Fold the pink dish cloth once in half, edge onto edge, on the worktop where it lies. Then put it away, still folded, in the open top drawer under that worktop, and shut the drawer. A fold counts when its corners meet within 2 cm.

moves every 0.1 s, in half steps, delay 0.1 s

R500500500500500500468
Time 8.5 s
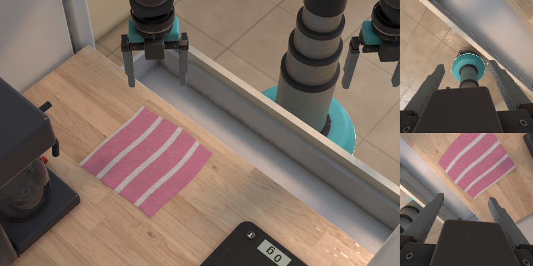C556 R481735438500600500400500493080e471675505 L577738439500600500400500493080e637689469

R490514500498510502500
R476534500495524503500
R459558502491538505500
R445578502489552506500
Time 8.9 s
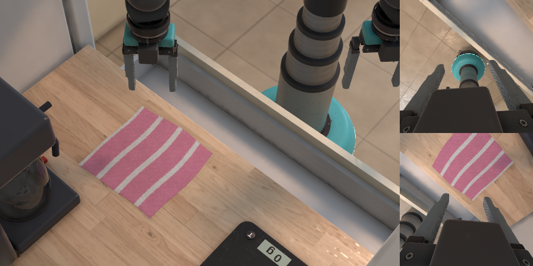C556 R476742438498600496401498511053e468678507 L577738439500600500400500493080e637689469

R437588503487560506500
R435588502483562506500
R445574502485552504500
R461556502490538502500
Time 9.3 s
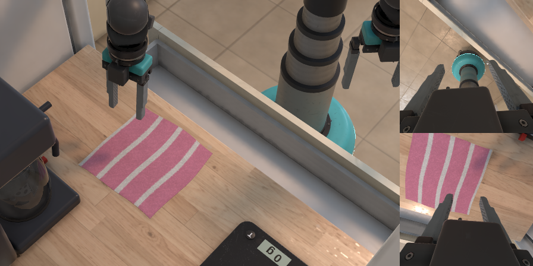C556 R463760438491599488415498552048e463687511 L577738439500600500400500493080e637689469

R478532501492522501500
R492512501
hold
hold
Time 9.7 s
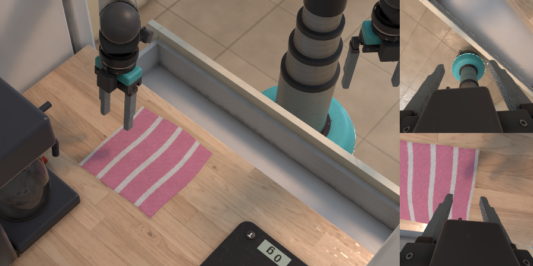C556 R460765438489598485420500560048e462690512 L577738439500600500400500493080e637689469

R500522500500502500500
R500546502
R499552504
R502544502
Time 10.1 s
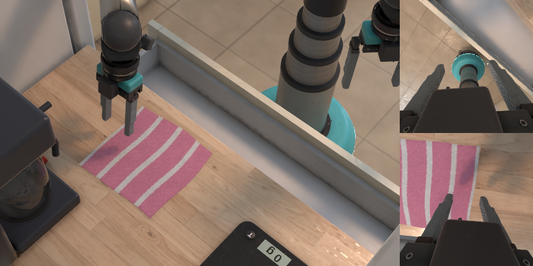C556 R460772438489598486421500561048e462692510 L577738439500600500400500493080e637689469

R502538500
R500530500
R498516500
R500504500
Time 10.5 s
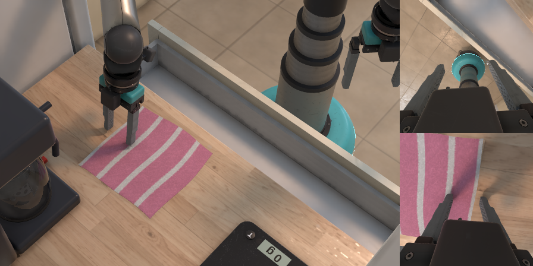C556 R460779438489598486421500561048e462693509 L577738439500600500400500493080e637689469

hold
hold
R500504500
R500506500
hold
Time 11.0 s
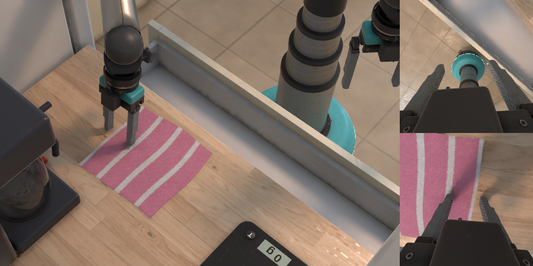C556 R460779438489598485421501561048e462693508 L577738439500600500400500493080e637689469

hold
R500504500502500500460
R500504500502500500460
R498504502500502502460
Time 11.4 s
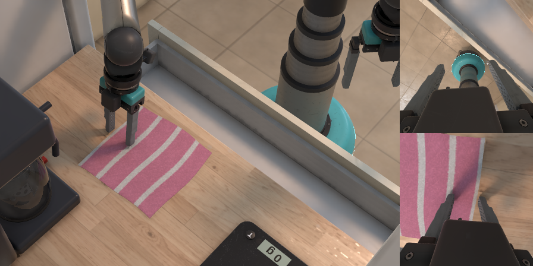C556 R460779438490598486421500561034e463693508 L577738439500600500400500493080e637689469

R498504502500502502490
R500504502502500500490
R500504502502500500490
R498504502500500500490
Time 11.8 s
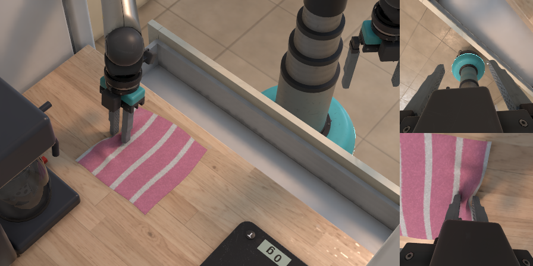C556 R460779438489598486421500562013e463693508 L577738439500600500400500493080e637689469

R498504502500500500494
R500504502502500500495
hold
R500504502
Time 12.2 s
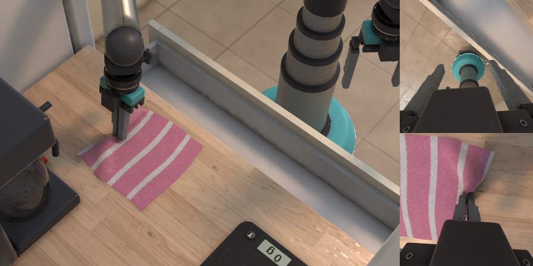C556 R460779438489598486421500562003e463693508 L577738439500600500400500493080e637689469

hold
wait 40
R507490497503500505500
R514476490505500507500
R519468485507500509500
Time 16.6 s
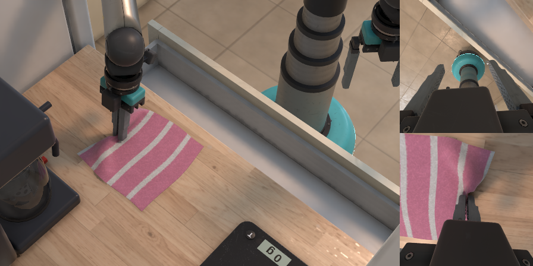C556 R461778437487598487421497562003e464690506 L577738439500600500400500493080e637689469

R521468483509500509500
R526476478509500509500
R530486474508500511500
R532494473508500511500
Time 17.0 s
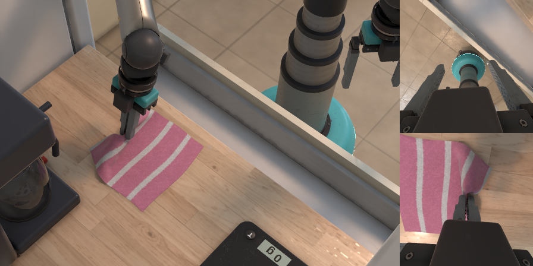C556 R466772433479598493422488561003e471684496 L577738439500600500400500493080e637689469

R534496473507500509500
R534500473507500507500
R534506473505500507500
R532510473503498507500
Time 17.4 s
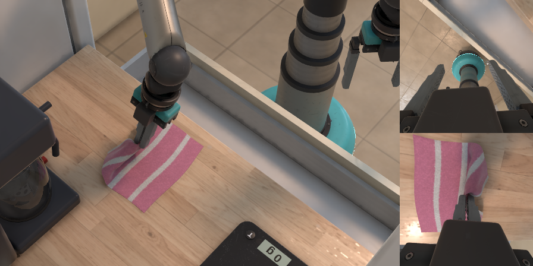C556 R474772427473596499423479560003e480682485 L577738439500600500400500493080e637689469

R530512474
R528514478502500502500
R523514481
R514508490
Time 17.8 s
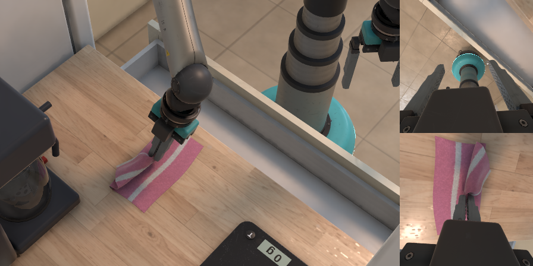C556 R480775422470595501424475560003e487684478 L577738439500600500400500493080e637689469

hold
R500500500
hold
hold
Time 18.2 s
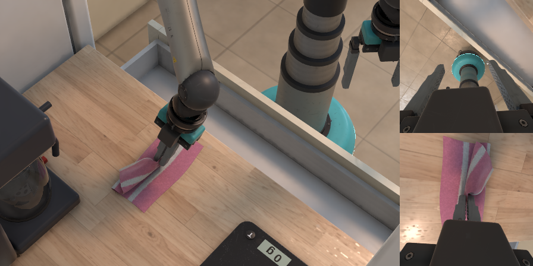C556 R481775421470595501424475560003e487685478 L577738439500600500400500493080e637689469

R498500500500500500540
R498500500500500500540
R500500500500500500540
R500500500500500500532
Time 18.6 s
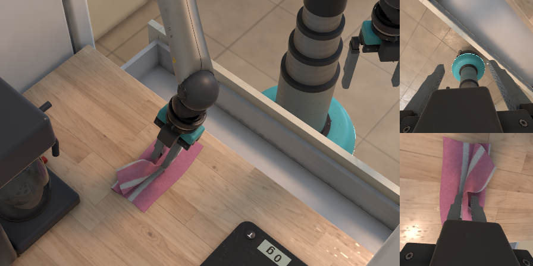C556 R481776421470595501424475560025e487685478 L577738439500600500400500493080e637689469

hold
hold
hold
hold
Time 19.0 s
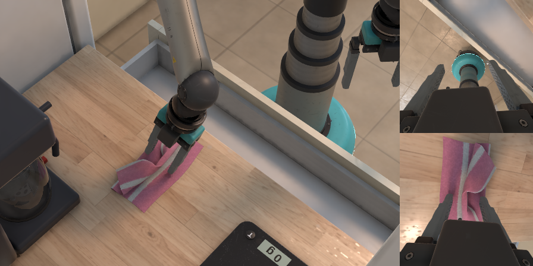C556 R481776421470595500424475560048e487685478 L577738439500600500400500493080e637689469

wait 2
R506502499495500493500
R512506498488500486500
R516506498487500482500
R522506499487500482500
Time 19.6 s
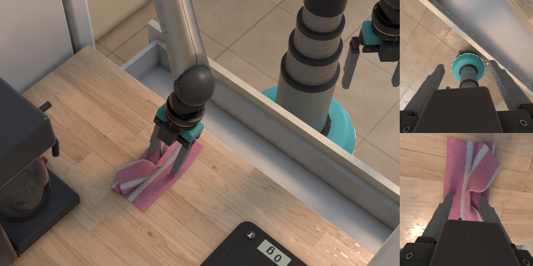C556 R484776421478597494422486561048e483685482 L577738439500600500400500493080e637689469

R529504496486500484500
R531504497488500484500
R529498496
R521488497
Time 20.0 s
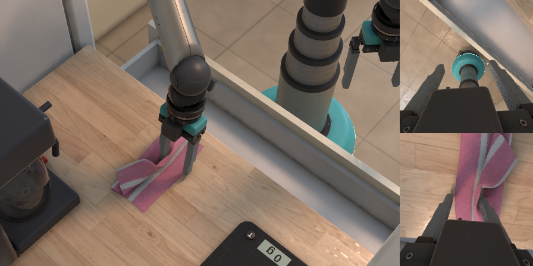C556 R490777420489598486421500561048e479685485 L577738439500600500400500493080e637689469

R505466497500500498500
R482452501503500496500
R449458515509500491500
R429474526516500488500
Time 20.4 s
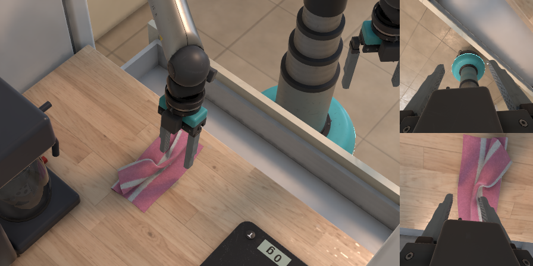C556 R486768421492599489421500561048e477683489 L577738439500600500400500493080e637689469

R429486530518500487500
R439492527516500488500
R465496515509500493500
hold
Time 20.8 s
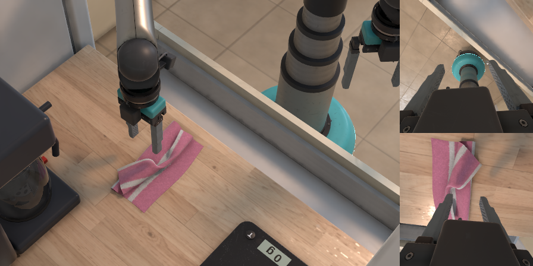C556 R473766426501600500421501561048e473687491 L577738439500600500400500493080e637689469

hold
hold
R505524509500504500492
R510544516500506500500
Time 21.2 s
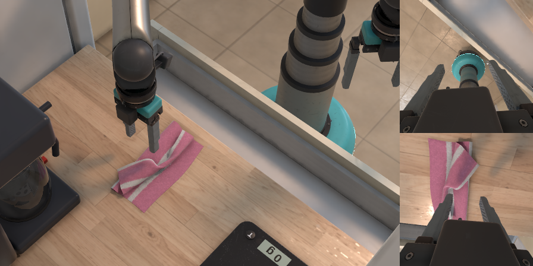C556 R474768427500600500422500562046e473688491 L577738439500600500400500493080e637689469

R508550515
R505546507500502500500
R501540504
R500530500
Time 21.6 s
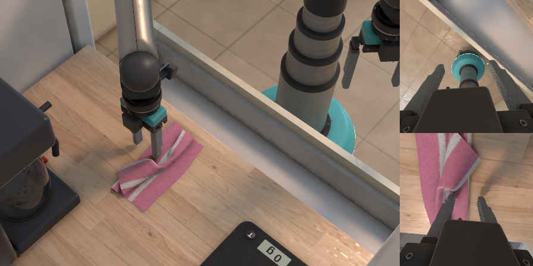C556 R475778429500600500423500564040e472691491 L577738439500600500400500493080e637689469

R500518500
hold
hold
hold
R500504502502500502460
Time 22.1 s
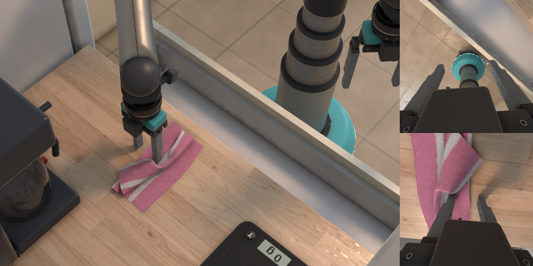C556 R475780429501600500423501564040e472692490 L577738439500600500400500493080e637689469

hold
hold
R498504502
hold
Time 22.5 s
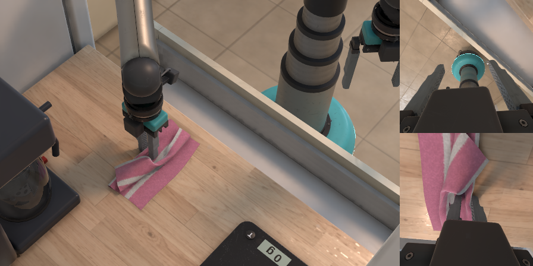C556 R475780429500600500423500564009e473692490 L577738439500600500400500493080e637689469

hold
R500504502500500500500
hold
hold
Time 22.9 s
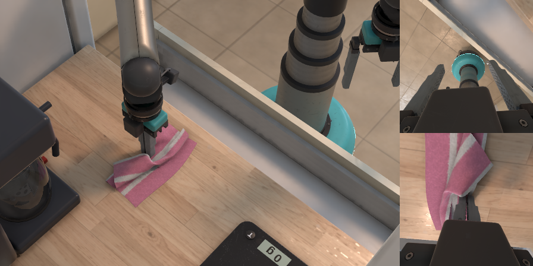C556 R475780429500600499423500564002e472692490 L577738439500600500400500493080e637689469

hold
R500484502
R500462500
R502448498
R502448498
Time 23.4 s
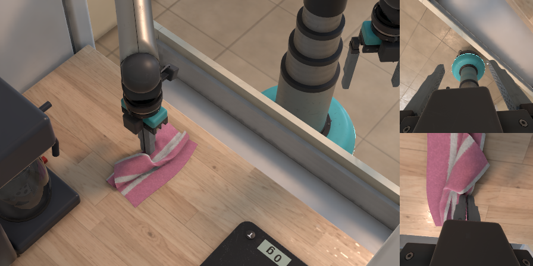C556 R475774429500600500423500564002e472689492 L577738439500600500400500493080e637689469

R502452498
R502458498
R502476498
R500492500
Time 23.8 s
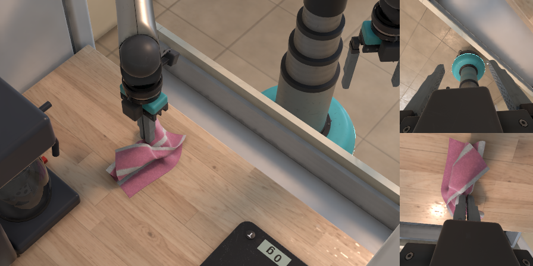C556 R475764428500600500423500564002e472686493 L577738439500600500400500493080e637689469

hold
hold
hold
hold
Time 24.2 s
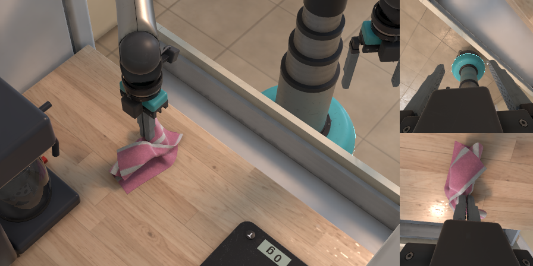C556 R475764428500600500423500564002e472686493 L577738439500600500400500493080e637689469

hold
hold
hold
hold
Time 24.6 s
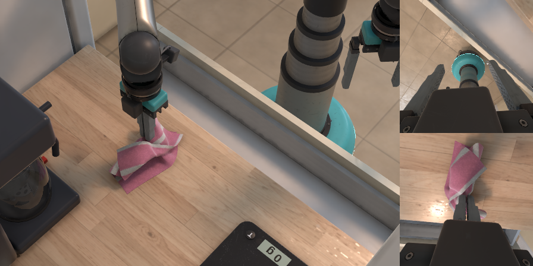C556 R475764428500600500423500564002e472686493 L577738439500600500400500493080e637689469

hold
R504492486
R510484475
R512482474
R510486477
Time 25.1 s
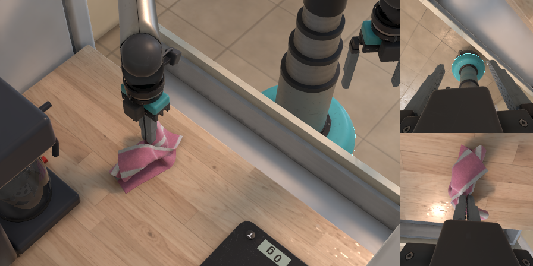C556 R477762424500600500423500564002e475685490 L577738439500600500400500493080e637689469

R504492486
hold
hold
R500500500
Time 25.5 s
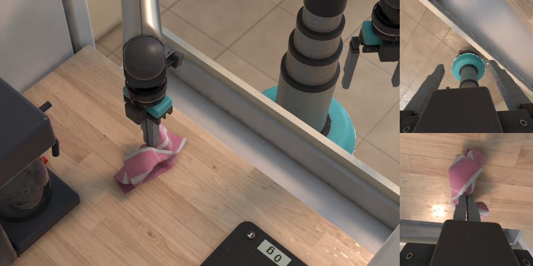C556 R478760423500600500423500564002e476685488 L577738439500600500400500493080e637689469

hold
hold
hold
hold
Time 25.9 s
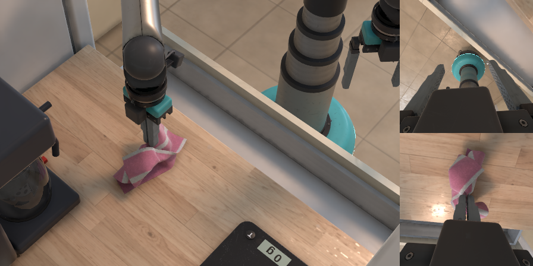C556 R478760423500600500423500564002e476685488 L577738439500600500400500493080e637689469

hold
hold
hold
hold
R492482511509500509500
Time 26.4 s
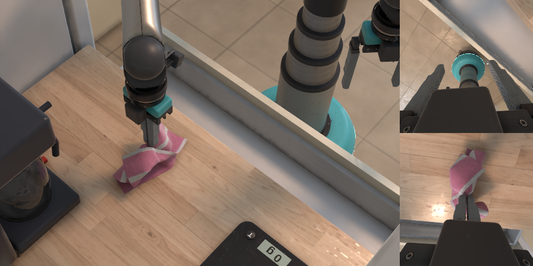C556 R478761423500600500423500564002e476685488 L577738439500600500400500493080e637689469

R482466524519500521500
R477468533528500531500
R471480542535502536500
R469488546537502536500
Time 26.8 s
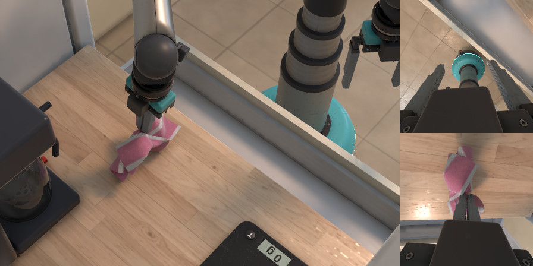C556 R473755430479596519426472561002e483680484 L577738439500600500400500493080e637689469

R469492546537502536500
R474494541533502533500
R481494532526502526500e520516477
R489496517514502514500e506514489
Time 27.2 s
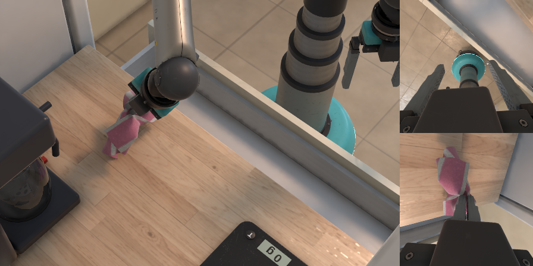C556 R467753438458581541438441552002e490682477 L577738439500600500400500493080e637689469

R495500505505500505500
hold
hold
R500500500
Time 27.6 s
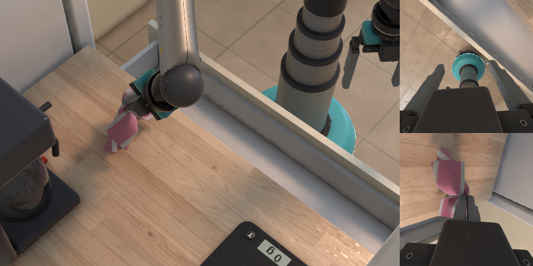C556 R466753439456579543439438550002e491683476 L577738439500600500400500493080e637689469

hold
hold
hold
hold
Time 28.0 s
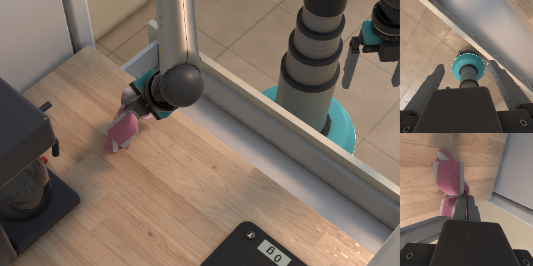C556 R466753439456579543439438550002e490682476 L577738439500600500400500493080e637689469

hold
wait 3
R519502479486500486500
R541502458472500471500
R552500447465498464500
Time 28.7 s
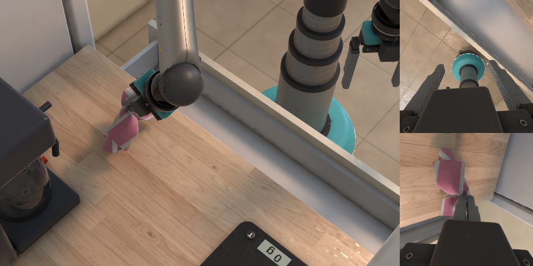C556 R469753436462585537435447554002e489681478 L577738439500600500400500493080e637689469

R557502442461498462500
R560500436460498459500
R555502442462498460500
R529520466469500467500
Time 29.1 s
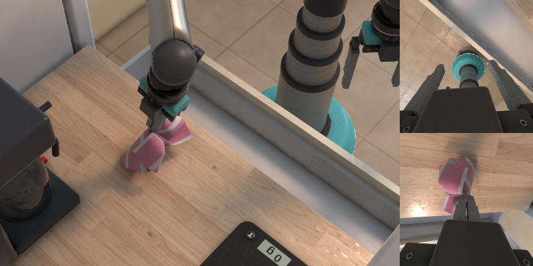C556 R482753423489599510424485563002e482682484 L577738439500600500400500493080e637689469

R503540492479500477500
R486546512486500486500
R477544521491500491500
R474540522493500491500
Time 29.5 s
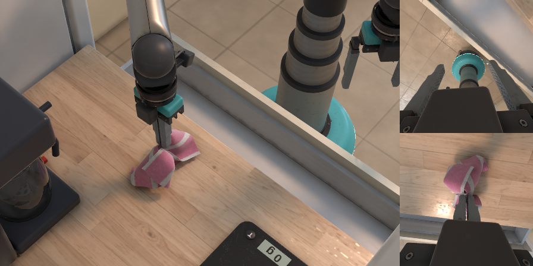C556 R482761422505600495423507564002e473687491 L577738439500600500400500493080e637689469

R472540524493500491500
R472538524493500493500
R474534522495500495500
R477532521497500495500
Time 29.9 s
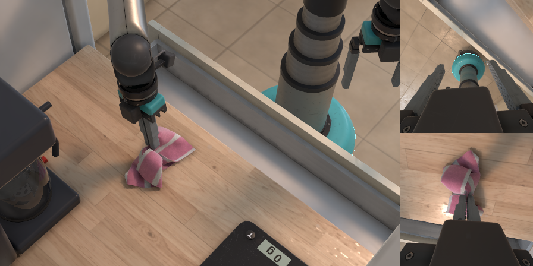C556 R476770427511599490424515563002e467693499 L577738439500600500400500493080e637689469

R477532521497500495500
R477530521497500495500
R479524517
R488514510498500498500
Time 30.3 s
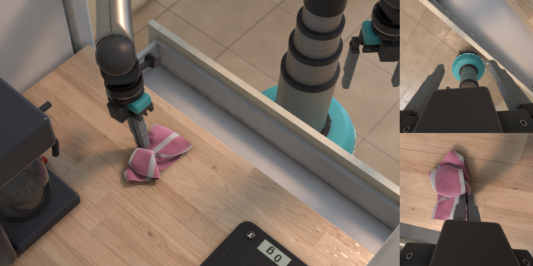C556 R471776431515598488424519563002e464697503 L577738439500600500400500493080e637689469

hold
R500500500
hold
R500500500500500500540
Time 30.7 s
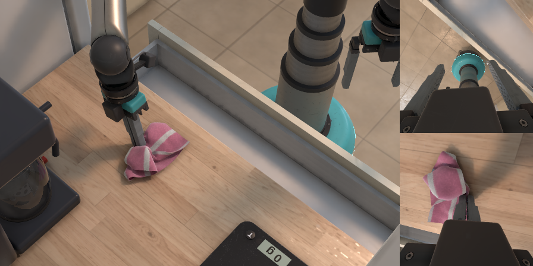C556 R470777432516598487425520563002e463698504 L577738439500600500400500493080e637689469

R500500500500500500540
R500500500500500500536
hold
hold
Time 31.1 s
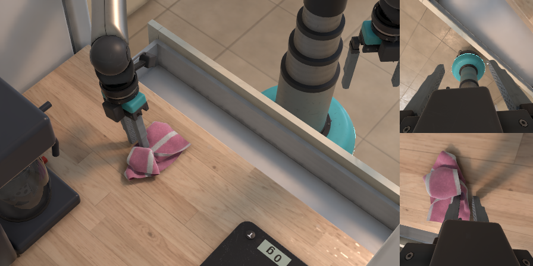C556 R470778432516598487425520563030e463698504 L577738439500600500400500493080e637689469

hold
hold
hold
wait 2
R498482500503500505500
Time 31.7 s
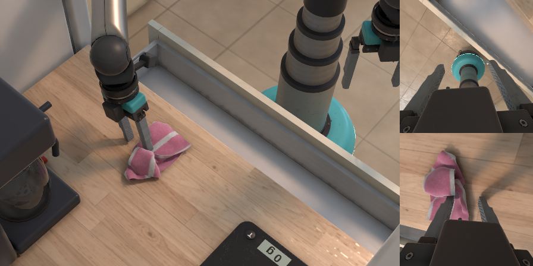C556 R470778432516598487425520563044e463698504 L577738439500600500400500493080e637689469

R500466500507500509500
R507454497512500514500
R511452494516500517500
R514458490514500516500
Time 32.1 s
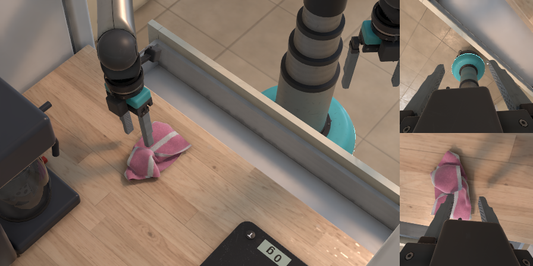C556 R471768431506600495423508564044e467692500 L577738439500600500400500493080e637689469

R511470494510500512500
R505484497505500507500
hold
R500500500
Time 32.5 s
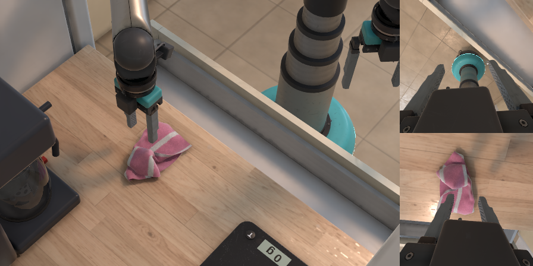C556 R473764430500600500423500564044e470688496 L577738439500600500400500493080e637689469

hold
R504500501500498500500
R518506501500484500500
R536510501498466500500
R548514503496454499500
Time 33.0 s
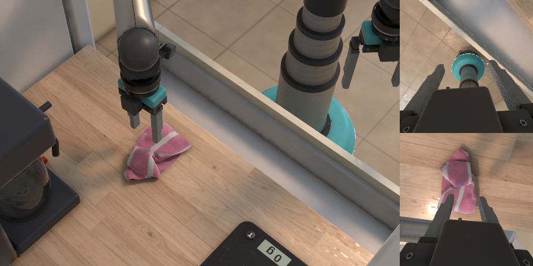C556 R477765431500600499415500553044e470688496 L577738439500600500400500493080e637689469

R554514502496450499500
R556514502496450501500
R556516502496450501500
R544524503498460502500
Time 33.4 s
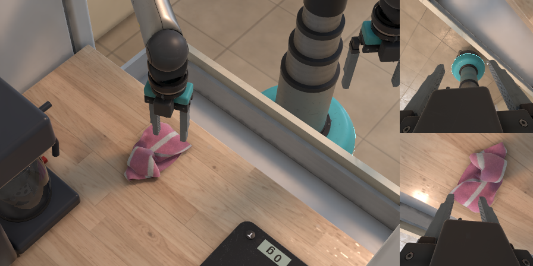C556 R489769431500600496402500518044e470688495 L577738439500600500400500493080e637689469

R528532500498474502500
R512536500498488500500
R504536501500496498500
R500534500
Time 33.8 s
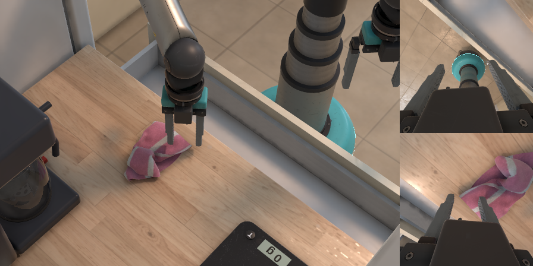C556 R493776432500600495400500505044e471690493 L577738439500600500400500493080e637689469

R500528500500500500500
R500516500
hold
hold
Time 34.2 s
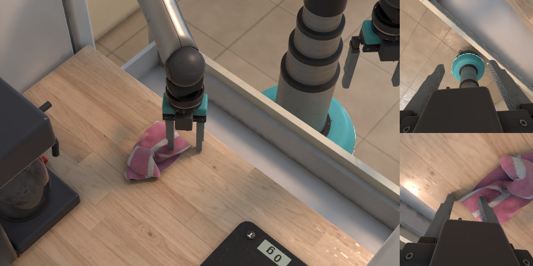C556 R493780432499600495400500505044e472691491 L577738439500600500400500493080e637689469

R498506500500500500460
R500504502500500500460
R500504502500500498461
hold
hold
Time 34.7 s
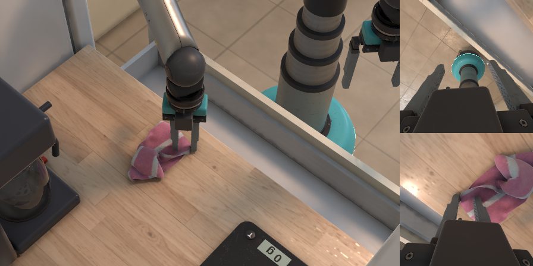C556 R493779432499600495400499505017e472691492 L577738439500600500400500493080e637689469

hold
hold
hold
hold
hold
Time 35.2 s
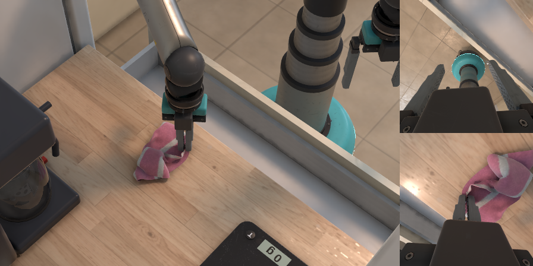C556 R493779431500600495400500505004e472691492 L577738439500600500400500493080e637689469

R498478502498500500500
R494450501494500499500
R492426501492502501500
R492416501492502501500
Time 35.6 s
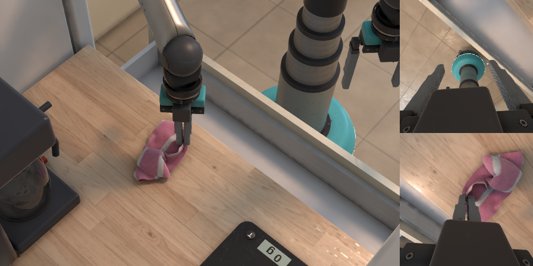C556 R492770432500600491400500505004e469688497 L577738439500600500400500493080e637689469

R496408497492500501500
R500406498492500501500
R511400496492500501500
R521396493490500500500
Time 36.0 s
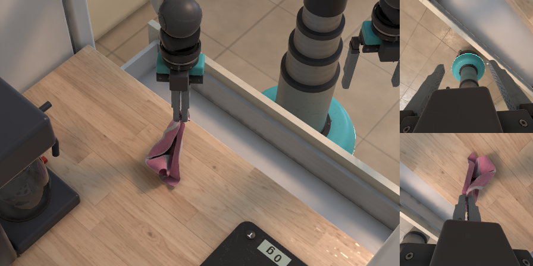C556 R492748431499599484400500505004e468683504 L577738439500600500400500493080e637689469

R530392490490500500500
R536390489490500500500
R538392490490500500500
R536398489490500500500
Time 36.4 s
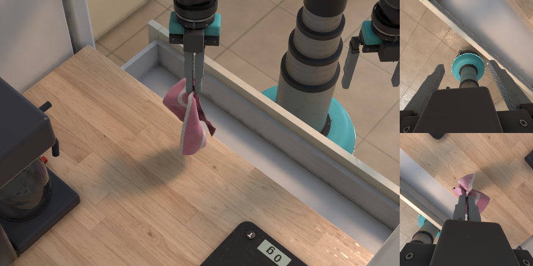C556 R499724430499597476400500505004e472673505 L577738439500600500400500493080e637689469

R529418492490500500500
R521444495
R509470495496500499500
hold
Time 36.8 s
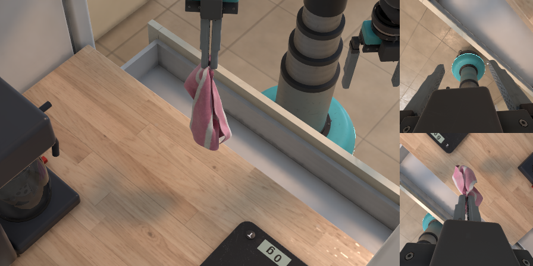C556 R504711428498596471400500505004e476667505 L577738439500600500400500493080e637689469

R500500500
hold
hold
hold
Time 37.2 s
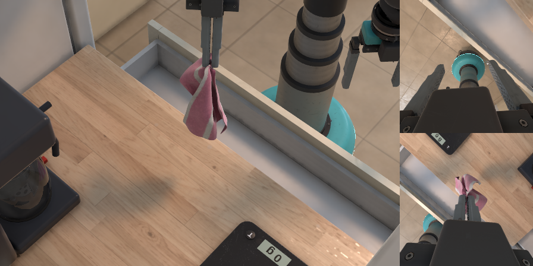C556 R504711428499595470400500505004e476667506 L577738439500600500400500493080e637689469

hold
hold
hold
hold
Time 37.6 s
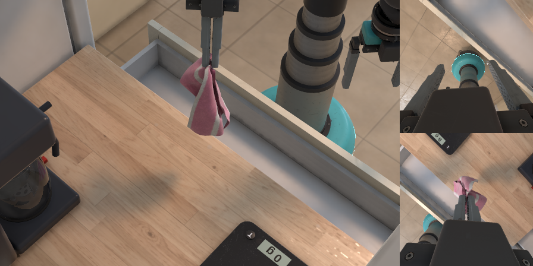C556 R504711428499595470400500505004e476667505 L577738439500600500400500493080e637689469

hold
hold
hold
hold
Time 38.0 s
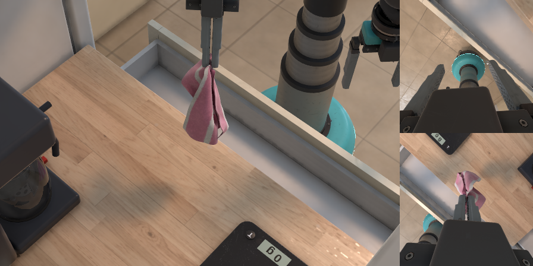C556 R504711428499595470400500505004e476667505 L577738439500600500400500493080e637689469

hold
hold
hold
hold
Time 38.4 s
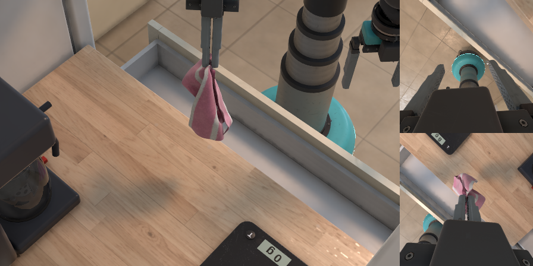C556 R504711428499595470400500505004e476667505 L577738439500600500400500493080e637689469

hold
hold
hold
hold
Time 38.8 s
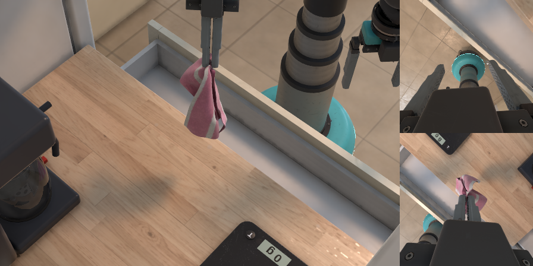C556 R504711428499595470400500505004e476667505 L577738439500600500400500493080e637689469

hold
R480510497506500499500
R460520494512500500500
R447528490516500500500
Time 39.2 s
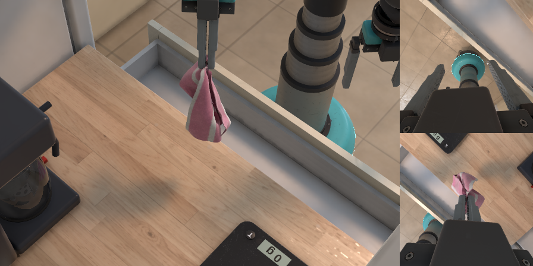C556 R500713428499597475400500505004e476668504 L577738439500600500400500493080e637689469

R443528489516500500500
R441530491516500498500
R439530491518500499500
R439528491518500501500
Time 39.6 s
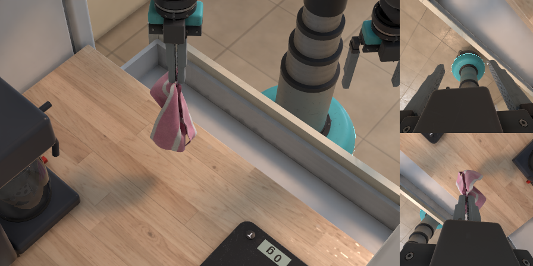C556 R487719425500599488400501505004e477671498 L577738439500600500400500493080e637689469

R443528491516500500500
R451524493514500500500
R460518494510500501500
R480510497506500501500
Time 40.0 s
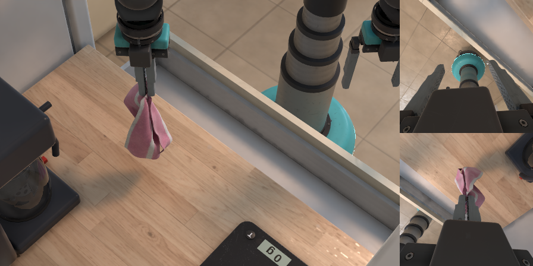C556 R476725423500600499400500505004e480675491 L577738439500600500400500493080e637689469

R494502499
hold
R500500500
hold
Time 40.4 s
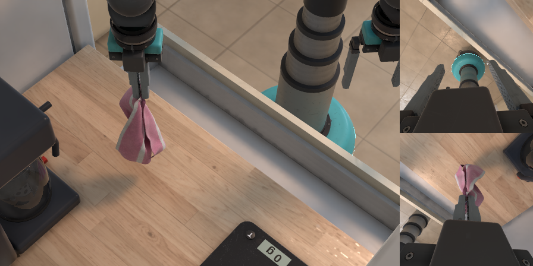C556 R475725423500600500400500505004e481675490 L577738439500600500400500493080e637689469

hold
hold
hold
hold
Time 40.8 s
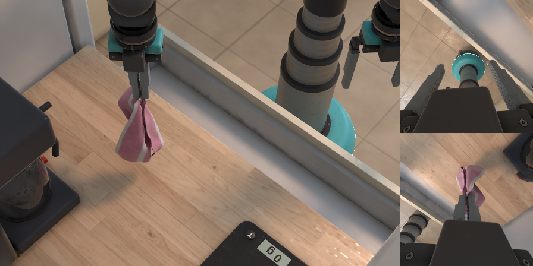C556 R475725423500600500400500505004e481675490 L577738439500600500400500493080e637689469

hold
hold
hold
hold
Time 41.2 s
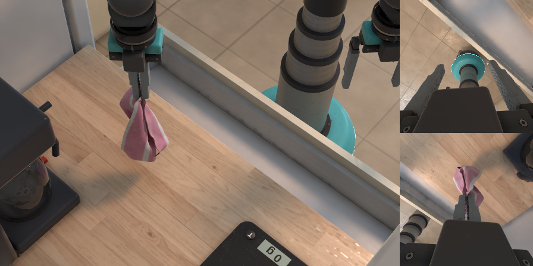C556 R475725423500600500400500505004e481675490 L577738439500600500400500493080e637689469

R522512501498500500500
R548524503496500501500
R568534506494500501500
R582540508492500499500
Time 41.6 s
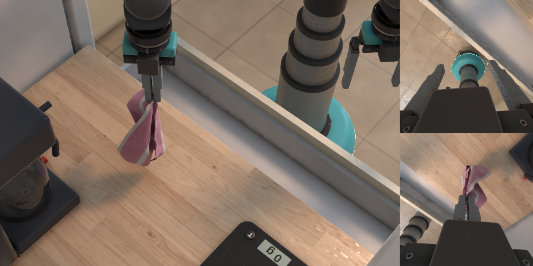C556 R485730424499600497400499505004e479675493 L577738439500600500400500493080e637689469

R586542509492500499500
R580542508492500499500
R547548507492500501500e489512506
R511556508491500503500
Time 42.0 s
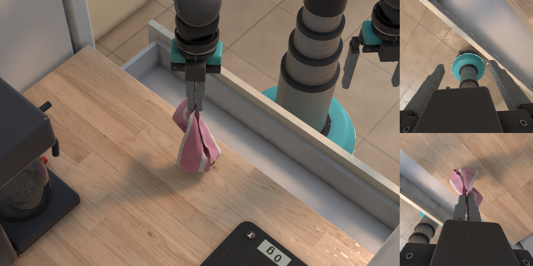C556 R500740426498600491400498505004e477675494 L577738439500600500400500493080e637689469

R475556506493500505500
R452552507495500507500
R446552506495500507500
R445550506495498507500
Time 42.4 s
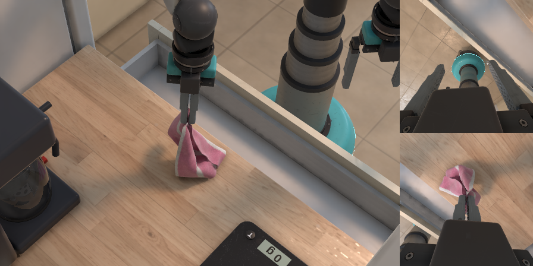C556 R492752427494599486400494505004e472681498 L577738439500600500400500493080e637689469

R445548506495498507500
R445548506495500507500
R445544506495500507500
R443540505495500509500
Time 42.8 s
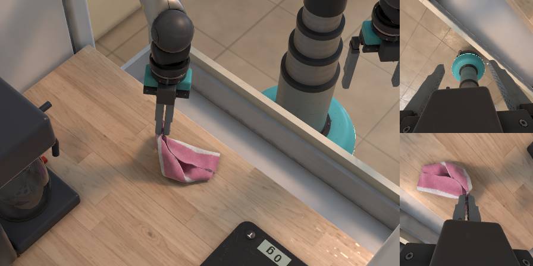C556 R479763428489598482401490505004e467687501 L577738439500600500400500493080e637689469

R445536506495500509500
R445536506495500507500
R445534506497498508500
R445534504497498508500
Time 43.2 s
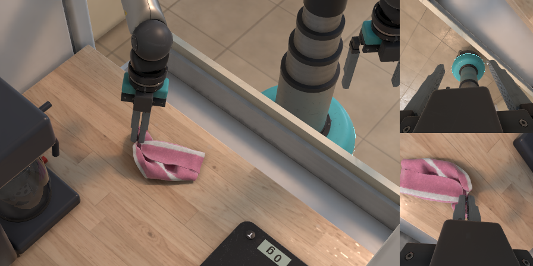C556 R467771429483596479401484505004e464692505 L577738439500600500400500493080e637689469

R451532505497500508500
R459526504497500506500
R477514503
R494504501498500502500
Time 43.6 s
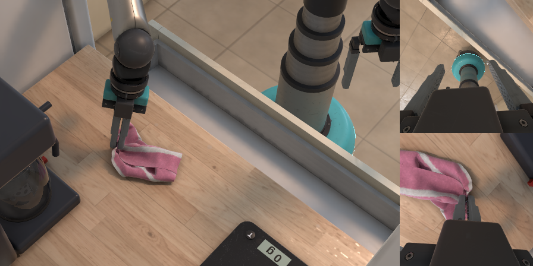C556 R458776430480595477402480505004e463695506 L577738439500600500400500493080e637689469

hold
hold
R500500500500500500540
R500500500500500500540
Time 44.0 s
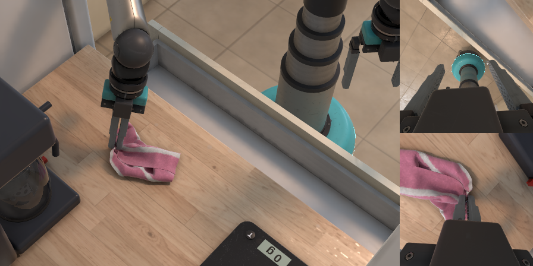C556 R458776430479595476402480505005e463695507 L577738439500600500400500493080e637689469

R500500500500500500540
R500500500500500500540
R500500500500500500537
hold
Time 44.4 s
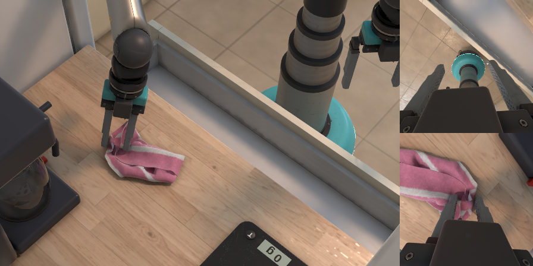C556 R458776430479595476402480505041e463695507 L577738439500600500400500493080e637689469

hold
hold
hold
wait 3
R500478498505502491500
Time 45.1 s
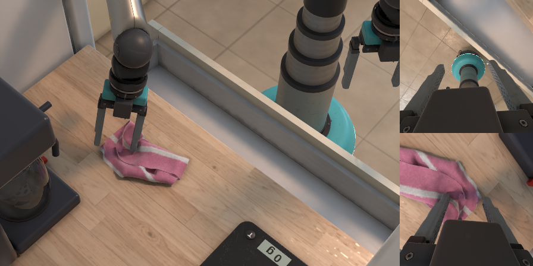C556 R458776430479595476402480505060e463695507 L577738439500600500400500493080e637689469

R503456496509506481500
R516454490509522479500
R527462484509538479500
R534468479511546483500
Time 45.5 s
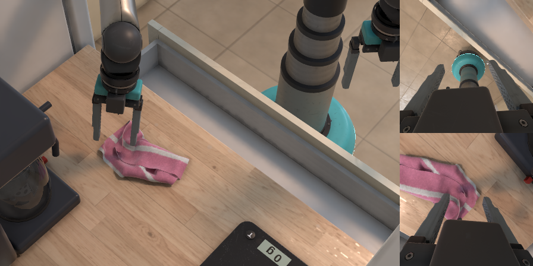C556 R461768429490598483402492516060e465691502 L577738439500600500400500493080e637689469

R534472477510548485500
R536472477510548487500
R534474479512546490500
R529478480511542492500
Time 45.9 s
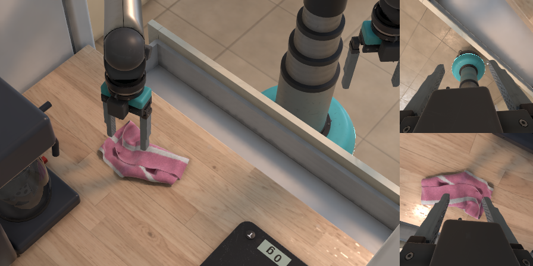C556 R468761424497600494413500550060e473686492 L577738439500600500400500493080e637689469

R525482484509534493500
R513490492505518497500
hold
hold
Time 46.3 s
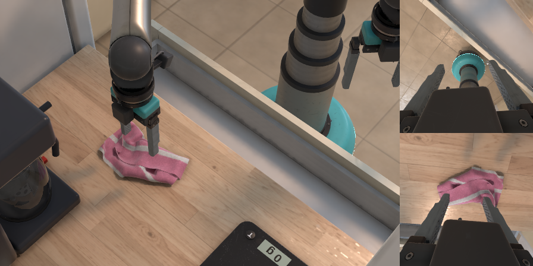C556 R473758421500600500425500566060e477686487 L577738439500600500400500493080e637689469

R491510509498484500471
R481518519498466500500
R472524526498456502500
R470526526496452501500
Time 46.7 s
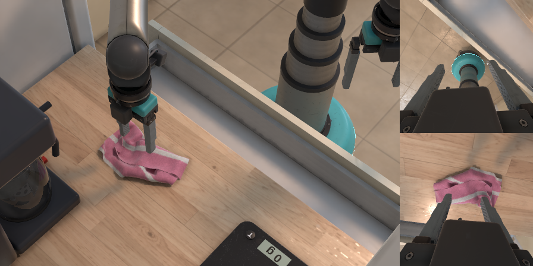C556 R470761424500600499415501553043e473687491 L577738439500600500400500493080e637689469

R471528528496450501500
R471528528498450502500
R474532524498456502500
R479538519498464502500
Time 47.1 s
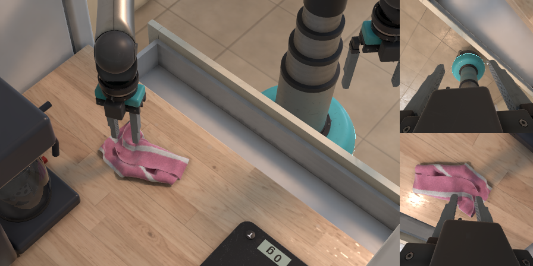C556 R463767429500600496402500518031e467692498 L577738439500600500400500493080e637689469

R488538510498480502500
R495534503500494500500
R500532500
R500528500
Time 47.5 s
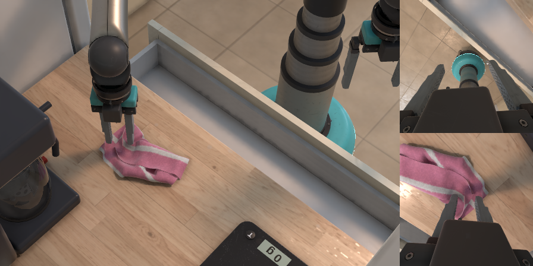C556 R461775431500600495400500505031e467695498 L577738439500600500400500493080e637689469

R500516500
hold
hold
hold
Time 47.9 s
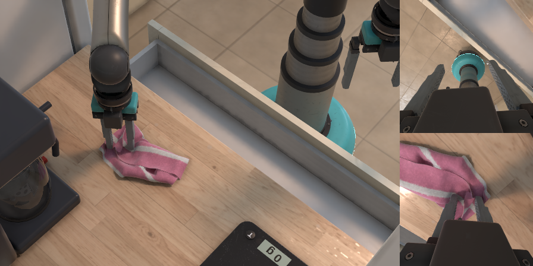C556 R461778431500600495400500505031e467695498 L577738439500600500400500493080e637689469

R500498500500500500469
hold
R500498500
hold
hold
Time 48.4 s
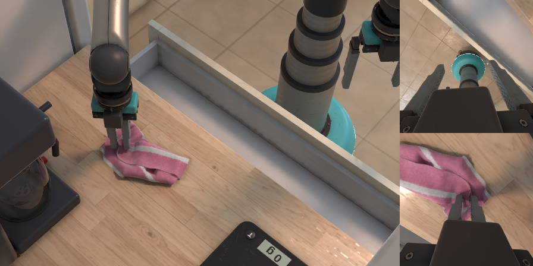C556 R461778431500600495400500505005e467695498 L577738439500600500400500493080e637689469

hold
hold
hold
R504482499
R507460495
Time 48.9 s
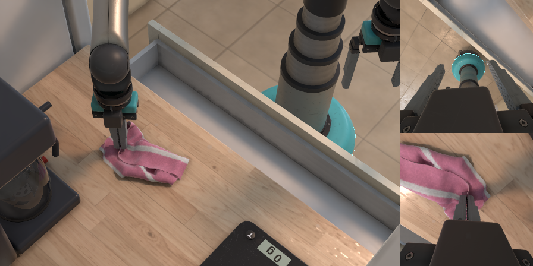C556 R461777431500600495400500505002e467695498 L577738439500600500400500493080e637689469

R507448493
R507446493
R507450493
R507460495
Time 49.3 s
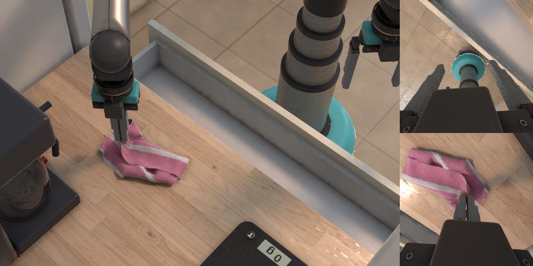C556 R463766430500600495400500505002e467691499 L577738439500600500400500493080e637689469

R505478497
R500494498
hold
R500500500
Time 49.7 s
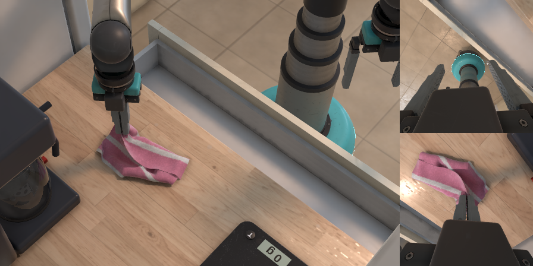C556 R463762429500600495400500505002e468690499 L577738439500600500400500493080e637689469

R502496500
R504476499
R509452495
R515430494502500500500
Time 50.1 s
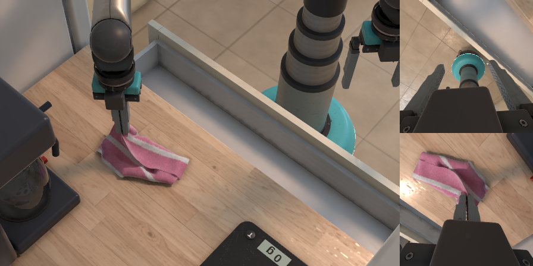C556 R464758429500600495400500505002e468688499 L577738439500600500400500493080e637689469

R517416494504500501500
R517410493504500499500
R517410493
R519412493504500501500
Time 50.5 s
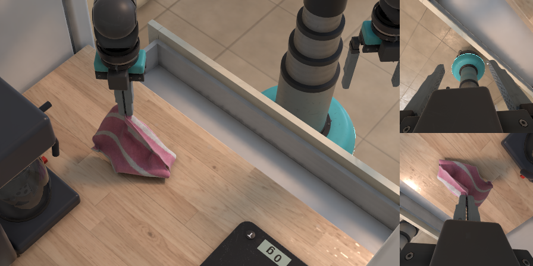C556 R468740428500600497400500505002e473680497 L577738439500600500400500493080e637689469

R519410493
R517412493502500500500
R517414494502500498500
R515430494
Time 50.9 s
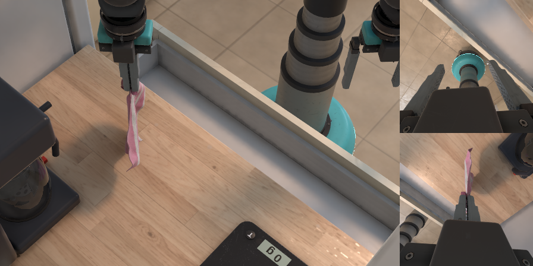C556 R472720426500600499400500505002e480672492 L577738439500600500400500493080e637689469

R511452496502500500500
R504476499
R500494500
hold
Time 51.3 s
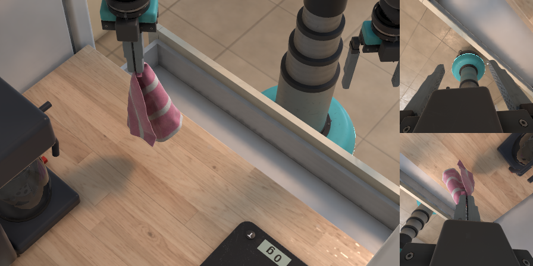C556 R474711426500600500400500505002e484670490 L577738439500600500400500493080e637689469

hold
hold
hold
hold
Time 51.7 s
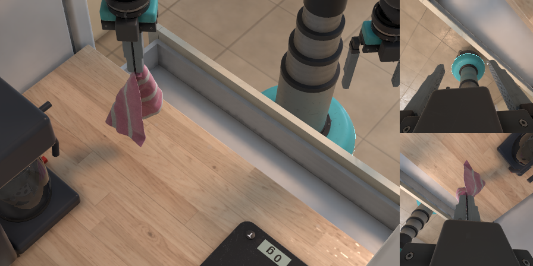C556 R474711426500600500400500505002e484670490 L577738439500600500400500493080e637689469

hold
hold
hold
hold
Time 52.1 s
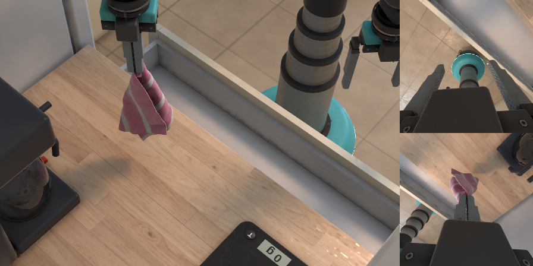C556 R474711426500600500400500505002e484670490 L577738439500600500400500493080e637689469

hold
hold
hold
hold
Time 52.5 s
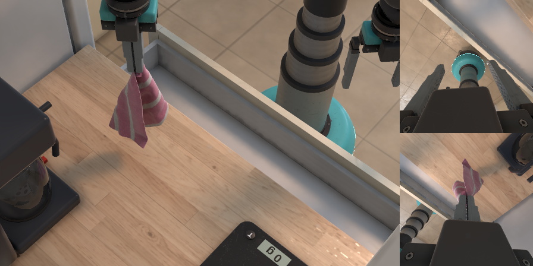C556 R474711426500600500400500505002e484670490 L577738439500600500400500493080e637689469

hold
hold
hold
hold
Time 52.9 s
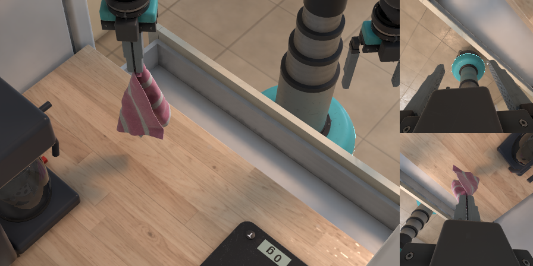C556 R474711426500600500400500505002e484670490 L577738439500600500400500493080e637689469

hold
hold
hold
hold
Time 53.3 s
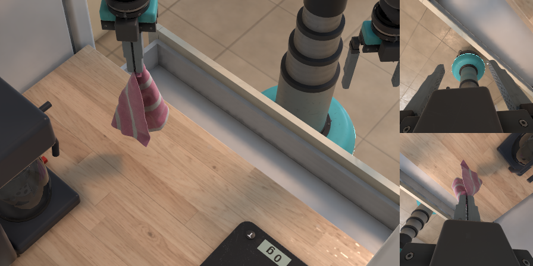C556 R474711426500600500400500505002e484670490 L577738439500600500400500493080e637689469

hold
hold
hold
hold
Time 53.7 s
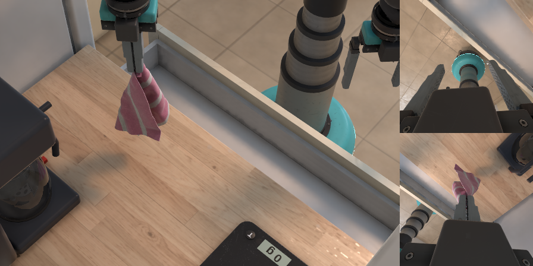C556 R474711426500600500400500505002e484670490 L577738439500600500400500493080e637689469

hold
hold
hold
hold
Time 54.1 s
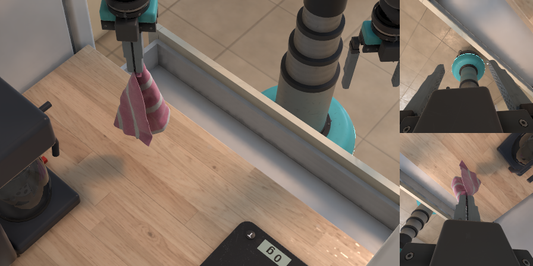C556 R474711426500600500400500505002e484670490 L577738439500600500400500493080e637689469

hold
hold
hold
hold
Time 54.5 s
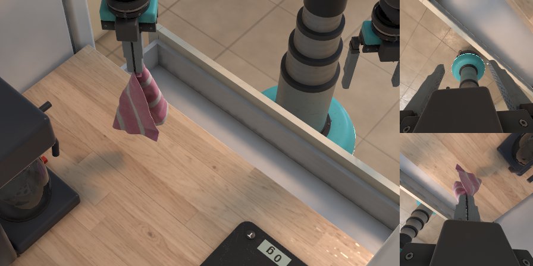C556 R474711426500600500400500505002e484670490 L577738439500600500400500493080e637689469

hold
hold
hold
hold
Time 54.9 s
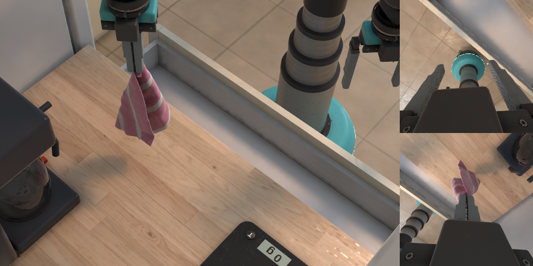C556 R474711426500600500400500505002e484670490 L577738439500600500400500493080e637689469

hold
hold
hold
hold
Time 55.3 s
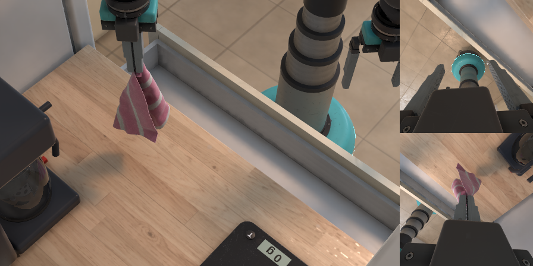C556 R474711426500600500400500505002e484670490 L577738439500600500400500493080e637689469

R525502494498498500500
R552504488494494499500
R573506485492490499500
R586508483490488499500
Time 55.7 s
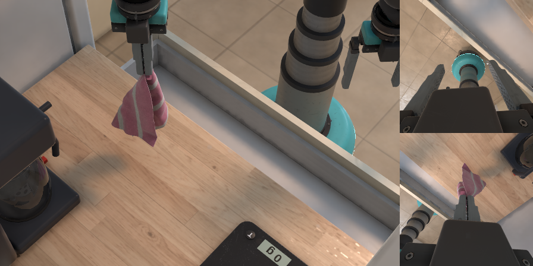C556 R481712424500600497400500502002e484669491 L577738439500600500400500493080e637689469

R592508480490488499500
R594508480490488499500
R592508480488488498500
R590508479488488498500
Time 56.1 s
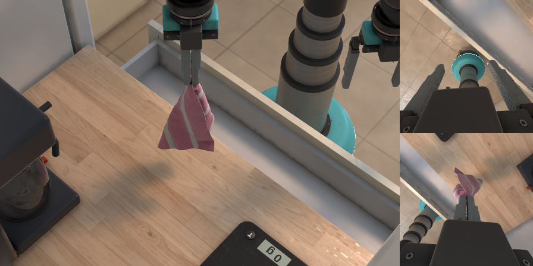C556 R502714420501599490400500492002e487666491 L577738439500600500400500493080e637689469

R592508480490488499500e515502482
R585512485490490499500e511508479
R545522499490492499500e490510500
R502532516492494499500
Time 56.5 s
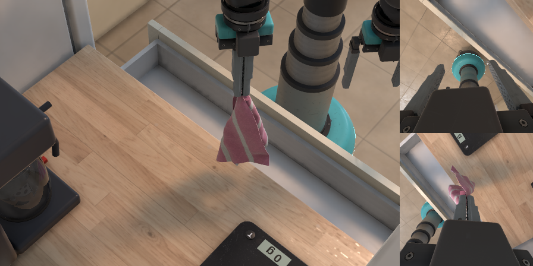C556 R520716417502598482401499484002e489667489 L577738439500600500400500493080e637689469

R467538529494496497500
R450544535496498497500
R444546538498500500500
R444544538498500500500e450530547
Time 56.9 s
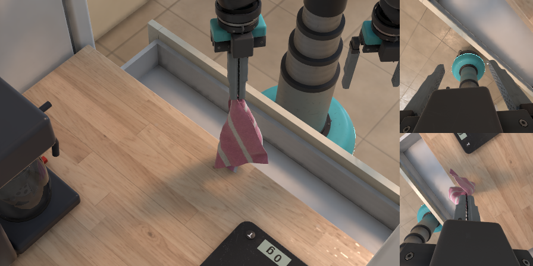C556 R513725423504597477402500482002e477673497 L577738439500600500400500493080e637689469

R445546532498500500500
R443550526498500500500
R441552517498500500500
R440552511496500499500
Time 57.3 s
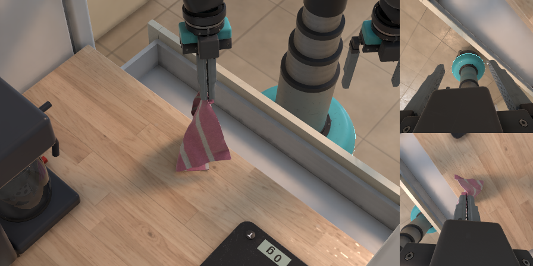C556 R500736429505597475402500482002e467682506 L577738439500600500400500493080e637689469

R440554507
R440554507498500502500
R441554505498500502500
R441554505496500499500
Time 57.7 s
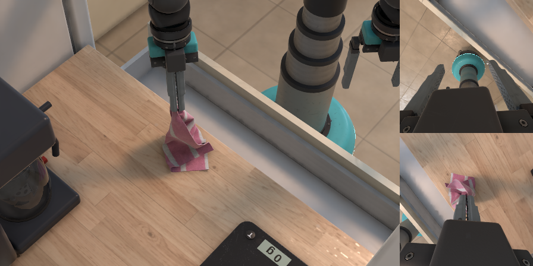C556 R487747431505596473402500482002e462692512 L577738439500600500400500493080e637689469

R439552501496502499500
R440550497498504502500
R443548491498506502500
R445546488498508500500
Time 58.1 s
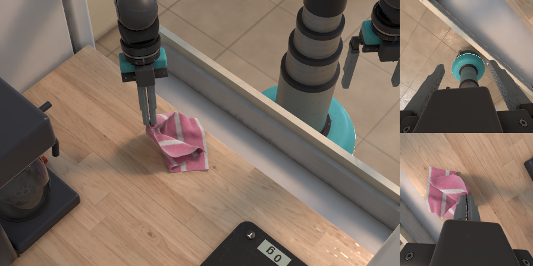C556 R474759430505596471401500484002e459699514 L577738439500600500400500493080e637689469

R444544485498510500500
R444542483498510502500
R444542483498510502500
R446542484498510502500
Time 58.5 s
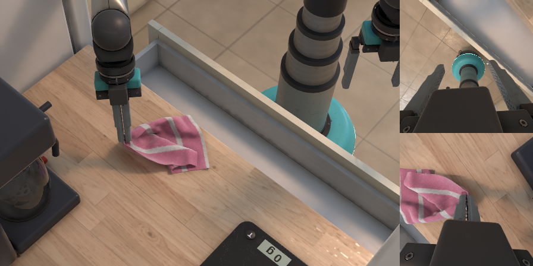C556 R461769427503595469400500491002e461699511 L577738439500600500400500493080e637689469

R454536485498508500500
R463528488500506500500
R479516493500504502500
hold
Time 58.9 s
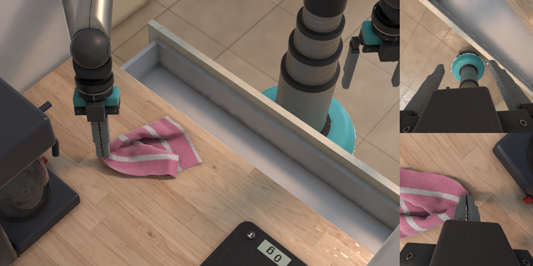C556 R452776424501595469400500497002e462699506 L577738439500600500400500493080e637689469

hold
hold
hold
R500500500500500500540
R500500500500500500540
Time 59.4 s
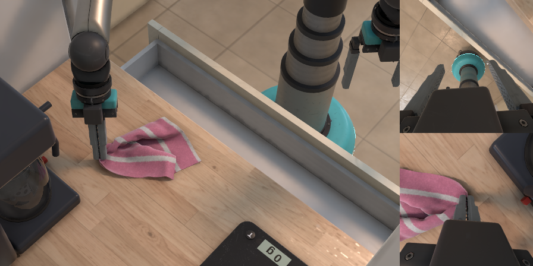C556 R452776424500595469400499497002e462699506 L577738439500600500400500493080e637689469

R500500500500500500540
R500500500500500500539
hold
hold
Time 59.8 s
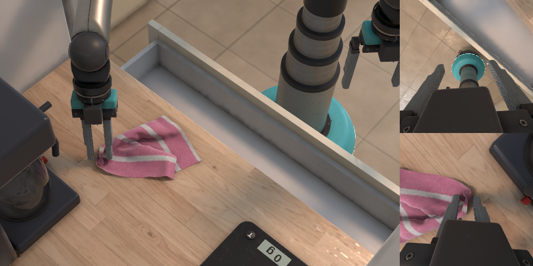C556 R452776424500595469400499497034e462699506 L577738439500600500400500493080e637689469

hold
hold
hold
hold
R502476502504506499500
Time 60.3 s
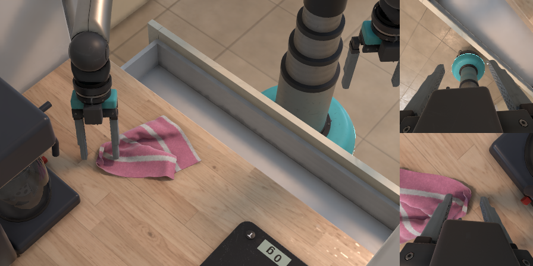C556 R452776424500595469400499497050e462699506 L577738439500600500400500493080e637689469

R510450503509514497500
R532440505513526494500
R554444506518540491500
R564448506520548491500e520462473
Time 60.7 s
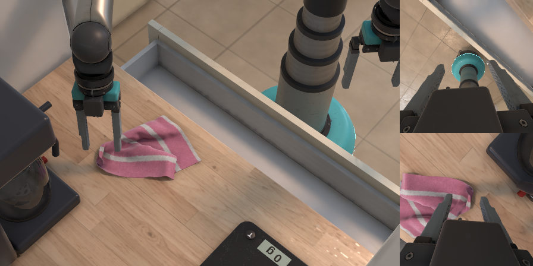C556 R457766425500597476401503512050e464693504 L577738439500600500400500493080e637689469

R568452504520550491500
R570452505522552491500
R568452504521550493500
R558460505517544496500
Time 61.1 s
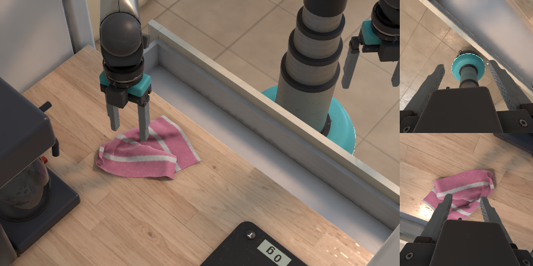C556 R471755426500600492413504549050e471684497 L577738439500600500400500493080e637689469

R544468503512534498500
R524482502508518499500
hold
hold
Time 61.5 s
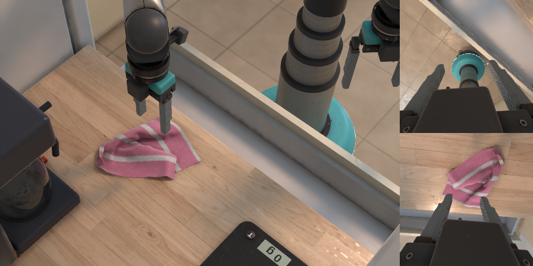C556 R480749427499600500425499566050e475680493 L577738439500600500400500493080e637689469

hold
R500500500
hold
R501514494491496503460
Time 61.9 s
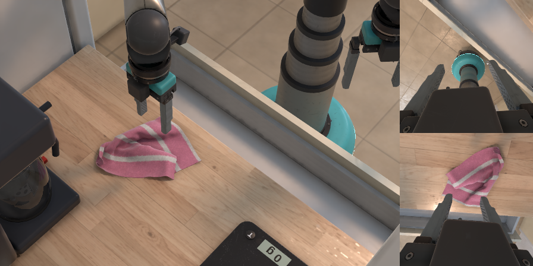C556 R479750427500600500425500566050e475680493 L577738439500600500400500493080e637689469

R504534484478488511460
R506552477467480519460
R508560471460476522461
R511562469460474526500
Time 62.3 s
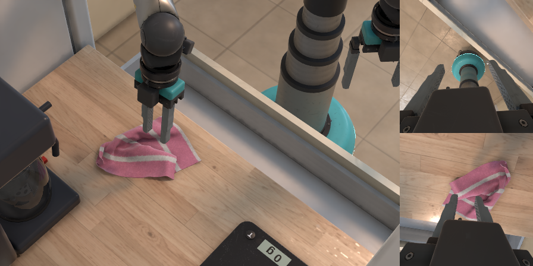C556 R481760422489597477417503555022e471682498 L577738439500600500400500493080e637689469

R510562471461474529500
R510560477468480523500
R508554487480488513500
R503546494491494505500
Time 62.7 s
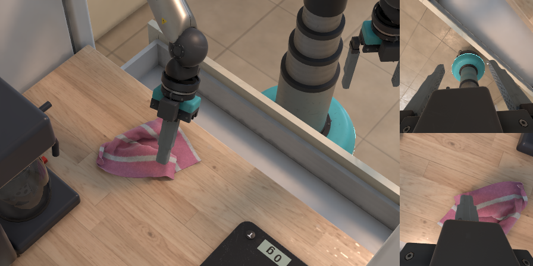C556 R483773417479586453409500542000e471685496 L577738439500600500400500493080e637689469

R500538498498498502500
R498526500
hold
hold
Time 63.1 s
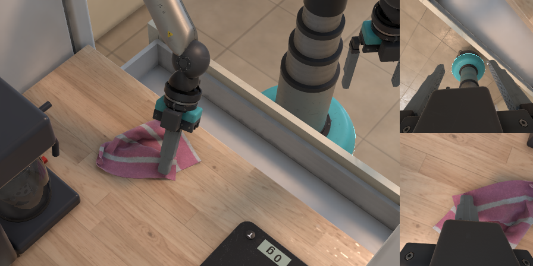C556 R483778417479585452409500541000e471688494 L577738439500600500400500493080e637689469

hold
hold
R495504481
R492504460
R490504448500500502500
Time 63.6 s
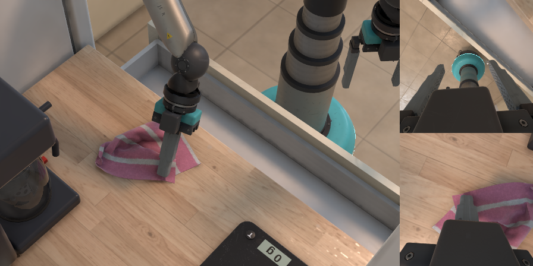C556 R482778411478585452409500541000e473688491 L577738439500600500400500493080e637689469

R488504448
R484502447
R481502449498500500500
R481502453
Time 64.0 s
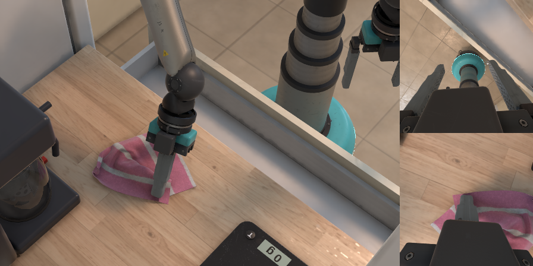C556 R479778401478584451409500541000e479689484 L577738439500600500400500493080e637689469

R482502461
R489502476
hold
hold
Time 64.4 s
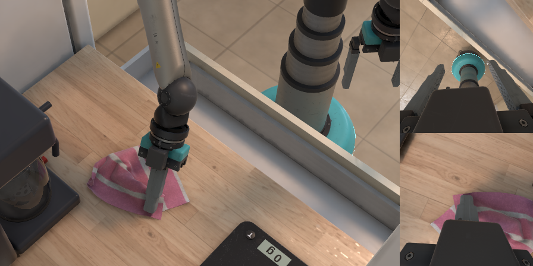C556 R477778396478584451409500541000e481691481 L577738439500600500400500493080e637689469

R498484500
R502464502
R523460512504500499500
R543472523511500496500
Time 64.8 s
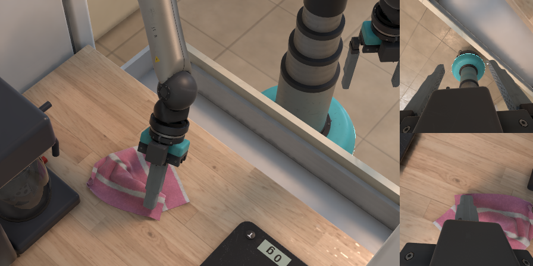C556 R479773397479585452409500541000e480688483 L577738439500600500400500493080e637689469

R558490529513500494500
R560506529513500494500
R541522520509500495500
R519532509
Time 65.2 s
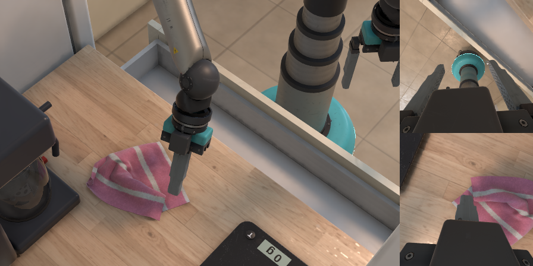C556 R490773403482590459409500541000e482685482 L577738439500600500400500493080e637689469

R504534503502500500500
R500528502
R500514500
R500504500
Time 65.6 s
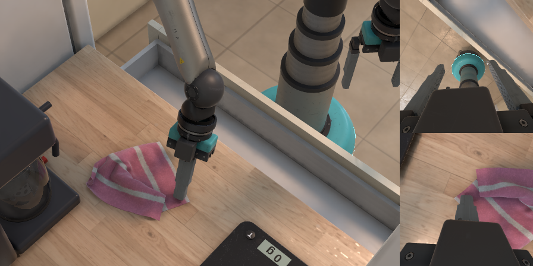C556 R491779403482590460409500541000e483687480 L577738439500600500400500493080e637689469

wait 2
R500502500
R502504502
R514504514
R528504529
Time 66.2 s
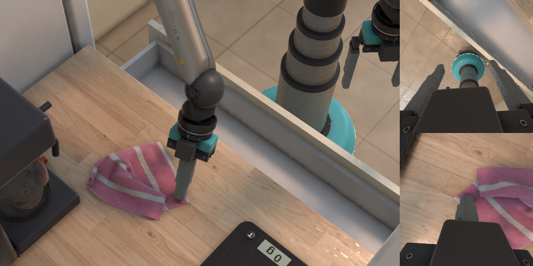C556 R492779404482590460409500541000e483687480 L577738439500600500400500493080e637689469

R535504536
R537504538
R538504540
R538504540
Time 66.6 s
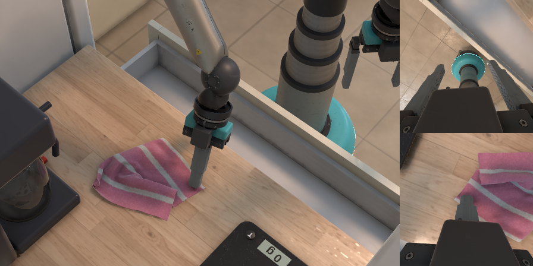C556 R500779412482590460409500541000e483684482 L577738439500600500400500493080e637689469

R538504540
R538504540
R537504536
R532504531
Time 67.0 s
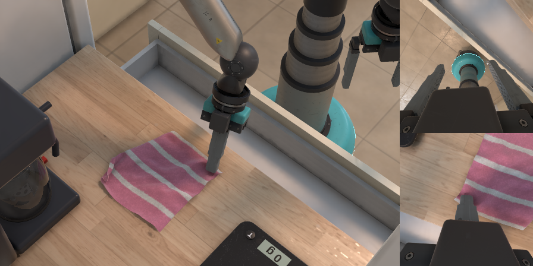C556 R508779420482590460409500541000e484682482 L577738439500600500400500493080e637689469

R517504519502500498500
hold
hold
hold
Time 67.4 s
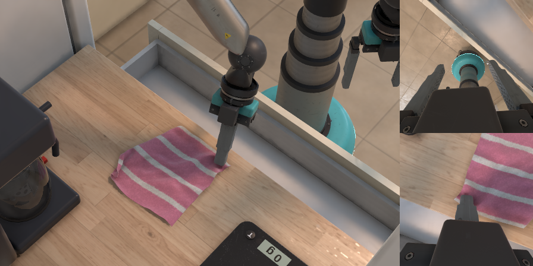C556 R510779423482590460409500541000e484681482 L577738439500600500400500493080e637689469

R500482502
R496464499500498500500
R474462484498492502500
R450474472496486501500
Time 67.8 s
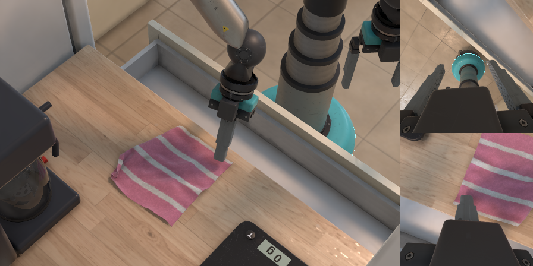C556 R508773422483590459408500538000e482679486 L577738439500600500400500493080e637689469

R437488464494484501500
R437502464493482503500
R457518475
R481530489500494502500
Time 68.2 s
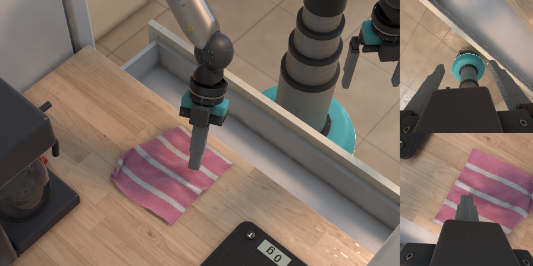C556 R496774414487588454404500528000e477682490 L577738439500600500400500493080e637689469

R494532497500498500500
R500528500
R500516500
hold
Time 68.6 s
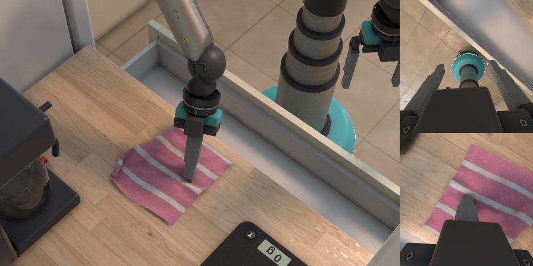C556 R495779414487588454404500527000e477685488 L577738439500600500400500493080e637689469

hold
R512502490
R526502478
R533502471
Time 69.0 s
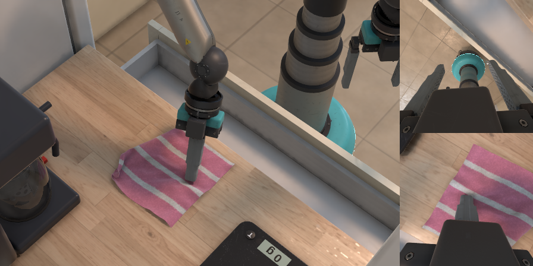C556 R498779412487588454404500527000e479684485 L577738439500600500400500493080e637689469

R533502471
R533502471
R533502471
R533502471
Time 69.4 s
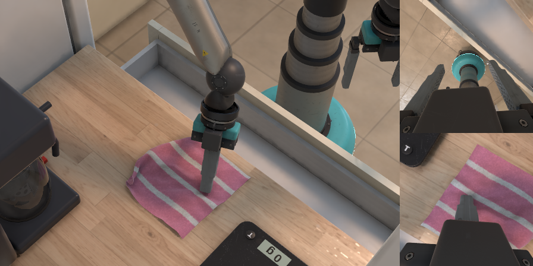C556 R505779405487588454404500527000e486685479 L577738439500600500400500493080e637689469

R531502472
R528502474
R526502476
R514502486
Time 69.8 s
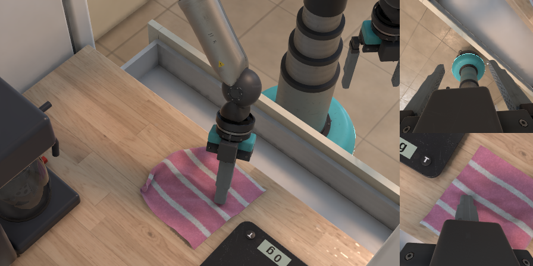C556 R512779399487588454404500527000e492686474 L577738439500600500400500493080e637689469

R505502497
hold
hold
R500480500500500500540
R496460501500500500540
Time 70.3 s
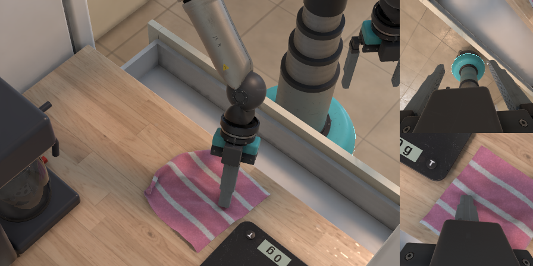C556 R512779399487588454404500527000e492685474 L577738439500600500400500493080e637689469

R478450515507508495540
R459452532516516490540
R444460546522522487540
R435468555526526486540
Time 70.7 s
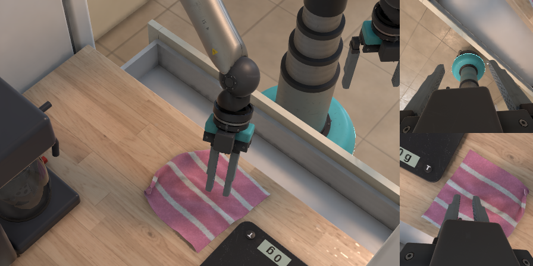C556 R506768404488592462406502535031e485681481 L577738439500600500400500493080e637689469

R435474557528528486535
R437474553528528488500
R449478543524524491500
R463484533517516494500
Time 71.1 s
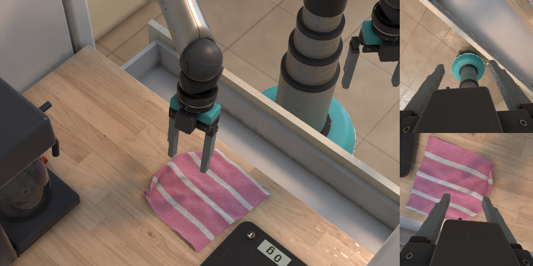C556 R492762416492598484416502554067e479681487 L577738439500600500400500493080e637689469

R479494517510508498500
R493498505
hold
hold
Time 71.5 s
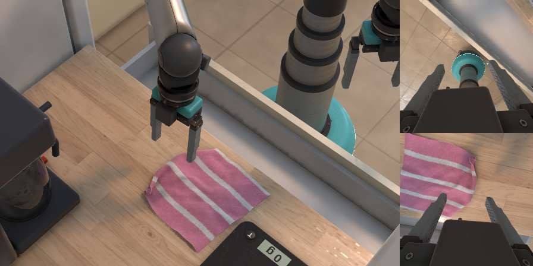C556 R488761419494599490419500558070e478682488 L577738439500600500400500493080e637689469

R498520500498504502460
R498540500497510504460
R498556502497512504460
R500560502496512501460
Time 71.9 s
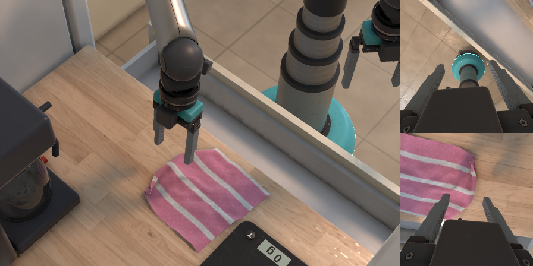C556 R488768419491599490422500563047e479684486 L577738439500600500400500493080e637689469

R500554502498508502460
R498542500500504500463
R498530498
R500524500498500500500
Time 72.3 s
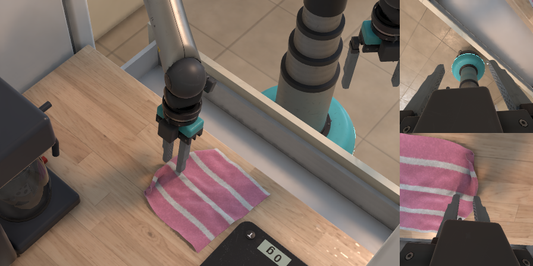C556 R488777419490599489425500566015e479687484 L577738439500600500400500493080e637689469

R500514502
hold
hold
hold
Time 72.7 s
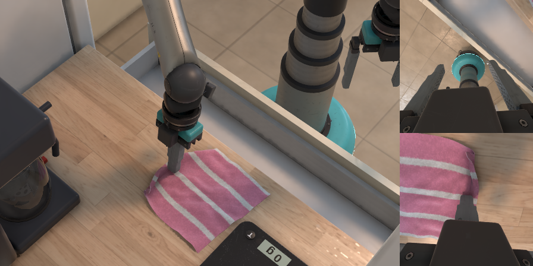C556 R488780419490599488425500566000e479688484 L577738439500600500400500493080e637689469

R509504518
R517504537
R519502549
R519504551
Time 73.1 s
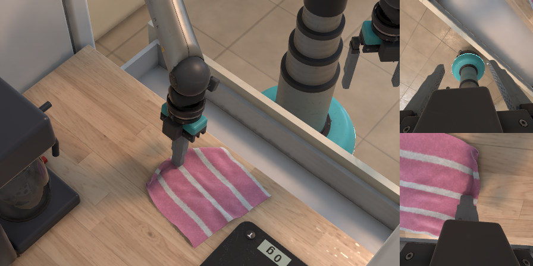C556 R491780426490599488425500566000e477686487 L577738439500600500400500493080e637689469

R517504551
R514502555
R512502556
R510502554
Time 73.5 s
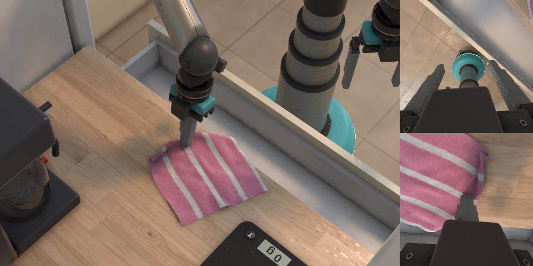C556 R494780437490599488425500566000e473683494 L577738439500600500400500493080e637689469

R509504548
R508504540e482508526
R504504525
R500504510
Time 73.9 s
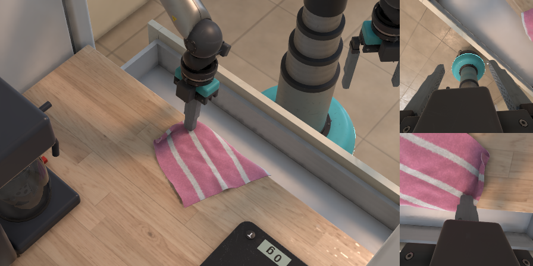C556 R495780445490599488425501566000e469684499 L577738439500600500400500493080e637689469

hold
hold
hold
hold
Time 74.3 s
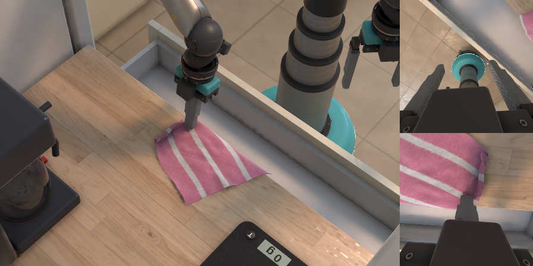C556 R495780445490599488425500566000e469684499 L577738439500600500400500493080e637689469

hold
hold
hold
hold
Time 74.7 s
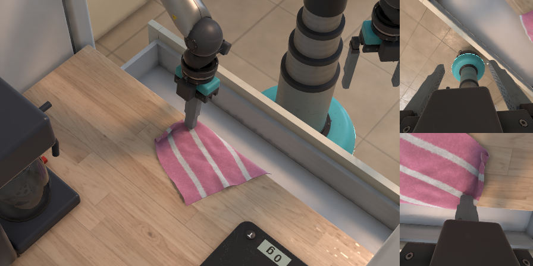C556 R495780445490599488425500566000e469684499 L577738439500600500400500493080e637689469

hold
hold
hold
R491502491
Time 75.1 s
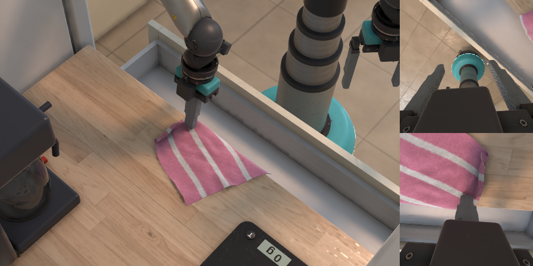C556 R495780445490599488425500566000e469684499 L577738439500600500400500493080e637689469

R483502479
R482504473
R482504473
R482502473
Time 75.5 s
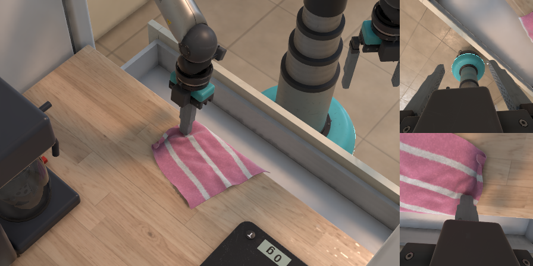C556 R492780441490599489425500566000e470684497 L577738439500600500400500493080e637689469

R480502471
R480504471
R478502470
R474502470
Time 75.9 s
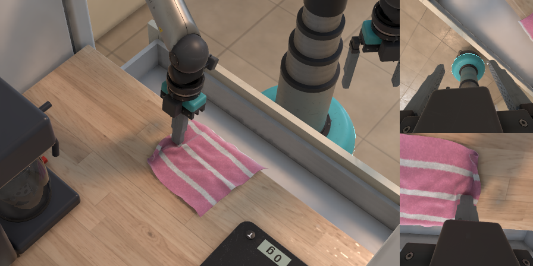C556 R487780433490599489425500566000e472685494 L577738439500600500400500493080e637689469

R470504471
R468502471
R466502471
R470504473
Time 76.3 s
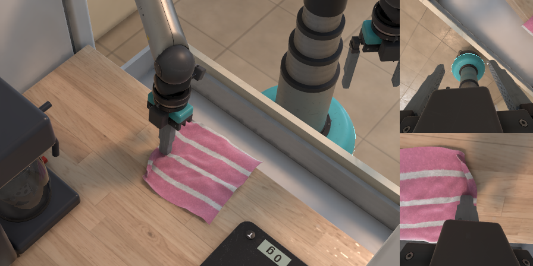C556 R481780428490599489425500566000e473688492 L577738439500600500400500493080e637689469

R473502478
R484502487
hold
R498502500
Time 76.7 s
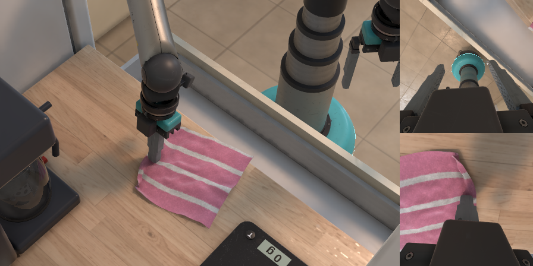C556 R478780425490599489425500566000e473689490 L577738439500600500400500493080e637689469

hold
R498500500500500500540
R500484500500500500540
R502462498500500500540
R507444497502494498540
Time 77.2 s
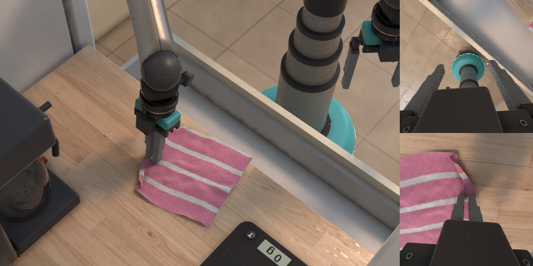C556 R478776425490599489425500566017e473687492 L577738439500600500400500493080e637689469

R510436498505488497540
R517434494509482495540
R521434493511478494536
R519444493509480493500
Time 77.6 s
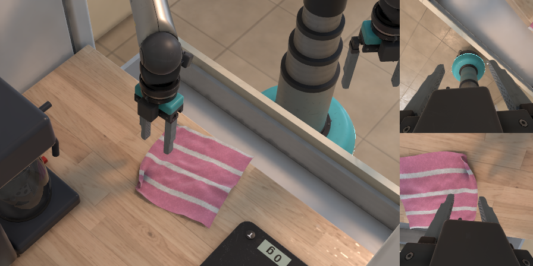C556 R481761424495600493417500556053e474683492 L577738439500600500400500493080e637689469

R515460496505486495500
R506480499502492498500
hold
hold
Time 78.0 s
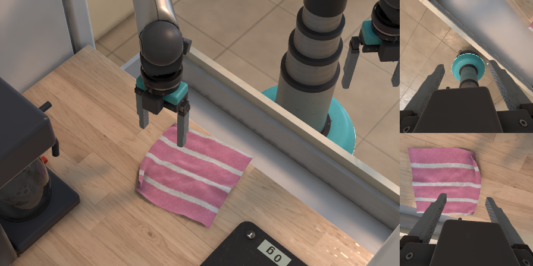C556 R483756423497600495413500550071e475682492 L577738439500600500400500493080e637689469

R500502500
R500504498500500500460
R496516483498494502460
R491530466493486505460
R487546452489480508460
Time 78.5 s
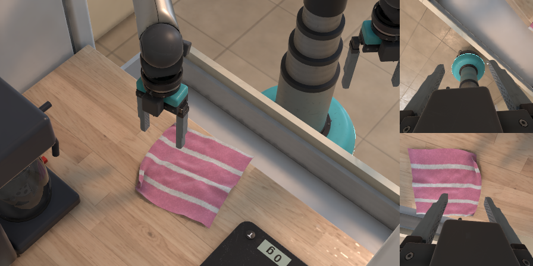C556 R483758421497600494412500547057e477683489 L577738439500600500400500493080e637689469

R485554441486478510460
R486558445486478510460
R490554458489482508466
R493544477
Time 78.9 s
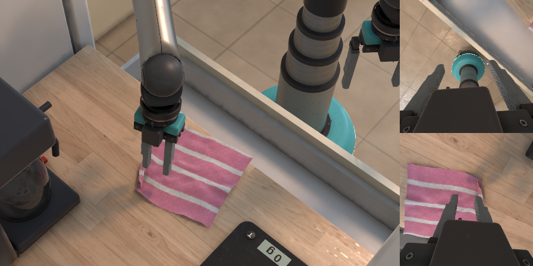C556 R480770409492598484405497532021e480690482 L577738439500600500400500493080e637689469

R497536491498498502500
R500534500
R500528500
R500516500
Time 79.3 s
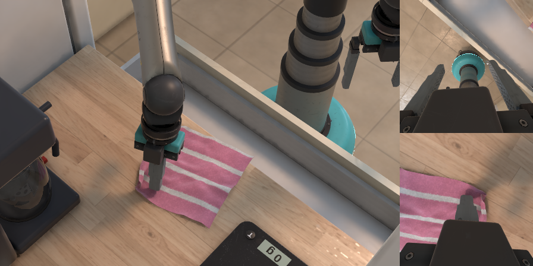C556 R480778407491598482405496530000e481693480 L577738439500600500400500493080e637689469

R500504500
hold
hold
R491502503500500500540
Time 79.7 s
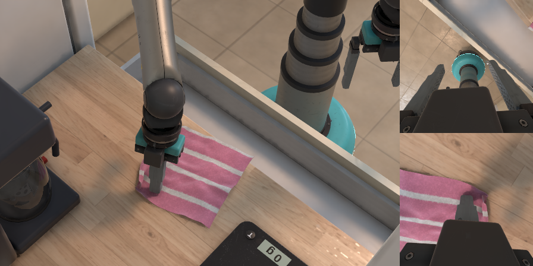C556 R480779407491598482405497530000e481694480 L577738439500600500400500493080e637689469

R483502506500500500540
R479502507500500500540
R481502507500500500540e495498503
R481502507502500500540e499494504
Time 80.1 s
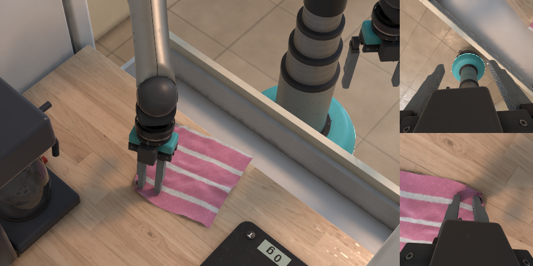C556 R476779409491598482405497530031e479694481 L577738439500600500400500493080e637689469

R481502507502500500540e500496502
R481502507500500500540
R481504507
R481504507
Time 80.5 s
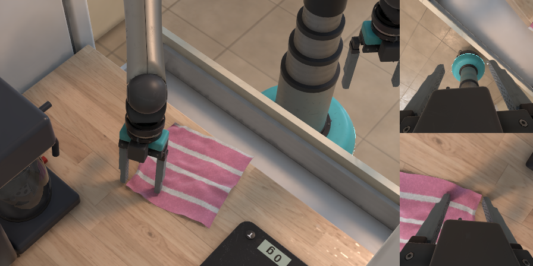C556 R471779410491598482405497530067e478693483 L577738439500600500400500493080e637689469

R481504505
hold
R496504501
hold
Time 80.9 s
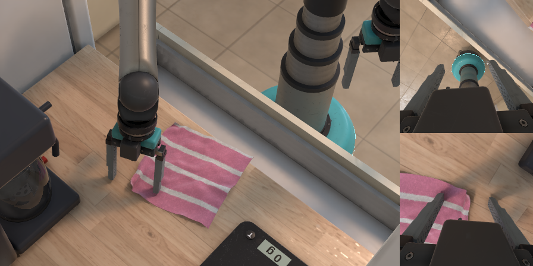C556 R469779410492598481405497530080e477694483 L577738439500600500400500493080e637689469

hold
R498482502
R501462506502502502500
R518458525497514504500
R533470549495528503500
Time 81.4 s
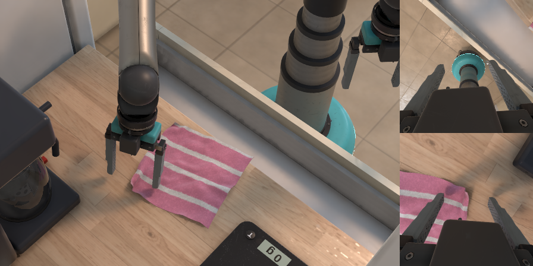C556 R471773413489598482406496534080e476689487 L577738439500600500400500493080e637689469

R541484563495536503500
R544492567493540503500
R548494572493540503500
R548496572491540503500
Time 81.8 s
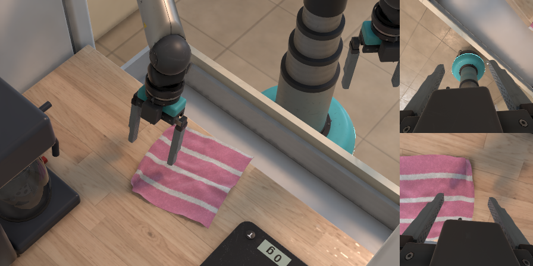C556 R480770428481596481420496560080e474679496 L577738439500600500400500493080e637689469

R546496570491540505500
R544496567491540503500
R538496556492532501500
R526498540496522501500
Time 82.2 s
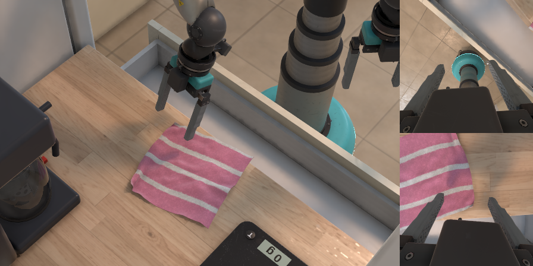C556 R489769442473594480439500579080e475672500 L577738439500600500400500493080e637689469

R513500520498512502500
hold
hold
hold
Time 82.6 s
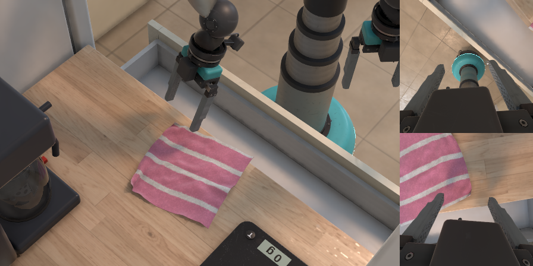C556 R491769445471594480443500582080e476671499 L577738439500600500400500493080e637689469

R497502491505514491460
R494504483509528481460
R493506477510534477460
R492508474512538477460
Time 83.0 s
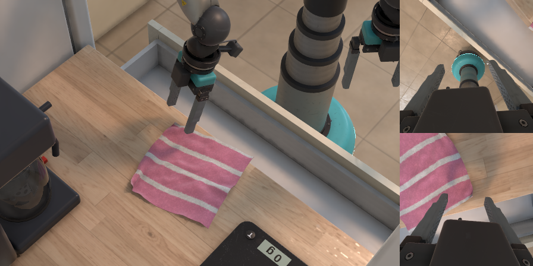C556 R490770442480597490459501591057e475674498 L577738439500600500400500493080e637689469

R492512474513538480460
R493520479513534484460
R496528487508520489461
R499532496
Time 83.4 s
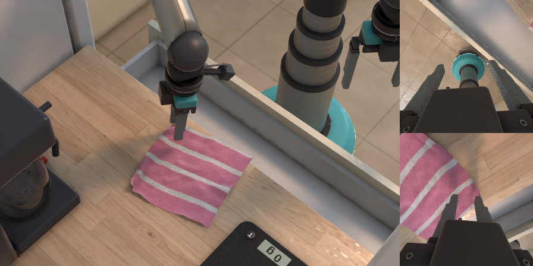C556 R488774437491600502481496598021e476680491 L577738439500600500400500493080e637689469

R500530500
R500526500
R500518500
hold
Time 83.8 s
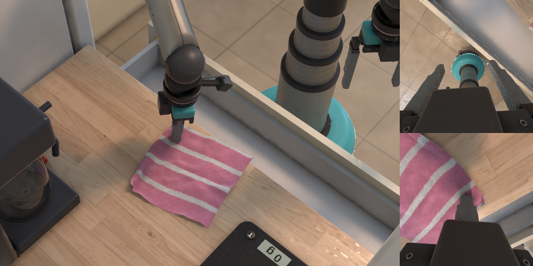C556 R489780437492600502481496598000e476683490 L577738439500600500400500493080e637689469

hold
hold
R499502508500500500540
R498502516500500500540
R497502522500500500540
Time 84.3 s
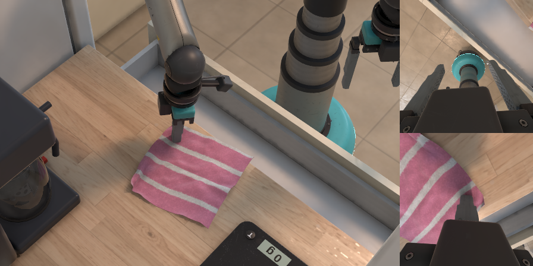C556 R488780438492600502481497598006e476682491 L577738439500600500400500493080e637689469

R497502520500500500540
R497502520500500500540
R497502520502500500540
R495502519502500500540
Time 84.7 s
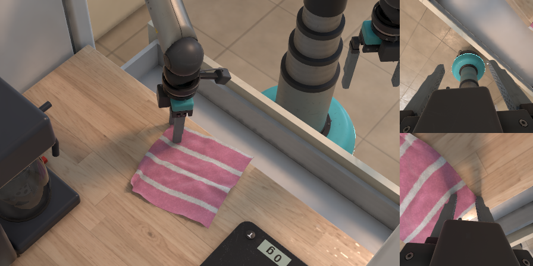C556 R488780443492600501481497598043e473682494 L577738439500600500400500493080e637689469

R497504520500500500533
R497504520
R497504520502500500500
hold
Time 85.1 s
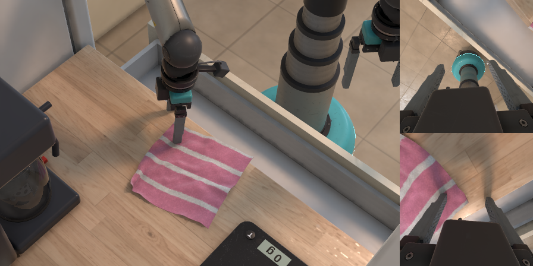C556 R487779446492600501481498598078e471681498 L577738439500600500400500493080e637689469

R499504506
hold
hold
R497478504502500500460
R502456498502496500460
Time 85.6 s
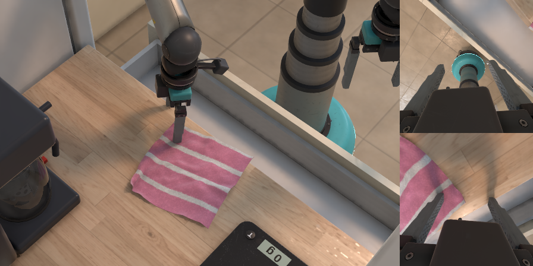C556 R487779447492600501481497598080e471681499 L577738439500600500400500493080e637689469

R520452473500482500460
R537462445498466502462
R550478427495454503500
R557488420493448503500
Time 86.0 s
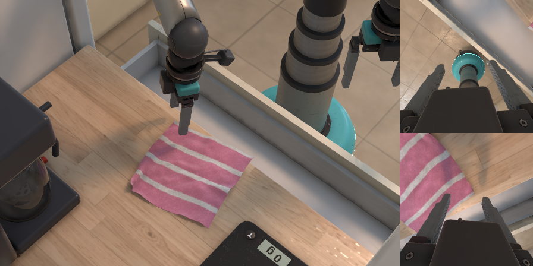C556 R492770439491600498464498593048e476677493 L577738439500600500400500493080e637689469

R557492418491446503500
R557492418491446503500
R557492418493448505500
R557492420493450507500
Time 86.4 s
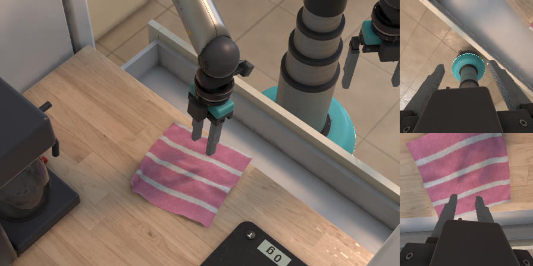C556 R505768421491599489429501571032e487679481 L577738439500600500400500493080e637689469

R546494436493458507500
R531496454495470505500
R516498476498484502500
hold
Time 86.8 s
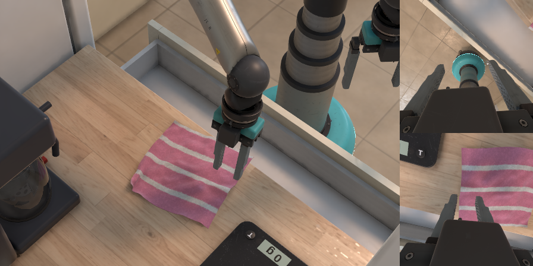C556 R514767409490598483413499548032e494681475 L577738439500600500400500493080e637689469

R500500498
hold
R500500500
R500502502
R498518502
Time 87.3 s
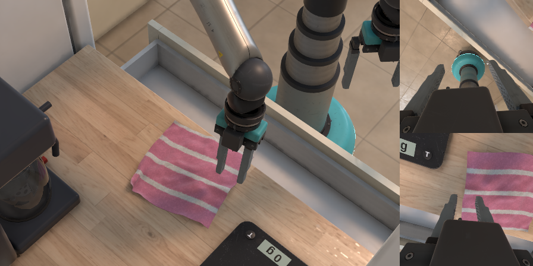C556 R515767408491598483412500548032e494681475 L577738439500600500400500493080e637689469

R496536501
R496546501
R498546500
R500538500
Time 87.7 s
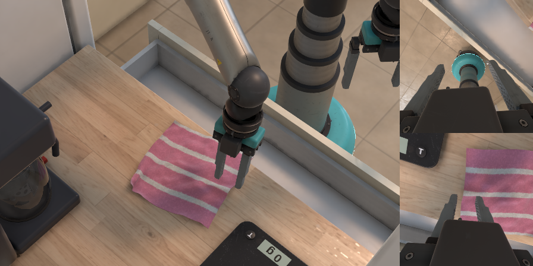C556 R514775409491598483412500548032e495685473 L577738439500600500400500493080e637689469

R500528500
R500516500
hold
hold
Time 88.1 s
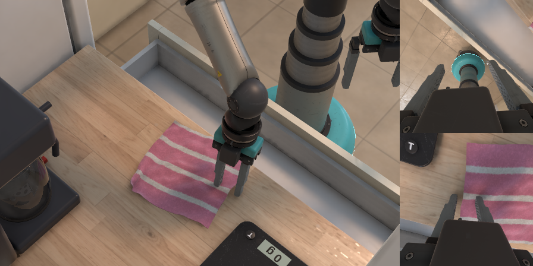C556 R514780409490598483412500548033e495687472 L577738439500600500400500493080e637689469

R500504502500498500468
hold
R500504500500500500500
hold
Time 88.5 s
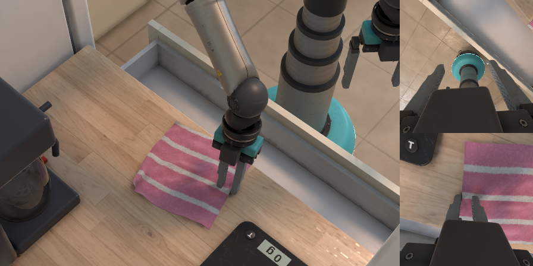C556 R514780409490598483412500547010e495687472 L577738439500600500400500493080e637689469

hold
hold
hold
hold
R491492505497500493500
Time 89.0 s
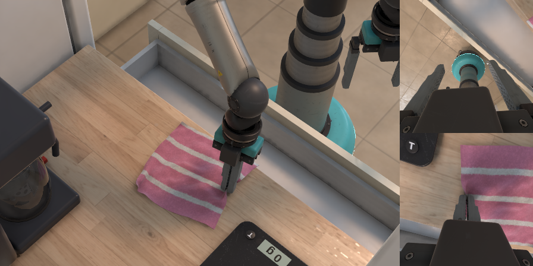C556 R514780408490598482412500547002e495687472 L577738439500600500400500493080e637689469

R482480509492500487500
R474478514491500482500
R469484520493500483500
R465490519493500483500
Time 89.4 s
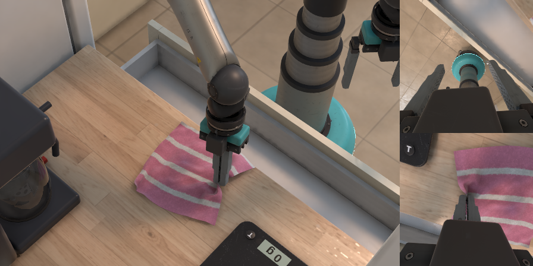C556 R509776412501597477413513547002e484686480 L577738439500600500400500493080e637689469

R463494519490500484500
R461498520492500485500
R462498521492500485500
R462500521492500485500
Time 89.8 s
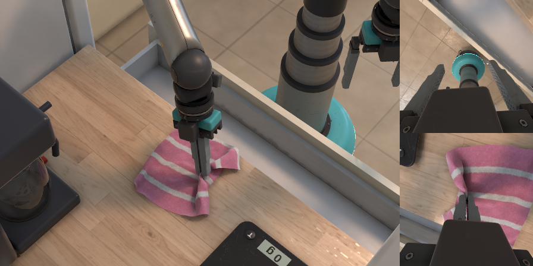C556 R499775416515594469415528545002e472690492 L577738439500600500400500493080e637689469

R462502521492500485500
R462500521492500485500
R462500521492500487500
R463504519495500491500
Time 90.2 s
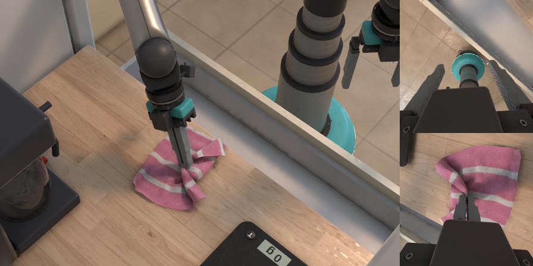C556 R492775420524590464419539543002e464697503 L577738439500600500400500493080e637689469

R465508519499502496500
R469508518
R474508514500500500500
R485504508
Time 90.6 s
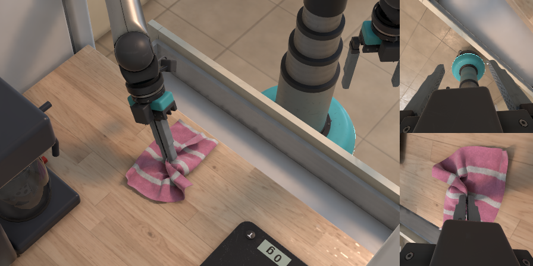C556 R485776424526590463420541544002e461701509 L577738439500600500400500493080e637689469

hold
hold
R500500500
hold
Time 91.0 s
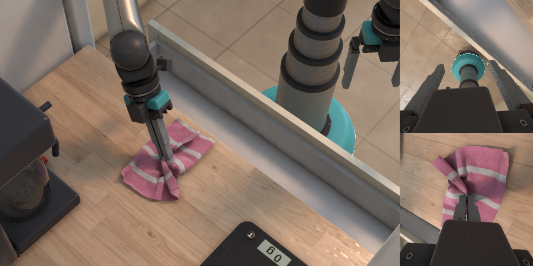C556 R484776424525590464420541544002e461701510 L577738439500600500400500493080e637689469

hold
hold
hold
hold
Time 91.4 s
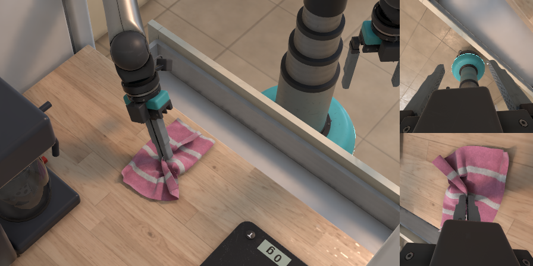C556 R484776424525590464420541544002e461701510 L577738439500600500400500493080e637689469

hold
hold
hold
R495482505505506509500
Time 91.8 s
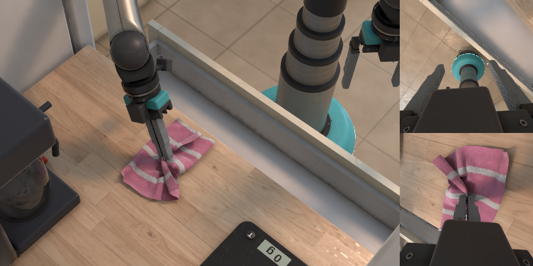C556 R484776424525590464420541544002e461701510 L577738439500600500400500493080e637689469

R488466510511514518500
R479476519516522525500
R470498526518524527500
R472516522515522520500
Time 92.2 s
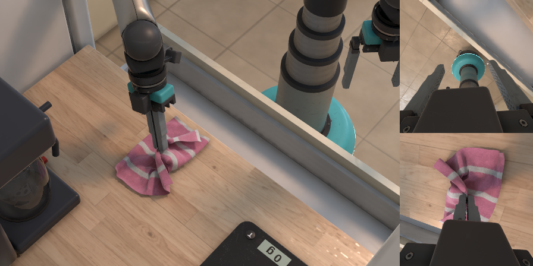C556 R479773429503596472423519560002e462697509 L577738439500600500400500493080e637689469

R483526516508516511500
R493520507503508505500
R498506502
hold
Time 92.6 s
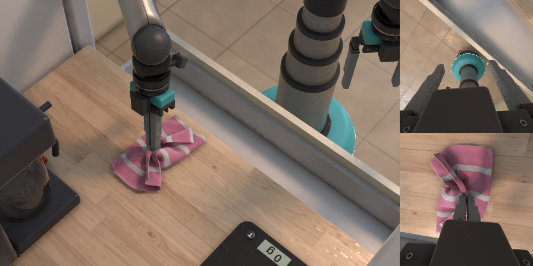C556 R477776430498597475426515565002e463695507 L577738439500600500400500493080e637689469

hold
hold
R497486504
R493472507500502500500
R488472510500504498500
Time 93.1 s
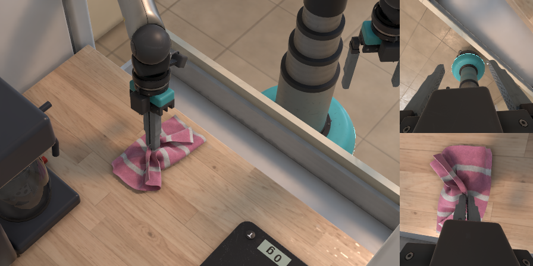C556 R477774430498597475426515565002e462696509 L577738439500600500400500493080e637689469

R486482514499504496500
R481496515497504495500
R481510517495506495500
R486524514497506495500
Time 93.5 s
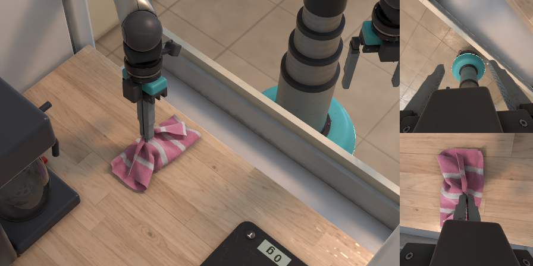C556 R473771434500596473428519567002e459702516 L577738439500600500400500493080e637689469

R490532511496504497500
R495522505
hold
R500500500500502500500
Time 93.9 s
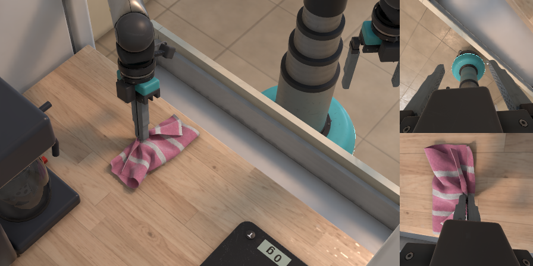C556 R471776435501596471430522568002e458706518 L577738439500600500400500493080e637689469

hold
hold
R505502495
R510506489
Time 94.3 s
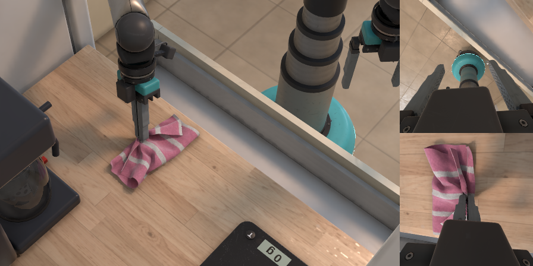C556 R472776435501596471431522569002e458705518 L577738439500600500400500493080e637689469

R507506491
R502502498
hold
hold
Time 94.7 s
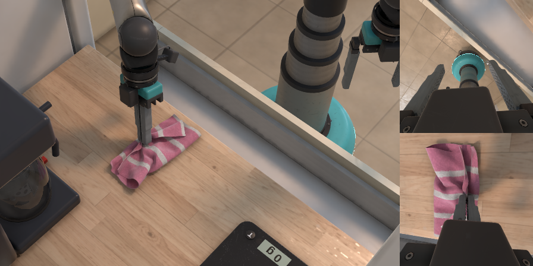C556 R473777434501596471431522569002e459703516 L577738439500600500400500493080e637689469

hold
hold
R500500500500500500540
R500500500500500500540
R500500500500500500535
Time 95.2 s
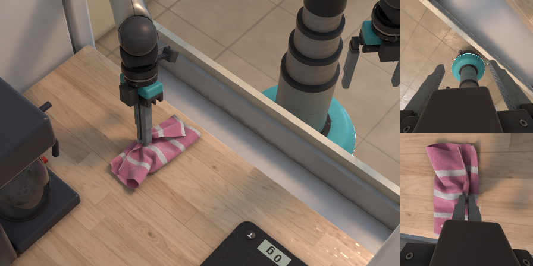C556 R473777434501596471431522569013e459703516 L577738439500600500400500493080e637689469

hold
hold
hold
hold
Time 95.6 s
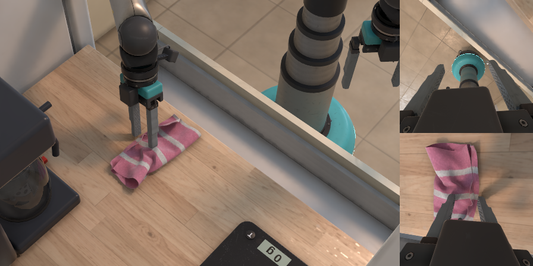C556 R473777434501596471431522569044e459703516 L577738439500600500400500493080e637689469

hold
hold
hold
hold
R500474498505500505500
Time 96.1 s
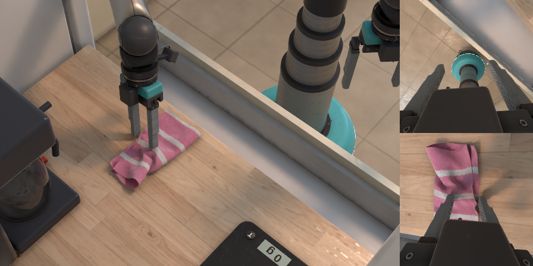C556 R473777434501596471431522569044e459703516 L577738439500600500400500493080e637689469

R501448496511500508500
R508430489521498505500
R513428482532498503500
R516436476530498501500
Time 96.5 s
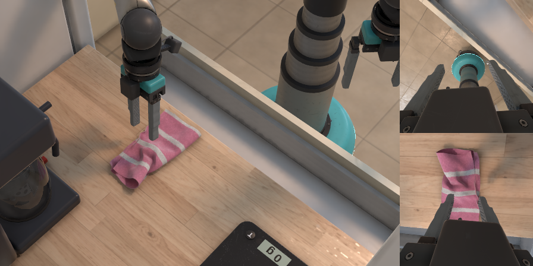C556 R474763432497599486430508571044e465690505 L577738439500600500400500493080e637689469

R517450478525498498500
R510474489514500498500
R503492496
hold
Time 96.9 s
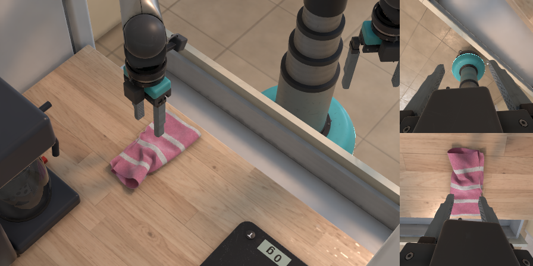C556 R477756429498600498429500571044e471684496 L577738439500600500400500493080e637689469

hold
R513514510500498500460
R527530522502496498460
R537544534502496498460
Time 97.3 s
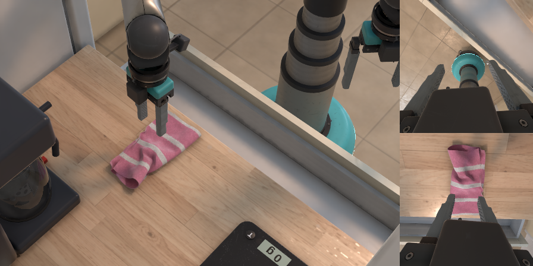C556 R479759431498600498428500569032e470684497 L577738439500600500400500493080e637689469

R545554539502496498500
R547556539500494498500
R543554539500494498500
R530546527502496498500
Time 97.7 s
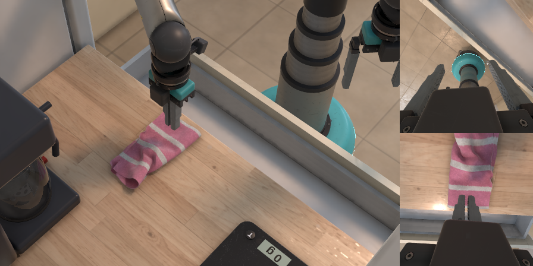C556 R489771440499600499425500567000e468687500 L577738439500600500400500493080e637689469

R514540512
R504532503
R502524502
R500514500
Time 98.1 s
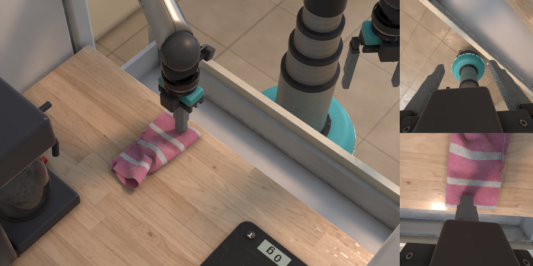C556 R491779442500600500425500566000e468689498 L577738439500600500400500493080e637689469

hold
hold
hold
R507498493
R516500486
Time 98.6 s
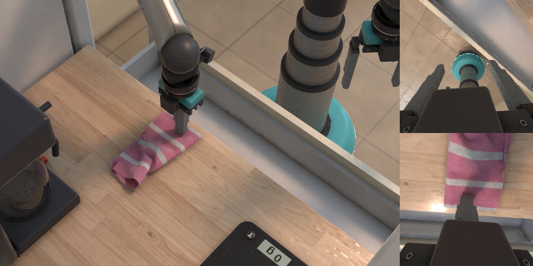C556 R491779442500600500425500566000e469689497 L577738439500600500400500493080e637689469

R519500483
R516500486
R509500491
hold
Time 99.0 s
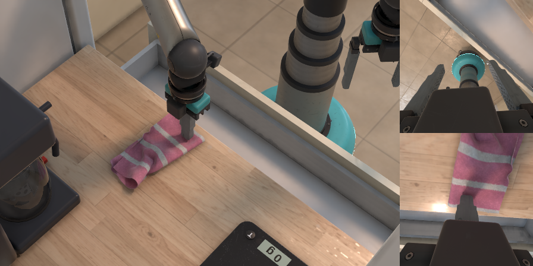C556 R495779438500600500425500566000e472688493 L577738439500600500400500493080e637689469

hold
hold
R498486502
R497472506
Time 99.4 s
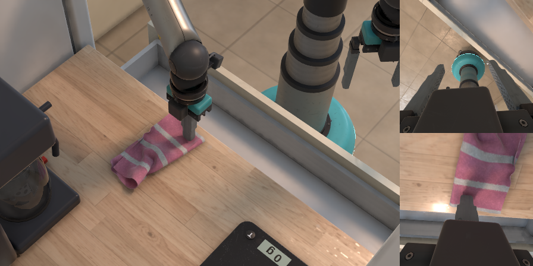C556 R495778438500600500425500566000e471688494 L577738439500600500400500493080e637689469

R497468506
R497474504
R500486502
R500496502
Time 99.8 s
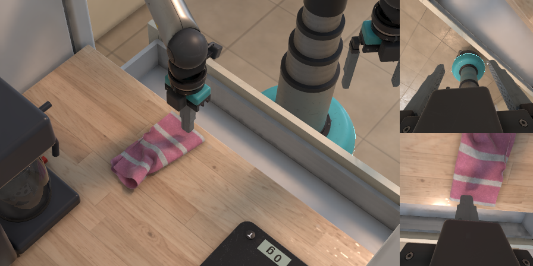C556 R494773439500600500425500566000e470686496 L577738439500600500400500493080e637689469

hold
hold
R486500514500500500531
R471500528
R461500541e463532555
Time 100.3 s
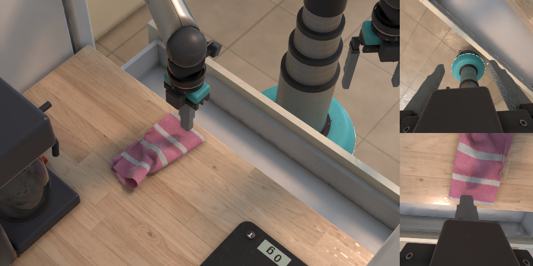C556 R492773441500600500425500566008e468687500 L577738439500600500400500493080e637689469

R459506546e460542565
R471518534e476532541
R487528516
R495530505
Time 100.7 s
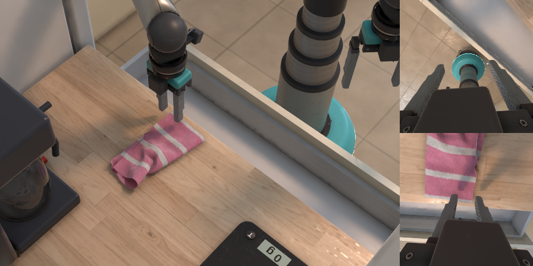C556 R485775449500600500425500566031e462694509 L577738439500600500400500493080e637689469

R498528502
R500516500
hold
hold
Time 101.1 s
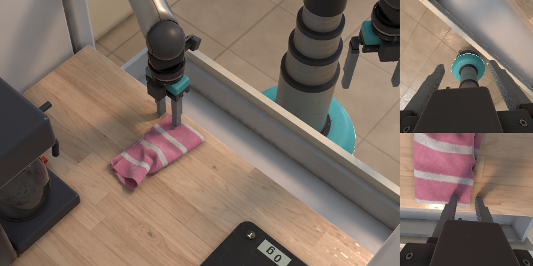C556 R484779450500600500425500566031e462695508 L577738439500600500400500493080e637689469

hold
R500502500500500500469
hold
hold
hold
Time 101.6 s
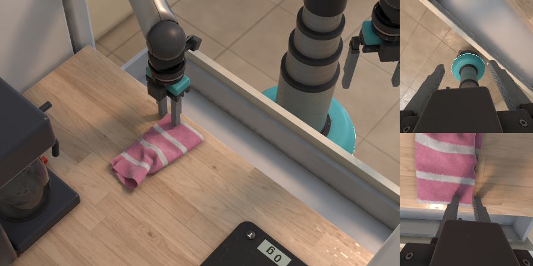C556 R485779449500600500425500566016e462695508 L577738439500600500400500493080e637689469

hold
hold
hold
hold
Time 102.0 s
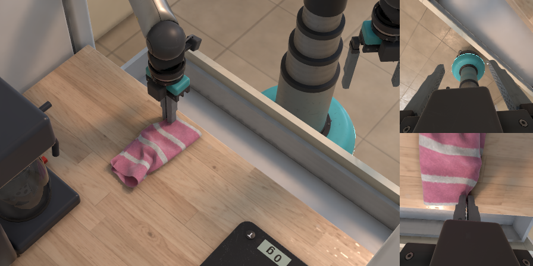C556 R485779449500600500425500566002e462695508 L577738439500600500400500493080e637689469

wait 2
R505484497
R509464491
R517456482
R522458475
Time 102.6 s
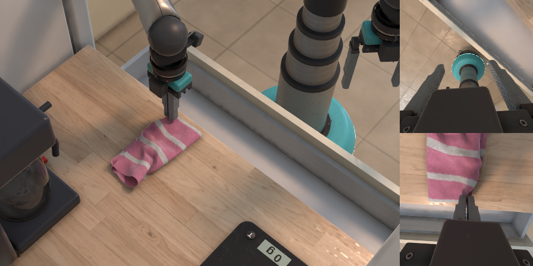C556 R487773447500600500425500566002e463692507 L577738439500600500400500493080e637689469

R524468473
R524478475
R514488486
R505496497
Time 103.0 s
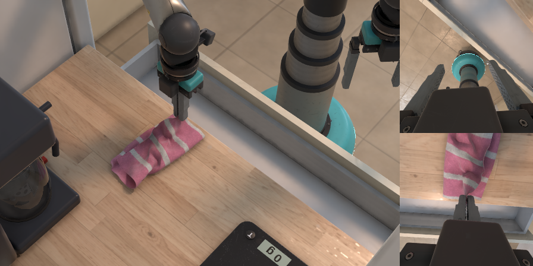C556 R491768443499600500425499566002e467687502 L577738439500600500400500493080e637689469

hold
hold
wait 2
R495516505495500493500
R490530511490500488500
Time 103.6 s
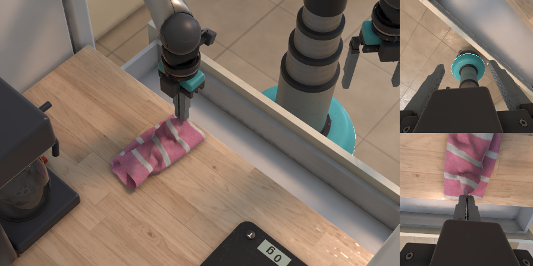C556 R491768443500600499425501566002e465689504 L577738439500600500400500493080e637689469

R490534513488500486500
R492530511488500486500
R495526507490500488500
R497522506493500493500
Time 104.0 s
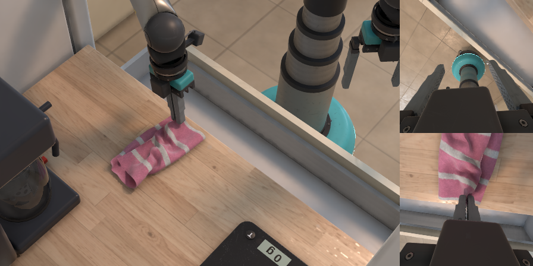C556 R489775445511599491426514565002e460699513 L577738439500600500400500493080e637689469

R499514504496500497500
hold
hold
hold
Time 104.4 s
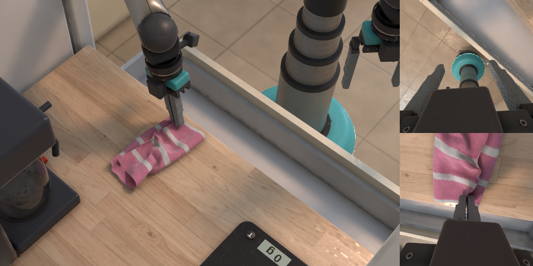C556 R489778446513598488426518565002e459701514 L577738439500600500400500493080e637689469

R500500500500500498540
R500500500500500498540
R500500500500500500537
hold
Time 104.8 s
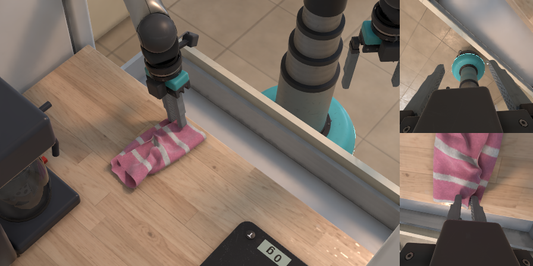C556 R489778446514598488426518565025e459701515 L577738439500600500400500493080e637689469

hold
hold
hold
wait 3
R500480498503500505500
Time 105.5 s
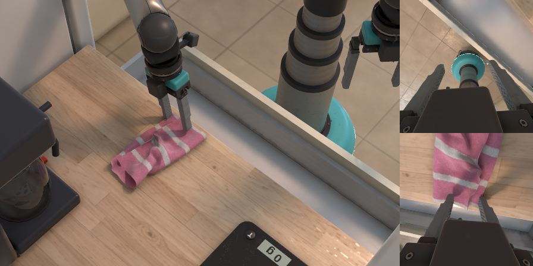C556 R489778446513598488426518565044e459701515 L577738439500600500400500493080e637689469

R499458494507500507500
R494446483509500509500
R486444472510500512500
R480446461510500512500
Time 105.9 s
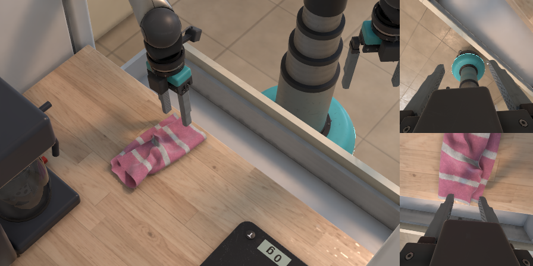C556 R488768443507599493425510566044e463691508 L577738439500600500400500493080e637689469

R479452454509500509500
R482462459507500507500
R486472470503500505500
R492484485502500502500
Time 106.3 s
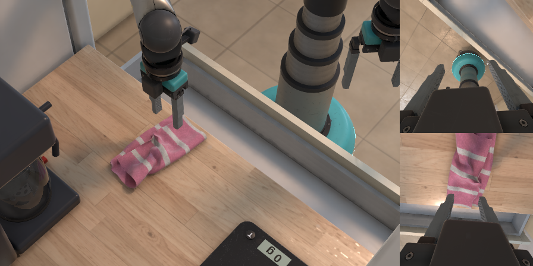C556 R484759434501600500425501566044e470684499 L577738439500600500400500493080e637689469

hold
hold
R500502500
R496502497500500502460
R482510487495500503460
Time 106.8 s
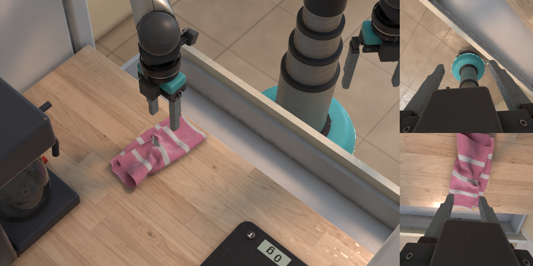C556 R483758433500600500425500566044e471683498 L577738439500600500400500493080e637689469

R465520477489500504460
R449530464485502506467
R438536456483502507500
R436536454480500509500
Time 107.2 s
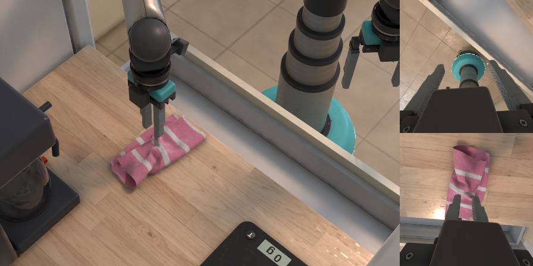C556 R475763427497600492425503566011e470687496 L577738439500600500400500493080e637689469

R442536459481500507500
R461538474487500504500
R484538487495500503500
R497536495498500502500
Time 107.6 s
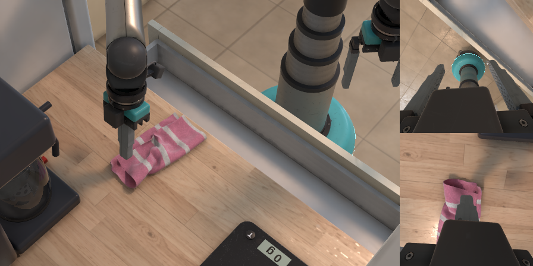C556 R465771419493598481425507566000e470691494 L577738439500600500400500493080e637689469

R500534498
R500532502
R500526500
R500516500
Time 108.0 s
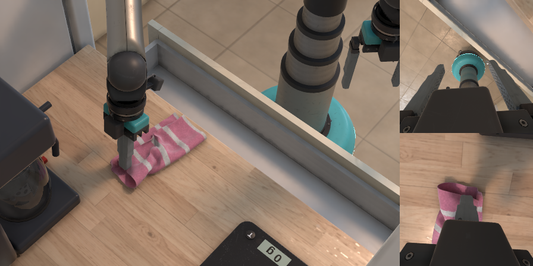C556 R464778419492598480425507566000e470694493 L577738439500600500400500493080e637689469

hold
hold
R507504495500500500540
R512502490500500500540
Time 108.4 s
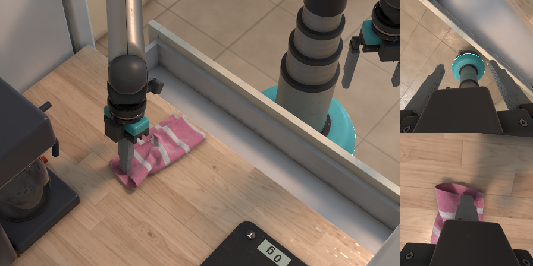C556 R465779418492598480425507566002e470694492 L577738439500600500400500493080e637689469

R516502488500500500540
R516502488500500500540
R514502488500500500540
R514502488502500500540e517492482
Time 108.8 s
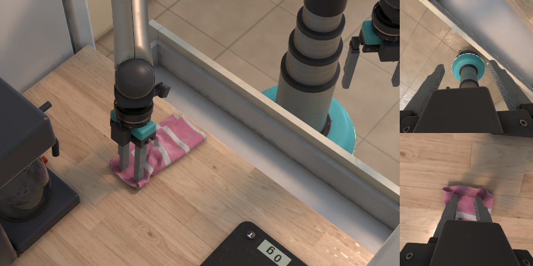C556 R468779416492598480425507566038e473693489 L577738439500600500400500493080e637689469

R514502488502500498540e517494480
R514502488500500498533
R514502488
R512502490
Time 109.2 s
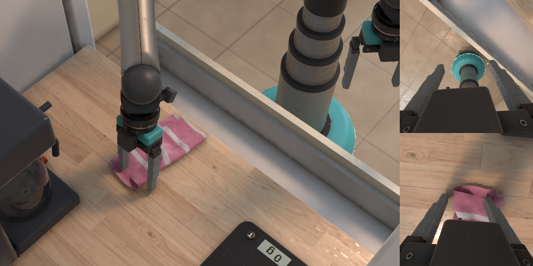C556 R471779413492598480425507566074e476692486 L577738439500600500400500493080e637689469

R507504495
R502504498500500500500
hold
hold
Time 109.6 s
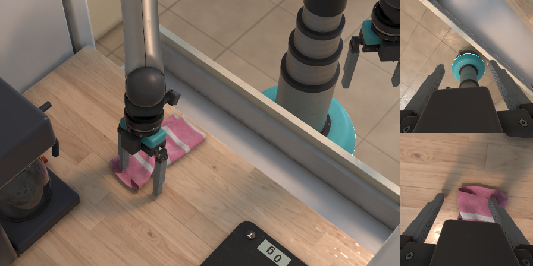C556 R472779412491598481425506566080e477692485 L577738439500600500400500493080e637689469

R502478500500500498460
R502456500500502498460
R505452505499516496460
R510462512499534492460
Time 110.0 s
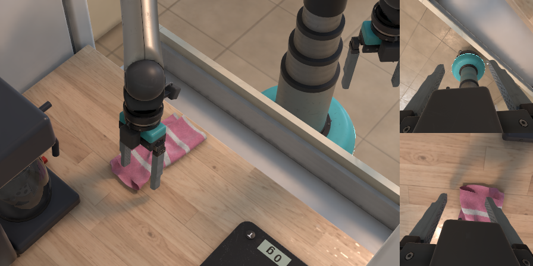C556 R473771413492598481429508570060e476689487 L577738439500600500400500493080e637689469

R512478512501544490460
R516494515501550490460
R516502517501554490460
R516502517501554490500
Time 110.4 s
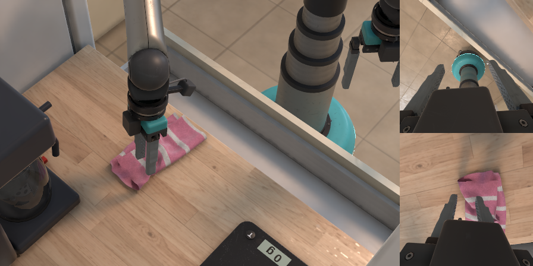C556 R476769416493599485460511591024e476685488 L577738439500600500400500493080e637689469

R516502515501554490500
R518502515503554492500
R516502517503552492500
R516502515501552492500
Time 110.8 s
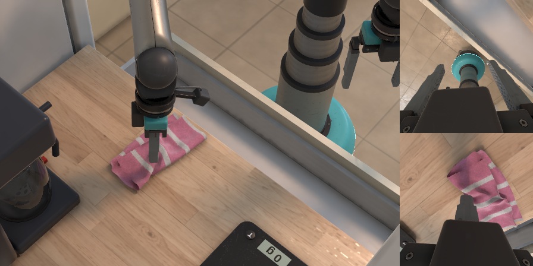C556 R479769419494599489500511599000e478683488 L577738439500600500400500493080e637689469

R516502515501554492500
R516502517503554494500
R516500517505554495500
R516502515503554494500
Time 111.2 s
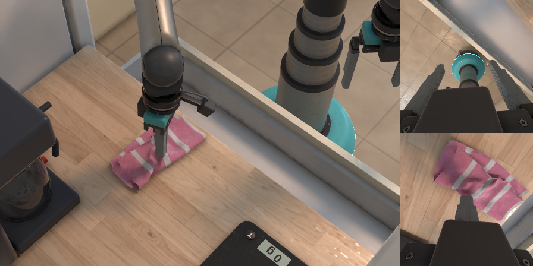C556 R483770423496600494541508591000e479681487 L577738439500600500400500493080e637689469

R514512514503548496500
R512522512503540496500
R507530507502524498500
R501534504
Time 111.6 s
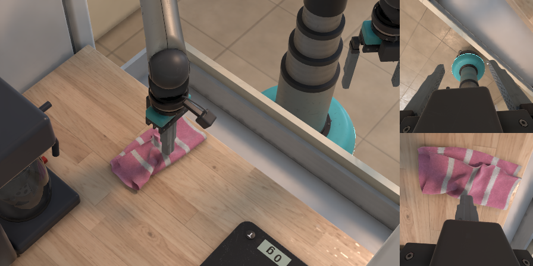C556 R485774425497600497566505575000e481681486 L577738439500600500400500493080e637689469

R498534500e506512489
R500530500e506510489
R500518500
R500506500
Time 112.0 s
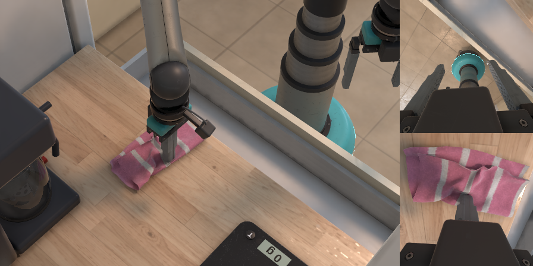C556 R485780426497600497566505575000e482683483 L577738439500600500400500493080e637689469

hold
hold
R495504493500500500540
R488502488500500500540
R486502486500500500540
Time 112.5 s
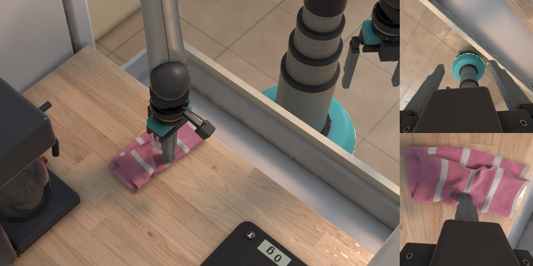C556 R485780424497600497566505575007e482684483 L577738439500600500400500493080e637689469

R486502486500500500540
R486502486500500500540
R486502486500500500540
R486502486500500500540
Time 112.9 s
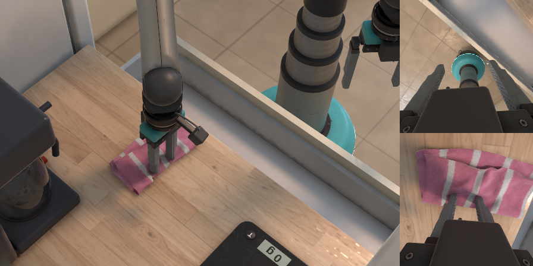C556 R482779421497600497566505575042e482686481 L577738439500600500400500493080e637689469

R486502486500500500533
R486502486
R488502488
R493504493
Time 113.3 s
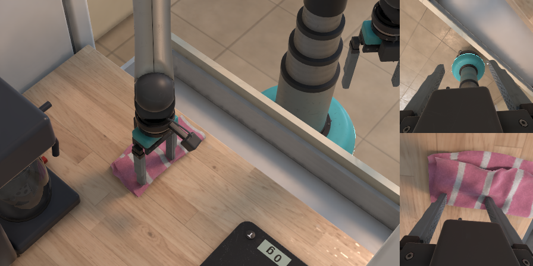C556 R479779418497600497566504575078e483689480 L577738439500600500400500493080e637689469

R496504497
hold
hold
R498480500500500502490
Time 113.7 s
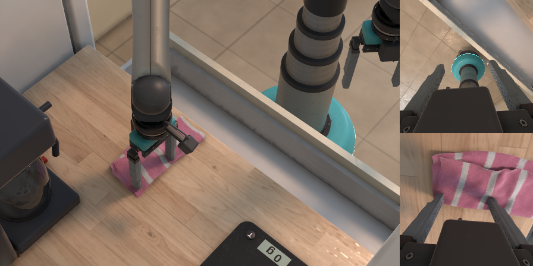C556 R478779417498600497566504575080e483689479 L577738439500600500400500493080e637689469

R499460506500500500490
R503464535502500498490
R506480570505500495460
R509492584507500493460
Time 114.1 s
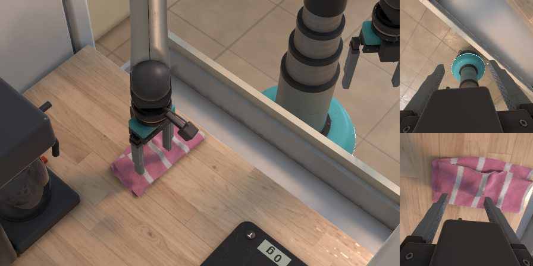C556 R479773425499600499566502575056e479683487 L577738439500600500400500493080e637689469

R510502582509500493460
R507518558507500495460
R503532531503500496462
R500534512
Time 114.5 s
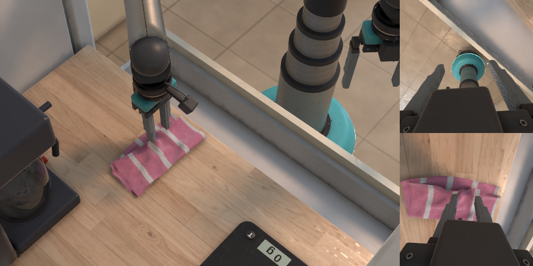C556 R480776438503600502566497575020e473682494 L577738439500600500400500493080e637689469

R499530504502500500500
R500518500
hold
hold
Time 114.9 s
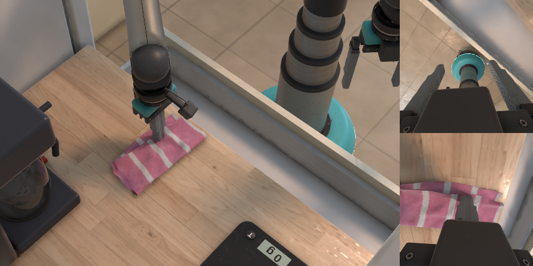C556 R480780438502600503566496575000e473683493 L577738439500600500400500493080e637689469

R507504507500500500540
R512502514500500500540
R514502516500500498540
R514502514500500498540
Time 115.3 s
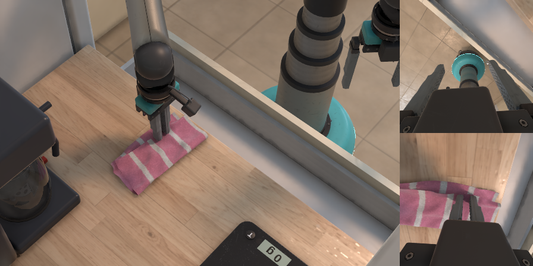C556 R482780440503600502566497575020e473682495 L577738439500600500400500493080e637689469

R512502514502500500540
R512502514502500500540
R512502514500500500540
R512502516500500500533
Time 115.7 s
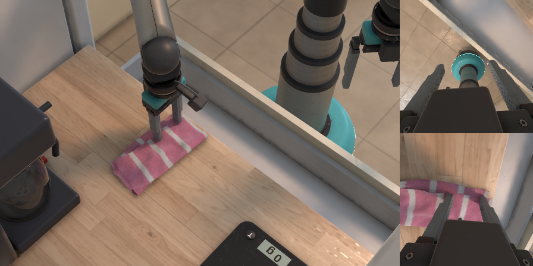C556 R485779444502600503566497575056e473681496 L577738439500600500400500493080e637689469

R512502516
R512502514e504490503
R507502509e504492501
hold
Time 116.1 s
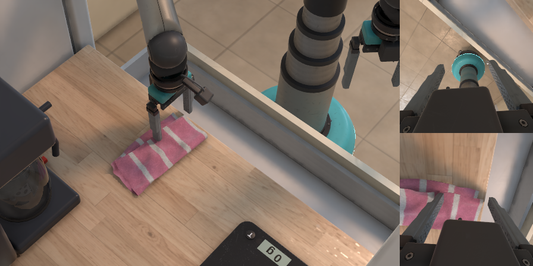C556 R487779446502600502566497575080e473679497 L577738439500600500400500493080e637689469

hold
R502480500502498498500
R502458500500494498500
R503458496498476500500
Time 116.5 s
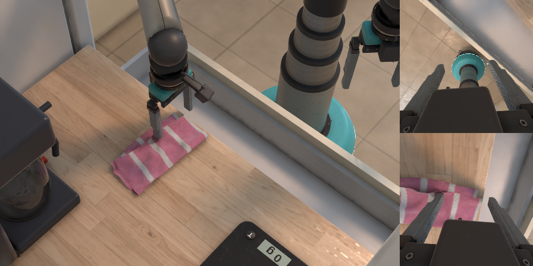C556 R487775446502600502565497576080e473677499 L577738439500600500400500493080e637689469

R503472496498458500500
R503482492498448500500
R503488492498446502500
R503492492498448502500
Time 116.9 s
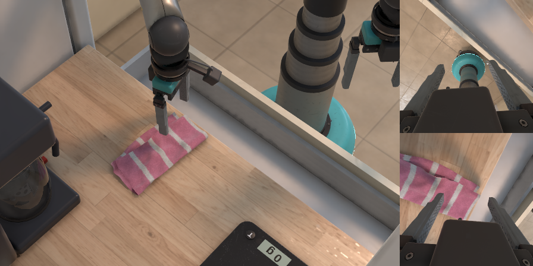C556 R488770445501600501533499594080e472677501 L577738439500600500400500493080e637689469

R503492492498448502500
R503492494498448502500
R505492495498448502500
R503490492498446502500
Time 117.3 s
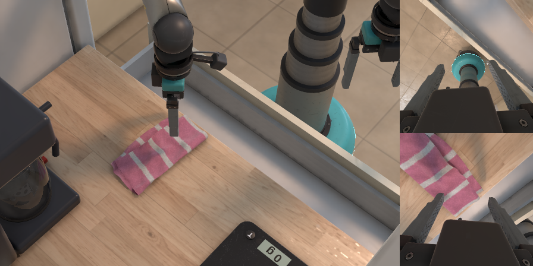C556 R489768443500600499493501600080e471679502 L577738439500600500400500493080e637689469

R503490492500446502500
R503492492500448502500
R503492494499448504500
R503490494497448504500
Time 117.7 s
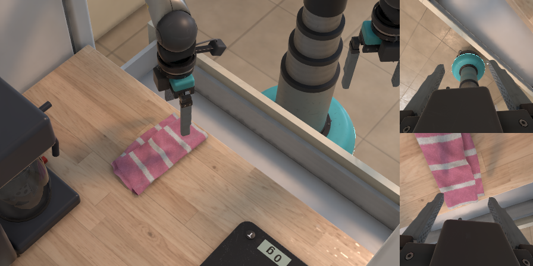C556 R489766442498600498454501589080e470680502 L577738439500600500400500493080e637689469

R503490492498448502500
R503492494500454502500
R503496496502466502500
R502498498500480502500
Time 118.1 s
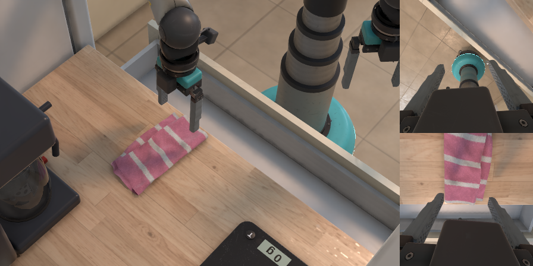C556 R490765441497600497427500568080e470680502 L577738439500600500400500493080e637689469

hold
R500500500500500500500
hold
R502504500500502500460
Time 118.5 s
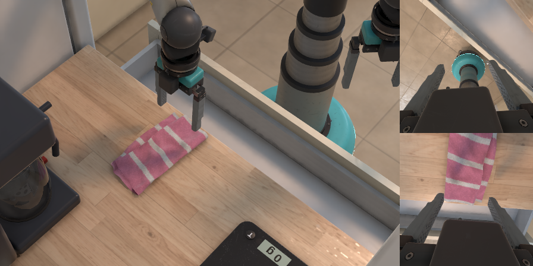C556 R490764441497600496425500566080e470680502 L577738439500600500400500493080e637689469

R507522505502508498460
R514542512505512497460
R514554512505512495463
R513556510503510496500
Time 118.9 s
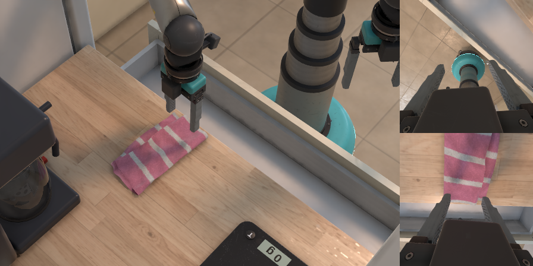C556 R492772443499600499430500571047e470682499 L577738439500600500400500493080e637689469

R507546505502506498500
R504532503
R500516500
hold
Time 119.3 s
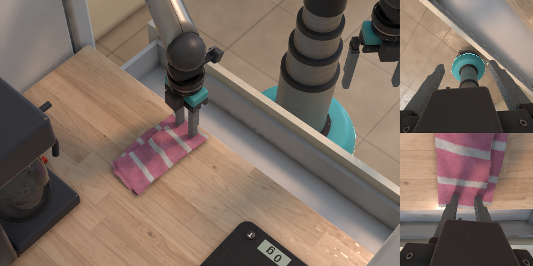C556 R493780443500600500432500573028e471684496 L577738439500600500400500493080e637689469

hold
R500504502500500500490
R500504502500500500490
R498504502500500500490
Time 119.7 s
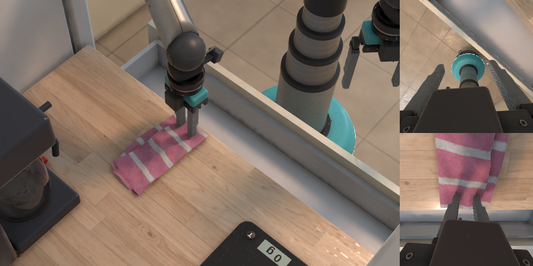C556 R494780443500600500432500573018e471684496 L577738439500600500400500493080e637689469

R498504502500500500491
R498504502500500500493
R500504500500500500495
hold
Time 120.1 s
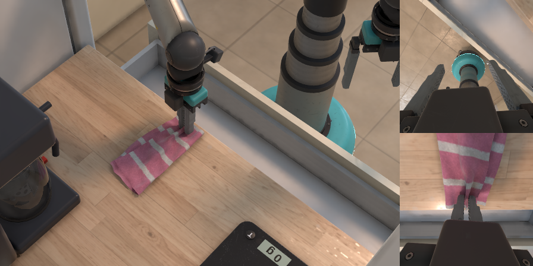C556 R494779443500600499432500573006e471684496 L577738439500600500400500493080e637689469

hold
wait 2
R496488501
R494474501
R489472504
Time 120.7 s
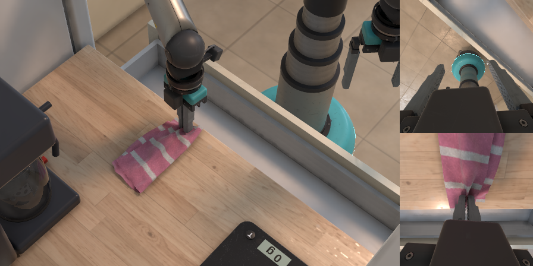C556 R493777443500600499432500573004e470684498 L577738439500600500400500493080e637689469

R487474504
R491484503
R496496501502502500490
hold
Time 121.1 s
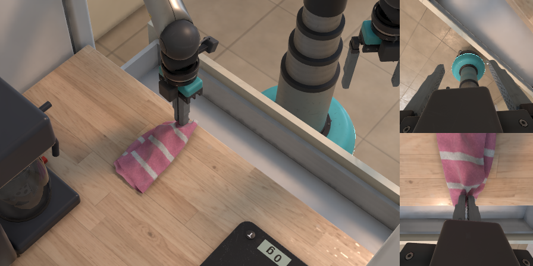C556 R491773444500600500432500573003e469683500 L577738439500600500400500493080e637689469

R500500500500500500500
hold
hold
R503514496
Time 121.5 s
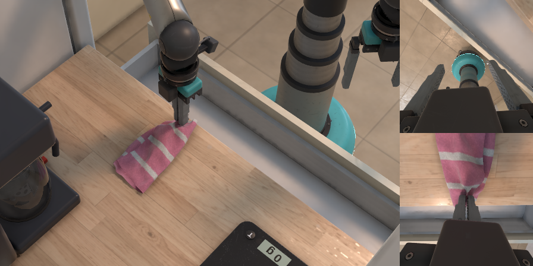C556 R491773444500600500432500573003e469683500 L577738439500600500400500493080e637689469

R505528495
R505530495
R505526497
R502514498
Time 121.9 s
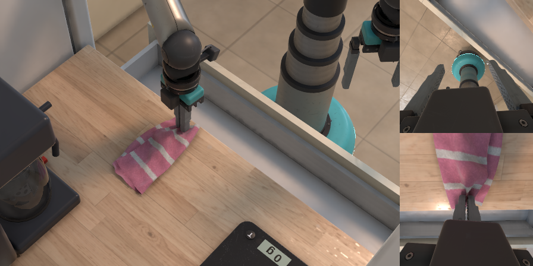C556 R492779443500600500432500573003e471685497 L577738439500600500400500493080e637689469

hold
R500508500
hold
R500508502500500500533
hold
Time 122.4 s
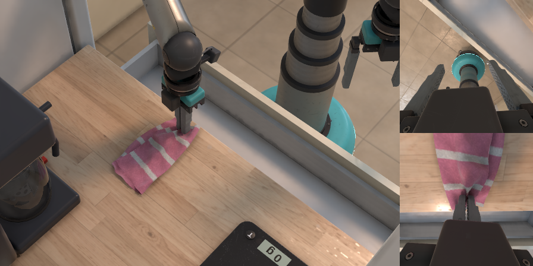C556 R492779443500600500432500573005e471685497 L577738439500600500400500493080e637689469

hold
hold
hold
hold
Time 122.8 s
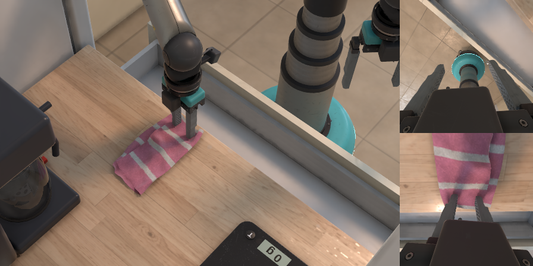C556 R492780443500600500432500573036e471685497 L577738439500600500400500493080e637689469

hold
hold
R498480500
R496458497500498500500
R484442485500492500500
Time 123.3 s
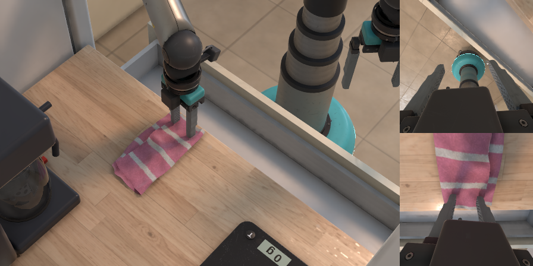C556 R492775443500600500432500573036e470683498 L577738439500600500400500493080e637689469

R469440475500488500500
R468450473500488498500
R473466478500490500500
R486482488
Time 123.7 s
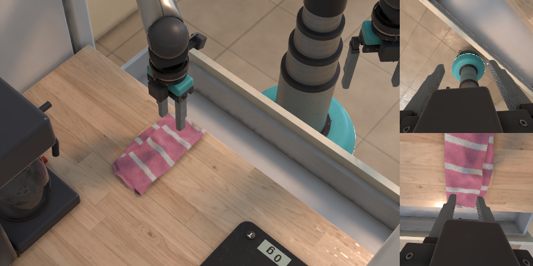C556 R485764437500600499426501567036e470682499 L577738439500600500400500493080e637689469

R497494495502498500500
hold
hold
R507514509498500500497
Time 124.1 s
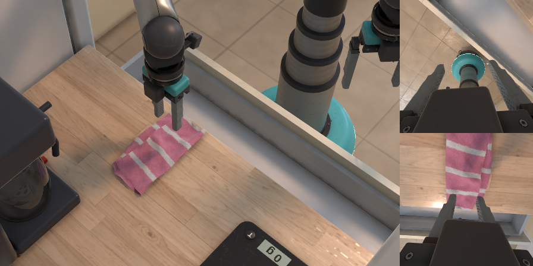C556 R485763437500600500425500566036e471682499 L577738439500600500400500493080e637689469

R515528520
R518538529500500500500
R520542529
R517542523
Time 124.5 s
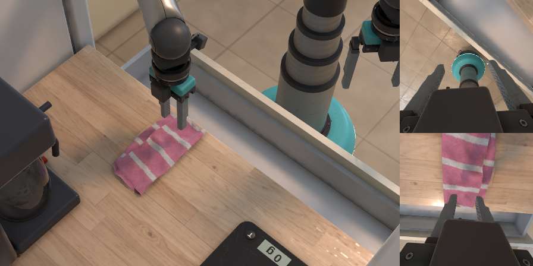C556 R489771442500600500425500566033e469684501 L577738439500600500400500493080e637689469

R512538516
R507532509
R502524502
R500514500
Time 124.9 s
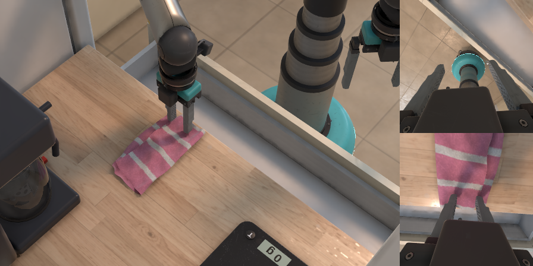C556 R490778444500600500425500566033e469686499 L577738439500600500400500493080e637689469

hold
hold
R502500498500500500467
R505500497
R507500495
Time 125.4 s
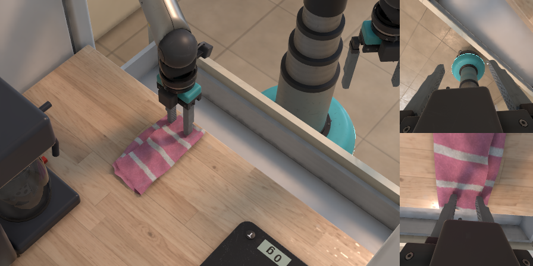C556 R491779444500600500425500566033e469686499 L577738439500600500400500493080e637689469

R505498495
hold
hold
hold
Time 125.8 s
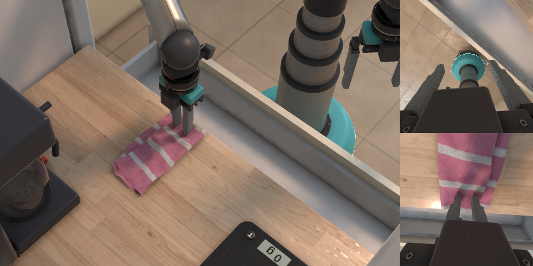C556 R491779443500600500425500566009e470685498 L577738439500600500400500493080e637689469

hold
hold
hold
R498488500500498500500
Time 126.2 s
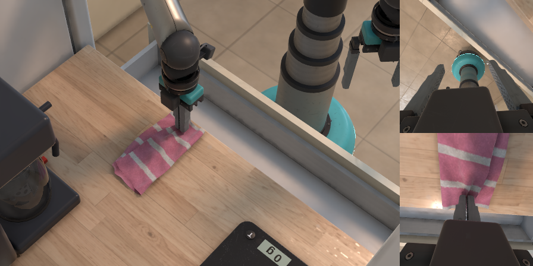C556 R491778443500600500425500566002e470685498 L577738439500600500400500493080e637689469

R496476499500496500500
R494470501500494500500
R491474503500494500500
R487486506500492500500
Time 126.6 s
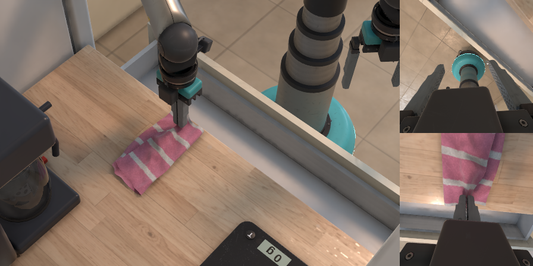C556 R490773444500600500422500563002e468684501 L577738439500600500400500493080e637689469

R485500508502490500500
R485512508502492500500
R489522506500494500500
R491526505
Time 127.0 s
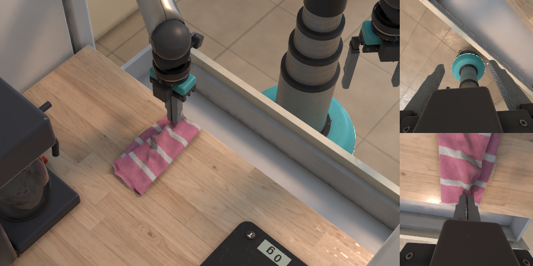C556 R487775445500600500419500558002e467686503 L577738439500600500400500493080e637689469

R495524503500498502500
R498514500
hold
hold
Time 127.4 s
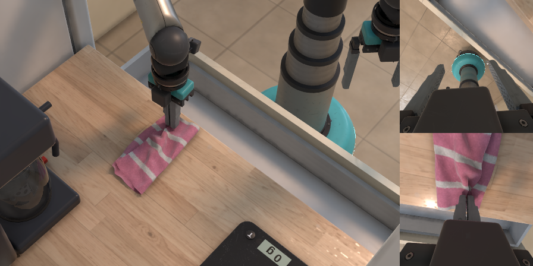C556 R486778445499600500418499558002e467687502 L577738439500600500400500493080e637689469

hold
R500506500
R500510500
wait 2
R500506500500500498500
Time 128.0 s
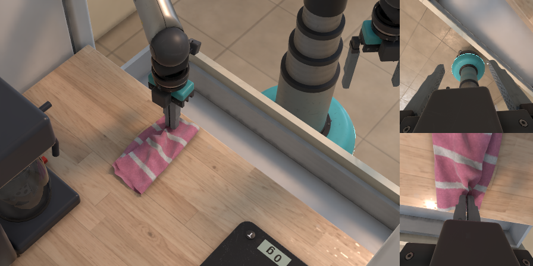C556 R486779445499600500418499558002e467687501 L577738439500600500400500493080e637689469

hold
hold
R491506507500500500533
R484506512
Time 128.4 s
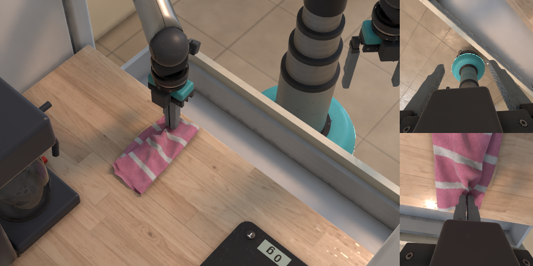C556 R486779445500600500418500558002e466688502 L577738439500600500400500493080e637689469

R484506514
R488502510
hold
R498498502
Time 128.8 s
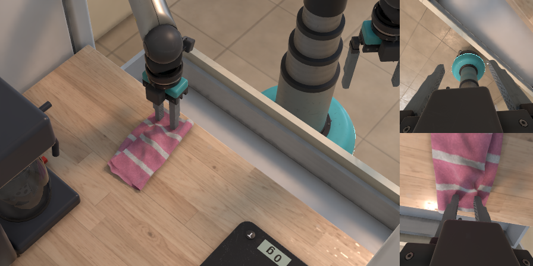C556 R483780447500600500418500558035e465689505 L577738439500600500400500493080e637689469

R498480500
R501462496500502500500
R507450481500508500500
R511448465500512500500
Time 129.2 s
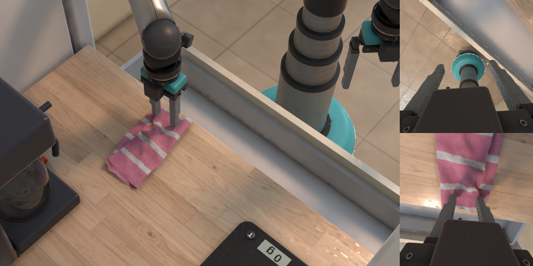C556 R483774447500600500419500559035e465686505 L577738439500600500400500493080e637689469

R512454463500512500500
R510464471500512500500
R507480483
hold
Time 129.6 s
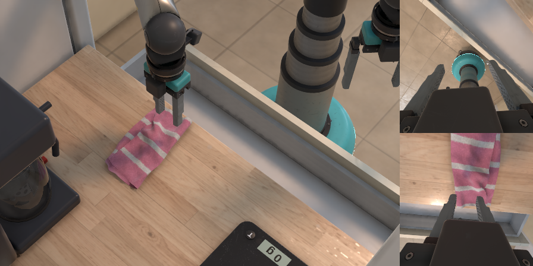C556 R486765440500600500425500566035e469682501 L577738439500600500400500493080e637689469

hold
hold
hold
R499504504500520500504
R499508510500544500500
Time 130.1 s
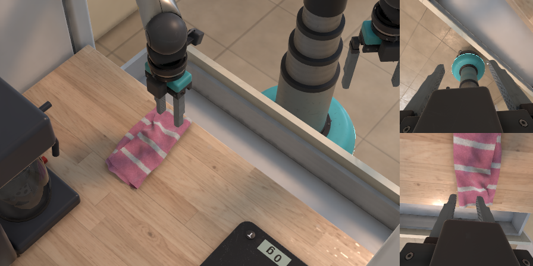C556 R486765440500600500426500567035e469682501 L577738439500600500400500493080e637689469

R500510514498562500500
R502512516498574500500
R501514518498580500500e503486507
R501514518498582502500
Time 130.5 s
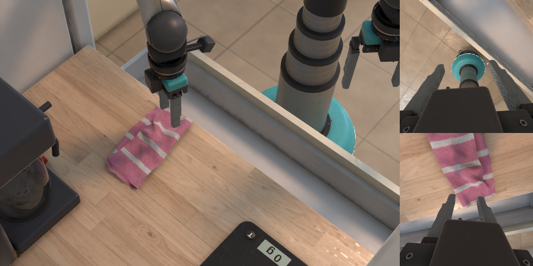C556 R486767443500600499468501595039e469680503 L577738439500600500400500493080e637689469

R501512518498580502500
R499512520498580500500
R499514518498578498500
R502518516498572500500
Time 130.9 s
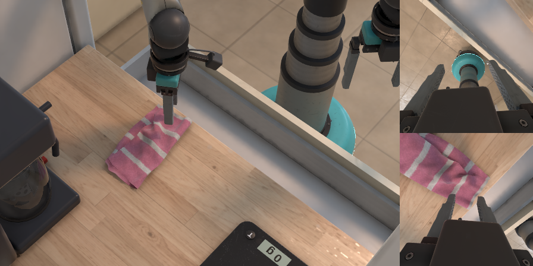C556 R486770447499600498528502596039e470677505 L577738439500600500400500493080e637689469

R500528510500548500500
R501538506500522500500
R500540502
R500532500
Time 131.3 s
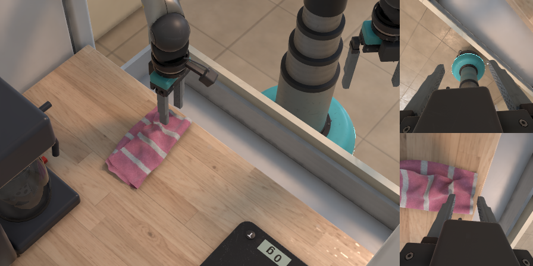C556 R486777449498600498556502583039e471678502 L577738439500600500400500493080e637689469

R500518500
hold
hold
hold
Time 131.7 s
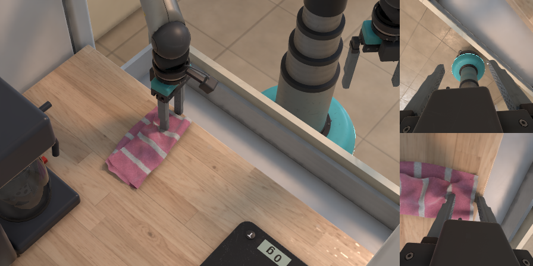C556 R486780449498600498556503583039e471679501 L577738439500600500400500493080e637689469

R496504497500500500461
R493504493
R493504493502500498500
R497502495
R498504498
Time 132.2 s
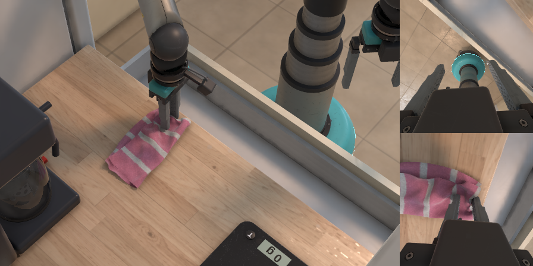C556 R485780447499600498556503583009e471680501 L577738439500600500400500493080e637689469

hold
R498504502
hold
hold
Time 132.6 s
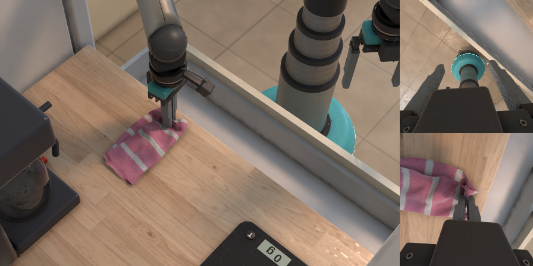C556 R485780447499600498556502583003e470680500 L577738439500600500400500493080e637689469

R494484497
R491464491502500498500
R492450487
R494444487502498498500
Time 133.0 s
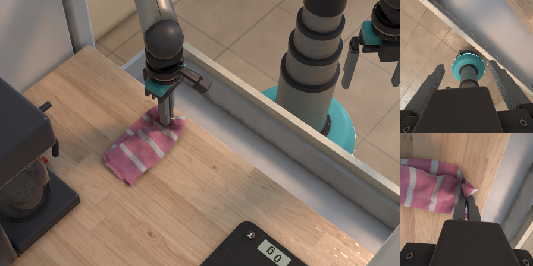C556 R483773445500600499556501583003e470678502 L577738439500600500400500493080e637689469

R500438490502492500500
R507434493502486500500
R517428496502474500500
R528424502502464498500
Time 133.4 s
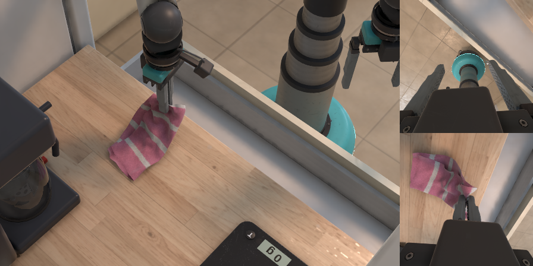C556 R485758444500600500546500589003e471674505 L577738439500600500400500493080e637689469

R538424504500458498500
R544430505500454500500
R550446504500450500500
R559462501500446500500
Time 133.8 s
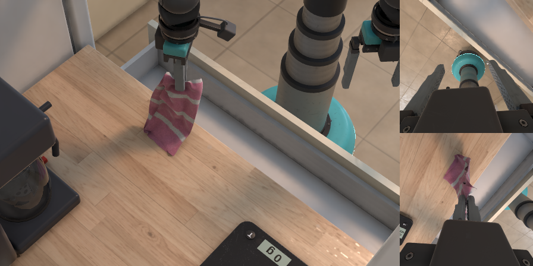C556 R494743445500600499512501599003e473669508 L577738439500600500400500493080e637689469

R563478497500444502500
R565492498500446502500
R567498496500446500500
R567498496500446500500
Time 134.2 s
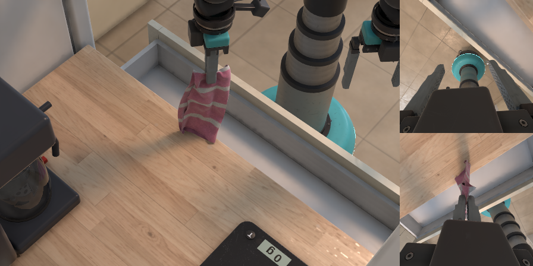C556 R509740445498600499470501595003e478666503 L577738439500600500400500493080e637689469

R567500496500446500500
R565508496500446500500
R557528497500452500500e516512464
R547550497500462500500e510524461
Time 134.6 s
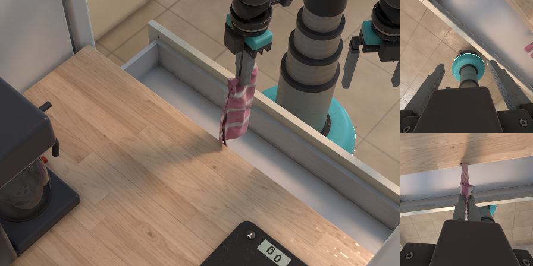C556 R523743444498600498435500576003e483666496 L577738439500600500400500493080e637689469

R527568496500476500500e507526465
R513574496498488500500e504524470
R504576499498494500500
R502576500
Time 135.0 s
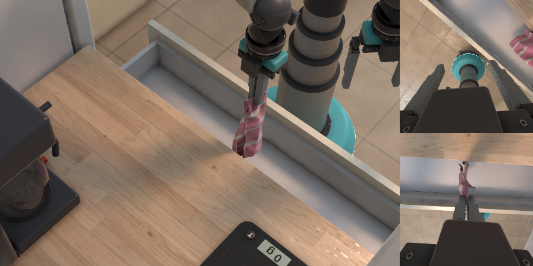C556 R527759443498600498426500567003e485671488 L577738439500600500400500493080e637689469

R500566498500498500500
R500550498500496500500
R500526500
hold
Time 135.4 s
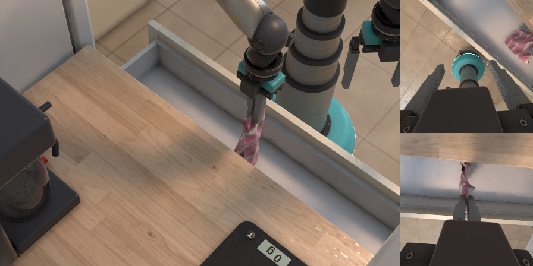C556 R527770443498600498425500566003e487675484 L577738439500600500400500493080e637689469

R500500500
hold
R498502502
R490510513496500497500
R480520523495500495500
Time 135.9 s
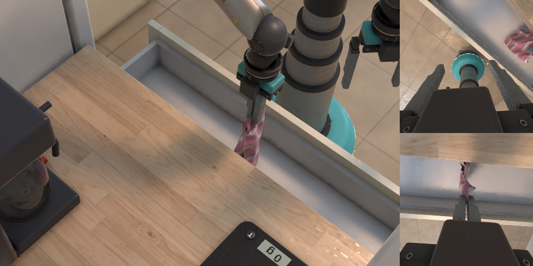C556 R527770444498600498425500566003e485675485 L577738439500600500400500493080e637689469

R473526530495500493500
R473528532495500493500
R471530534495500493500
R466532535495500493500
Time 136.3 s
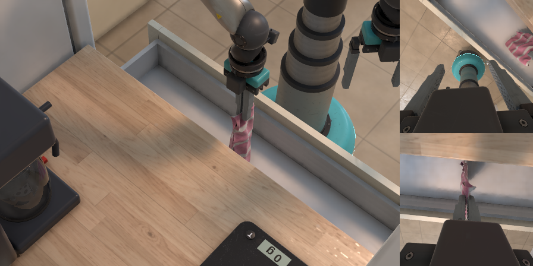C556 R521776450503600493425507566003e476679492 L577738439500600500400500493080e637689469

R462534535495500493500
R462536535493500495500
R462540535495500495500
R464540535495500495500
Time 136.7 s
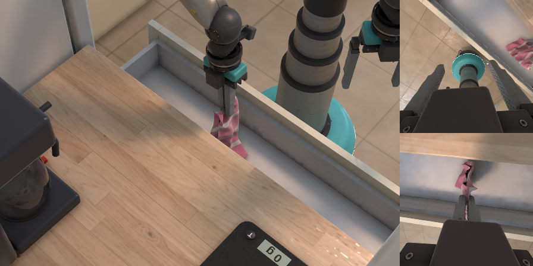C556 R513784458508599488426514566003e466688504 L577738439500600500400500493080e637689469

R463542533495500493500
R465544533495500493500
R467544531495500495500
R469544530495500495500
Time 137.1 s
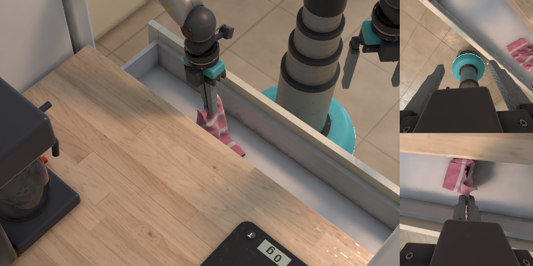C556 R505794465514598484427521565003e459697516 L577738439500600500400500493080e637689469

R469544530495500495500
R472542526
R477540521496500497500
R481540519
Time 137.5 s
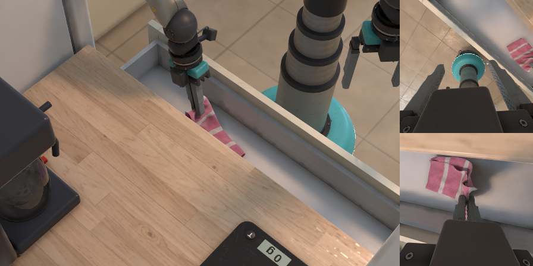C556 R498803470517597481427525564003e459697518 L577738439500600500400500493080e637689469

R481538517498500498500
R483538516499500496500
R484536514497500495500
R486530514
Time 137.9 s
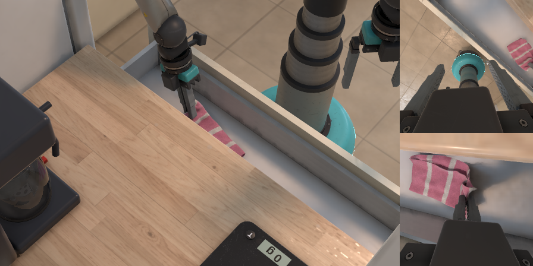C556 R494812474520596479428528564003e458701519 L577738439500600500400500493080e637689469

R491518509498500500500
hold
hold
hold
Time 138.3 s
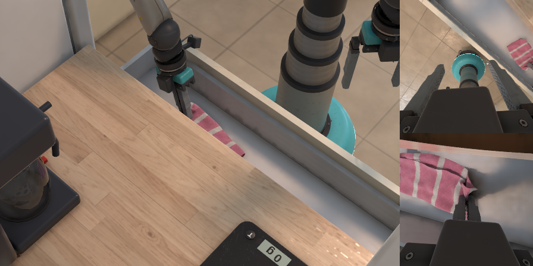C556 R493815475520595478428530563003e458703520 L577738439500600500400500493080e637689469

R498498502500500500535
R493496505502500502500
R493496505504500503500
R495496505504500503500
hold
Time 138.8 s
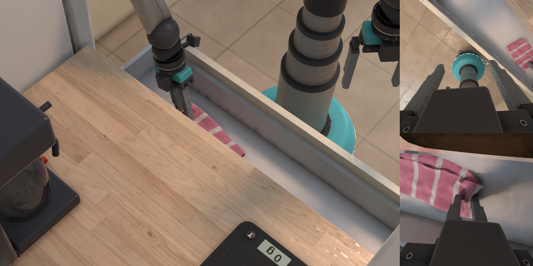C556 R492814476519596480428528564027e458701519 L577738439500600500400500493080e637689469

hold
hold
hold
R500492500e500492500 L500492500e500490500
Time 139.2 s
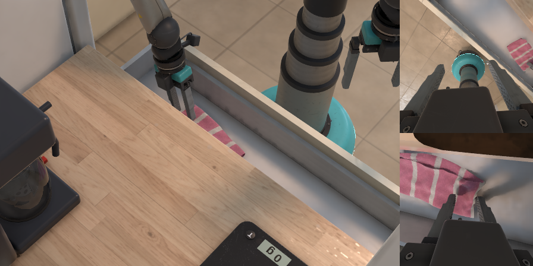C556 R491814476518596480428527564038e458701519 L577738439500600500400500493080e637689469

R500480500e500480500 L500480500e500478500
R500468500e500468500 L500468500e500466500
R500458500e500456498 L500458500e500458500
R500448500e503446496 L500446500e498452502
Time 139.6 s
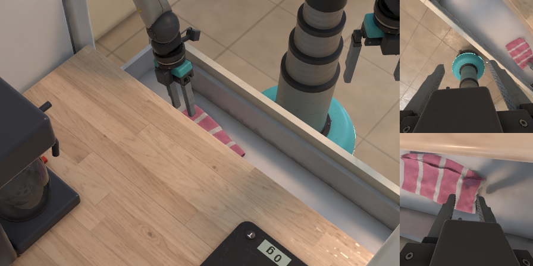C556 R491807476518596480428527564038e458694519 L577731439500600500400500493080e637682469

R500452500e502450498 L500452500e498458502
R500462500e500462500 L500462500e500466500
R500466500e500466500 L500466500e500466498
R500460500e500460500 L500460500e500460500
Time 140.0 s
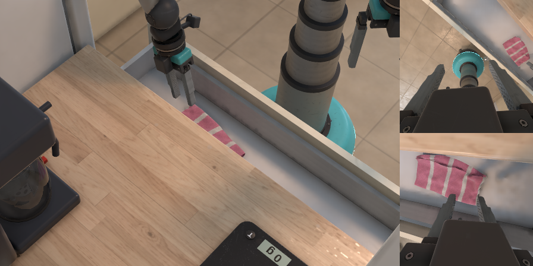C556 R491798476518596480428527564038e459684519 L577721439500600500400500493080e636673469

R500462500e500462500 L500462500e500460500
R500460500e500460500 L500462500e500460500
R500460500e500460500 L500460500e500460500
R500462500e500462500 L500462500e500460500
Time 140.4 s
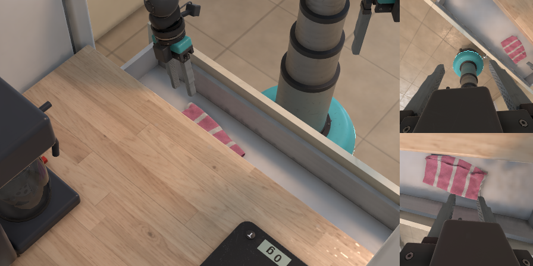C556 R491789476518596480428527564038e459675519 L577712439500600500400500493080e636664469

R500462500e500462500 L500462500e500460500
R500464500e500464502 L500464500e500462500
R500472500e497474504 L500472500e502468498
R500486500e497488504 L500484500e502480498
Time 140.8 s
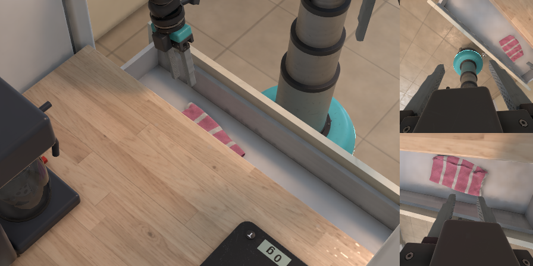C556 R492781476518596480428527564038e458667519 L577705439500600500400500493080e636656469

L500496500
hold
R500498500
hold
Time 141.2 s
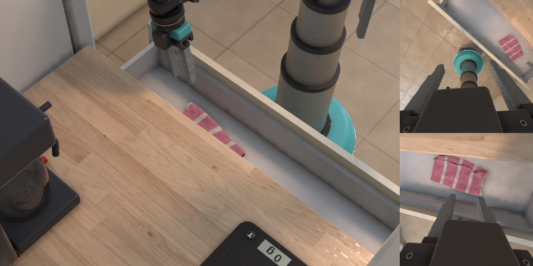C556 R491781476518596480428527564038e458667519 L577704439500600500400500493080e637656469

R500498500500500500462
R510502512504500501500
R528506531512498502500
R549510552520498503500
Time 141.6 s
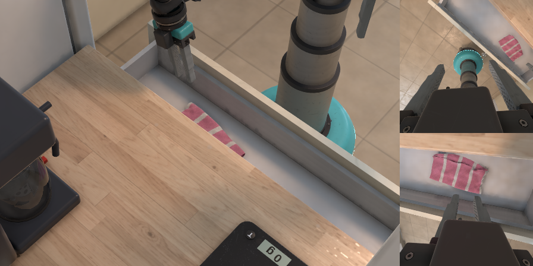C556 R494781480518597484427524564017e458669520 L577704439500600500400500493080e637655469

R564512570528498504500
R569514577532498505500
R571514580532496505500
R559532566524496504500
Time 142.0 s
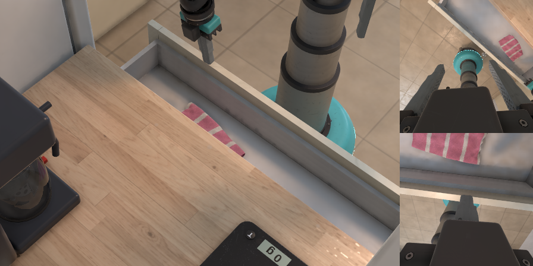C556 R509784496514599506425506566000e458684525 L577704439500600500400500493080e637655469

R538558544516498504500
R519574523505500505500
R505580507497500506500
R489568490488500512500
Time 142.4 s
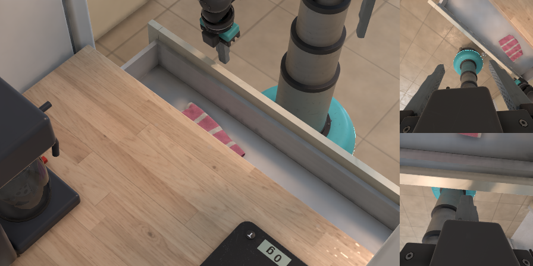C556 R514799502511599512425500566000e463705532 L577704439500600500400500493080e637655469

R476546472479500521500
R464524460470500526500
R453512448465498529500
R436506432463498533500
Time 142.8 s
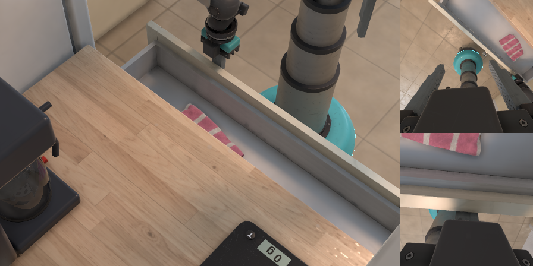C556 R508806495493599491425500566000e467712536 L578704439499600500400499493080e637655469

R425502418462500535500
R424500416462500535500
R427496418463500533500
R429494419463500533500
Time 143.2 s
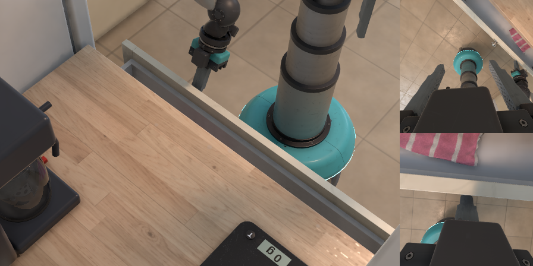C556 R493807478469588465425500566000e470717538 L577704439500600500400500493080e637655469

R429494419463500533500
R435492423467498529500e519526493
R443492433474498524500e516520486
R457494449481500515500
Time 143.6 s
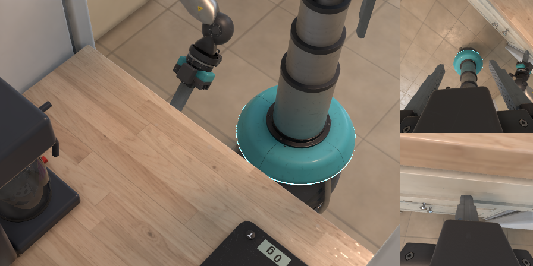C556 R479806462451568445425500566000e475723537 L577704439500600500400500493080e637655469

R469498465491500507500
R485500481498500502500
R495500493
R500502500500500500500
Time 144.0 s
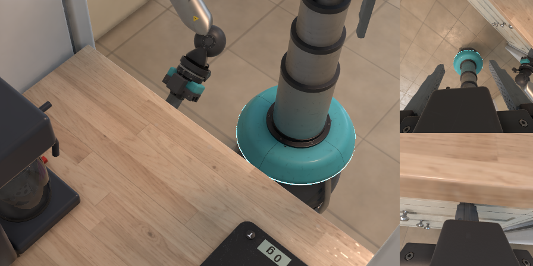C556 R474805457449564442425500566000e476724535 L577704439500600500400500493080e637655469

hold
R502502502500500500540
R510496512503500496500
R526490530507500493500
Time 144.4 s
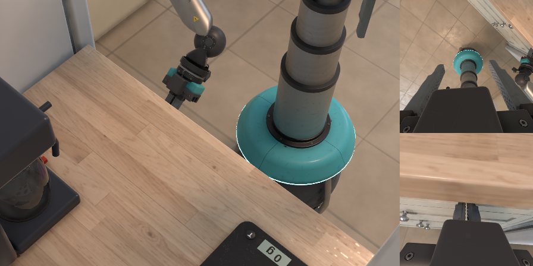C556 R475805458450565443425500566012e475724536 L577704439500600500400500493080e637655469

R539484546511500492500
R548480556514500488500
R547480552514500488500
R538486542512500490500
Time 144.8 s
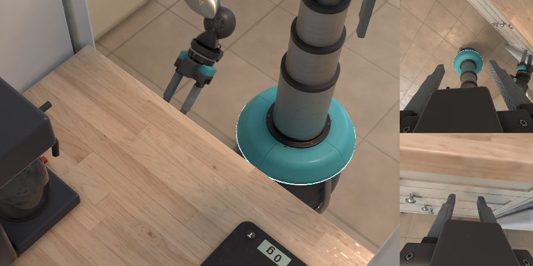C556 R485801469455574449425500566040e472719539 L577704439500600500400500493080e637655469

R524492526507500495500
R510496512502500498500
R502500502
hold
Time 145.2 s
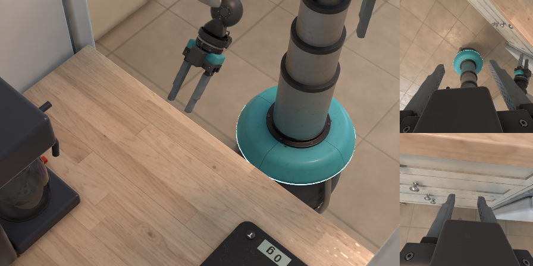C556 R488800472457576451425500566040e471718540 L577704439500600500400500493080e637655469

hold
hold
hold
hold
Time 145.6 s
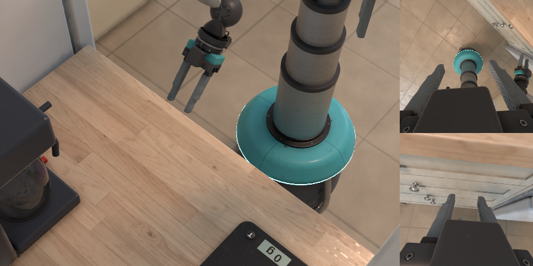C556 R488800472457576451425500566040e471718540 L577704439500600500400500493080e637655469

hold
hold
hold
hold
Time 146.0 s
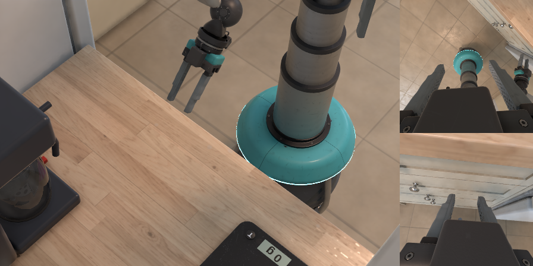C556 R488800472457576451425500566040e471718540 L577704439500600500400500493080e637655469

done
